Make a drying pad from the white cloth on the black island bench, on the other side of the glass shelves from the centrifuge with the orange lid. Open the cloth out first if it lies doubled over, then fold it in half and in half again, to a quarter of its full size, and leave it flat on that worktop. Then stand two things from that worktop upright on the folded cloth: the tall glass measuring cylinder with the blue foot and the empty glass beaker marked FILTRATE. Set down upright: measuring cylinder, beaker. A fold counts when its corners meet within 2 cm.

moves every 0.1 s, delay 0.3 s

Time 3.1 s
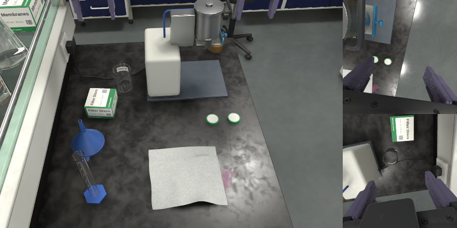C549 R440636470500600500400500493094e441591560 L567636471500600500600500507094e565586562

hold
B503500500
B509500502
B518499503
B527498504
B536498506
B544498507
B550498508
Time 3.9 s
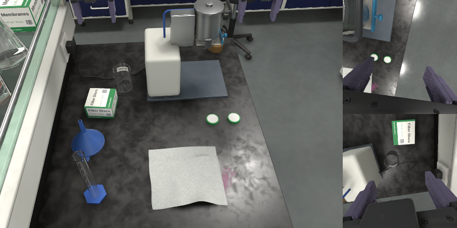C549 R441636465500600500400500492094e441591556 L568637466500600500600500508094e565586558

B555498509
B560498510
B564497511
B566497511
B567497511
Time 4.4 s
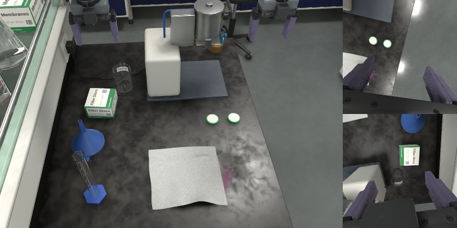C549 R447636436500600500401500489094e444591529 L573637441500600500599500511094e568586535

B567497511
B565497511
B563498510
B558498509
B554498509
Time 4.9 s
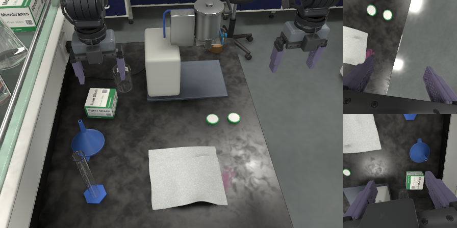C549 R456636396500600500401500485094e449591489 L582636407500600500599500515094e573586501

B548498508
B541498507
B533498505
B524499504
B516499503
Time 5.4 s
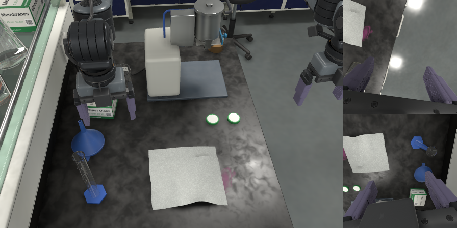C549 R465636363500600500402500481094e455591456 L591636379500600500598500518094e578586471

hold
hold
hold
hold
hold
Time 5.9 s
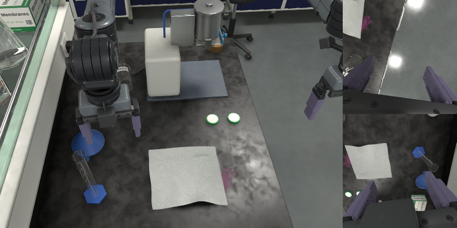C549 R468636353500600500402500480094e458591443 L594636370500600500598500520094e581586460

hold
R506509511500489500494 L484509507500513500494
R511518522499477501488 L467518514499527499488
R512522528499474501500 L460522519499531499500
R512520526499474501483 L462520517499531499483
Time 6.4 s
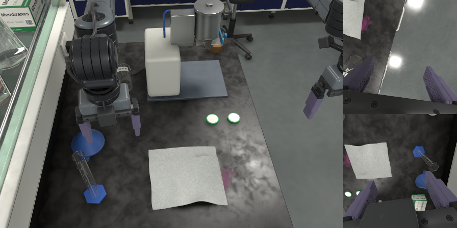C549 R469637354500600500402500478094e458591443 L593637371500600500599500517094e580586461

R513519524499473500500 L463519515499532499500
R513521526499474500492 L462521516500532499485
R513521525499474501500 L462520516500531499500
R513520525499474501495 L462520516499530500494
R513520525499474500500 L462520517499530500500
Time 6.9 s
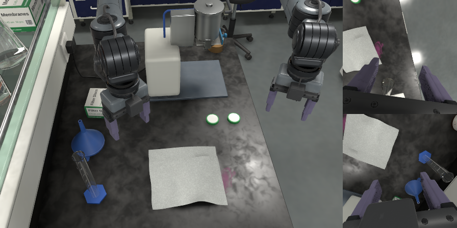C549 R476648369499600498426498433071e458597457 L571648381502600498590497457071e574593471

R513521526500474500494 L462520517499531499495
R513520525500474501500 L463520516499531499500
R513520525499474501494 L463520515499531500494
R513520525499474500500 L461520516500531500500
R512519524499476500500 L464519516500529499500
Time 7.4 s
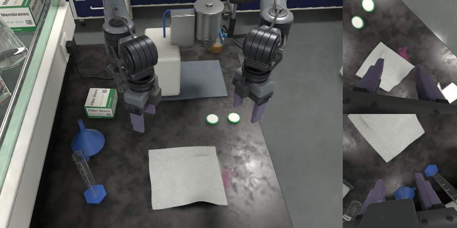C549 R483660383499600496468496405059e456601469 L550660390502600495550495414060e571596478

R507511514499486500500 L479511509499517500500
R502503504500496500500 L494503502500505501500
R501500500
hold
hold
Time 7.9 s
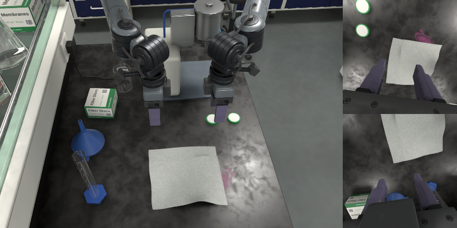C549 R488668394500600494506494400053e449602476 L533669397501600494506494400054e571596478

hold
hold
Le507496491
Le511493484
Le511492483
L500500500500500500500e511491482
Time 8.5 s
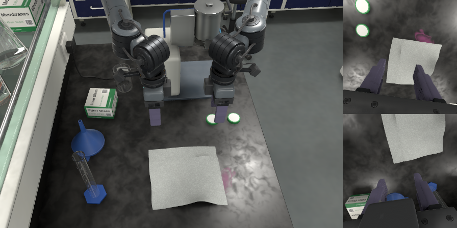C549 R489668394500600494506494400053e450602476 L534668397500600494506494400054e571596478

Le511489480
Le511487479
L500500500e511485479
Le510484478
Le510483478
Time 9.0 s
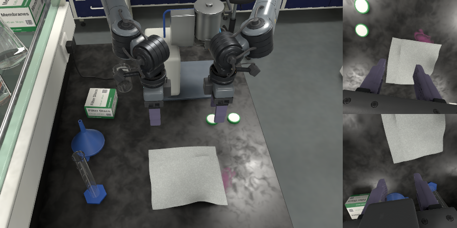C549 R488668394500600494506494400053e450602476 L534668396501600493506493400054e577591468

Le509483479
Le508482480
Le506480480
Le505479480
Le504479481
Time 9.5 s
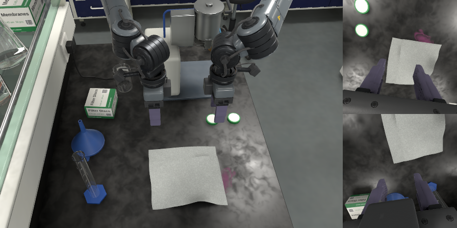C549 R488668394500600494506494400053e450602476 L534668396501600494506494400054e583583457

Le503479481
Le501483486
hold
hold
hold
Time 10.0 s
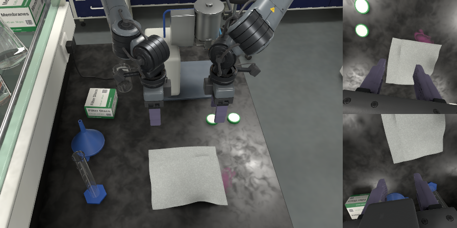C549 R489668394500600494506494400053e450602476 L534668397500600494506494400054e586571446

hold
R500501499 L500501500
R500505500e501506500 L500506500e500505499
R500512500e501514501 L500512500e500512499
R500519501e500519501 L500518501e500518500
R500524500e499520499 L500523500e499521501
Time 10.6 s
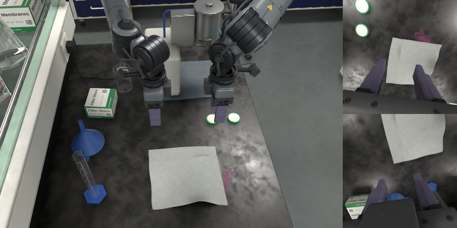C549 R489669394500600494506494400053e450602475 L534669397500600494506494400054e586569444

R500525500e498520498 L500525500e498522501
R500523500e499520499 L500523500e498521500
R500520500e500520500 L500521500e500520500
R500519500e500520500 L500519500e500520500
R500519500e500520500 L500518500e500519500
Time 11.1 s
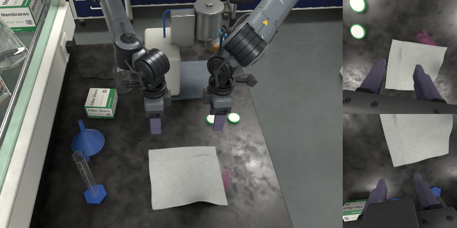C549 R488679394500600494506494400053e449611475 L534679397500600494506494400054e585579444

R500520500e500520500 L500519500e500520500
R500520500e500520500 L500520500e500520500
R500519500e501520501 L500519500e500520500
R500518500e501520501 L500519500e500519500
R500515500e501520501 L500516500e502518499
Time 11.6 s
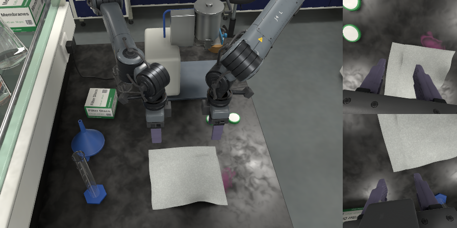C549 R489691394500600494506494400053e449623475 L534691397500600494506494400054e585590444

R500510500e502516502 L500509500e503514499
Re502507501
hold
L500501499
hold
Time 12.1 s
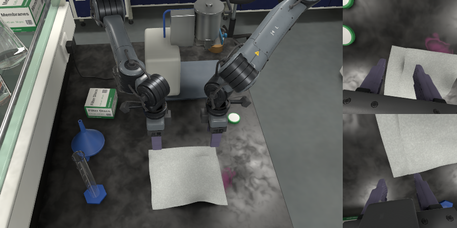C549 R488700394500600494506494400053e450633476 L533700397500600494506494400054e586600444

hold
R498517500 L499517501
R497533501 L497534501500501500500
R495538502 L496538501
R496534501 L497533500
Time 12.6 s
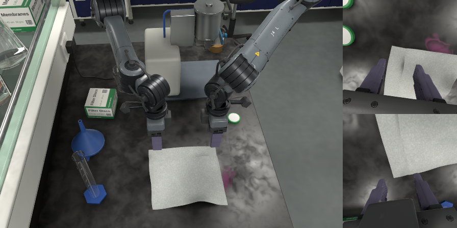C549 R489700394500600494506494400053e450633476 L534700397500600494506494400054e586601444

R498524500 L500525499
R499514500 L500515500
R500506500 L500507500
R501502499
hold
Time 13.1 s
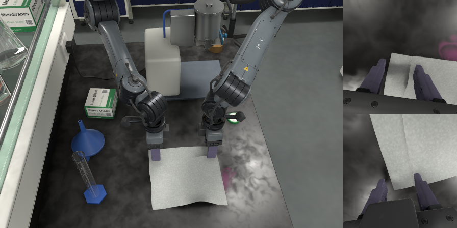C549 R487717394500600494506494400053e445632470 L532717397500600494505494400054e573605447

hold
R500501501 L500501500
R500502501 L500502500
R500502500
hold
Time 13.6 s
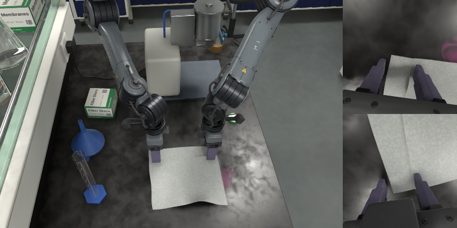C549 R487719394500600494506494400053e445632469 L532719397500600494505494400054e572606447

hold
R499502500500500500489 L500502501500500500489
R499502500500500500478 L501502500500500500478
R499502497 L501502498
R500502495499500500468 L501502494499500500474
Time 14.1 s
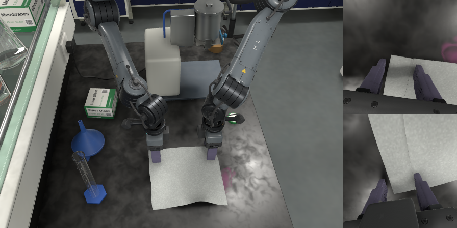C549 R487719394500600495506495400054e445632469 L532719397500600494505494400054e571606447

R500502491 L500502493
R499502495500500500490 L501502495500500500490
R499502496500500500490 L501502495500500500490
R500502495500500500491 L500502495500500500494
R500502495500500500494 L501502495500500500494
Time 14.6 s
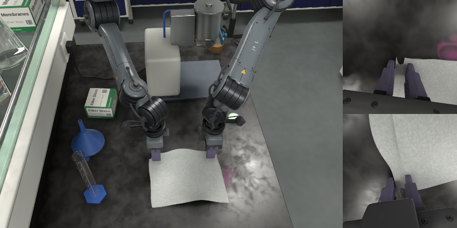C549 R487719392500600494506494400019e446632468 L532719394500600494505494400016e569605447

R499501495500500500495 L502501495
R499501494 L501501494
R501501494 L500502494
hold
R500501499
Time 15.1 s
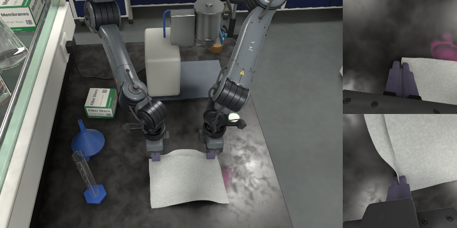C549 R487719389501600494506494400002e447631465 L533719391500600494505494400005e563604446

hold
hold
hold
L501501502
R499497501e501496500 L501497502e499497501
R500490501e501489500 L501491501e495489501
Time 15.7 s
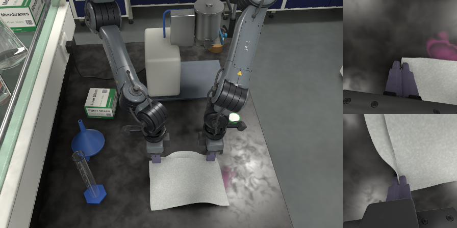C549 R487719387501600494506494400002e447631463 L533719390500600494505494400005e557602446

R500483499e500482499 L499482500500500500495e499482500
R500477499e500480500 L500476500e510480498
R500473499e500480502 L501473500e516480497
R500477500e500480501 L501477501e507480499
R500480501e500479499 L500479500e500480500
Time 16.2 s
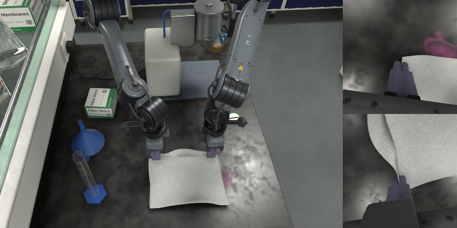C549 R487713388501600494506494400002e447626463 L533713390500600494505494400003e558598446

R499480501e500479499 L499479501e500480500
R500480500e500479499 L500480501e499479500
R500481500e501480499 L500481500e497480500
R500480500e501480500 L500480500e499480500
R500483500e501479499 L500483500e492480502
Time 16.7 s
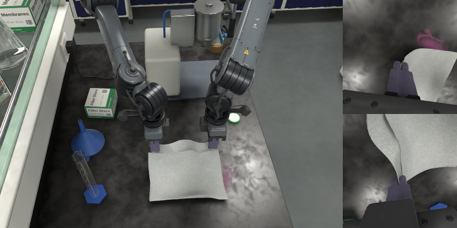C549 R487700387501600494506494400002e447614464 L533700390500600494505494400002e562586446

R500490500e500482497 L500490500e482483504
L499497501e487492502
Le498499500
hold
hold
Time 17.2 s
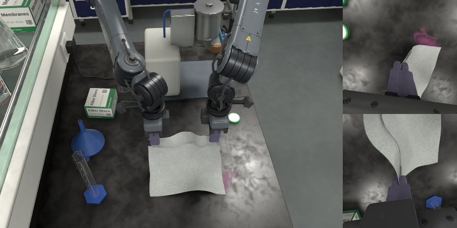C549 R487692387501600494506494400002e448603463 L532692390500600494505494400002e558575447

hold
hold
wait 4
Re498499497
Re493497491
R500499500e489495486
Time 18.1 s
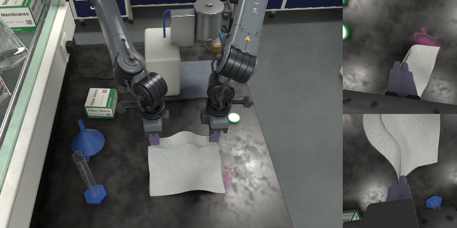C549 R487692387501600494506494400002e447603463 L533692390500600494505494400002e557575447

Re489493483
Re489492482
hold
hold
hold
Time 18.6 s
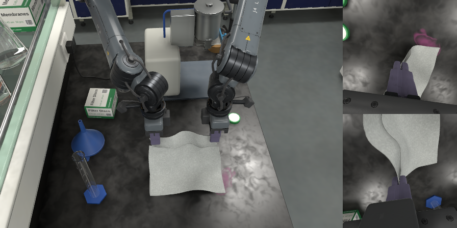C549 R488692388500600494506494400002e444602459 L533692390500600494505494400002e557575447

hold
hold
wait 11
R507493499 L507492498
R514485498 L515485497
R519482496 L523482498
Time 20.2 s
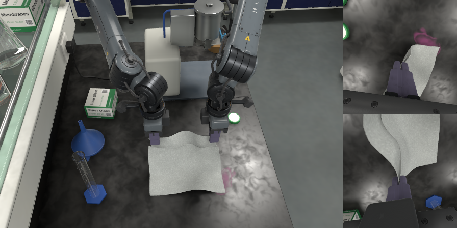C549 R487692388501600494506494400002e444602459 L533692390500600494505494400002e557575447

R519479498 L522479499
R523471499499500500500 L525471499500500500500
R527464499 L530464499499500500500
R527461501499500500500 L532461501499500500500
R527461501498500500500 L531461502499500500500
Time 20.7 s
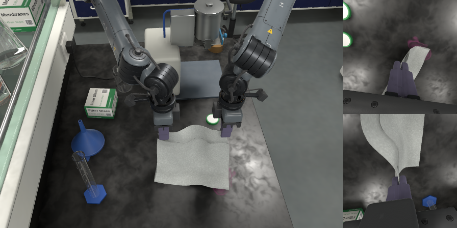C549 R496682386501600494506493400002e448602459 L542683389500600494505494400002e577574444

R529463502498500500500 L531462502498500500500
R532465502497500500500 L533465502497500500500
R535467502495500500500 L536468503496500500500
R537470503494500500500 L538470504495500500500
R539472504494500500500 L539471505494499499500
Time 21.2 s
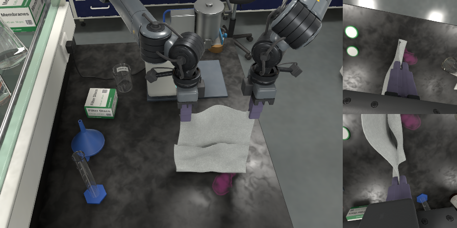C549 R512661387501599490506490401002e458603462 L559661389501599489505489401002e605567446

R540472504494499500500 L539472505494499499500
R539472504494499500500 L539473505494500500500
R531477503495500499500 L531478504495500500500
R516489502 L515489502
hold
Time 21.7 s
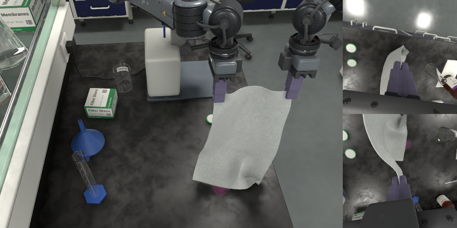C549 R533644389501598478507478403002e466601459 L581644392502598478506478403002e628559457

hold
hold
hold
hold
hold
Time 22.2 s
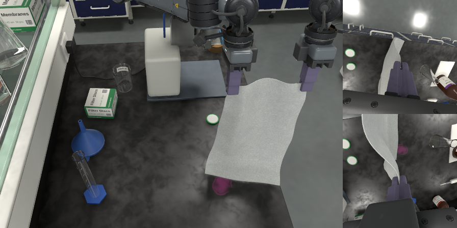C549 R539640390502597475506475403002e469599456 L587640393502597475506475403002e635556463

hold
hold
hold
hold
hold
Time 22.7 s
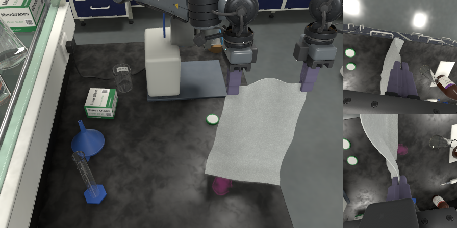C549 R539640390502597475506475403002e469599456 L587640393502597475506475403002e635556463

hold
hold
hold
hold
hold
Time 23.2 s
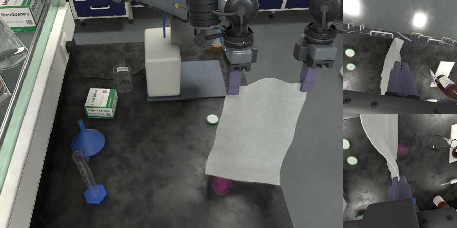C549 R539640390502597475506475403002e469599456 L587640393502597475506475403002e635556463

hold
hold
hold
hold
hold
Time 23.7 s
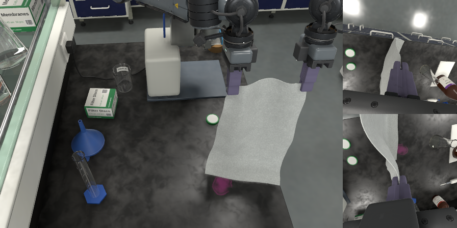C549 R539640390502597475506475403002e469599456 L587640393502597475506475403002e635556463

hold
Re496501501
hold
Re495502501
hold
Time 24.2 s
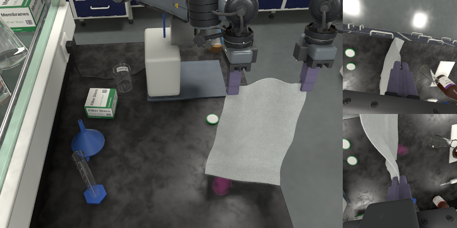C549 R539640390502597475506475403002e469599456 L587640393502597475506475403002e635556463

R499497502 L500496501499500500500
R499489504498500500500 L501489503498500500500
R498484506497500500500e491502500 L502484506497500500500
R498483507497500500500 L501482508497500500500
R499482508497500500500 L501482508498500500500e508490505
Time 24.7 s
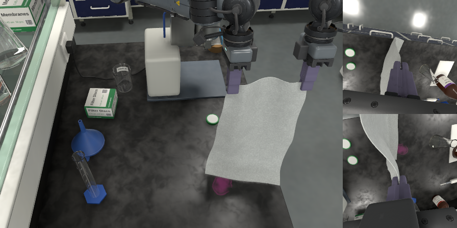C549 R539638390502597475506475403002e467600457 L587638393502597474506474404002e635555463

R499482507497500500500 L501482507498500500500e507490504
R499482506497500500500 L500483507497500500500e507492506
R499482507498500500500 L500483507497500500500
R499482507498500500500 L500482507497500499500
R500483507497500500500 L499482507497500499500
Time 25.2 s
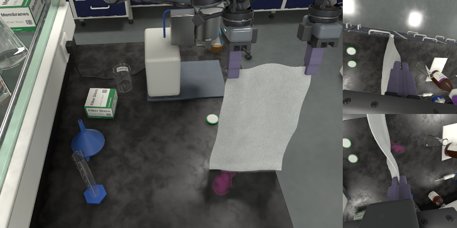C549 R538628394502595469506469405002e463601457 L587628397502595469506469405002e640551467

R499487505e494498493 L499487506e505490502
R500493503499500500500e496499495 L500493502
L500498500
hold
hold
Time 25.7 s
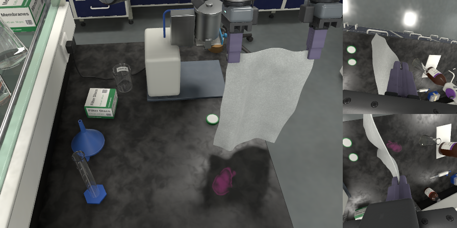C549 R538620398502594465506465407002e461600455 L587620401503594465505465407002e643547469

hold
B498500500
B488502500
B473504500
B460505500
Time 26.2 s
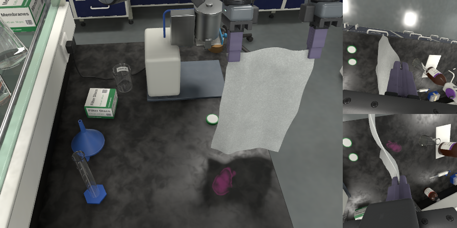C549 R538620398502594465506465407002e461600455 L587620401503594465505465406002e643546469

B454505500
B458505500
B470504500
B487502500
hold
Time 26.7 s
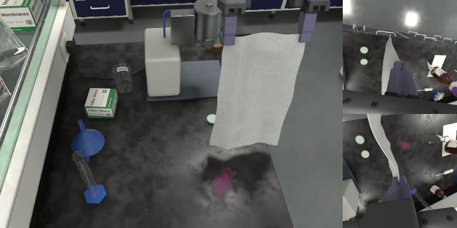C549 R537620417502594465506465407002e460600471 L586620420503594465505465406002e642546485

R500499497
hold
hold
hold
hold
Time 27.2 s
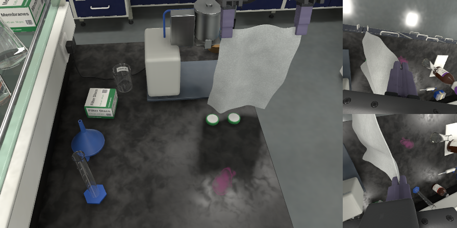C549 R536620422502594465506465407002e459600479 L586620425503594465505465406002e642546493

hold
hold
hold
hold
hold
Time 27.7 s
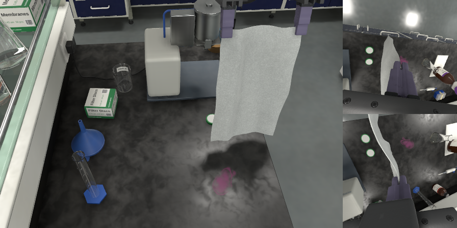C549 R536620422502594465506465407002e459600479 L586620425503594465505465406002e642546493

hold
hold
hold
hold
hold
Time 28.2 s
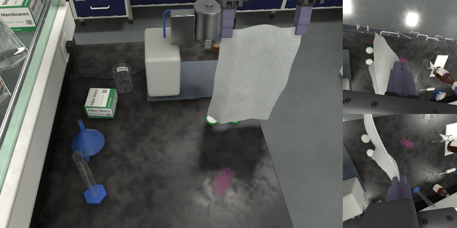C549 R536620422502594465506465407002e459600479 L586620425503594465505465406002e642546493

hold
hold
hold
hold
hold
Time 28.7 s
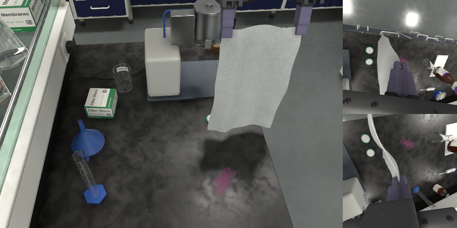C549 R536620422502594465506465407002e459600479 L586620425503594465505465406002e642546493

hold
hold
hold
hold
hold
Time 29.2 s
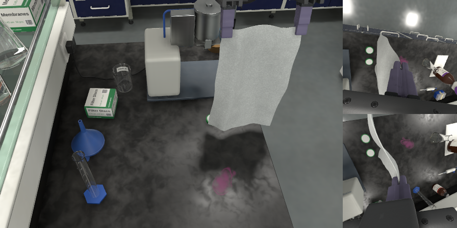C549 R536620422502594465506465407002e459600479 L586620425503594465505465406002e642546493

hold
hold
hold
hold
hold
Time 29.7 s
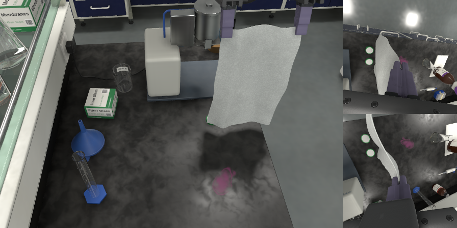C549 R536620422502594465506465407002e459600479 L586620425503594465505465406002e642546493

hold
hold
hold
hold
hold
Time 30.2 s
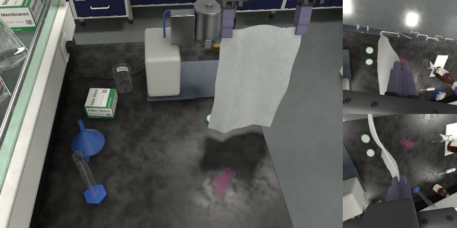C549 R536620422502594465506465407002e459600479 L586620425503594465505465406002e642546493

hold
hold
hold
hold
hold
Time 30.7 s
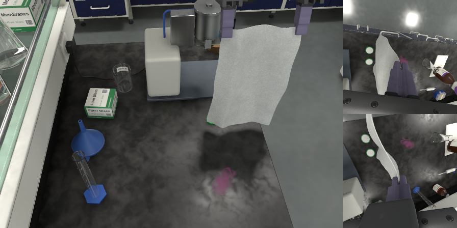C549 R536620422502594465506465407002e459600479 L586620425503594465505465406002e642546493

hold
hold
hold
hold
hold
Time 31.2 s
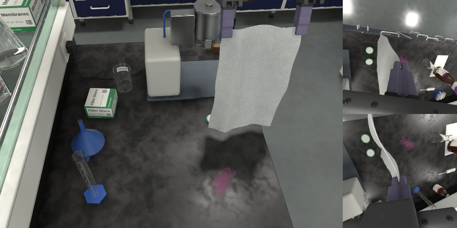C549 R536620422502594465506465407002e459600479 L586620425503594465505465406002e642546493

hold
hold
hold
hold
hold
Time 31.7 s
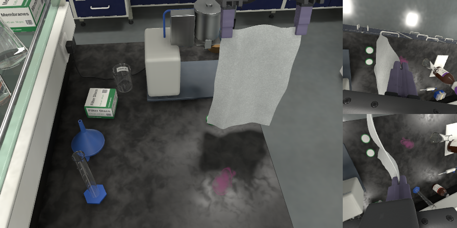C549 R536620422502594465506465407002e459600479 L586620425503594465505465406002e642546493

hold
hold
hold
hold
R500507502 L501507502
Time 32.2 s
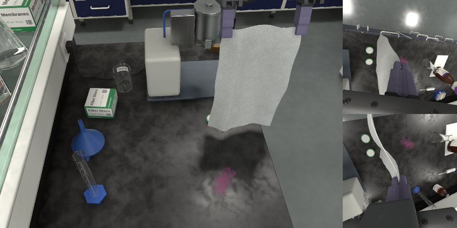C549 R536620422502594465506465407002e459600479 L586620425503594465505465406002e642546493

R501514504 L501514504
R501518503 L500518503
R501518498 L501518498
R501518492 L501517491
R501517486 L501517486
R502515478 L502516479
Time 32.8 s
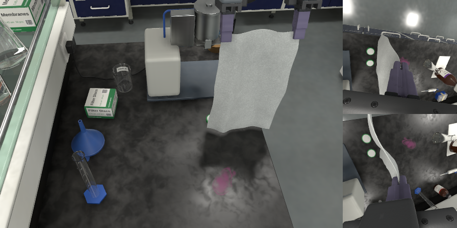C549 R537625423502594465506465407002e458601479 L586625426503594465505465406002e642548494

R502515473 L502516474
R502518471 L502519470
R502523470 L502523470
R502527469 L502526470
R502529469 L502528469
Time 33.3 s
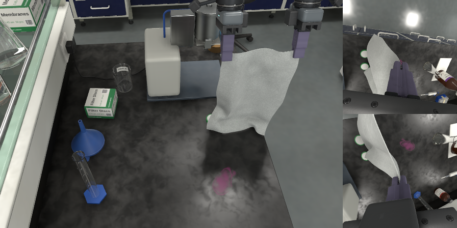C549 R538634413502594465506465407002e459600477 L587635416503594466505466406002e637553491

R502529469 L502530469
R502527472 L502528471
R501516483 L502516483
L500505495
R501500500
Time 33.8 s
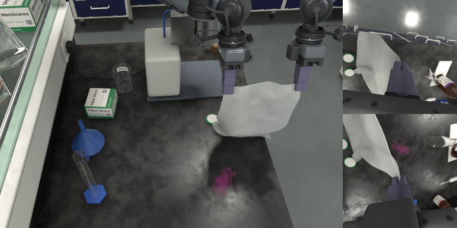C549 R539650396502594465506465406002e466595470 L588650399502594466505466406002e626559481

hold
L500499500
hold
hold
L500500500
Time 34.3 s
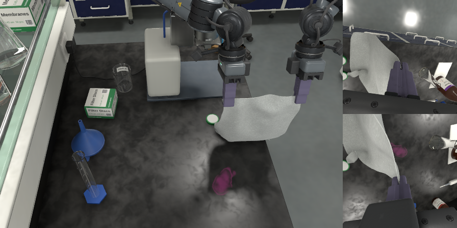C549 R539654392502594465506465407002e468593468 L588654395503594465505465406002e622561479

hold
hold
hold
hold
hold
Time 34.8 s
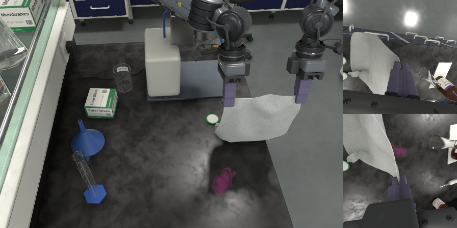C549 R539654392502594465506465407002e468593468 L588654395503594465505465406002e623561479

hold
hold
hold
hold
hold
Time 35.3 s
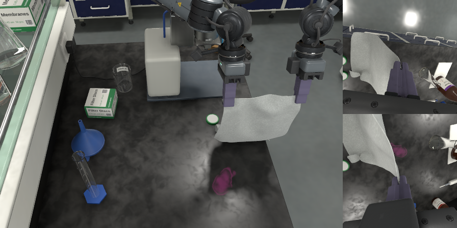C549 R539654392502594465506465407002e468593468 L588654395503594465505465406002e623561479

hold
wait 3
R501506492498500500500 L501506492498500500500
R501512483496500500500 L501511484496500500500e491502493
R501513481495500500500 L501513481495500500500
R502512482495500499500 L502512481495500499500
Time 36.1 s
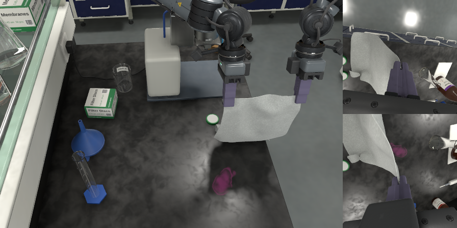C549 R539654391503593464506464407002e468593468 L588654394503594465505465407002e623561479

R501513482496500499500 L501513482495500499500
R500512483496500500500 L501512483495500500500
R501507490497500500500 L501507490
hold
hold
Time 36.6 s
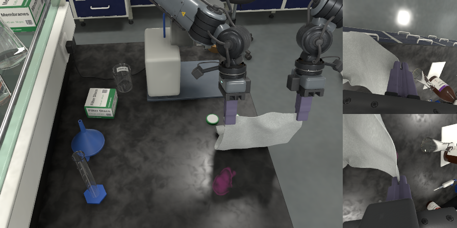C549 R540662381503590457506457410002e472589463 L589662384503590457505457410002e616563475

hold
hold
hold
hold
hold
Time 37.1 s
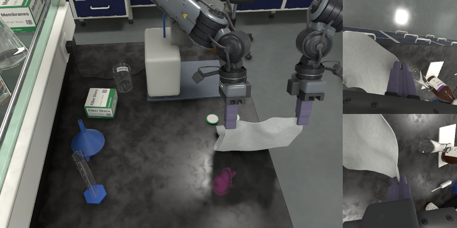C549 R540663379503589455506455411002e473587461 L589663383503590456505456410002e614564474

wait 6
R500500502 L500500501 B502500500
R499500504 L499500504 B504500500
R499500505 L499500505 B506499501
R499500508 L499500507 B508499501
R499500509 L498500509 B510499501
R498500510 L498500511 B511499501
R497500512 L498500512 B512498501
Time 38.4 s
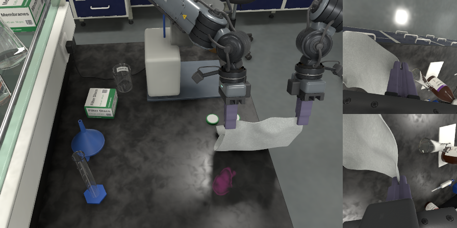C549 R540663379503589455506455411002e472589461 L589663383503590456505456410002e615564474

R497500514 L497500513 B513498501
R498500514 L497500514 B514498501
R498500515 L498500514500501500500 B515499501
R498500515500501500500 L498500514 B515499501
R497501514 L498500514 B515498501
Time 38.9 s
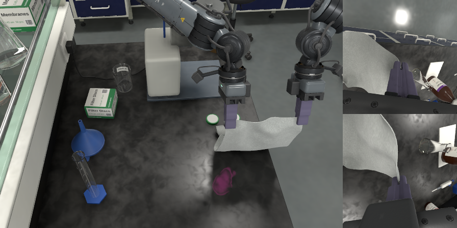C549 R540663380503589455506455411002e468592457 L589663383503590456506456411002e621565472

R497500515 L497501515 B515498501
R497500515 L497500514 B515498501
R499500513 L499500513 B514499501
R498500511 L499500511 B512499501
R498500512 L498500511 B511499501
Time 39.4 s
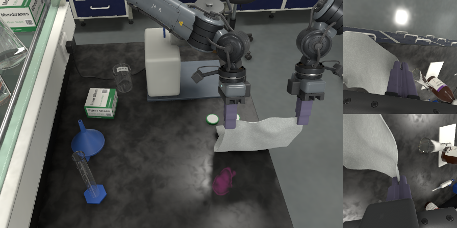C549 R540663380503589455506455411002e464596453 L589663383503590456505456410002e627565469

R498501510 L498501510 B510499501
R499500507 L499500507 B508499501
R499500504 L499500504 B506499500
L499500502
hold
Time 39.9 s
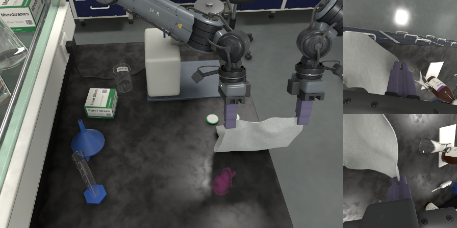C549 R540663380503589455506455411002e461597448 L589663383503590456505456410002e631565466

hold
hold
hold
R500500500 L500500500
hold
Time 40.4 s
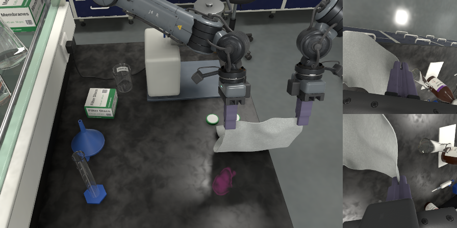C549 R540663379503589455506455411002e460598447 L589663382503590456505456410002e631565466

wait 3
R501514489496500500500 L501514489496500500500
R503528478492500499500 L502528477491500499500
R502531473490500499500 L501533474490500499500
R502531474490500499500 L501532475490500499500
R502530475490500499500 L502529475490500499500
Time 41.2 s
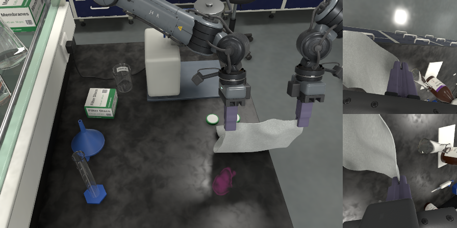C549 R540666377503588453506453412002e461597446 L589665380503589454506454411002e630567465

R502528477491500499500 L502528477490501499500
R501518484494500499500 L501519485493501499500
L500507495497500500500
hold
R500500500
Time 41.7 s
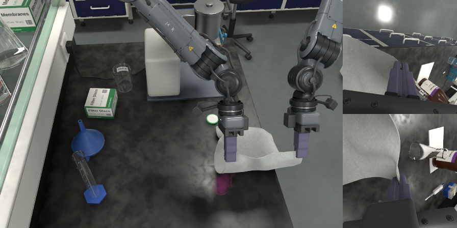C549 R541683363504578438505438422002e477591442 L590682366504579439504439421002e614577460

hold
hold
hold
hold
hold
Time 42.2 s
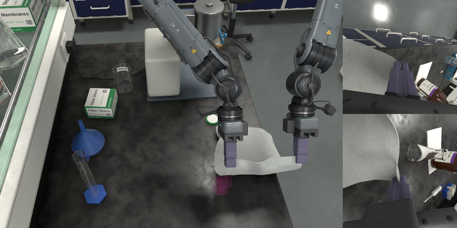C549 R541684362505577437505436423002e480590442 L590684365504577437504437423002e612579460

R500489509503499501500 L499489509503500500500
R499478519506498502500e460511498 L499477518506500500500
R497473523507498502500 L501471523507500500500
R497468525508497502500 L499468525508500501500e531478509
R497465529509497503500 L499466528510500501500
R497464529509497503500 L499464528510500501500
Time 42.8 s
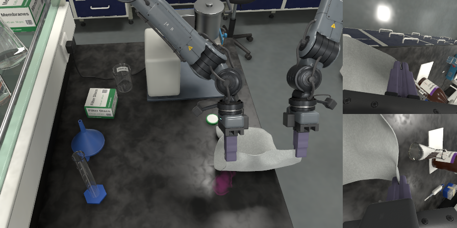C549 R541679366504580440507440420002e471593441 L590679369504580440504440420002e619575462

R498465528510497503500 L500464528510500500500
R497463526510497503500 L500463526510500500500
R498462523508497502500 L500462523509500501500
R498464519505497502500 L499463519506500501500
R499465516503497502500 L499465516504500500500e511484501
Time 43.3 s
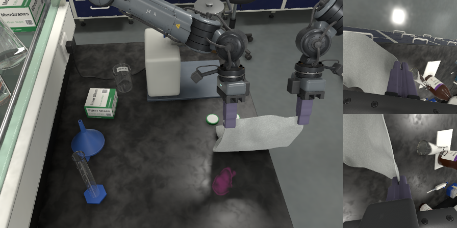C549 R539660381503589455514455412002e457597446 L589660384503589454505454411002e633565468

R499465513502497502500 L500465514e510483500
R500465512501497502500 L500465512
R500464511501497502500 L500464511502500500500
R499465511501497502500 L500464510
R500465510501497501500 L500464510502500500500
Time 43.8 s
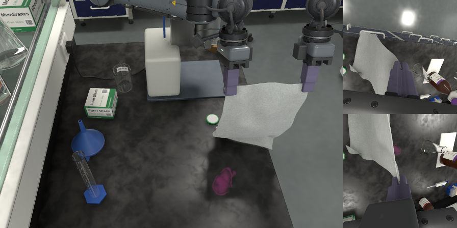C549 R538640391503593463521463409002e457601453 L589640394503593463506463407002e640556470

R499470509501498501500 L499470509e504481495
R500484504501499501500 L500484505
hold
hold
R500500500
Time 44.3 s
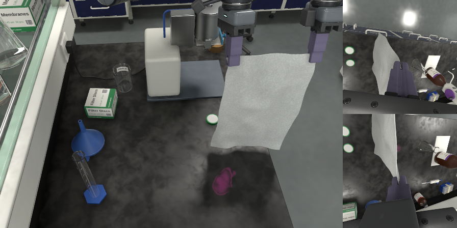C549 R538621397503593464526465410002e461601455 L588621400502593464506464407002e644547470

hold
hold
hold
L500500500501500500500 B495501500
B482502500
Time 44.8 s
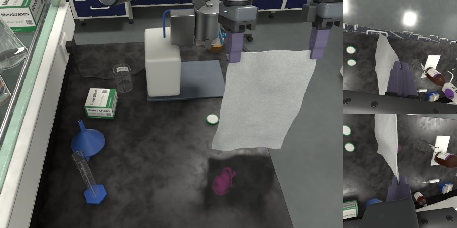C549 R538620397502594465527465410002e462601455 L588620401502594465506465407002e644546470

B467504500
B456506500
B451507500
B454507501
B464505501
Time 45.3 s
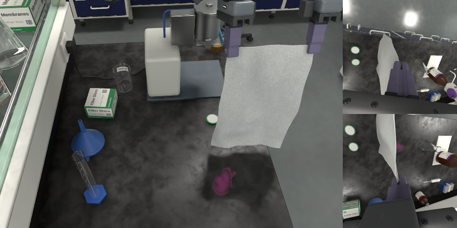C549 R537620404502594465527465410002e461601463 L588620408502594466506466406002e643546477

B478503500
hold
hold
hold
hold
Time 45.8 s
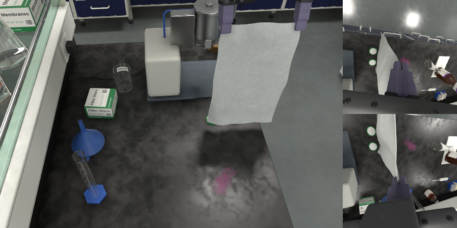C549 R536620427502594465527466410002e460601485 L586620431502594466506466406002e642546499

hold
hold
hold
hold
hold
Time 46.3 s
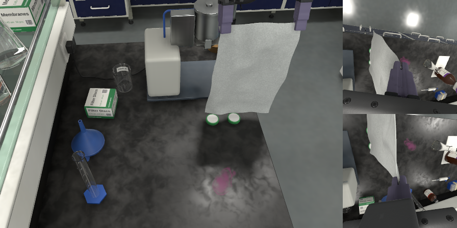C549 R536620426502594465527465410002e460601485 L586620430502594466506466406002e642546499

hold
hold
hold
hold
hold
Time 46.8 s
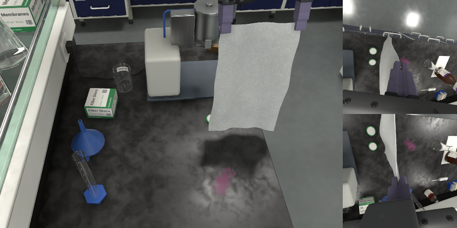C549 R536620427502594465527465410002e460601485 L586620430502594466506466406002e642546499

hold
hold
hold
hold
hold
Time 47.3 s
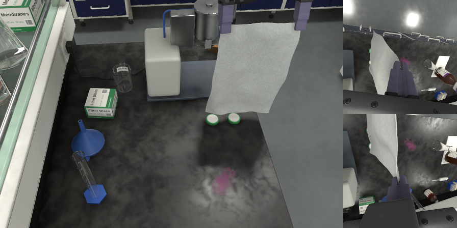C549 R536620427502594465527465410002e460601485 L586620430502594466506466406002e642546499

hold
hold
hold
hold
hold
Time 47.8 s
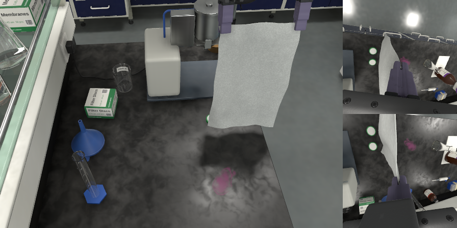C549 R536620427502594465527465410002e460601485 L586620430502594466506466406002e642546499

hold
hold
hold
hold
hold
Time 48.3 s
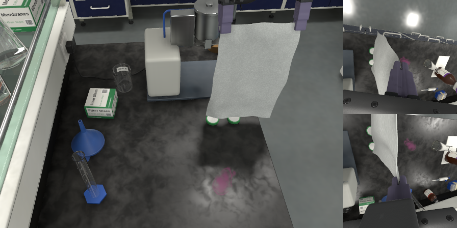C549 R536620427502594465527465410002e460601485 L586620430502594466506466406002e642546499

hold
hold
hold
hold
hold
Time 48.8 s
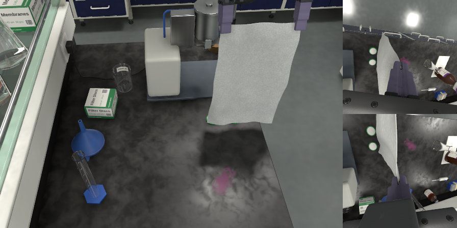C549 R536620427502594465527465410002e460601485 L586620430502594466506466406002e642546499

hold
hold
hold
hold
R500507498 L500507499
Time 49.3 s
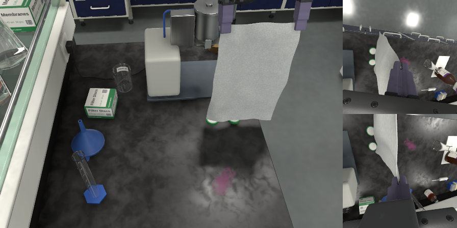C549 R536620427502594465527465410002e460601485 L586620430502594466506466406002e642546499

R500514497 L500514497
R499517494 L499517494
R500517489 L500517490
R501516481 L501516481
R502515474 L502515473
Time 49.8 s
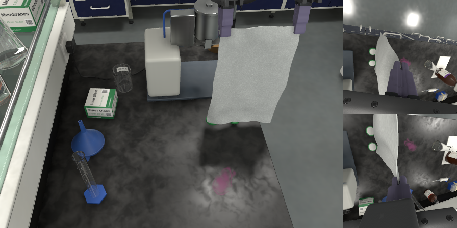C549 R536623426502594465527465410002e459601485 L586623429503594466506466406002e641548499

R502515469 L502515469
R502516467 L502516468
R502519467499500500500 L502519467499500500500
R502522468498500500500 L503522467498500500500
R502525469497500499500 L502525469497500500500
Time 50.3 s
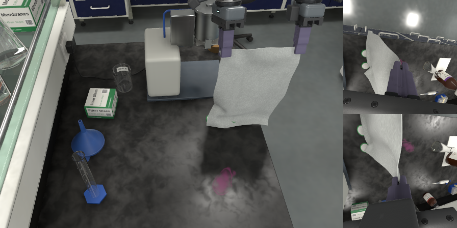C549 R537632414502594465527466410002e461599481 L587632418503594466506466406002e636552493

R502527469497500499500 L502527470497500500500
R502529470496500500500 L502529470496500499500
R503529471495500499500 L502529470495500499500
R502530472496500499500 L502530472495500500500
R502528474496500499500 L502529475495500500500
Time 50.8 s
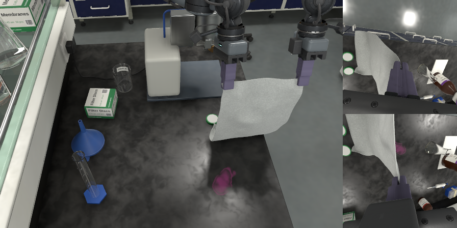C549 R538645396502592462527463411002e464594472 L588645400502593463506463407002e626557485

R502516485 L501516485
R500505496 L500505496
R501501500499499500500
hold
hold
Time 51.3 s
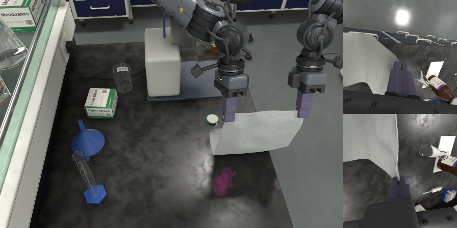C549 R539659382503590456526457414002e471588464 L589659386503590456505456410002e614564479

hold
hold
hold
hold
hold
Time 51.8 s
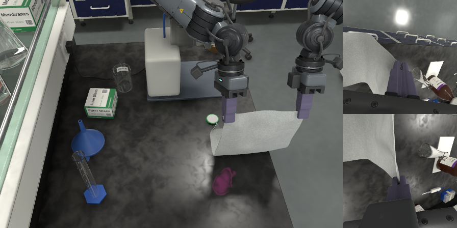C549 R539660382503589455527456414002e470588464 L589660386503590456505456410002e614564479

hold
hold
hold
hold
hold
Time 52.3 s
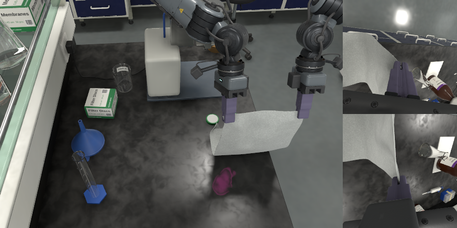C549 R539660382503589455527456414002e470588464 L589660386503590456505456410002e614564479

hold
R499487516502499501500 L499487515502500500500e516491506
R498473531504498502500 L498474530504500500500
R498470536505497502500 L499469536505500500500
R497471535505497502500 L497469535505500501500
R496471534505497502500 L498469534505500501500
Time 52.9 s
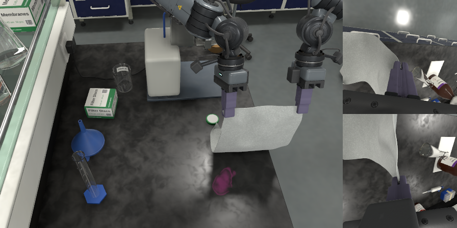C549 R538655387503590457528458414002e468589465 L589655390503591458505458410002e617562480

R497472535504497502500 L498471534505500500500
R498475532503497501500 L498474531504500500500
R498478528502497501500 L498477528
R499479526502497502500 L498478526502500500500
R499479526502497502500 L498479526502500500500e512488508
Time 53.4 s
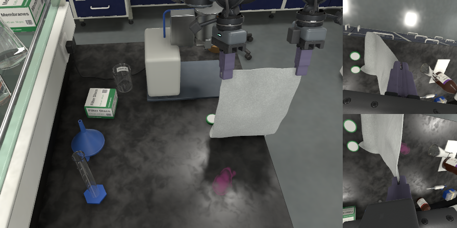C549 R537639406503593464534465413002e462597476 L588639410503594465505465406002e631556489

R498482524502496502500 L498481523502500500500
R498485520502496502500 L499484520
R499489514501497501500 L499488514
R500492509501497501500 L499492509502500500500
R500494507501497502500 L499494507
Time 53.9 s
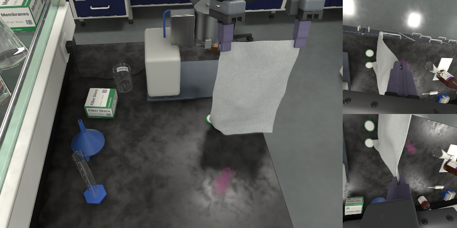C549 R536628420502595467541469414002e462601485 L587628424503595468505468405002e638550495

R500494507500497501500 L500493506e503492500
R500495507500497501500 L499494507e504489500
R499495507501497502500 L499494507501500501500e503490500
R499494507501497501500 L500494507e502491500
R500495507501497501500 L500494507501500500500e502491499
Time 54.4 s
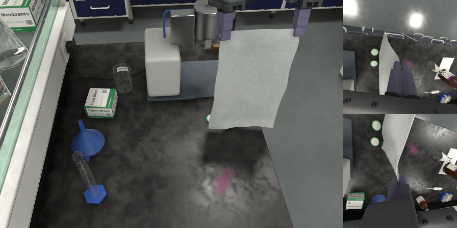C549 R536624426503595468547471417002e463602488 L586623429503595469505469405002e640547496

R500497504
L500499501
hold
R500500500
hold
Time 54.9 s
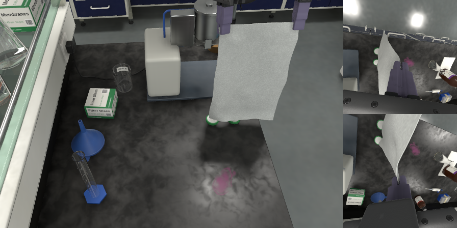C549 R536621428502595470551473418002e464602490 L586621432502595470506470405002e642543496

hold
hold
hold
hold
hold
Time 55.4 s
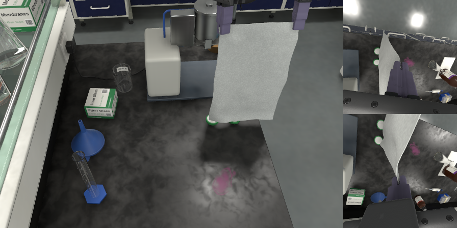C549 R535621428502595470551473418002e464602490 L586621432502596470506470405002e642543496

hold
hold
hold
hold
hold
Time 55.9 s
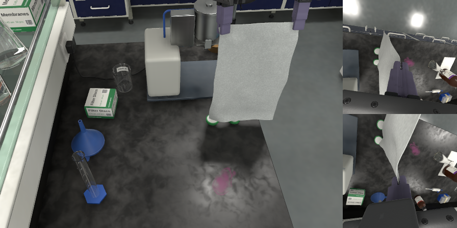C549 R535621428502595470551473418002e464602490 L586621432502596470506470405002e642543496

hold
hold
hold
hold
R497500500 L497500500
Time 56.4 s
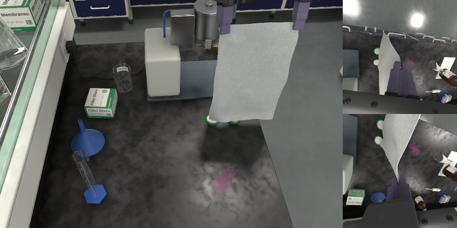C549 R535621428502595470551473418002e464602490 L586621432502596470505470405002e642543496

R494500500 L494500500e497496494
R492500500 L492500500e497493492
R493500500 L493500500e496494492
R493501500 L493501500e497495493
R492501500e492501501 L493500500e496495493
R492501500 L493500500e496495493
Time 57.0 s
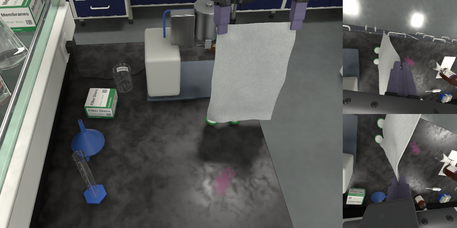C549 R533621428502595470551473418002e463603491 L584620432502595470506470405002e641541494

R493500500 L492500500e496495493
R493500500 L493501500
R494501498 L494501499
R497507492 L498506492
R501511485 L502511484
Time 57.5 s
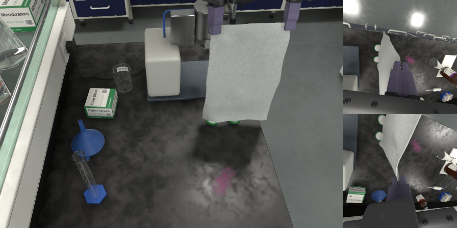C549 R529622429502595470551473418002e460604492 L580621432502596470506470405002e639539490

R503512481 L503513481
R504513481 L504513482
R505515480499500500500 L505514481
R506516479 L506516480499500500500
R507516480498500499500 L507516479498500500500
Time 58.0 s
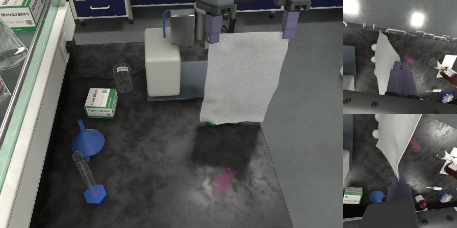C549 R528626423502595470551473418002e460603490 L579625426502596471506471405002e636541487

R509517481 L509517481
R511519482499499500500 L511519482498500500500
R513519482498499500500 L513519482
R514520482497500500500 L514521483498500500500
R513521481497500499500 L513522481497500500500
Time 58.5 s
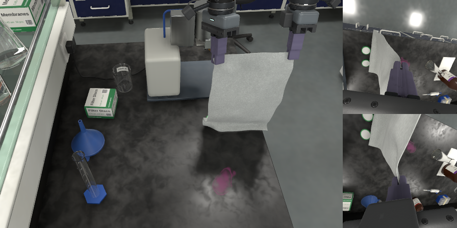C549 R532635411502595468551472419002e461600483 L583634415502595469506469405002e632545485

R512522479497500499500 L511522479496500500500
R509524476497500499500 L509523476496500500500
R504525472496500499500 L504525472496500499500
R499526469495500500500 L499526469495500499500
R497526468494500500500 L497527468494499500500
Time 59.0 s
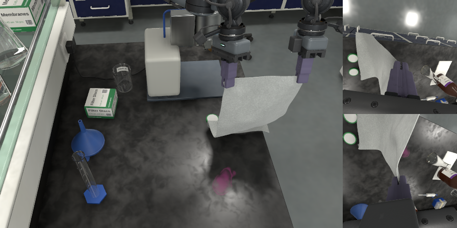C549 R539647401502593464551468420002e465595472 L590646404502594465505465407002e629550484

R498524470495500499500 L498525470495499500500
R499515482497499499500 L498514482497500500500
R500504494 L498504494
hold
hold
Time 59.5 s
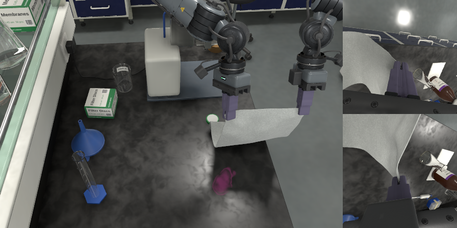C549 R539662384502590456550461423002e471587463 L590661387503590457506457410002e614559476

L500499500
hold
R501500500
hold
hold
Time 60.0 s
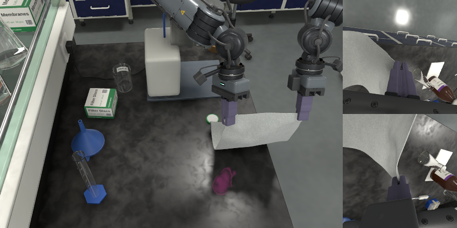C549 R539663382503589455551460424002e472586462 L590662386503590456506456410002e613560476

hold
hold
R500496496500506497500 L500497496499500500500
R500493492500512494500 L500494492
R500492490500514493500 L500493491
R500492490499513493500 L499493492499500500500
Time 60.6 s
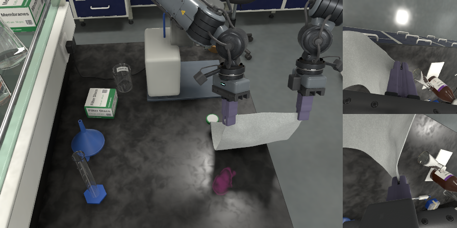C549 R540663382503589455551460424002e472586462 L590662386503590456506456410002e613560476

R500492491499513493500 L499494492
R500493492500512494500 L500494493
R500495495500508497500 L500496495
hold
hold
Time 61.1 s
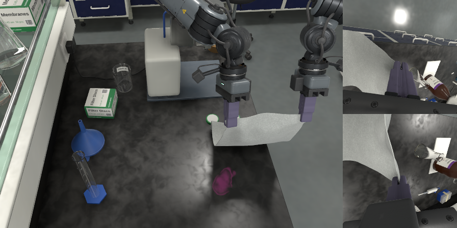C549 R540658377504589454525455415002e474585462 L590658382503589455506455411002e611558474

hold
hold
hold
R499500499
hold
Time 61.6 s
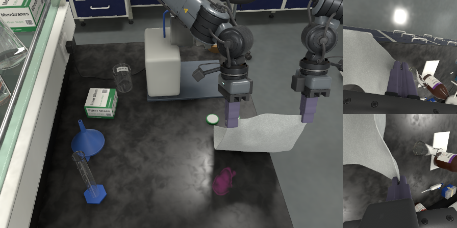C549 R540657376503589454518454413002e475585462 L590657380503589455506455411002e610558473

hold
hold
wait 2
R499488515502500500500 L499488515502500500500
R498477530504499500500 L498477529504500500500
R497475535505499500500 L499473535505500500500e532482513
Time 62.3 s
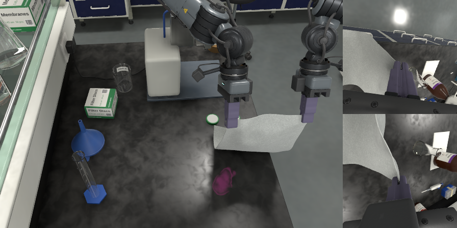C549 R539657376503589454518454413002e475585462 L590657380503589455506455411002e610558473

R497474534505500501500 L497473534505500500500
R497473534505500501500 L497473533505500500500
R498474533506499501500 L498474533506500501500
R498476530505499501500 L498475530505500501500
R499478526503500500500 L499478525504500500500
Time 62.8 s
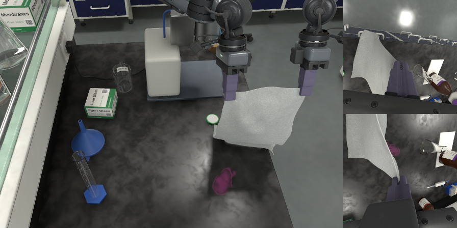C549 R538644392503592460519461410002e467593470 L589645396503592461505461408002e624551480

R498480524503500501500 L498480523503500500500
R498480523503499501500 L498480523503500500500
R499481522503499500500 L499481522503500500500
R499483521503500501500 L499482520503500500500
R500488515502500501500 L499487514e505491503
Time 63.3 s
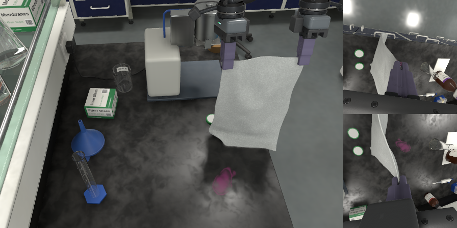C549 R537632407502594467521467408002e464598478 L587632411502595467506467406002e633545486

R500493508 L499493508e503492501
R499496506 L499496507501500501500e502497502
R499496506501499500500 L499496506
R500496507 L500496506501500500500
R500495507500499501500 L500495506
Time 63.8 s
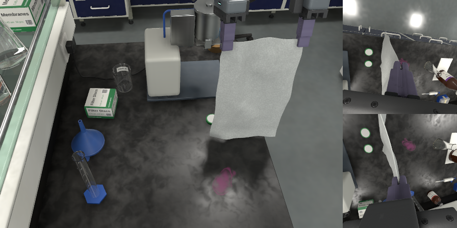C549 R536625416502595470521470407002e465599482 L587625420502596470506470405002e637541489

R499496506 L499495506501500500500
R499496506 L499496506
R500496506501500500500 L500496506
R500496506 L500496506
hold
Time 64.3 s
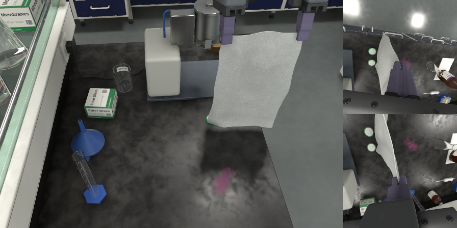C549 R536622419502595470523471407002e465600484 L587622423502596472506472404002e638540490

R500499501500499500500 L500499501501500500500
L500500500
R500500500
hold
hold
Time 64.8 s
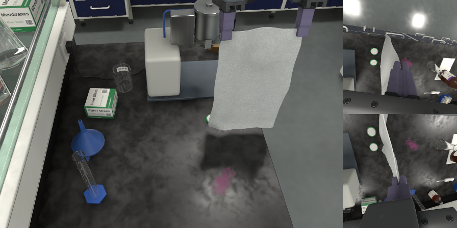C549 R536621421502596471524471407002e465600485 L587621425502596472506472404002e639539491

hold
hold
hold
hold
hold
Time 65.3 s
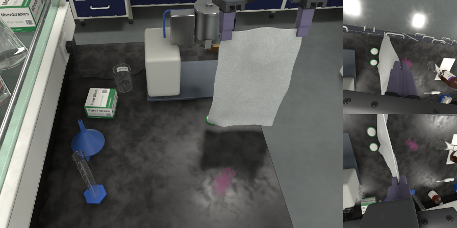C549 R536621421502596471524471407002e465600485 L587621425502596473506472404002e639539491

hold
hold
hold
hold
hold
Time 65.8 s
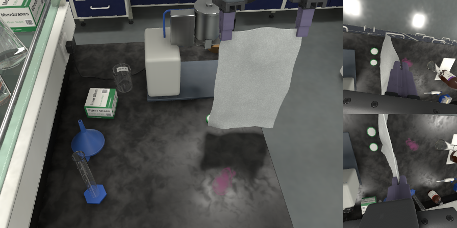C549 R536621421502596471524471407002e465600485 L587621425502596473506472404002e639539491

hold
hold
hold
R501511484 L500511483
R501523467 L501523467
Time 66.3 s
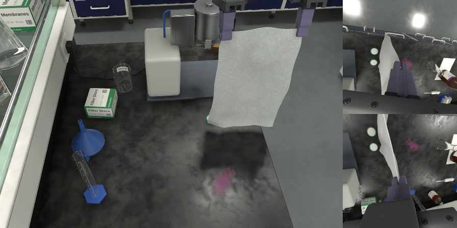C549 R536621421502596471524471407002e465600485 L587621425502596473506472404002e639539491

R501525461 L501525462
R503524464 L502524464499500500500
R503528465498500500500 L503528465497500500500
R502532464496500499500 L503533464496500500500
R502536464494500499500 L502537464494500499500e477515486
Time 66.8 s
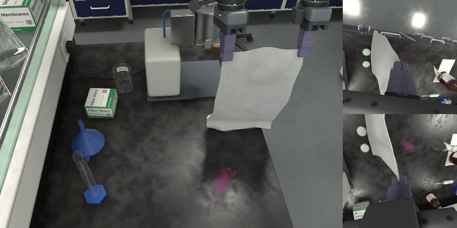C549 R537630408502596471524472407002e467598480 L587630411502596473506473404002e633543485

R502538464493500499500 L502538465493500499500
R502539465493500499500e509487483 L503539466492500499500
R502536469493500499500 L502536469493500499500
R501522482 L502521482495500500500
L500506494
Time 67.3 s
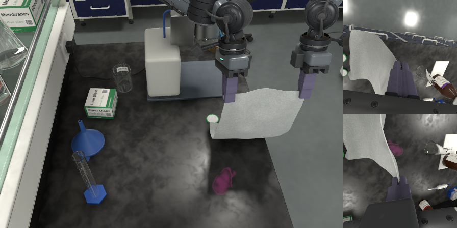C549 R538650388502593463524464410002e469592469 L589650392503593465506464407002e620551477

hold
R500501500 L500500500
hold
hold
hold
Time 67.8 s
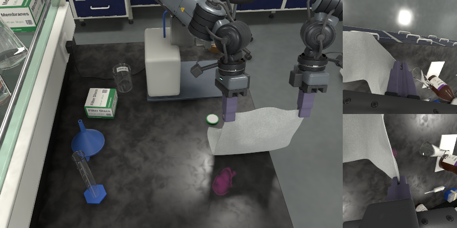C549 R538657381503591459523459412002e473588465 L589657385503591459506459409002e612557474

hold
hold
L500500499
hold
hold
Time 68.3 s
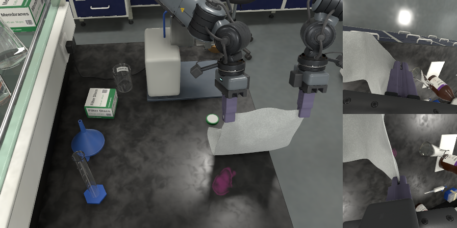C549 R538658381503591459523459412002e473588465 L589657385503591459506459409002e612557474

L500500500
hold
hold
hold
hold
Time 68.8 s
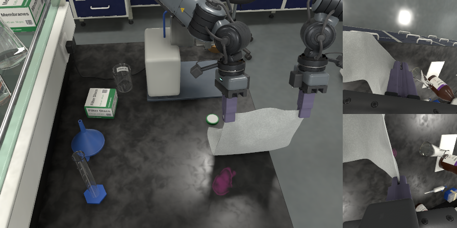C549 R538658381503591459523459412002e473588465 L589657385503591459506459409002e612557474

hold
hold
hold
hold
R500487515 L499487514501500500500
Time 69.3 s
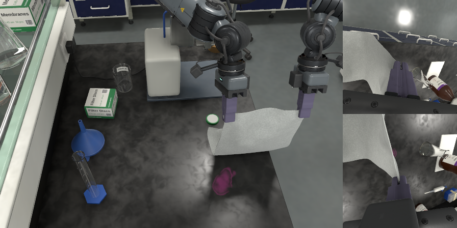C549 R538658381503591459523459412002e473588465 L589657385503591459506459409002e612557474

R499473529501500500500 L499474529
R499470536502500500500 L499470536502500500500
R497470536503500501500 L497469536503500500500
R496469536503500501500 L497468536503500500500e526482516
R497469536 L498469537503500500500e524482516
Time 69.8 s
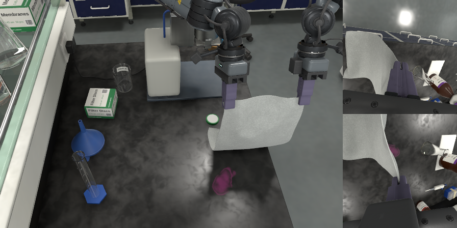C549 R538650390503591459523460411002e468592469 L589650393503592460506460409002e620554478

R497471535502501500500 L498470535503500501500e520485515
R497472534503501501500 L497472533503500501500
R498475529503500501500 L498475530
R498480524 L498480525502500500500
R499487517502500500500 L499487516502500500500
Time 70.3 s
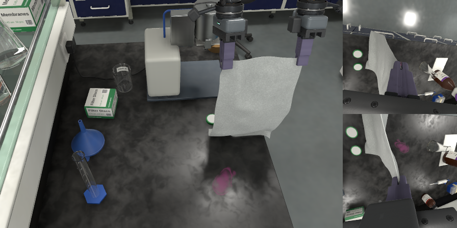C549 R537633410503593463523463410002e461598478 L587633413502593464506464407002e634546488

R499494509 L499493508502500500500
R500496505 L499496506
R499496505 L499496506
R499496506 L500496506
R500496506 L500496505
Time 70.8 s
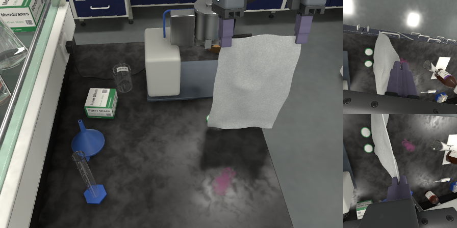C549 R536625419503594466524466409002e460600482 L587625423502594467506467406002e639542492

R500496505 L499497505
R500496505 L499496506
R499496506 L500496506
R499497505 L500496505
R500498503
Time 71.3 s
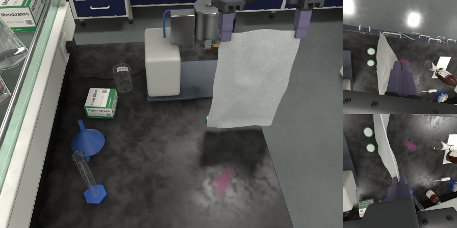C549 R536623423503594466524466409002e459601483 L586623426502594467506467406002e640541494

hold
L500500500
hold
hold
hold
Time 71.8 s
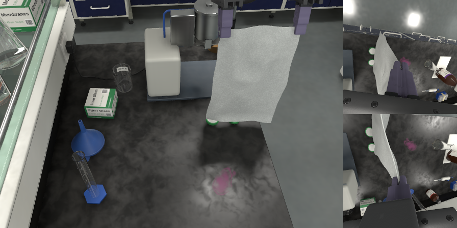C549 R536621424503594466524466409002e459601483 L586621428502594467506467406002e641540495

hold
hold
hold
hold
hold
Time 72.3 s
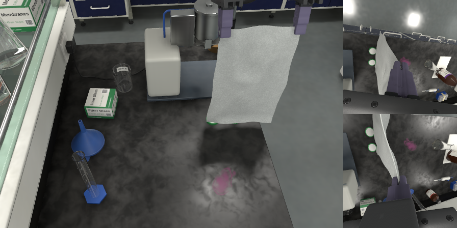C549 R536621424503594466524466409002e459601483 L586621428502594467506467406002e641540495

hold
hold
hold
hold
hold
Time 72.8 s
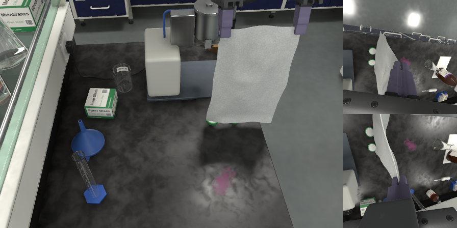C549 R536621424503594466524466409002e459601483 L586621428502594467506467406002e641540495

hold
hold
hold
hold
hold
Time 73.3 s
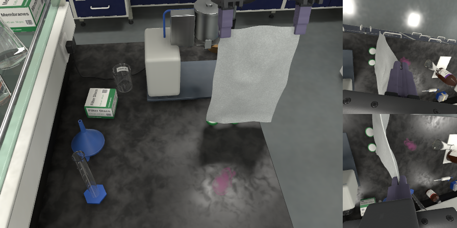C549 R536621424503594466524466409002e459601483 L586621428502594467506467406002e641540495

R502504477 L502504477
R503510455 L503511455
R503519451498500500500 L503520451498500500500e481507478
R503531461497500500500 L503531461497500500500
R501541470497500500500 L502540472497500500500
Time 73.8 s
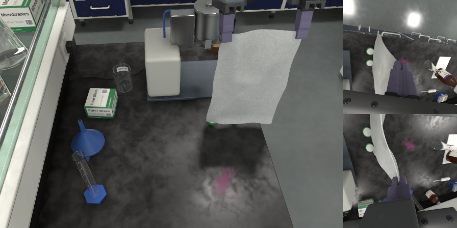C549 R536623418503594466524467409002e461600482 L587623421502595467506467406002e640541493

R501544475497500499500 L501544476496500500500
R501543474497500499500 L502544475496500500500
R502539469497500500500 L502540470497500500500
R503534465497500500500 L502533466497500499500
R503528467497500499500 L502528468497500499500
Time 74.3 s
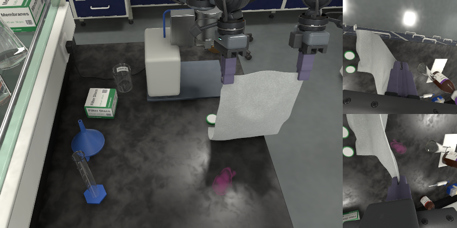C549 R537643398502593462523463410002e464596475 L588643402502593463506463407002e629549483

R501516481 L502518481
R500505494 L501506494
hold
hold
hold
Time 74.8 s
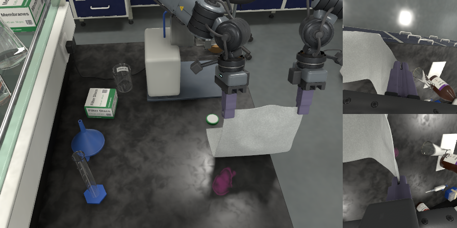C549 R538657384502591459523459412002e471589466 L589657387503591460505459409002e615557476

hold
hold
hold
hold
hold
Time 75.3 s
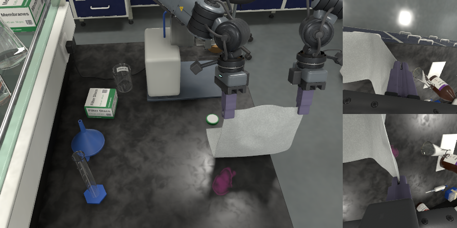C549 R538657384503591458523459412002e471589466 L589657387503591459505459409002e615558476

hold
hold
hold
hold
hold
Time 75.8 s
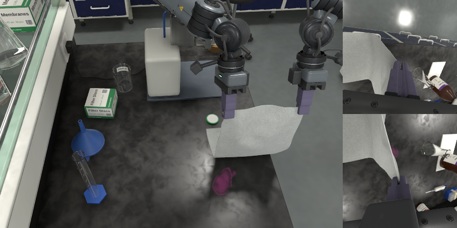C549 R538657384503591458523459412002e471589466 L589657387503591459505459409002e615558476

hold
hold
hold
R501500501 L500500501 B501500500
R501500503 L500500502 B503500500
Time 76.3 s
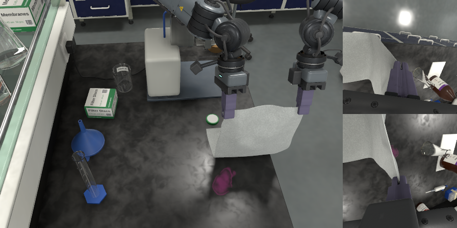C549 R538657384503591458523459412002e471589466 L589657387503591459505459409002e615558476

R500500504 L500500504 B504499500
R499500505 L499500506 B506499500
R499500508 L498500508 B508499500
R500500509 L500500509e508497504 B509499500
R499500511 L500500511 B510498500
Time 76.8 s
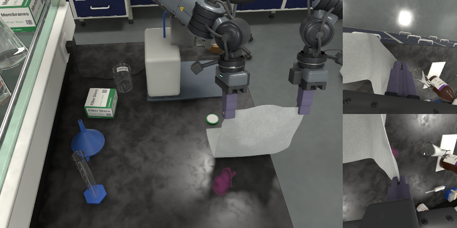C549 R539657384503591458523459412002e471590466 L589657387503591459505459409002e616558475

R499500513 L499500512 B512498500
R499500513 L499500513 B513498500
R500500513 L499500513 B514498500
R499501515 L499500515 B515498500
R498500515 L498500516 B515498500
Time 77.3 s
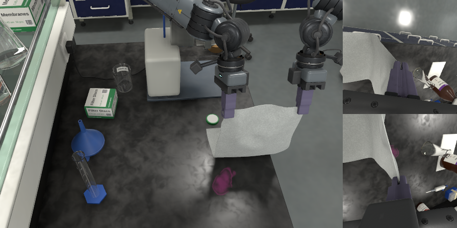C549 R538657384503591458523459412002e467593464 L589657388503591459505459409002e620557473

R499500515 L500500516 B515498500
R499500516 L499501516 B515498500
R499500515 L499500515 B515498499
R499501515 L498500515 B515498499
R499500515 L499500515 B515498500
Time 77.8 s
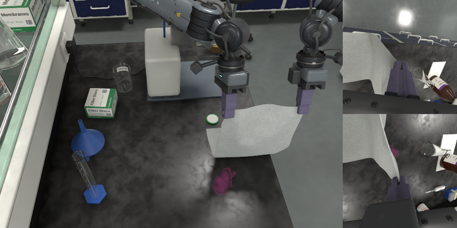C549 R539657384503591458523459412002e464596459 L589657388503591459505459409002e627557469

R500499514 L499500514 B514498500
R499500513 L500500513 B513498500
R499501512 L499501512 B512498500
R499500510 L499500510 B510498500
R500500509 L499500509e504497503 B509499500
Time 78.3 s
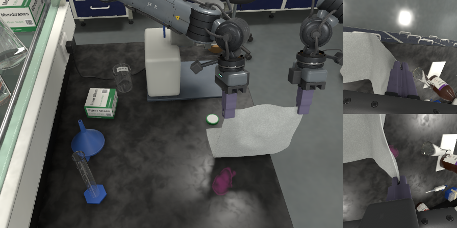C549 R538657384503591458523459412002e460598454 L589657388503591459505459409002e632557466

R499501508 L500500507 B507499500
R500500504 L501499503 B505499500
hold
hold
L500501501
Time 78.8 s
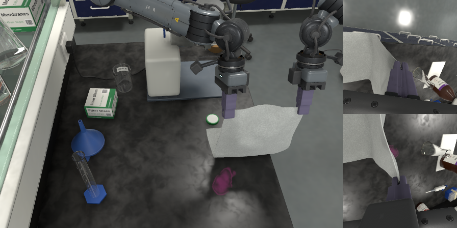C549 R538657384503591458523459412002e458599450 L589657387503591459505459409002e635556463

hold
hold
hold
hold
R501512489497502499500 L501512489496500500500
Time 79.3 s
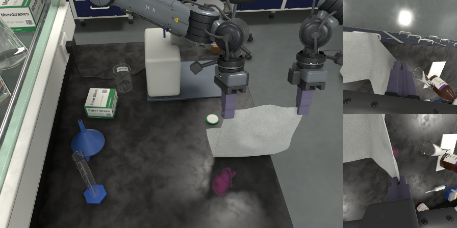C549 R538657384503591458523459412002e457599450 L589657387503591459505459409002e635556462

R502525478493504497500 L502525478493500500500
R502529475492505496500 L502529475491500500500
R502528475492505496500 L502528475491499499500
R503527475492504496500 L502528476491499499500
R502528474492504496500 L502528475491500500500
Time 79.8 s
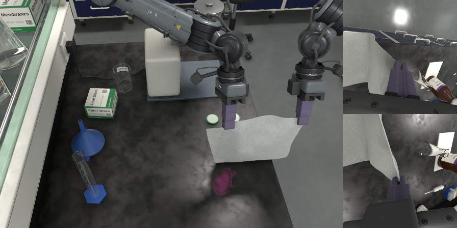C549 R539664378503588452518453414002e459598447 L589664381503589454505454412002e632559461

R502528475492504496500 L502529476491500500500
R502525477492504497500 L502526477491500500500
R501515486495503498500 L501515486494500499500
L501504495
hold
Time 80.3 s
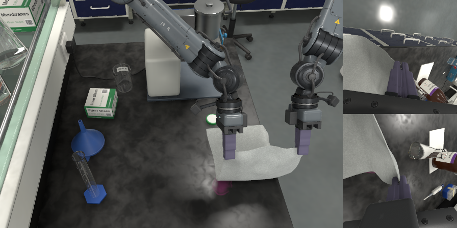C549 R540680364505580440508440421002e471594443 L591680367504580440506440420002e619571458

hold
hold
hold
L500500501
hold
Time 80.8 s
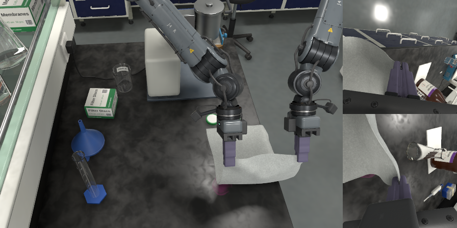C549 R540683362504578437505437422002e478592443 L591683365505578437505437422002e613574457

hold
hold
hold
hold
hold
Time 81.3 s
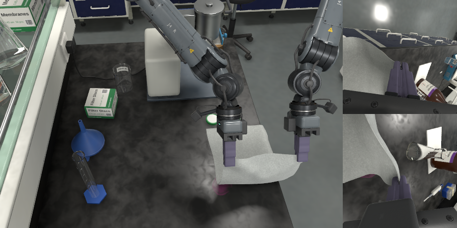C549 R540683362504578437505437422002e478592443 L591683365505578437505437422002e614574457

Re496505500 Le503499498
R500499499e493508500
Re492510500 Le507502500
Re491511499 Le508503501
Re490513499 L500499500e509504501
Re490514499 Le510504501
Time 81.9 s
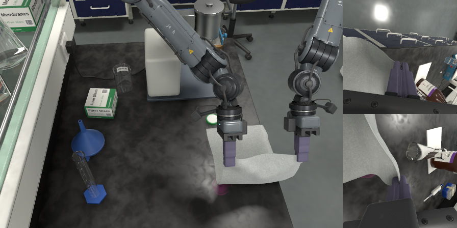C549 R540683361504578437506437422002e476593443 L591683365505578437505437422002e615574456

Re489516499 Le510505501
Re489517499 Le511506501
Re489518498 Le511507502
R500499500e489519498 Le511508502
Re490520498 Le511508502
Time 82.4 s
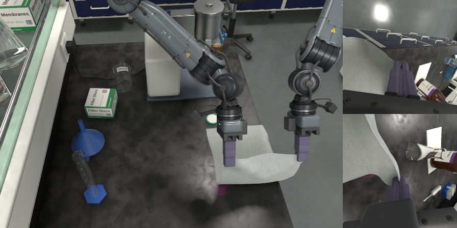C549 R540683361505578438506437422002e471601442 L591682365505578437505437422002e620577457

Re490520498 Le511509502
Re491520497 Le511510503
Re492519497 L500499499e510510503
Re493519497 Le509509502
Re493519497 Le509509502
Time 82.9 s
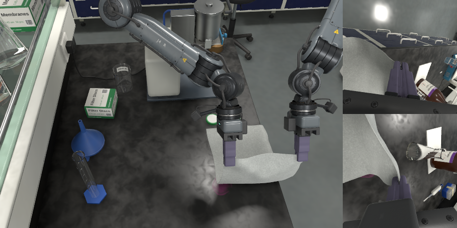C549 R540682362505578438505437422002e465612441 L591683365505578437505437422002e626581458

Re494519497 Le509510503
Re494519497 Le508511503
Re495519496 Le508511502
Re495519496 Le507511502
Re496519496 Le507511502
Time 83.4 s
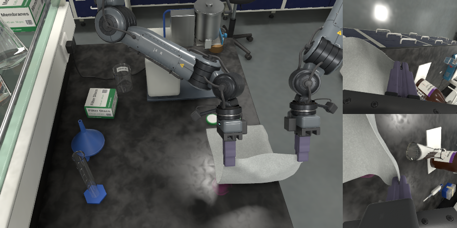C549 R540682361504578438505437422002e461623440 L591682365505578437505437422002e631587459

Re496519497 Le507512502
Re497518496 Le506512502
Re497518496 Le506511502
Re498518496 Le505512502
Re498518496 Le505512502
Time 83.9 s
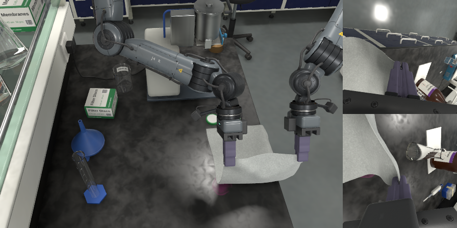C549 R540682361505578437505437422002e458633438 L591682365505578437505437422002e635594460

R500501500e499516497 Le504510501
Re500513498 L500501500e503509501
Re500511498 Le502507501
Re500509498 Le502506500
Re500508498 L500501500e502505500
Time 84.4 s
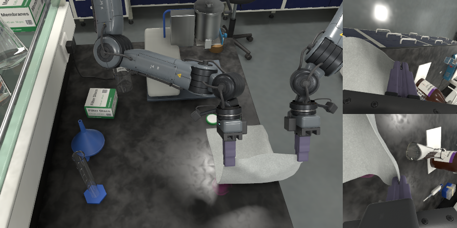C549 R540682361504578437505437422002e457643436 L591682365505578437505437422002e638600461

Le502504501
hold
Re500503499 Le501502500
hold
hold
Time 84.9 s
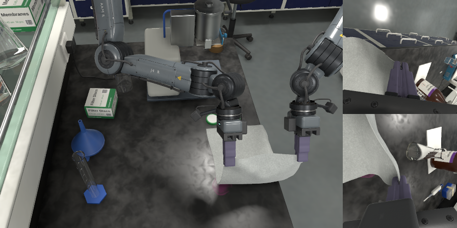C549 R540683362504578438505437422002e457648435 L591683365505578437505437422002e639603461

hold
hold
hold
hold
hold
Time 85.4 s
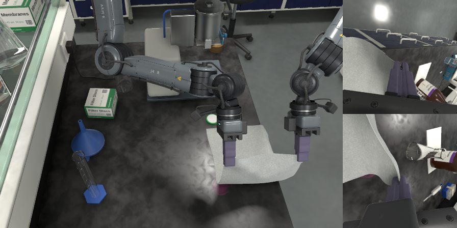C549 R540682361504578437505437422002e457649435 L591682365505578437505437422002e639604461

hold
hold
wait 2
R501515487498500500500 L501515487498500500500
R502530474496500500500 L501530473496500500500
R501534469496500500500 L500535469496500500500
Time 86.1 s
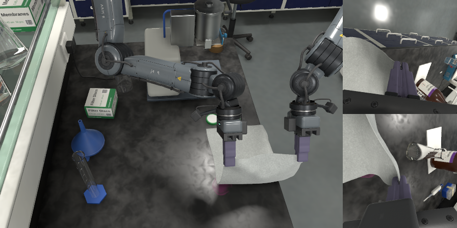C549 R540683361504578437505437422002e457649435 L591683365505578437505437422002e639604461

R502533469496500499500 L501533470496500500500
R503531472496500499500 L502531472495500500500
R502529474496500499500 L502529473495500500500
R501526475495500499500 L502526475495500500500
R501524476495499500500 L502524476495500499500
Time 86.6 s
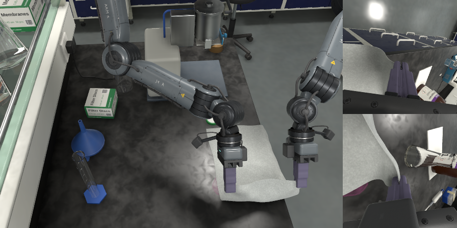C549 R541698347504574433505433426002e463648433 L592698351505574433506433426002e630612455

R502523477496499500500 L502524477495500499500
R502521478496500499500 L501522478496500500500
R501513487 L500513486497500500500
R500504496499500500500 L500504496
hold
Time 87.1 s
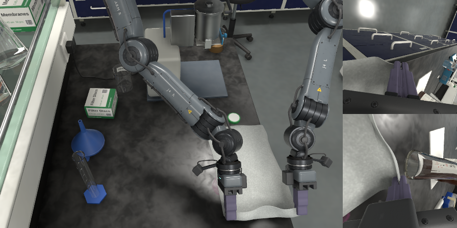C549 R542712334505568427505427432002e476642431 L593712337505568427505427432002e614622448

hold
hold
R500500500
hold
hold
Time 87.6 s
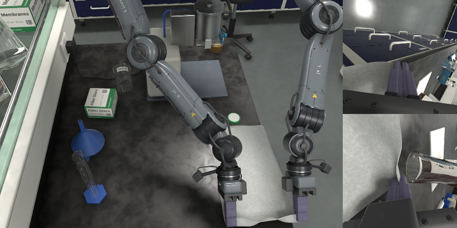C549 R542715331505567426505426433002e482639430 L593714335505567426505425434002e609624447

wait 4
R500489510503500500500 L499489510503500500500e518487502
R499477520505500500500e467519506 L499477520505500500500
R497474528508500501500e468519510 L499473529508500501500
R497475538511500501500 L497475539512500501500
R496480544513500501500 L497480544514500501500
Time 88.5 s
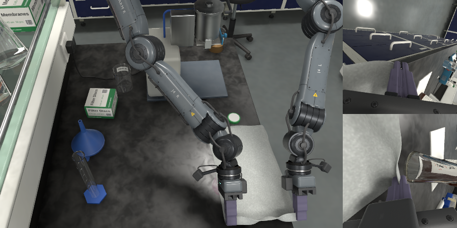C549 R543712333505568427505427432002e479641431 L592713337505568427505427432002e612622447

R496489548515500501500 L497489548515500501500
R496500550516500501500 L497500551517500501500
R496509551517500502500 L497508552518501501500e509494506
R497510537513500502500 L497509538514500501500e504496502
R499505516506501501500 L499504516
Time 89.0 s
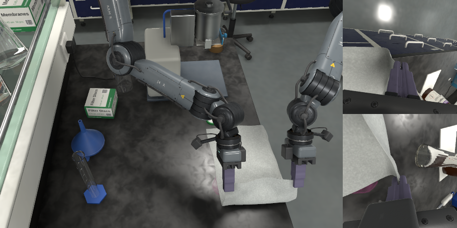C549 R541701355505582443506443418002e465651438 L591701358504582443506443418002e629612454

L499501502
R500499499501500500500
hold
R500501501
hold
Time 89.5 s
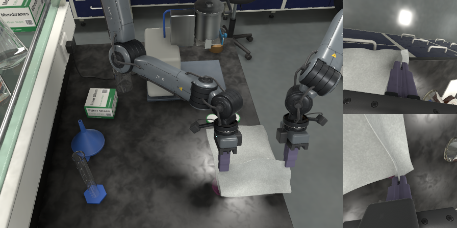C549 R540704370503591459506459409002e465655446 L590703373503591459507459409002e632610456

R499499500 L500499500
R500494500e500494500 L500494501e500493500
R500487500e500486500 L500486500e500485500
R501479499e500481500 L500480499e500480500
R500475499e500480500 L500476500e501478500
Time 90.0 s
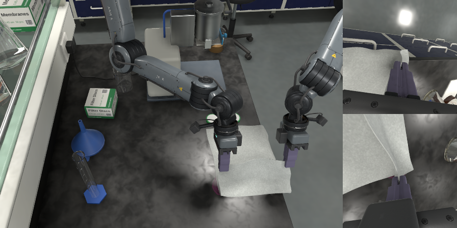C549 R540703370503591459506459409002e465656446 L590703374503591459507459409002e632610456

R500476500e500480500 L500476501501500500500e501478500
R500479500e500480500 L500479500e500480500
R500481500e500480500 L500481500e500481500
R500480500e500480500 L500480500e500480500
R500481500e500480500 L500480500e500480500
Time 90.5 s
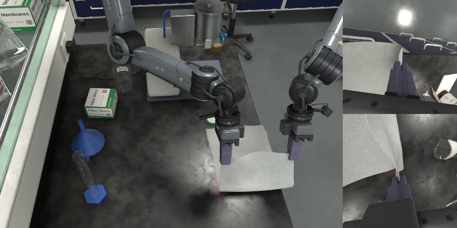C549 R540692370503591459506459409002e465646446 L590692374503591459507459409002e632600456

R500481500e500480500 L500481500e500480500
R500481500e500480500 L500481500e500480500
R500480500e500480500 L500480500e500480500
R500483500e500481501 L500483499e499481500
R500489500e500483501 L500490500e498485500
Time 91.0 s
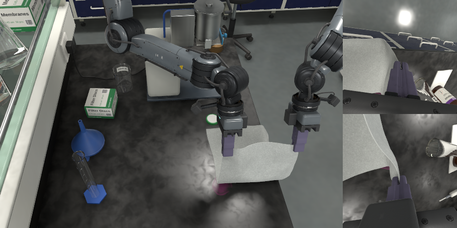C549 R540681370503591459506459409002e465634446 L590681374503591459507459409002e632589456

hold
hold
L500500500
hold
hold
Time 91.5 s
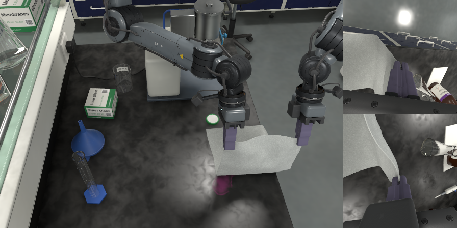C549 R540674370503591459506459409002e465625446 L590674374503591459507459409002e632580456

hold
hold
hold
R498514519507500500500 L499513519507501501500
R496528538514500501500 L497527538514501501500
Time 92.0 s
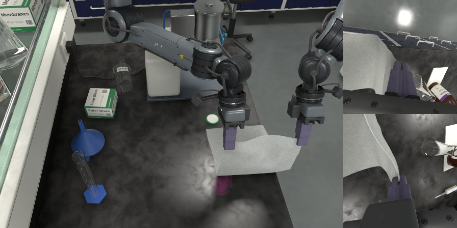C549 R540674370503591459506459409002e465626446 L590674374503591459507459409002e632581456

R496534544515500501500 L497534545515500501500
R497534540513500501500 L497534541514500501500
R497536537511500501500 L497535538512500501500
R497536536509500501500 L496536535510500500500
R496533531507500501500 L496534531508500500500
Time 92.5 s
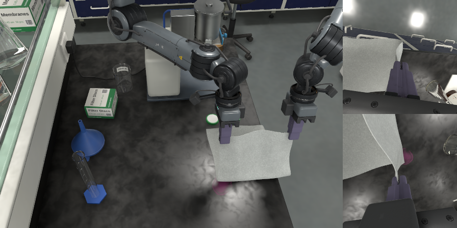C549 R538684383502597474507474404002e467629455 L589684387501597474507474404002e631584457

R497529525506500500500 L497530526506500501500e495511503
R498528522505500500500 L499527523504500501500
R499525520504500500500 L499524519503500500500
R499515513 L498515512
L499504503501500500500
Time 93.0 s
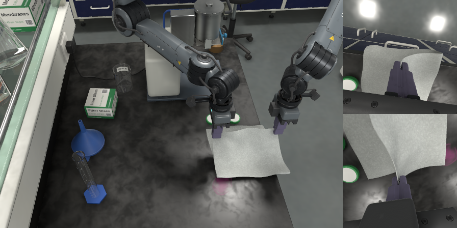C549 R536703401500600491507491401002e469632465 L587703405500600492507492401002e627592459

hold
hold
hold
hold
R499504505501500500500 L500504505501500500500
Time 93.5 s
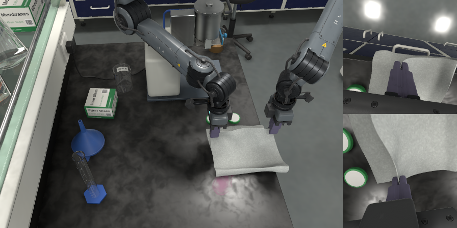C549 R536710407500600494507494400002e469633467 L587709411500600495507495400002e626595460

R499508511502500500500 L499508510502500500500
R499510514503500500500 L499510513502500500500
R499510514 L499510512502500500500
R500510513502500500500 L500510512502500500500
R499509512502500500511 L499509512502500500512
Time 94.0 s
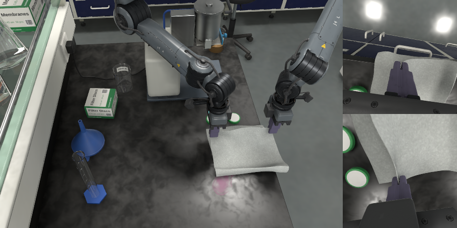C549 R536711409500600496507496400002e469633468 L587711413500600496507496400002e625596460

R500504507502500500500 L500505507502500500500
hold
R500499499 L500499499
hold
hold
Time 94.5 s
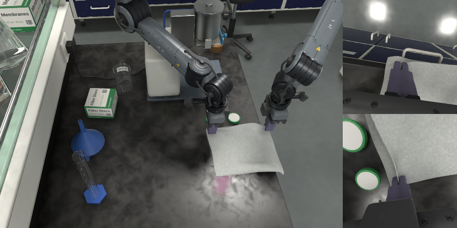C549 R535716416500600500507500400006e469633471 L586716419500600500507500400002e624599462

R500500500500500500514 L500499500500500500513
hold
R500499500500500500514 L500499500500500500514
hold
R500499500500500500513 L500499500500500500513
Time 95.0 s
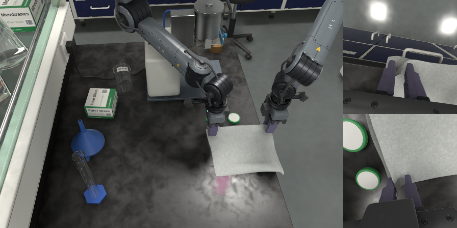C549 R535716416500600500507500400027e469633471 L586716419500600500507500400027e624599462

R500498500
R500497500 L501497500
R500490500 L501489500
R500481500 L500481500
R500478500 L500478500
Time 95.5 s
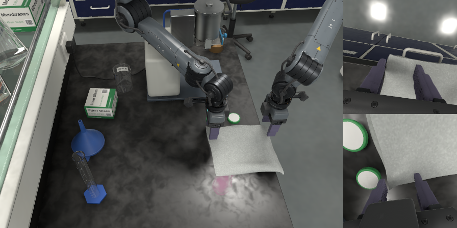C549 R535715416500600500507500400054e469633471 L586715419500600500507500400054e625598462

R500478500 L499478500
R500478500 L500478500
R500479500 L500479500
R500487500 L500487500
L500496499
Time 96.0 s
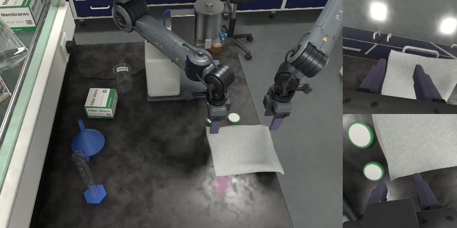C549 R535706416501600500507500400054e467634473 L586706419500600500507500400054e629594463

hold
hold
hold
hold
R486495491497510497503 L502501497494509505503e511493509
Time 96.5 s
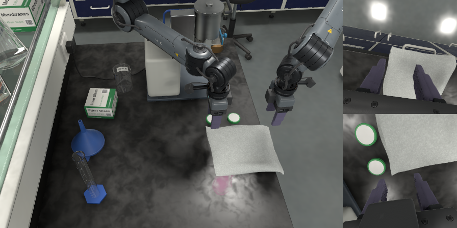C549 R536700416500600500507500400054e467634474 L586700419500600500507500400054e631592463

R471489481493521494504 L504502494489518510500
R466488478493525494500 L505503494488520511500
R467488478493525494506 L504502494487520511505
R467487477492524493500 L505501493487520511500
R467488478492524493500 L505501494487520511500
R466487477493524493500e489501513 L505501494487520512500
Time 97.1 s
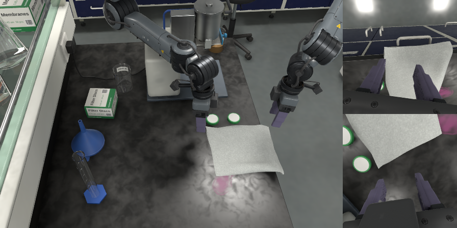C549 R524695408507599490476492403060e459635478 L588701416485598487483485403057e638589469

R466487477493524494503e492500513 L505500494487520512500
R467487478493524494500e493500511 L505500495487520511500
R466487478492525494500 L505501495487520511504
R466487477492525493500 L504501495487520511500
R465487477493524493504 L504500496487520511505
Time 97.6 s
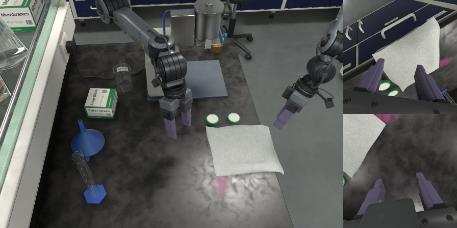C549 R505688395511595472434486427063e451636486 L590701413457587476455456423059e643587478

R465487478493524494500 L505500497488520511500
R464487478492524494500 L505500497488520511500
R464486478492524494500 L504500497488520511500
R465487479493525493503 L505500498488520511500
R464487478493525493500 L505500498487520511500
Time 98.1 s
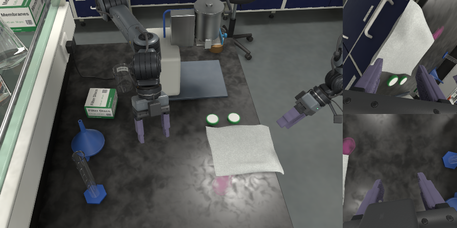C549 R485681382505589454406489468067e450636490 L593701411431569479443430457064e641590476

R467488480493522494500 L505500498488518510503
R479492488496513497500 L502500499494511506500
L500499500498504502500
R500500500500501500500
R501501501
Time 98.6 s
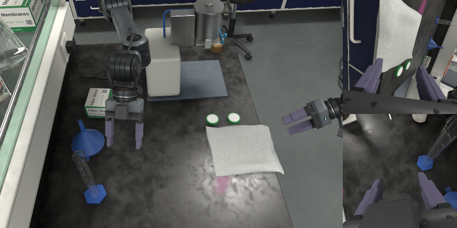C549 R466674371493582443401500512070e453636489 L596701410414551493450414496064e625600465

hold
hold
hold
hold
hold
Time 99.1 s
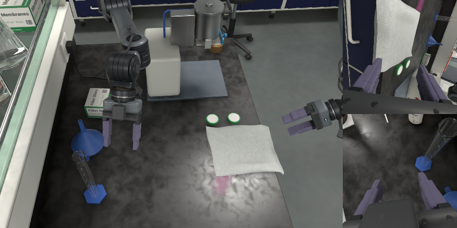C549 R466673371492582443401500514070e453636488 L596701410414550494450413497067e623602463

R500502500 L500502500e499504500
R500509500e503508501 L500509500e499509501
R500517500e503515501 L500517500e499517501
R500523501e502519502 L500523501e494525500
R499523500e502520502 L500523500e492526499
R500520500e501519501 L499521499e496522499
R501519500e500520500 L500520499e499521500
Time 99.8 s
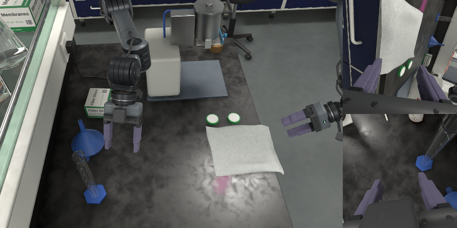C549 R466678371492582443401500514070e454639488 L596705410414550494450413497067e622606464

R500519500e500520500 L500519501e501519500
R500517500e499520499 L500516500e506515501
R500510500e497517498 L500510499e511508502
L501503500
hold
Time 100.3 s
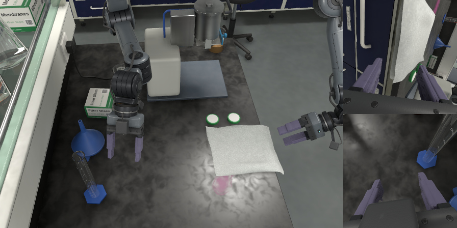C549 R466690371492582443401500514070e455650488 L596718410414550494450413497067e620619463

R500500499
hold
hold
L486505499
L472509499501500500500
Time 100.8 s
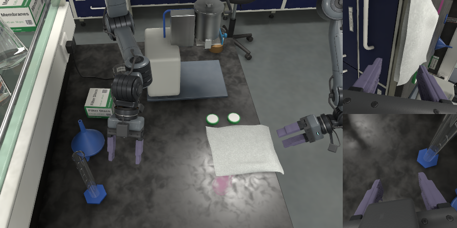C549 R466692371492582443401500514070e454655488 L596720410414550494450413497067e623620464

L465507499
L470502498500499500493
L484494498
L496488499500500500479
L503486500
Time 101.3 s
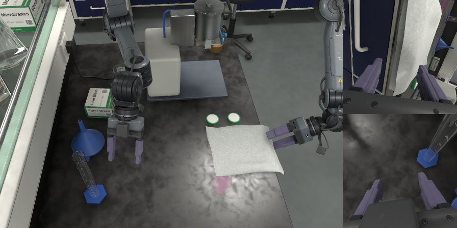C549 R466692371492582443401500514070e454655488 L586723409413550495450413496067e622621463

L504486500500500500472
L504493501
L502499500500500500484
L501502500
L502503499500501501491
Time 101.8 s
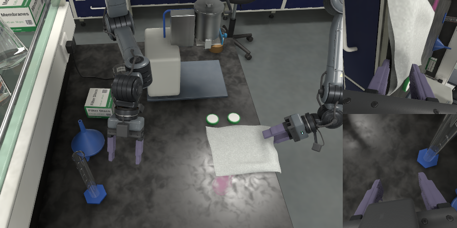C549 R466692371492582443401500514070e454655488 L582717409414550494450413496032e628615464

L504504500500500500492
L504504501500500500500
L504503501500500500495
L503503500
hold
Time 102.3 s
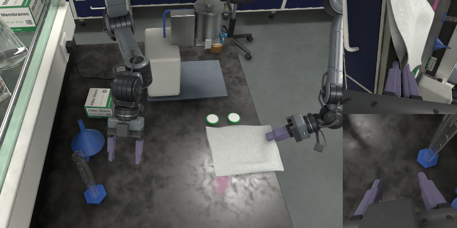C549 R466692371492582443401500514070e454655488 L584718409414550494450413496006e627616464

L501502501
hold
hold
hold
L495486501501499496500
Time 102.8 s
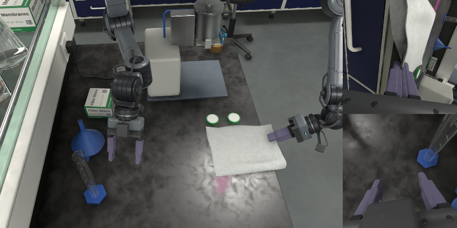C549 R466692371492582443401500514070e454654488 L585718409413549494451413497003e626617464

L490471501501498491500e535463508
L491470499501499487500e531462508
L489477499502500485500
L486483499502499484500
L487486499502499482500
L489489500502499482500
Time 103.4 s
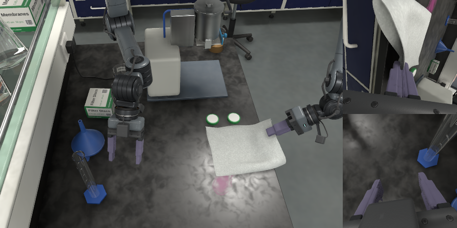C549 R466692371492582443401500514070e454655488 L582709409420560492441420494003e637605466

L489490499502499482500
L487492499502500482500
L486493499502500482500
L486494499503499482500
L485495499503499482500
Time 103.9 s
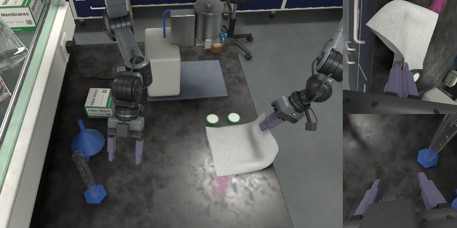C549 R466692371492582443401500514070e454655488 L575702409444583494418444490003e640593463

L484496499502499482500
L484497499502499482500e466491467
L482499499503499481500e457495465
L480500498503499481500e451500467
L478503498503499482500
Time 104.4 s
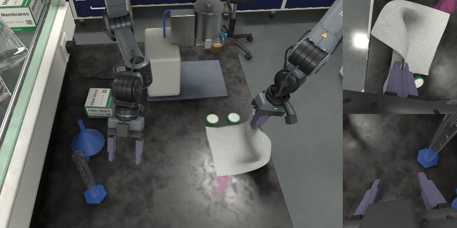C549 R466692371492582443401500514070e454655488 L567699408476597497404475487003e630588450

L478507499503498482500
L474513499503498483500
L469520499503498485500
L470526499502499488500
L474530499501500491500
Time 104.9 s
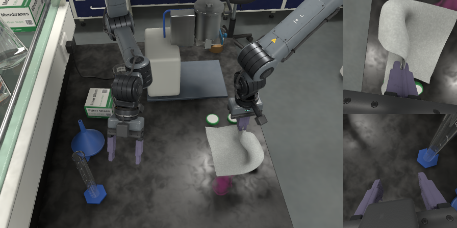C549 R466692371492582443401500514070e454655488 L557700407510599502402511484003e603588433

L485520500501500495500
L495507500
hold
L501500500
hold
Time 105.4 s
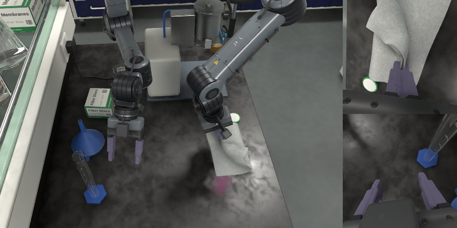C549 R465692371492582443401500514070e454655488 L542712407530595506406531484003e571600431

hold
L500500500
hold
hold
L496505500500501498500
L492509500500503496510
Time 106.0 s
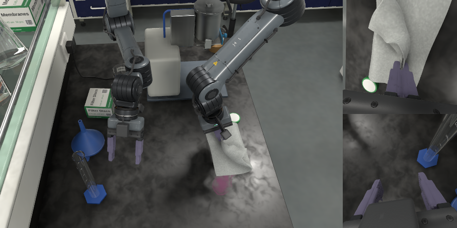C549 R466692371492582443401500514070e454655488 L543712406530595506406531484003e571600431

L491507500500503497500
L495503500500502499522
L498501499
L498500500500500500534
L497500500
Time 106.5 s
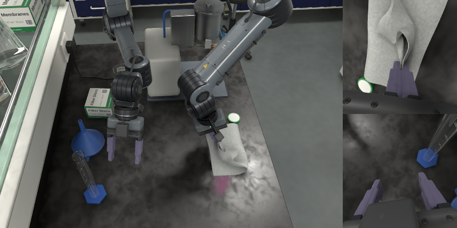C549 R465692371492582443401500514070e454655488 L540715406534594505407534487003e564603433

L497500500500500500519
L498500500
L498499500
L495493499
L491484499
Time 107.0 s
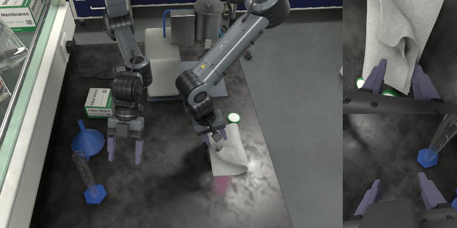C549 R466692371492582443401500514070e454655488 L539715406534594505407534487050e562603433

L492478499500499501500
L498477498499497502494
L512477498498493504500
L526477498498488506489
L534482497497486507500
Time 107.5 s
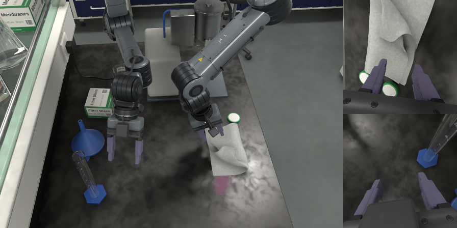C549 R466692371492582443401500514070e454655488 L535707406533594505407533486050e562600432

L535488498497486508486e556487502
L533496500497486508500
L533502499497486508500
L534507499497486508500
L535508499496486508483
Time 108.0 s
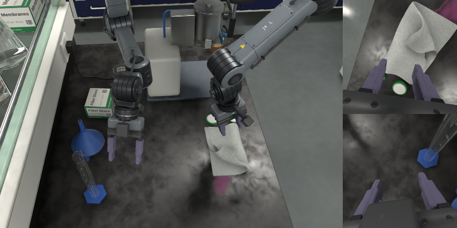C549 R466692371492582443401500514070e454655488 L551698405519598505409520463050e588591430

L535508500496486508500
L534508499496487508500
L522505499498491505500
L508502500
hold
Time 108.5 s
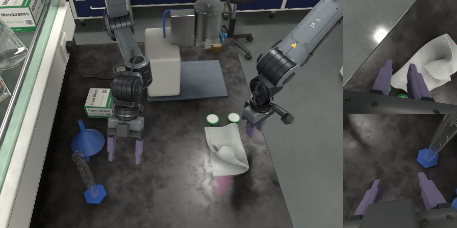C549 R466692371492582443401500514070e454655488 L570701404503600502421503439030e614592439

hold
L492506501500496500490
L483512502500491500481
L478515503500489500500
L479514503499489500470
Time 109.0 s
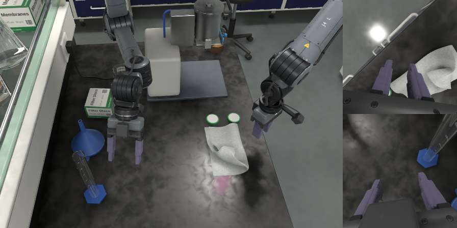C549 R466692371492582443401500514070e454655488 L573703404500600501425501434030e620593443

L481513502499489500500
L481513500500490500500
L481513494500493500500
L483511488500496500500
L485508484
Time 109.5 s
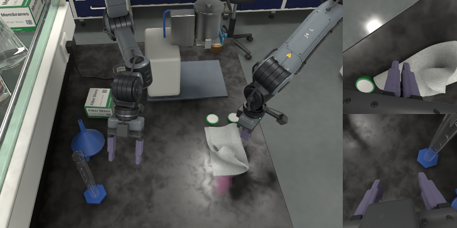C549 R466692371492582443401500514070e454655488 L562710405500600500441500420000e613600442

L486505481
L486503479
L486501479
L486500479
L486499480
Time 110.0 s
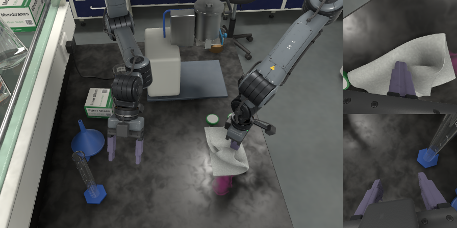C549 R466692371492582443401500514070e454655488 L553715397500600501445500417000e600605438

L486500479
L487500479
L486499479
L486496479
L488486482
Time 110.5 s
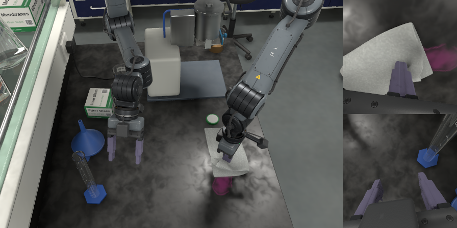C549 R466692371492582443401500514070e454655488 L545715385500600501445501417000e584606434

L491478486500501500510
L495477496500505500508
L496481508500510500514
L500489519500514500500e532487495
L501495525500516500520
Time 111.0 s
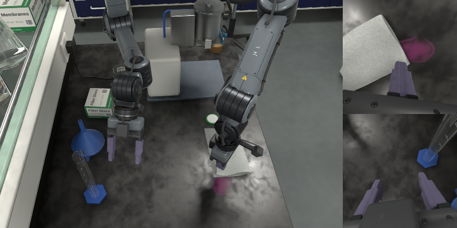C549 R466692371492582443401500514070e454655488 L539708376500600501443500418000e568603433

L501497529500517500500
L501497529500518500514
L501498529500518500500
L501498528500517500509
L502498528501517500500
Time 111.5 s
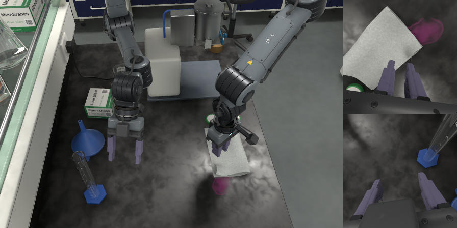C549 R466692371492582443401500514070e454655488 L538704388500600500422500437028e584597431

L502497529501518500508
L501497529500518501500
L501498528500517500508
L502498528501517500500
L501498526500516500500
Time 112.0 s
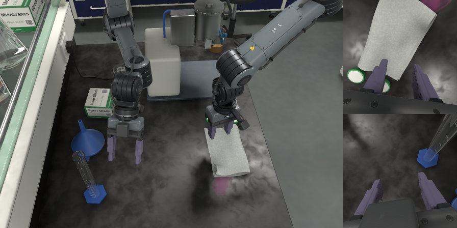C549 R466692371492582443401500514070e454655488 L539702404500600500405500468047e595594432

L501498517500510500500e504494500
hold
hold
L500501500
hold
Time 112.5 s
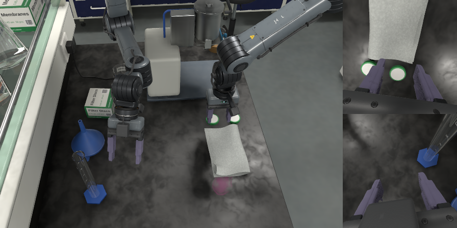C549 R466692371492582443401500514070e454655488 L540701417500600500400500493055e600592433

hold
R500498500 L500498499
R500493500e499494500 L500493500e500493500
R500486500e500485501 L500486500e500485500
R500479499e500480500 L500480499e500480500
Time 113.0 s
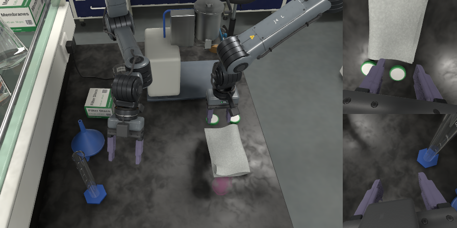C549 R466692371492582443401500514070e454655488 L540701417500600500400500493055e600591433

R500475500e498480499 L500475500e501477500
R500476500e498480499 L500475500e501477500
R500478500e499480499 L500478500e500479500
R500479500e499480500 L500480500e500480500
R500481500e500480501 L500481500e500481500
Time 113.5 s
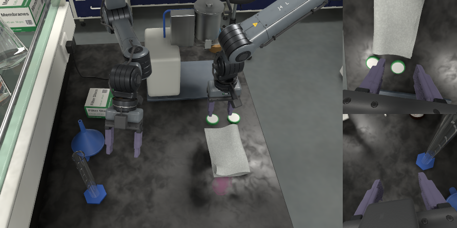C549 R466681371492582443401500514070e453647487 L540690417500600500400500493055e600583433

R500481500e500480501 L500481500e500480500
R500481500e500480500 L500481500e500480500
R500480500e501480500 L500480500e500480500
R500481500e501480501 L500481500e500481500
R500484500e502480502 L500484500e499483500
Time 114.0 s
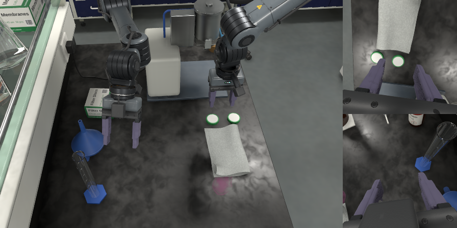C549 R466670371492582443401500514070e453635487 L540679417500600500400500493055e600571433

R500491500e503485503 L500491500e498488500
Re502493502
hold
hold
hold
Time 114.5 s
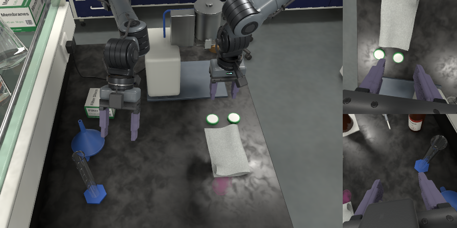C549 R466662371492582443401500514070e454625488 L540671416500600500400500493055e600562433

hold
R493500497498501501500 L519499503
R485501495496502501500 L539499505
R484502495496503501500 L548499506
R483502495496503501500 L546498507
R482501493496503501500 L544498506
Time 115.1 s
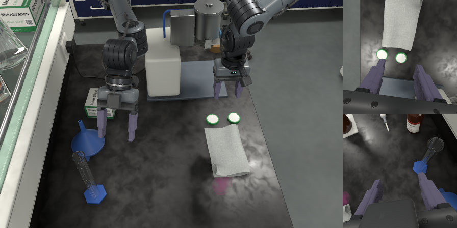C549 R463662370491581442401500515070e454625488 L546671417500600500400500493055e603561434

R484501494497503501500 L545499506
R484501494497503501500 L546499506
R483501494496503501500 L545499505e529488521
R482502495496503500500 L544499505
R482501495496503501503 L545498506
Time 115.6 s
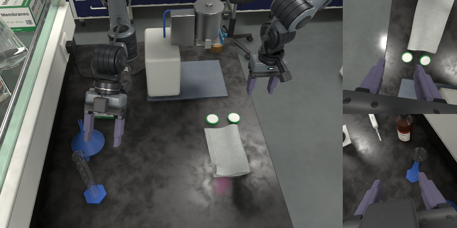C549 R454663367486576437402499521070e454625490 L571670421500600500400500493055e623556444

R484501495496503501500 L546498506e528499532
R484501495496503501500 L542499505
R490501497 L526500504
L508500501
hold
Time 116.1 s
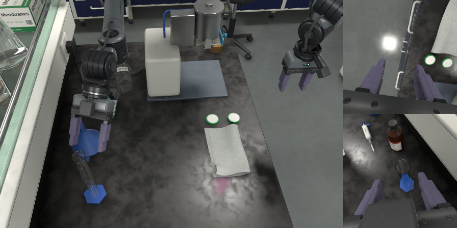C549 R445664363481571432404500526070e453625490 L597669424500600500400500493055e639552458

hold
hold
hold
hold
R498508492
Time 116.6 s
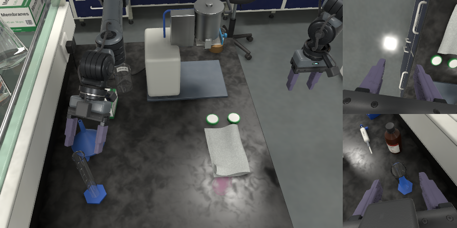C549 R443664363480570432404500527073e453625490 L601670425500600500400500493055e643552463

R495516483500500500495
R494518480
R494519481500500500493
R494519482
R495517483
R497510490
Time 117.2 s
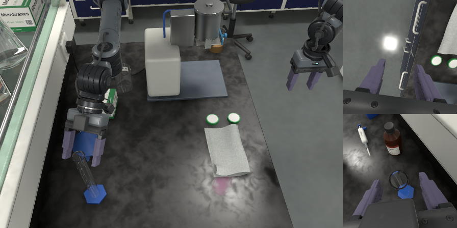C549 R441671356480570432404500527073e453625484 L601670425500600500400500493055e643552463

hold
R500501501
R500500500500500500494
hold
hold
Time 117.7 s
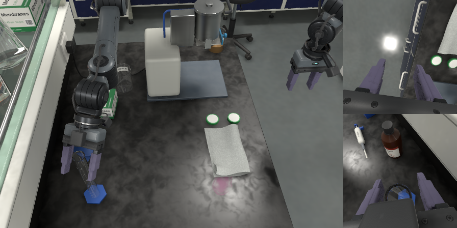C549 R439677350480570432404500527066e453624477 L601670425500600500400500493055e643552463

hold
hold
R500500500500500500494
hold
R500500501500500500494
hold
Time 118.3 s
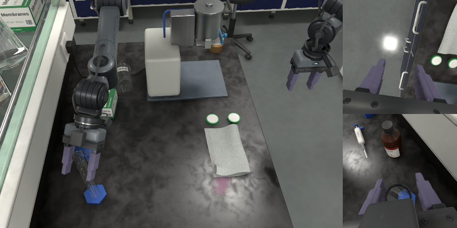C549 R439677350480570432404500527060e453624476 L601670425500600500400500493055e643552463

R500500500500500500494
hold
R500500500500500500494
hold
R500500500500500500494
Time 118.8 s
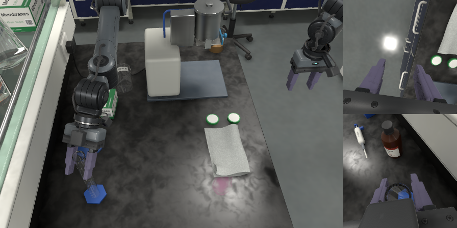C549 R439677350480570432404500527042e453624477 L601670425500600500400500493055e643552463

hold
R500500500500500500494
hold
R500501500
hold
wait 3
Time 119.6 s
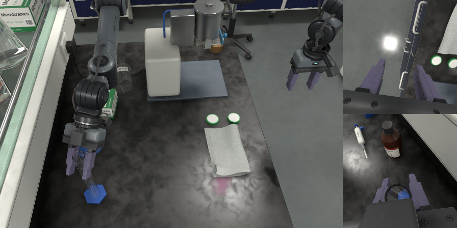C549 R439677350480570432404500527036e453624477 L601670425500600500400500493055e643552463

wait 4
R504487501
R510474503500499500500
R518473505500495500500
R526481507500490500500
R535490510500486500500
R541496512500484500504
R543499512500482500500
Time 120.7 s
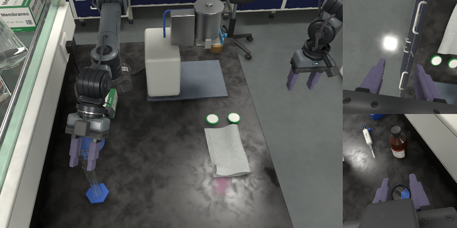C549 R445668352484570431402500522037e453625479 L601670425500600500400500493055e643552463

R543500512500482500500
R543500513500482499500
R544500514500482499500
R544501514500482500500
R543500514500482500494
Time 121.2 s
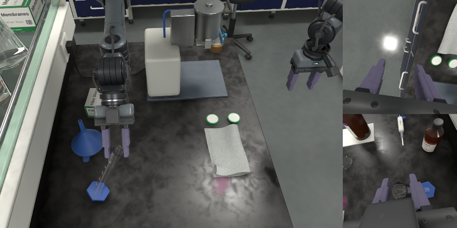C549 R468666359507570429401499490037e454625487 L601670425500600500400500493055e643552463

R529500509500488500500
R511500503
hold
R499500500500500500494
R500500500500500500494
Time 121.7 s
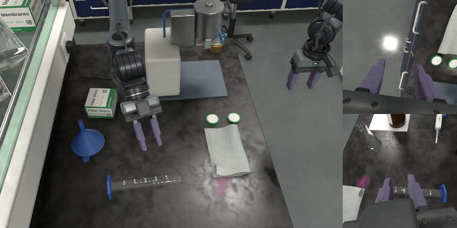C549 R488666365526570434407499463031e455625490 L601670425500600500400500493055e643552463

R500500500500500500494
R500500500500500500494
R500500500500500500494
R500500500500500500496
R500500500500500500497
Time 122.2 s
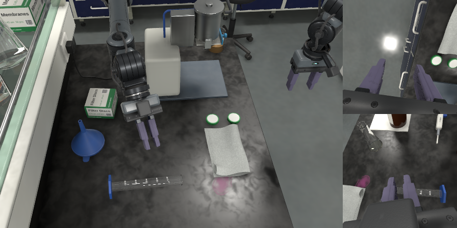C549 R488666365526570434407499462013e455625490 L601670425500600500400500493055e643552463

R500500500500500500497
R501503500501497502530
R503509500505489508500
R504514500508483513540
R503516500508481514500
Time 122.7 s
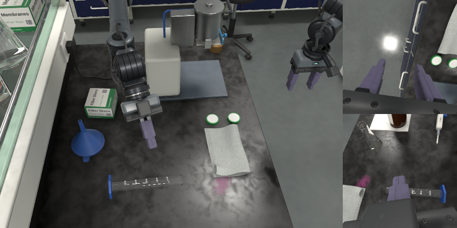C549 R488666365526571434408499462000e455625490 L601670425500600500400500493055e643552463

R503516502508480514540
R503516502509480514500
R502516501509481514517
R502516501509481514500
R503516501509480515505
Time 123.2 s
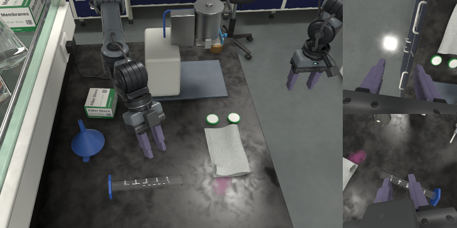C549 R490674366526585454428486433040e450624478 L601670425500600500400500493055e643552463

R502515500509481515500
R502514501509481514505
R501514501508481514500
R501514500508481514505
R501514500509481514500
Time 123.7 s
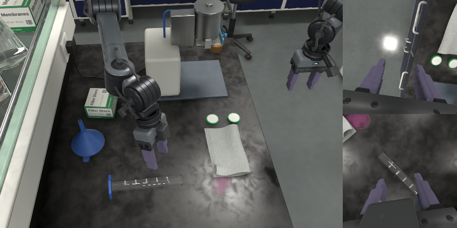C549 R491683366512597477462483409060e450621461 L601670425500600500400500493055e643552463

R501514500509480514505
R501514500509481514500
R500511500507484512500
hold
R500501501501498501500
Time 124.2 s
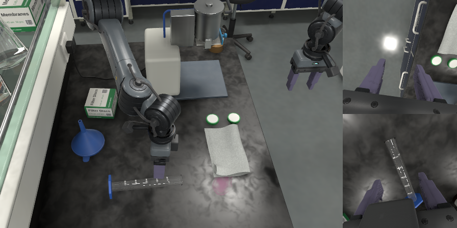C549 R491691366490599494503495400070e453614443 L601670425500600500400500493055e643552463

hold
hold
hold
hold
R500504500e500505501 L500504500e500504500
R500511500e500512501 L500511500e500511500
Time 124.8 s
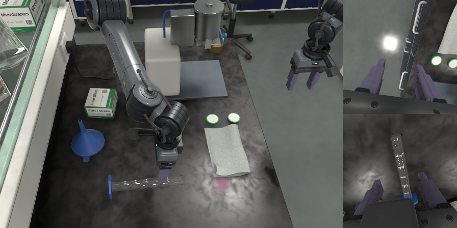C549 R491693366483599498514500401070e457610437 L601670425500600500400500493055e643552463

R499518500e500518500 L500518501e500518500
R499519500e500520500 L500519500e500519500
R500514500e500516501 L500514500e500515500
R501507500e500508500 L500507500e500507500
Re500501500 Le500502500
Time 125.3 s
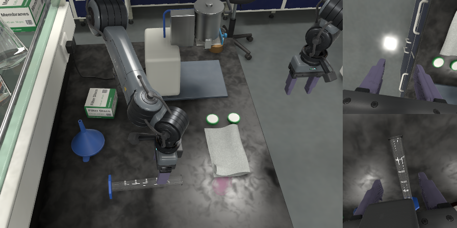C549 R491699366483599498514500401070e457614437 L601676425500600500400500493055e643557463

hold
L500500500
hold
R500501499500500500497
R499512498
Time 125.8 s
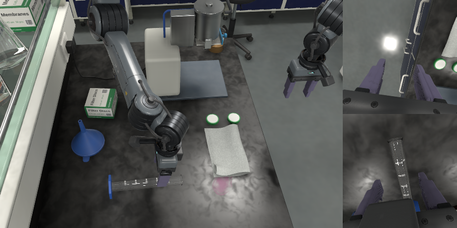C549 R491702366483599498514500401070e457619437 L601678425500600500400500493055e643561463

R499525497500499500500
R498527497
R497522497
R497520499
R497518499
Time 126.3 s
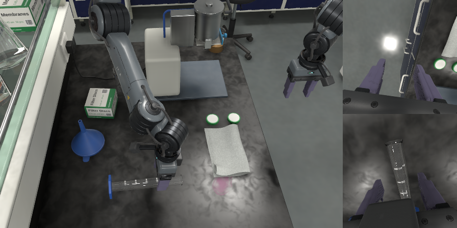C549 R491709365483598498515501401067e458616434 L601678425500600500400500493055e643561463

R498511500
hold
hold
R500500500500500500492
hold
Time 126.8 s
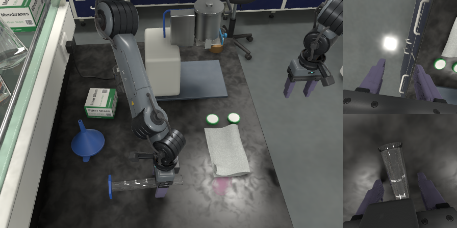C549 R490718365483599498515500401067e464612430 L601678425500600500400500493055e643561463

hold
hold
R500500500500500500492
hold
R500500500500500500492
hold
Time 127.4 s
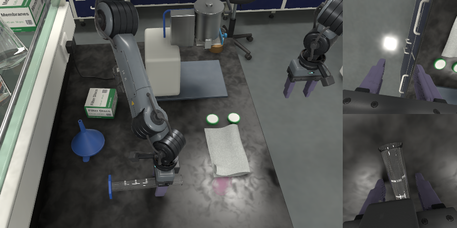C549 R490718365483599498515500401059e464612430 L601678425500600500400500493055e643561463

R500500500500500500492
hold
R500500500500500500492
hold
R500500500500500500492
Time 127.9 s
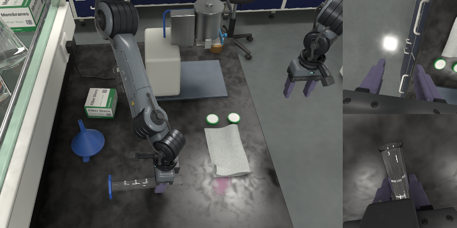C549 R490718365483599498515500401035e464612430 L601678425500600500400500493055e643561463

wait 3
R499500500
hold
R500500500
hold
R500500500
hold
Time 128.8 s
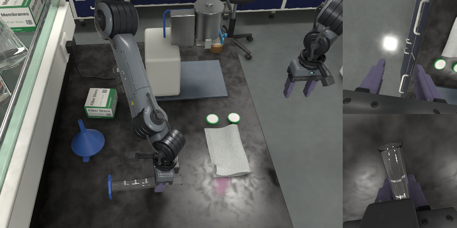C549 R489718365483598498515500401031e464612430 L601678425500600500400500493055e643561463

R500500500
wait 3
R501500500e502495494
Re504490489
Re506488489
Re509488489
Re511487490
Re514487491
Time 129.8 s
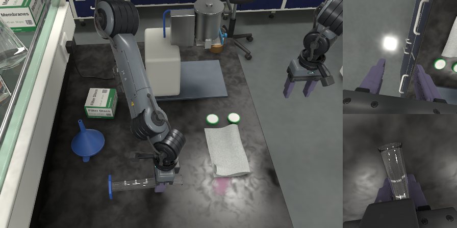C549 R490718365483599497515500401031e465610428 L601678425500600500400500493055e643561463

R500499500e514487492
R501488499500500499500e491496494
R501476500500500497500e466503495
R500470502501500495500
R505468504502500494500
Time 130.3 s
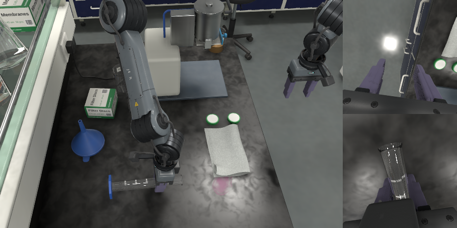C549 R490718365483599498515500401031e471603423 L601678425500600500400500493055e643561463

R512470505502502491500
R517474507501504487500
R520477509501505484500
R523479510501505483500
R525479510501505484500
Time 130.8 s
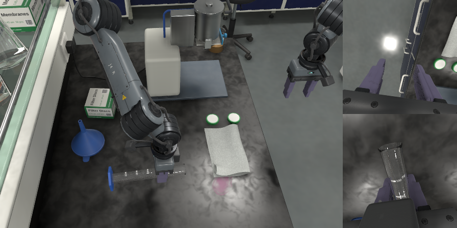C549 R493703366494600499513500401031e453605422 L601678425500600500400500493055e643561463

R525479510502506484500
R500499500500500500500
hold
hold
hold
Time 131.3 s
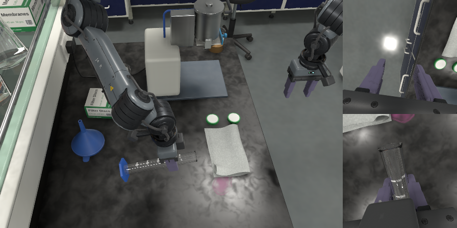C549 R501695370515599500507499400031e444609426 L601678425500600500400500493055e643561463

hold
B500500502
B500500510
B500500525
B500500541
B500500554
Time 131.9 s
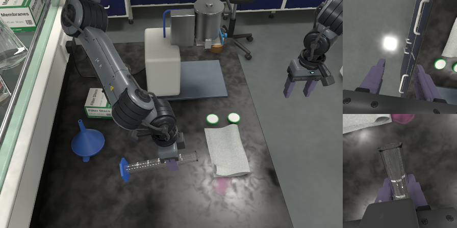C549 R502695370516599500507499400031e444609426 L601678425500600500400500492055e643561463

B500500562
B500500566
B500500565
B500500559
B500500549
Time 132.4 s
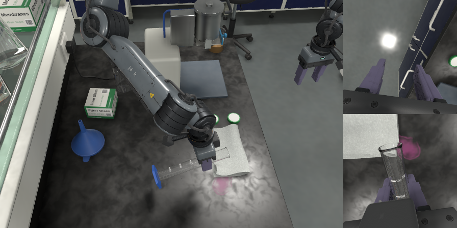C549 R528695371515599503526499403031e459609416 L615678444500600500404500473055e648561485

B500500535
B500500518
hold
hold
hold
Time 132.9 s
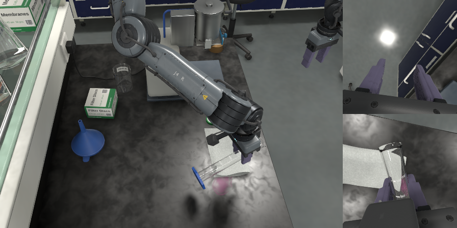C549 R554695377514599506544499410031e479609407 L626678464500600500410500456055e650561514

hold
hold
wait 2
Re501505505
Re502509510
Re502510512
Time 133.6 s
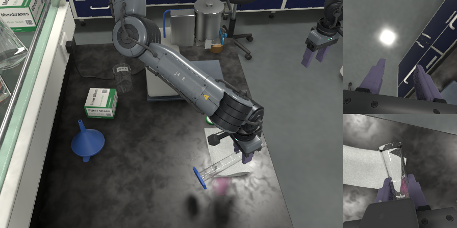C549 R554695377515599506544499410031e480609407 L625678464500600500410500456055e650561515

Re503510513
Re503510514
hold
hold
hold
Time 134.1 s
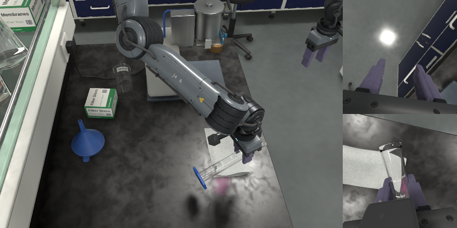C549 R554694377515599506544499410031e481613412 L625678464500600500410500456055e650561515

hold
R500499501500501499500
R500492503501503494500
R499485505502505488500
R498482505502506485500e471515516
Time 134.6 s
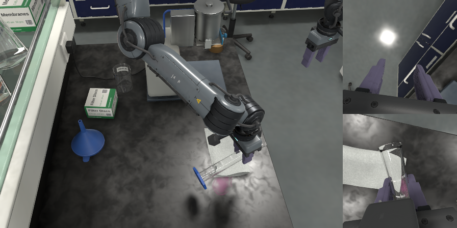C549 R554695377515599506544499410031e481615414 L625678464500600500410500456055e650561515

R499483506502506485500
R500484506502506485500
R500484505502506484500
R499485506502506485500
R498485507502506485500
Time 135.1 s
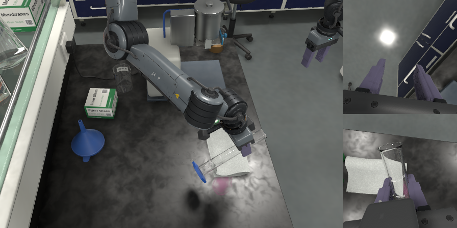C549 R553687379536593506534493406031e469621420 L625678464500600500410500456055e650561515

R498486506502506485500
R498488505502506485500
R499490505502506484500
R499491505502507484500
R498492505502507485500
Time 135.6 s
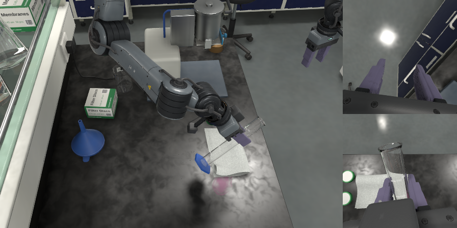C549 R553679383562578504520489403031e456626431 L625678464500600500410500456055e650561515

R498492505502506485500
R497494506502506485500
R497497506502506485500
R497499506502507485500e502505526
R497500505502507485500
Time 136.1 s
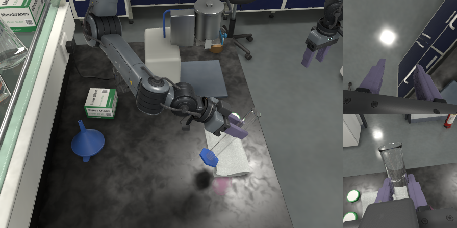C549 R552674386583556498505489401031e449630445 L625678464500600500410500456055e650561515

R497502505502506485500
R496503504502506485500
R496504503502507485500
R496504504502506486500
R498502503501503491500
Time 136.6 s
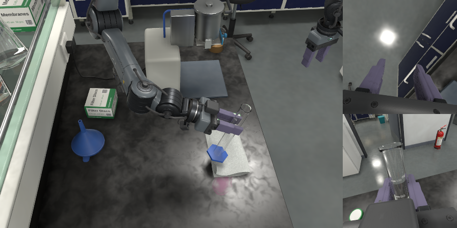C549 R550673389595530489490494401031e449632459 L625678464500600500410500456055e650561515

hold
R500500499
hold
R500501500
R500505500
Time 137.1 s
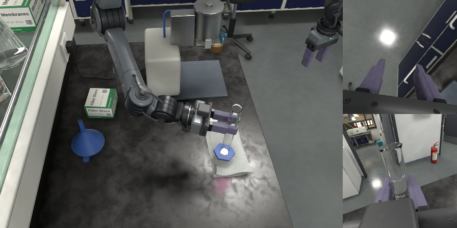C549 R549675390598511481481500402031e451632463 L625678464500600500410500456055e650561515

R500509500501500499500
R499511500
R499511500500500499500
R499509500
R500505500
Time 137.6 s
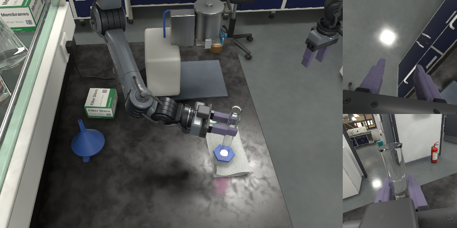C549 R548677390598511481481500402031e452632461 L625678464500600500410500456055e650561515

R500504500
R500504500
hold
hold
hold
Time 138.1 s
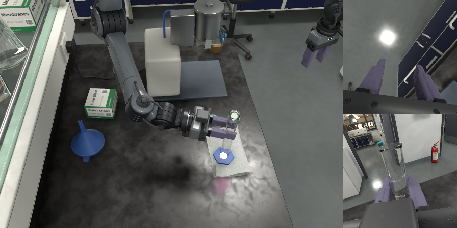C549 R548681390598510481481500402031e452632459 L625678464500600500410500456055e650561515

R499502501
R500501501500500500534
hold
hold
hold
hold
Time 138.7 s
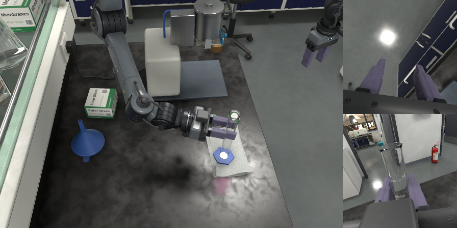C549 R548680390598509482481501402031e452632459 L625678464500600500410500456055e650561515

hold
hold
R499500500
R496500501
R481498503
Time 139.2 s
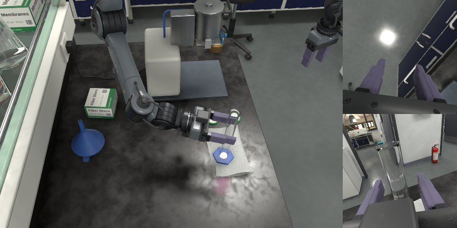C549 R548681390598510482481501402065e452632459 L625678464500600500410500456055e650561515

R465496506
R457496507
R459496505501501500500
R469498499504505503500
R478500493507508506500e496498523
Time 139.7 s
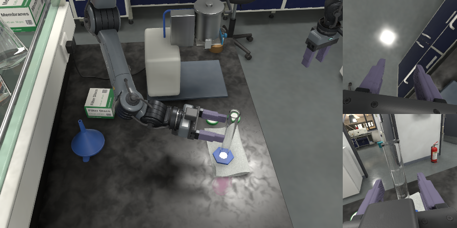C549 R538680392598510481481501402065e447631461 L625678464500600500410500456055e650561515

R483501489509511507500
R484501487511512508500
R484502486511512508500
R485502485510512508500
R486502486510512509500
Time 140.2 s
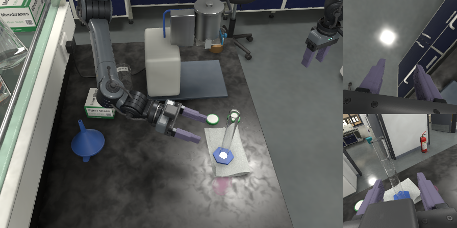C549 R523679389593522470467510406065e440629472 L626678464500600500410500456055e650561515

R485501486511513509500
R484501486511513508500
R484502486510512508500
R484502487510512509500
R484502487511512509500
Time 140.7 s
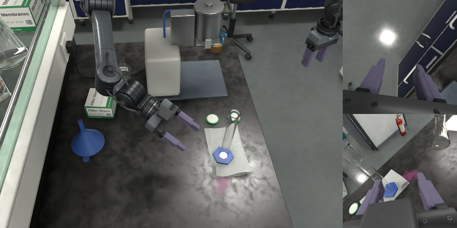C549 R514680381578544456444521420065e442629480 L625678464500600500410500456055e650561515

R484501487511512508500
R484501487510512508500
R484501487510512509500
R484501488511512509500e510504490
R483501488511512509500
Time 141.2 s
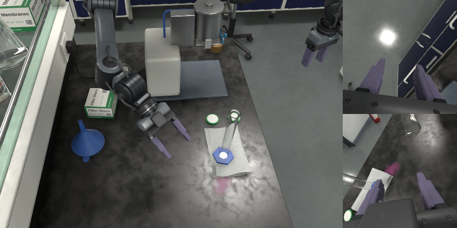C549 R505681374559565452424525440065e444629481 L625678464500600500410500456055e650561515

R484501488511512508500
R483501488510512508500
R483501489510512509500
R484500490511512509500
R484500489511512509500
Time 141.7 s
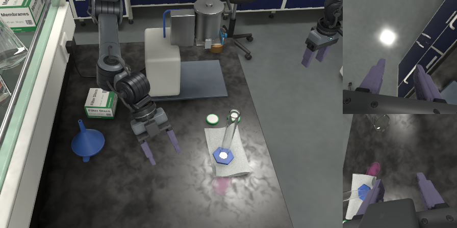C549 R495682367536582456409521465065e449631474 L625678464500600500410500456055e650561515

R484500489511512509500
R483500490511513509500
R484500490511512509500
R485499491510511508500
R491499494506507505500
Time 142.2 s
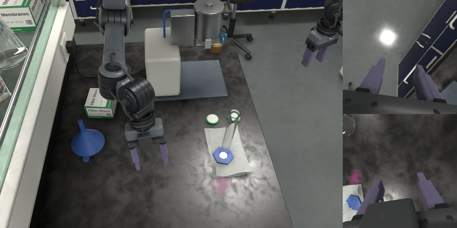C549 R486682361511594469401509491065e456633462 L625678464500600500410500456055e650561515

hold
hold
hold
hold
R500500500 B496502499
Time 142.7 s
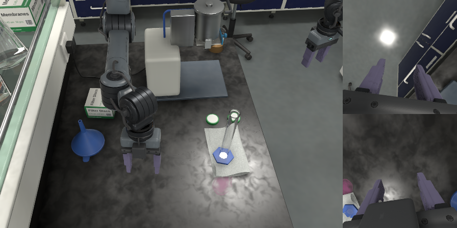C549 R481682358499598480400500505065e461633453 L625678464500600500410500456055e650561515

B488506497
B479510495
B472513493
B465517491
B458520490
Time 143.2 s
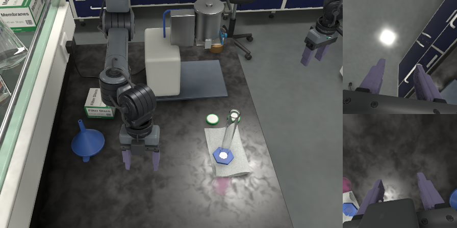C549 R480682361499598479400500505065e460633456 L625678467500600500410500456055e650561517

B452523488
B447525487
B444527486
B442528486
B441529486
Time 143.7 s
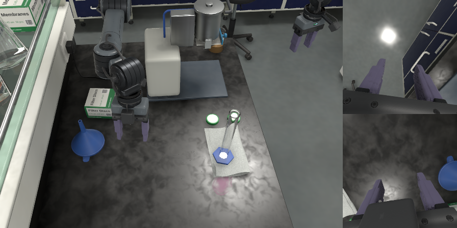C549 R470682388498598480400500509065e455633481 L619678488500600500408500460055e647561535

B440529485
B441528485
B442527486
B446526487
B450524488
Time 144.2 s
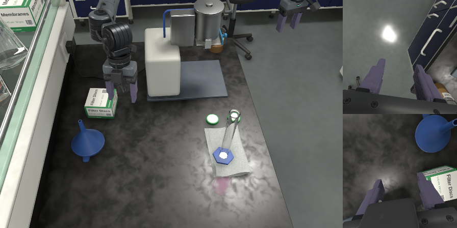C549 R459682427497598480401500515065e449633520 L613678518500600500406500465055e643561564

B456522489
B461519490
B468515492
B476511494
B484507496
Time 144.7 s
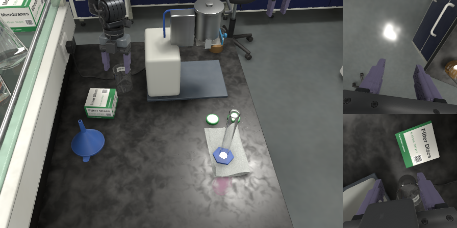C549 R451682461496598480402500520065e445633555 L610678545500600500405500470055e642561589

B492504498
hold
hold
hold
hold
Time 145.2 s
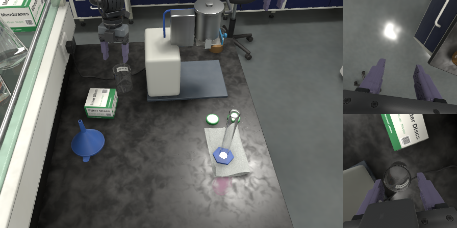C549 R448682473495598480402500521065e444633570 L609678554500600500404500471055e641561600

hold
hold
R502504500500500500529
R503508501
R503511501
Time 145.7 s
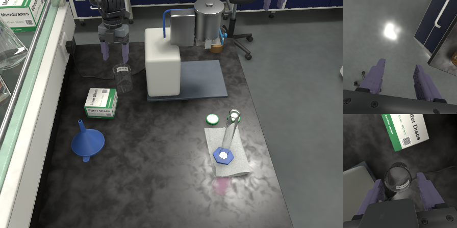C549 R449682472495598480402500521065e444633570 L609678553500600500404500471055e641561600

R504512500
R503513500
R502514501
R501515501
R501517500
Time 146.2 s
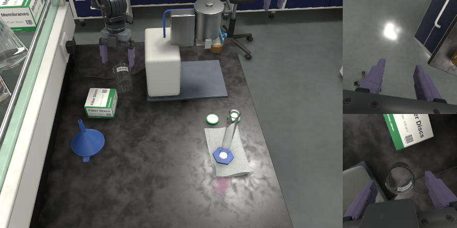C549 R450687473495598480402500521094e440632570 L609678553500600500404500471055e641561600

R500520499
R500523500
R500524501
R500522500
R500518500
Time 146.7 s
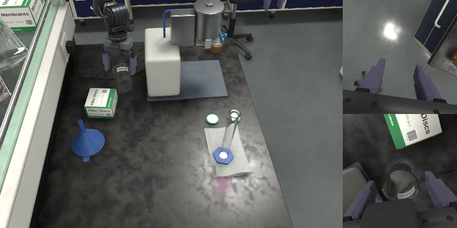C549 R451697473495598480402500522094e435631569 L609678553500600500404500471055e641561600

R501513500
R500508500
R500504500
hold
hold
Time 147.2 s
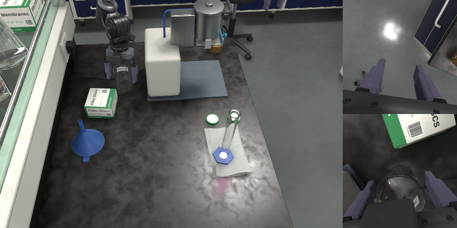C549 R451708473495598480402500521094e431630567 L609678554500600500404500471055e641561600

R500500499500500500493
hold
R500500500
hold
R500500500500500500493
hold
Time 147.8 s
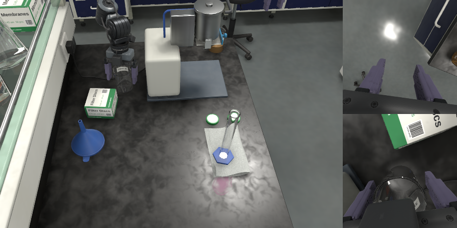C549 R451708473495598480402500521094e431630566 L609678553500600500404500471055e641561600

R500500500500500500493
hold
R500500500500500500493
hold
hold
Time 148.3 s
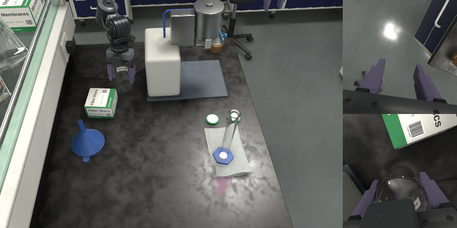C549 R451708473495598480402500521075e431630566 L609678553500600500404500471055e641561600

hold
R499484500500500500493
R499469500500500500504
R499464499
R499465498
R498466492
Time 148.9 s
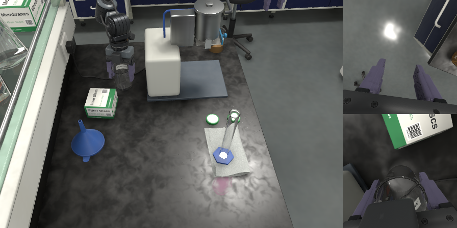C549 R451703473495598480402500521073e431630567 L609678554500600500404500471055e641561600

R498469484
R499478473
R499488468
R499494479
R500498493
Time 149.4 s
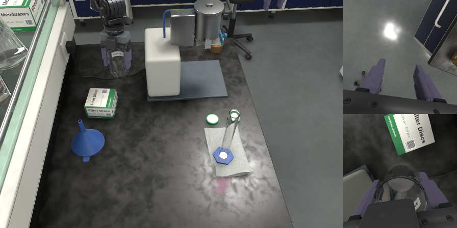C549 R450685468496598480402500521073e440632567 L609678554500600500404500471055e641561600

hold
hold
B501500500
B506498501
B514494503
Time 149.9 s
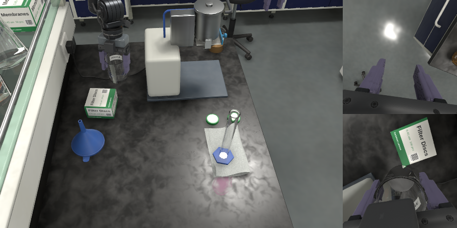C549 R450683460495598480402500521073e442630558 L609678554500600500404500471055e641561600

R500498498 B524490506
B533486508
B541483509
B549480510
B554478512
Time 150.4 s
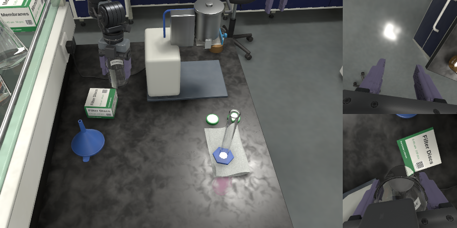C549 R452683452496598480402500520073e442630551 L610678547500600500405500470055e642561595

B557477513
B559476513
B560476513
B559476513
B556477513
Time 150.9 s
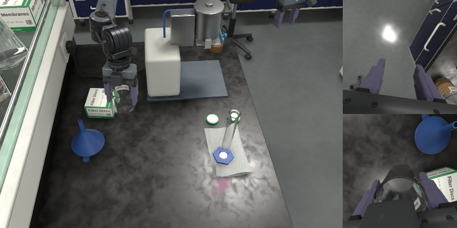C549 R461683418496598480401500516073e447630519 L614678520500600500406500466055e644561571

B551479512
B545482510
B538484508
B529487507
B519490505
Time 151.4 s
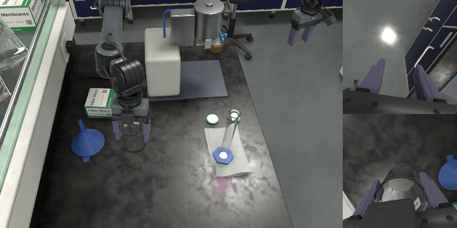C549 R472683382497598480401500511073e453630482 L621678491500600500408500461055e648561543

B510494502
hold
hold
hold
hold
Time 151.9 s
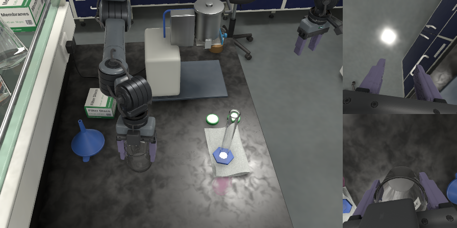C549 R477683368498598480400500509073e457630464 L623678480500600500408500460055e650561531

hold
R515502516500498500500
R530505532500497500500
R536507539500497500500
R535506537500496500500
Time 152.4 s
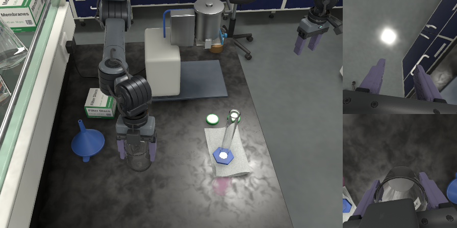C549 R477683369498598479400500509073e457630465 L623678481500600500408500460055e650561531

R534505536500496500500
R535505537500496500500
R535506537501496499500
R536506535501496499500
R539506532500496500500
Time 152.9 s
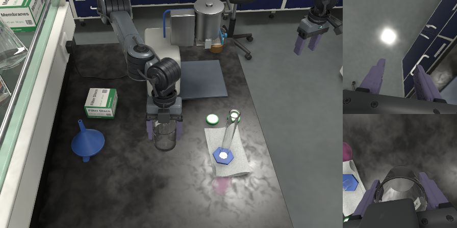C549 R497686390499598479400499502073e454632478 L623678481500600500408500460055e650561531

R540508528500496500500
R543511519500496499500
R547513511500496499500
R549514503500496500500
R547514499500496500500
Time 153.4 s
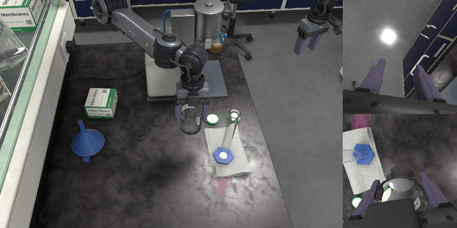C549 R518691408501598479400500494073e450632479 L623678481500600500408500460055e650561531

R538514496
R526513495
R513508497500499499500e511497490
hold
hold
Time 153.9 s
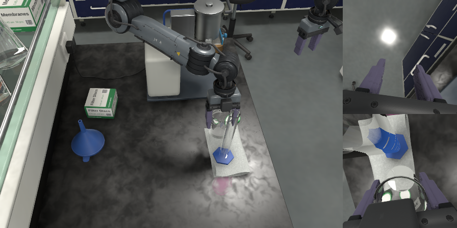C549 R542699409502598479401499488073e463631466 L623678481500600500408500460055e650561531

hold
hold
hold
R499509499
R499517499
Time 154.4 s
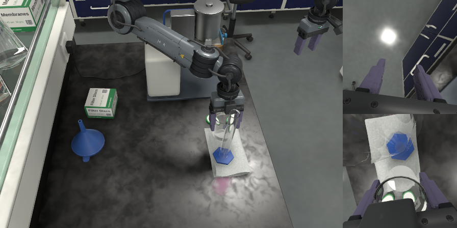C549 R544700408503598479401500488073e466630463 L623678481500600500408500460055e650561531

R500513500
R500506500
R500504500
R500503500
hold
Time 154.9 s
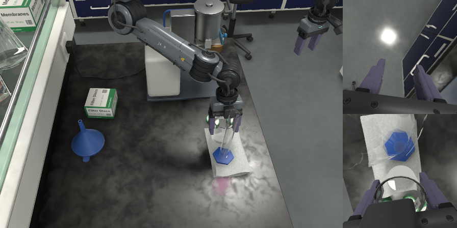C549 R544706408503598479401500488073e466629462 L623678481500600500408500460055e650561531

hold
R500501500500500500521
hold
hold
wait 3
R500497500
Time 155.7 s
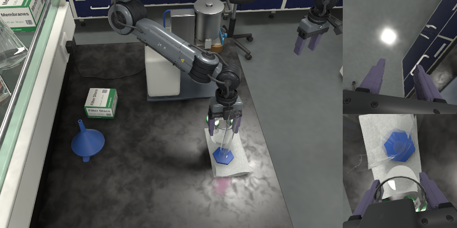C549 R544707408503598479401500488073e466629462 L623678481500600500408500460055e650561531

R500482502
R500467505
R500462506
R497462506
R488466504
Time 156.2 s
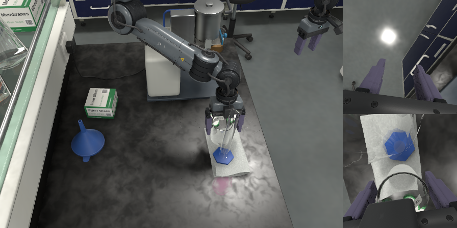C549 R544703408503598479401500488094e466630463 L623678481500600500408500460055e650561531

R477472502
R464483500
R455493496
R452497491500502501500
R453497487499504501500
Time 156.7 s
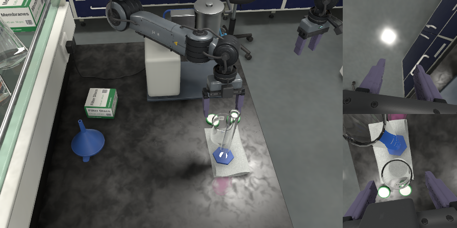C549 R539684411503598479401500487094e462632472 L623678481500600500408500460055e650561531

R455496482498505500500
R456496478497506500500
R458496477497507500500
R461497478498507500500
R476498487498504500500
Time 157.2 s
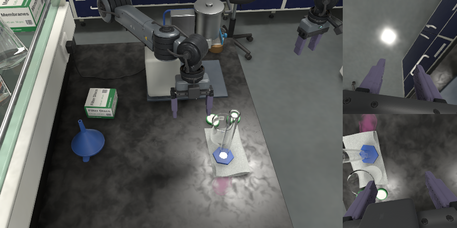C549 R513681405502597478400500492094e453633484 L623678481500600500408500460055e650561531

hold
R499500500500501501500
R500500500
hold
hold
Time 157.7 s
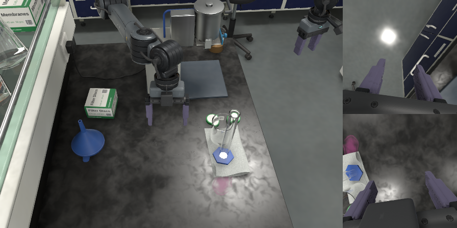C549 R497679396500597474400501501094e451632486 L623678481500600500408500460055e650561531

hold
hold
R500500501
hold
hold
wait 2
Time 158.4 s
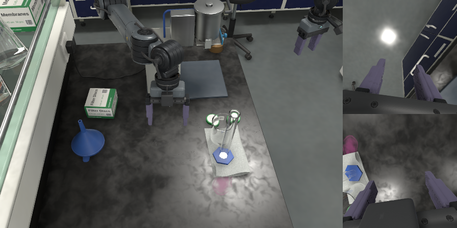C549 R497679396499597474400500502094e450632486 L623678481500600500408500460055e650561531

hold
hold
hold
hold
hold
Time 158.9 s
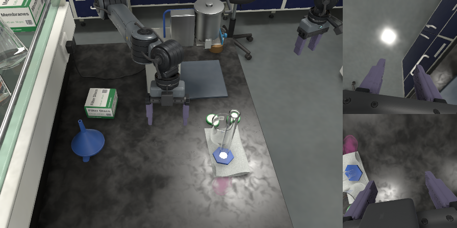C549 R497679397499597474400500502094e450632486 L623678481500600500408500460055e650561531

hold
hold
hold
hold
hold
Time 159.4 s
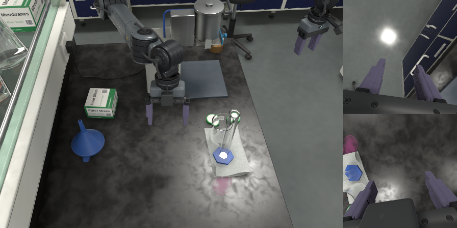C549 R497679397499597474400500502094e450632486 L623678481500600500408500460055e650561531

done
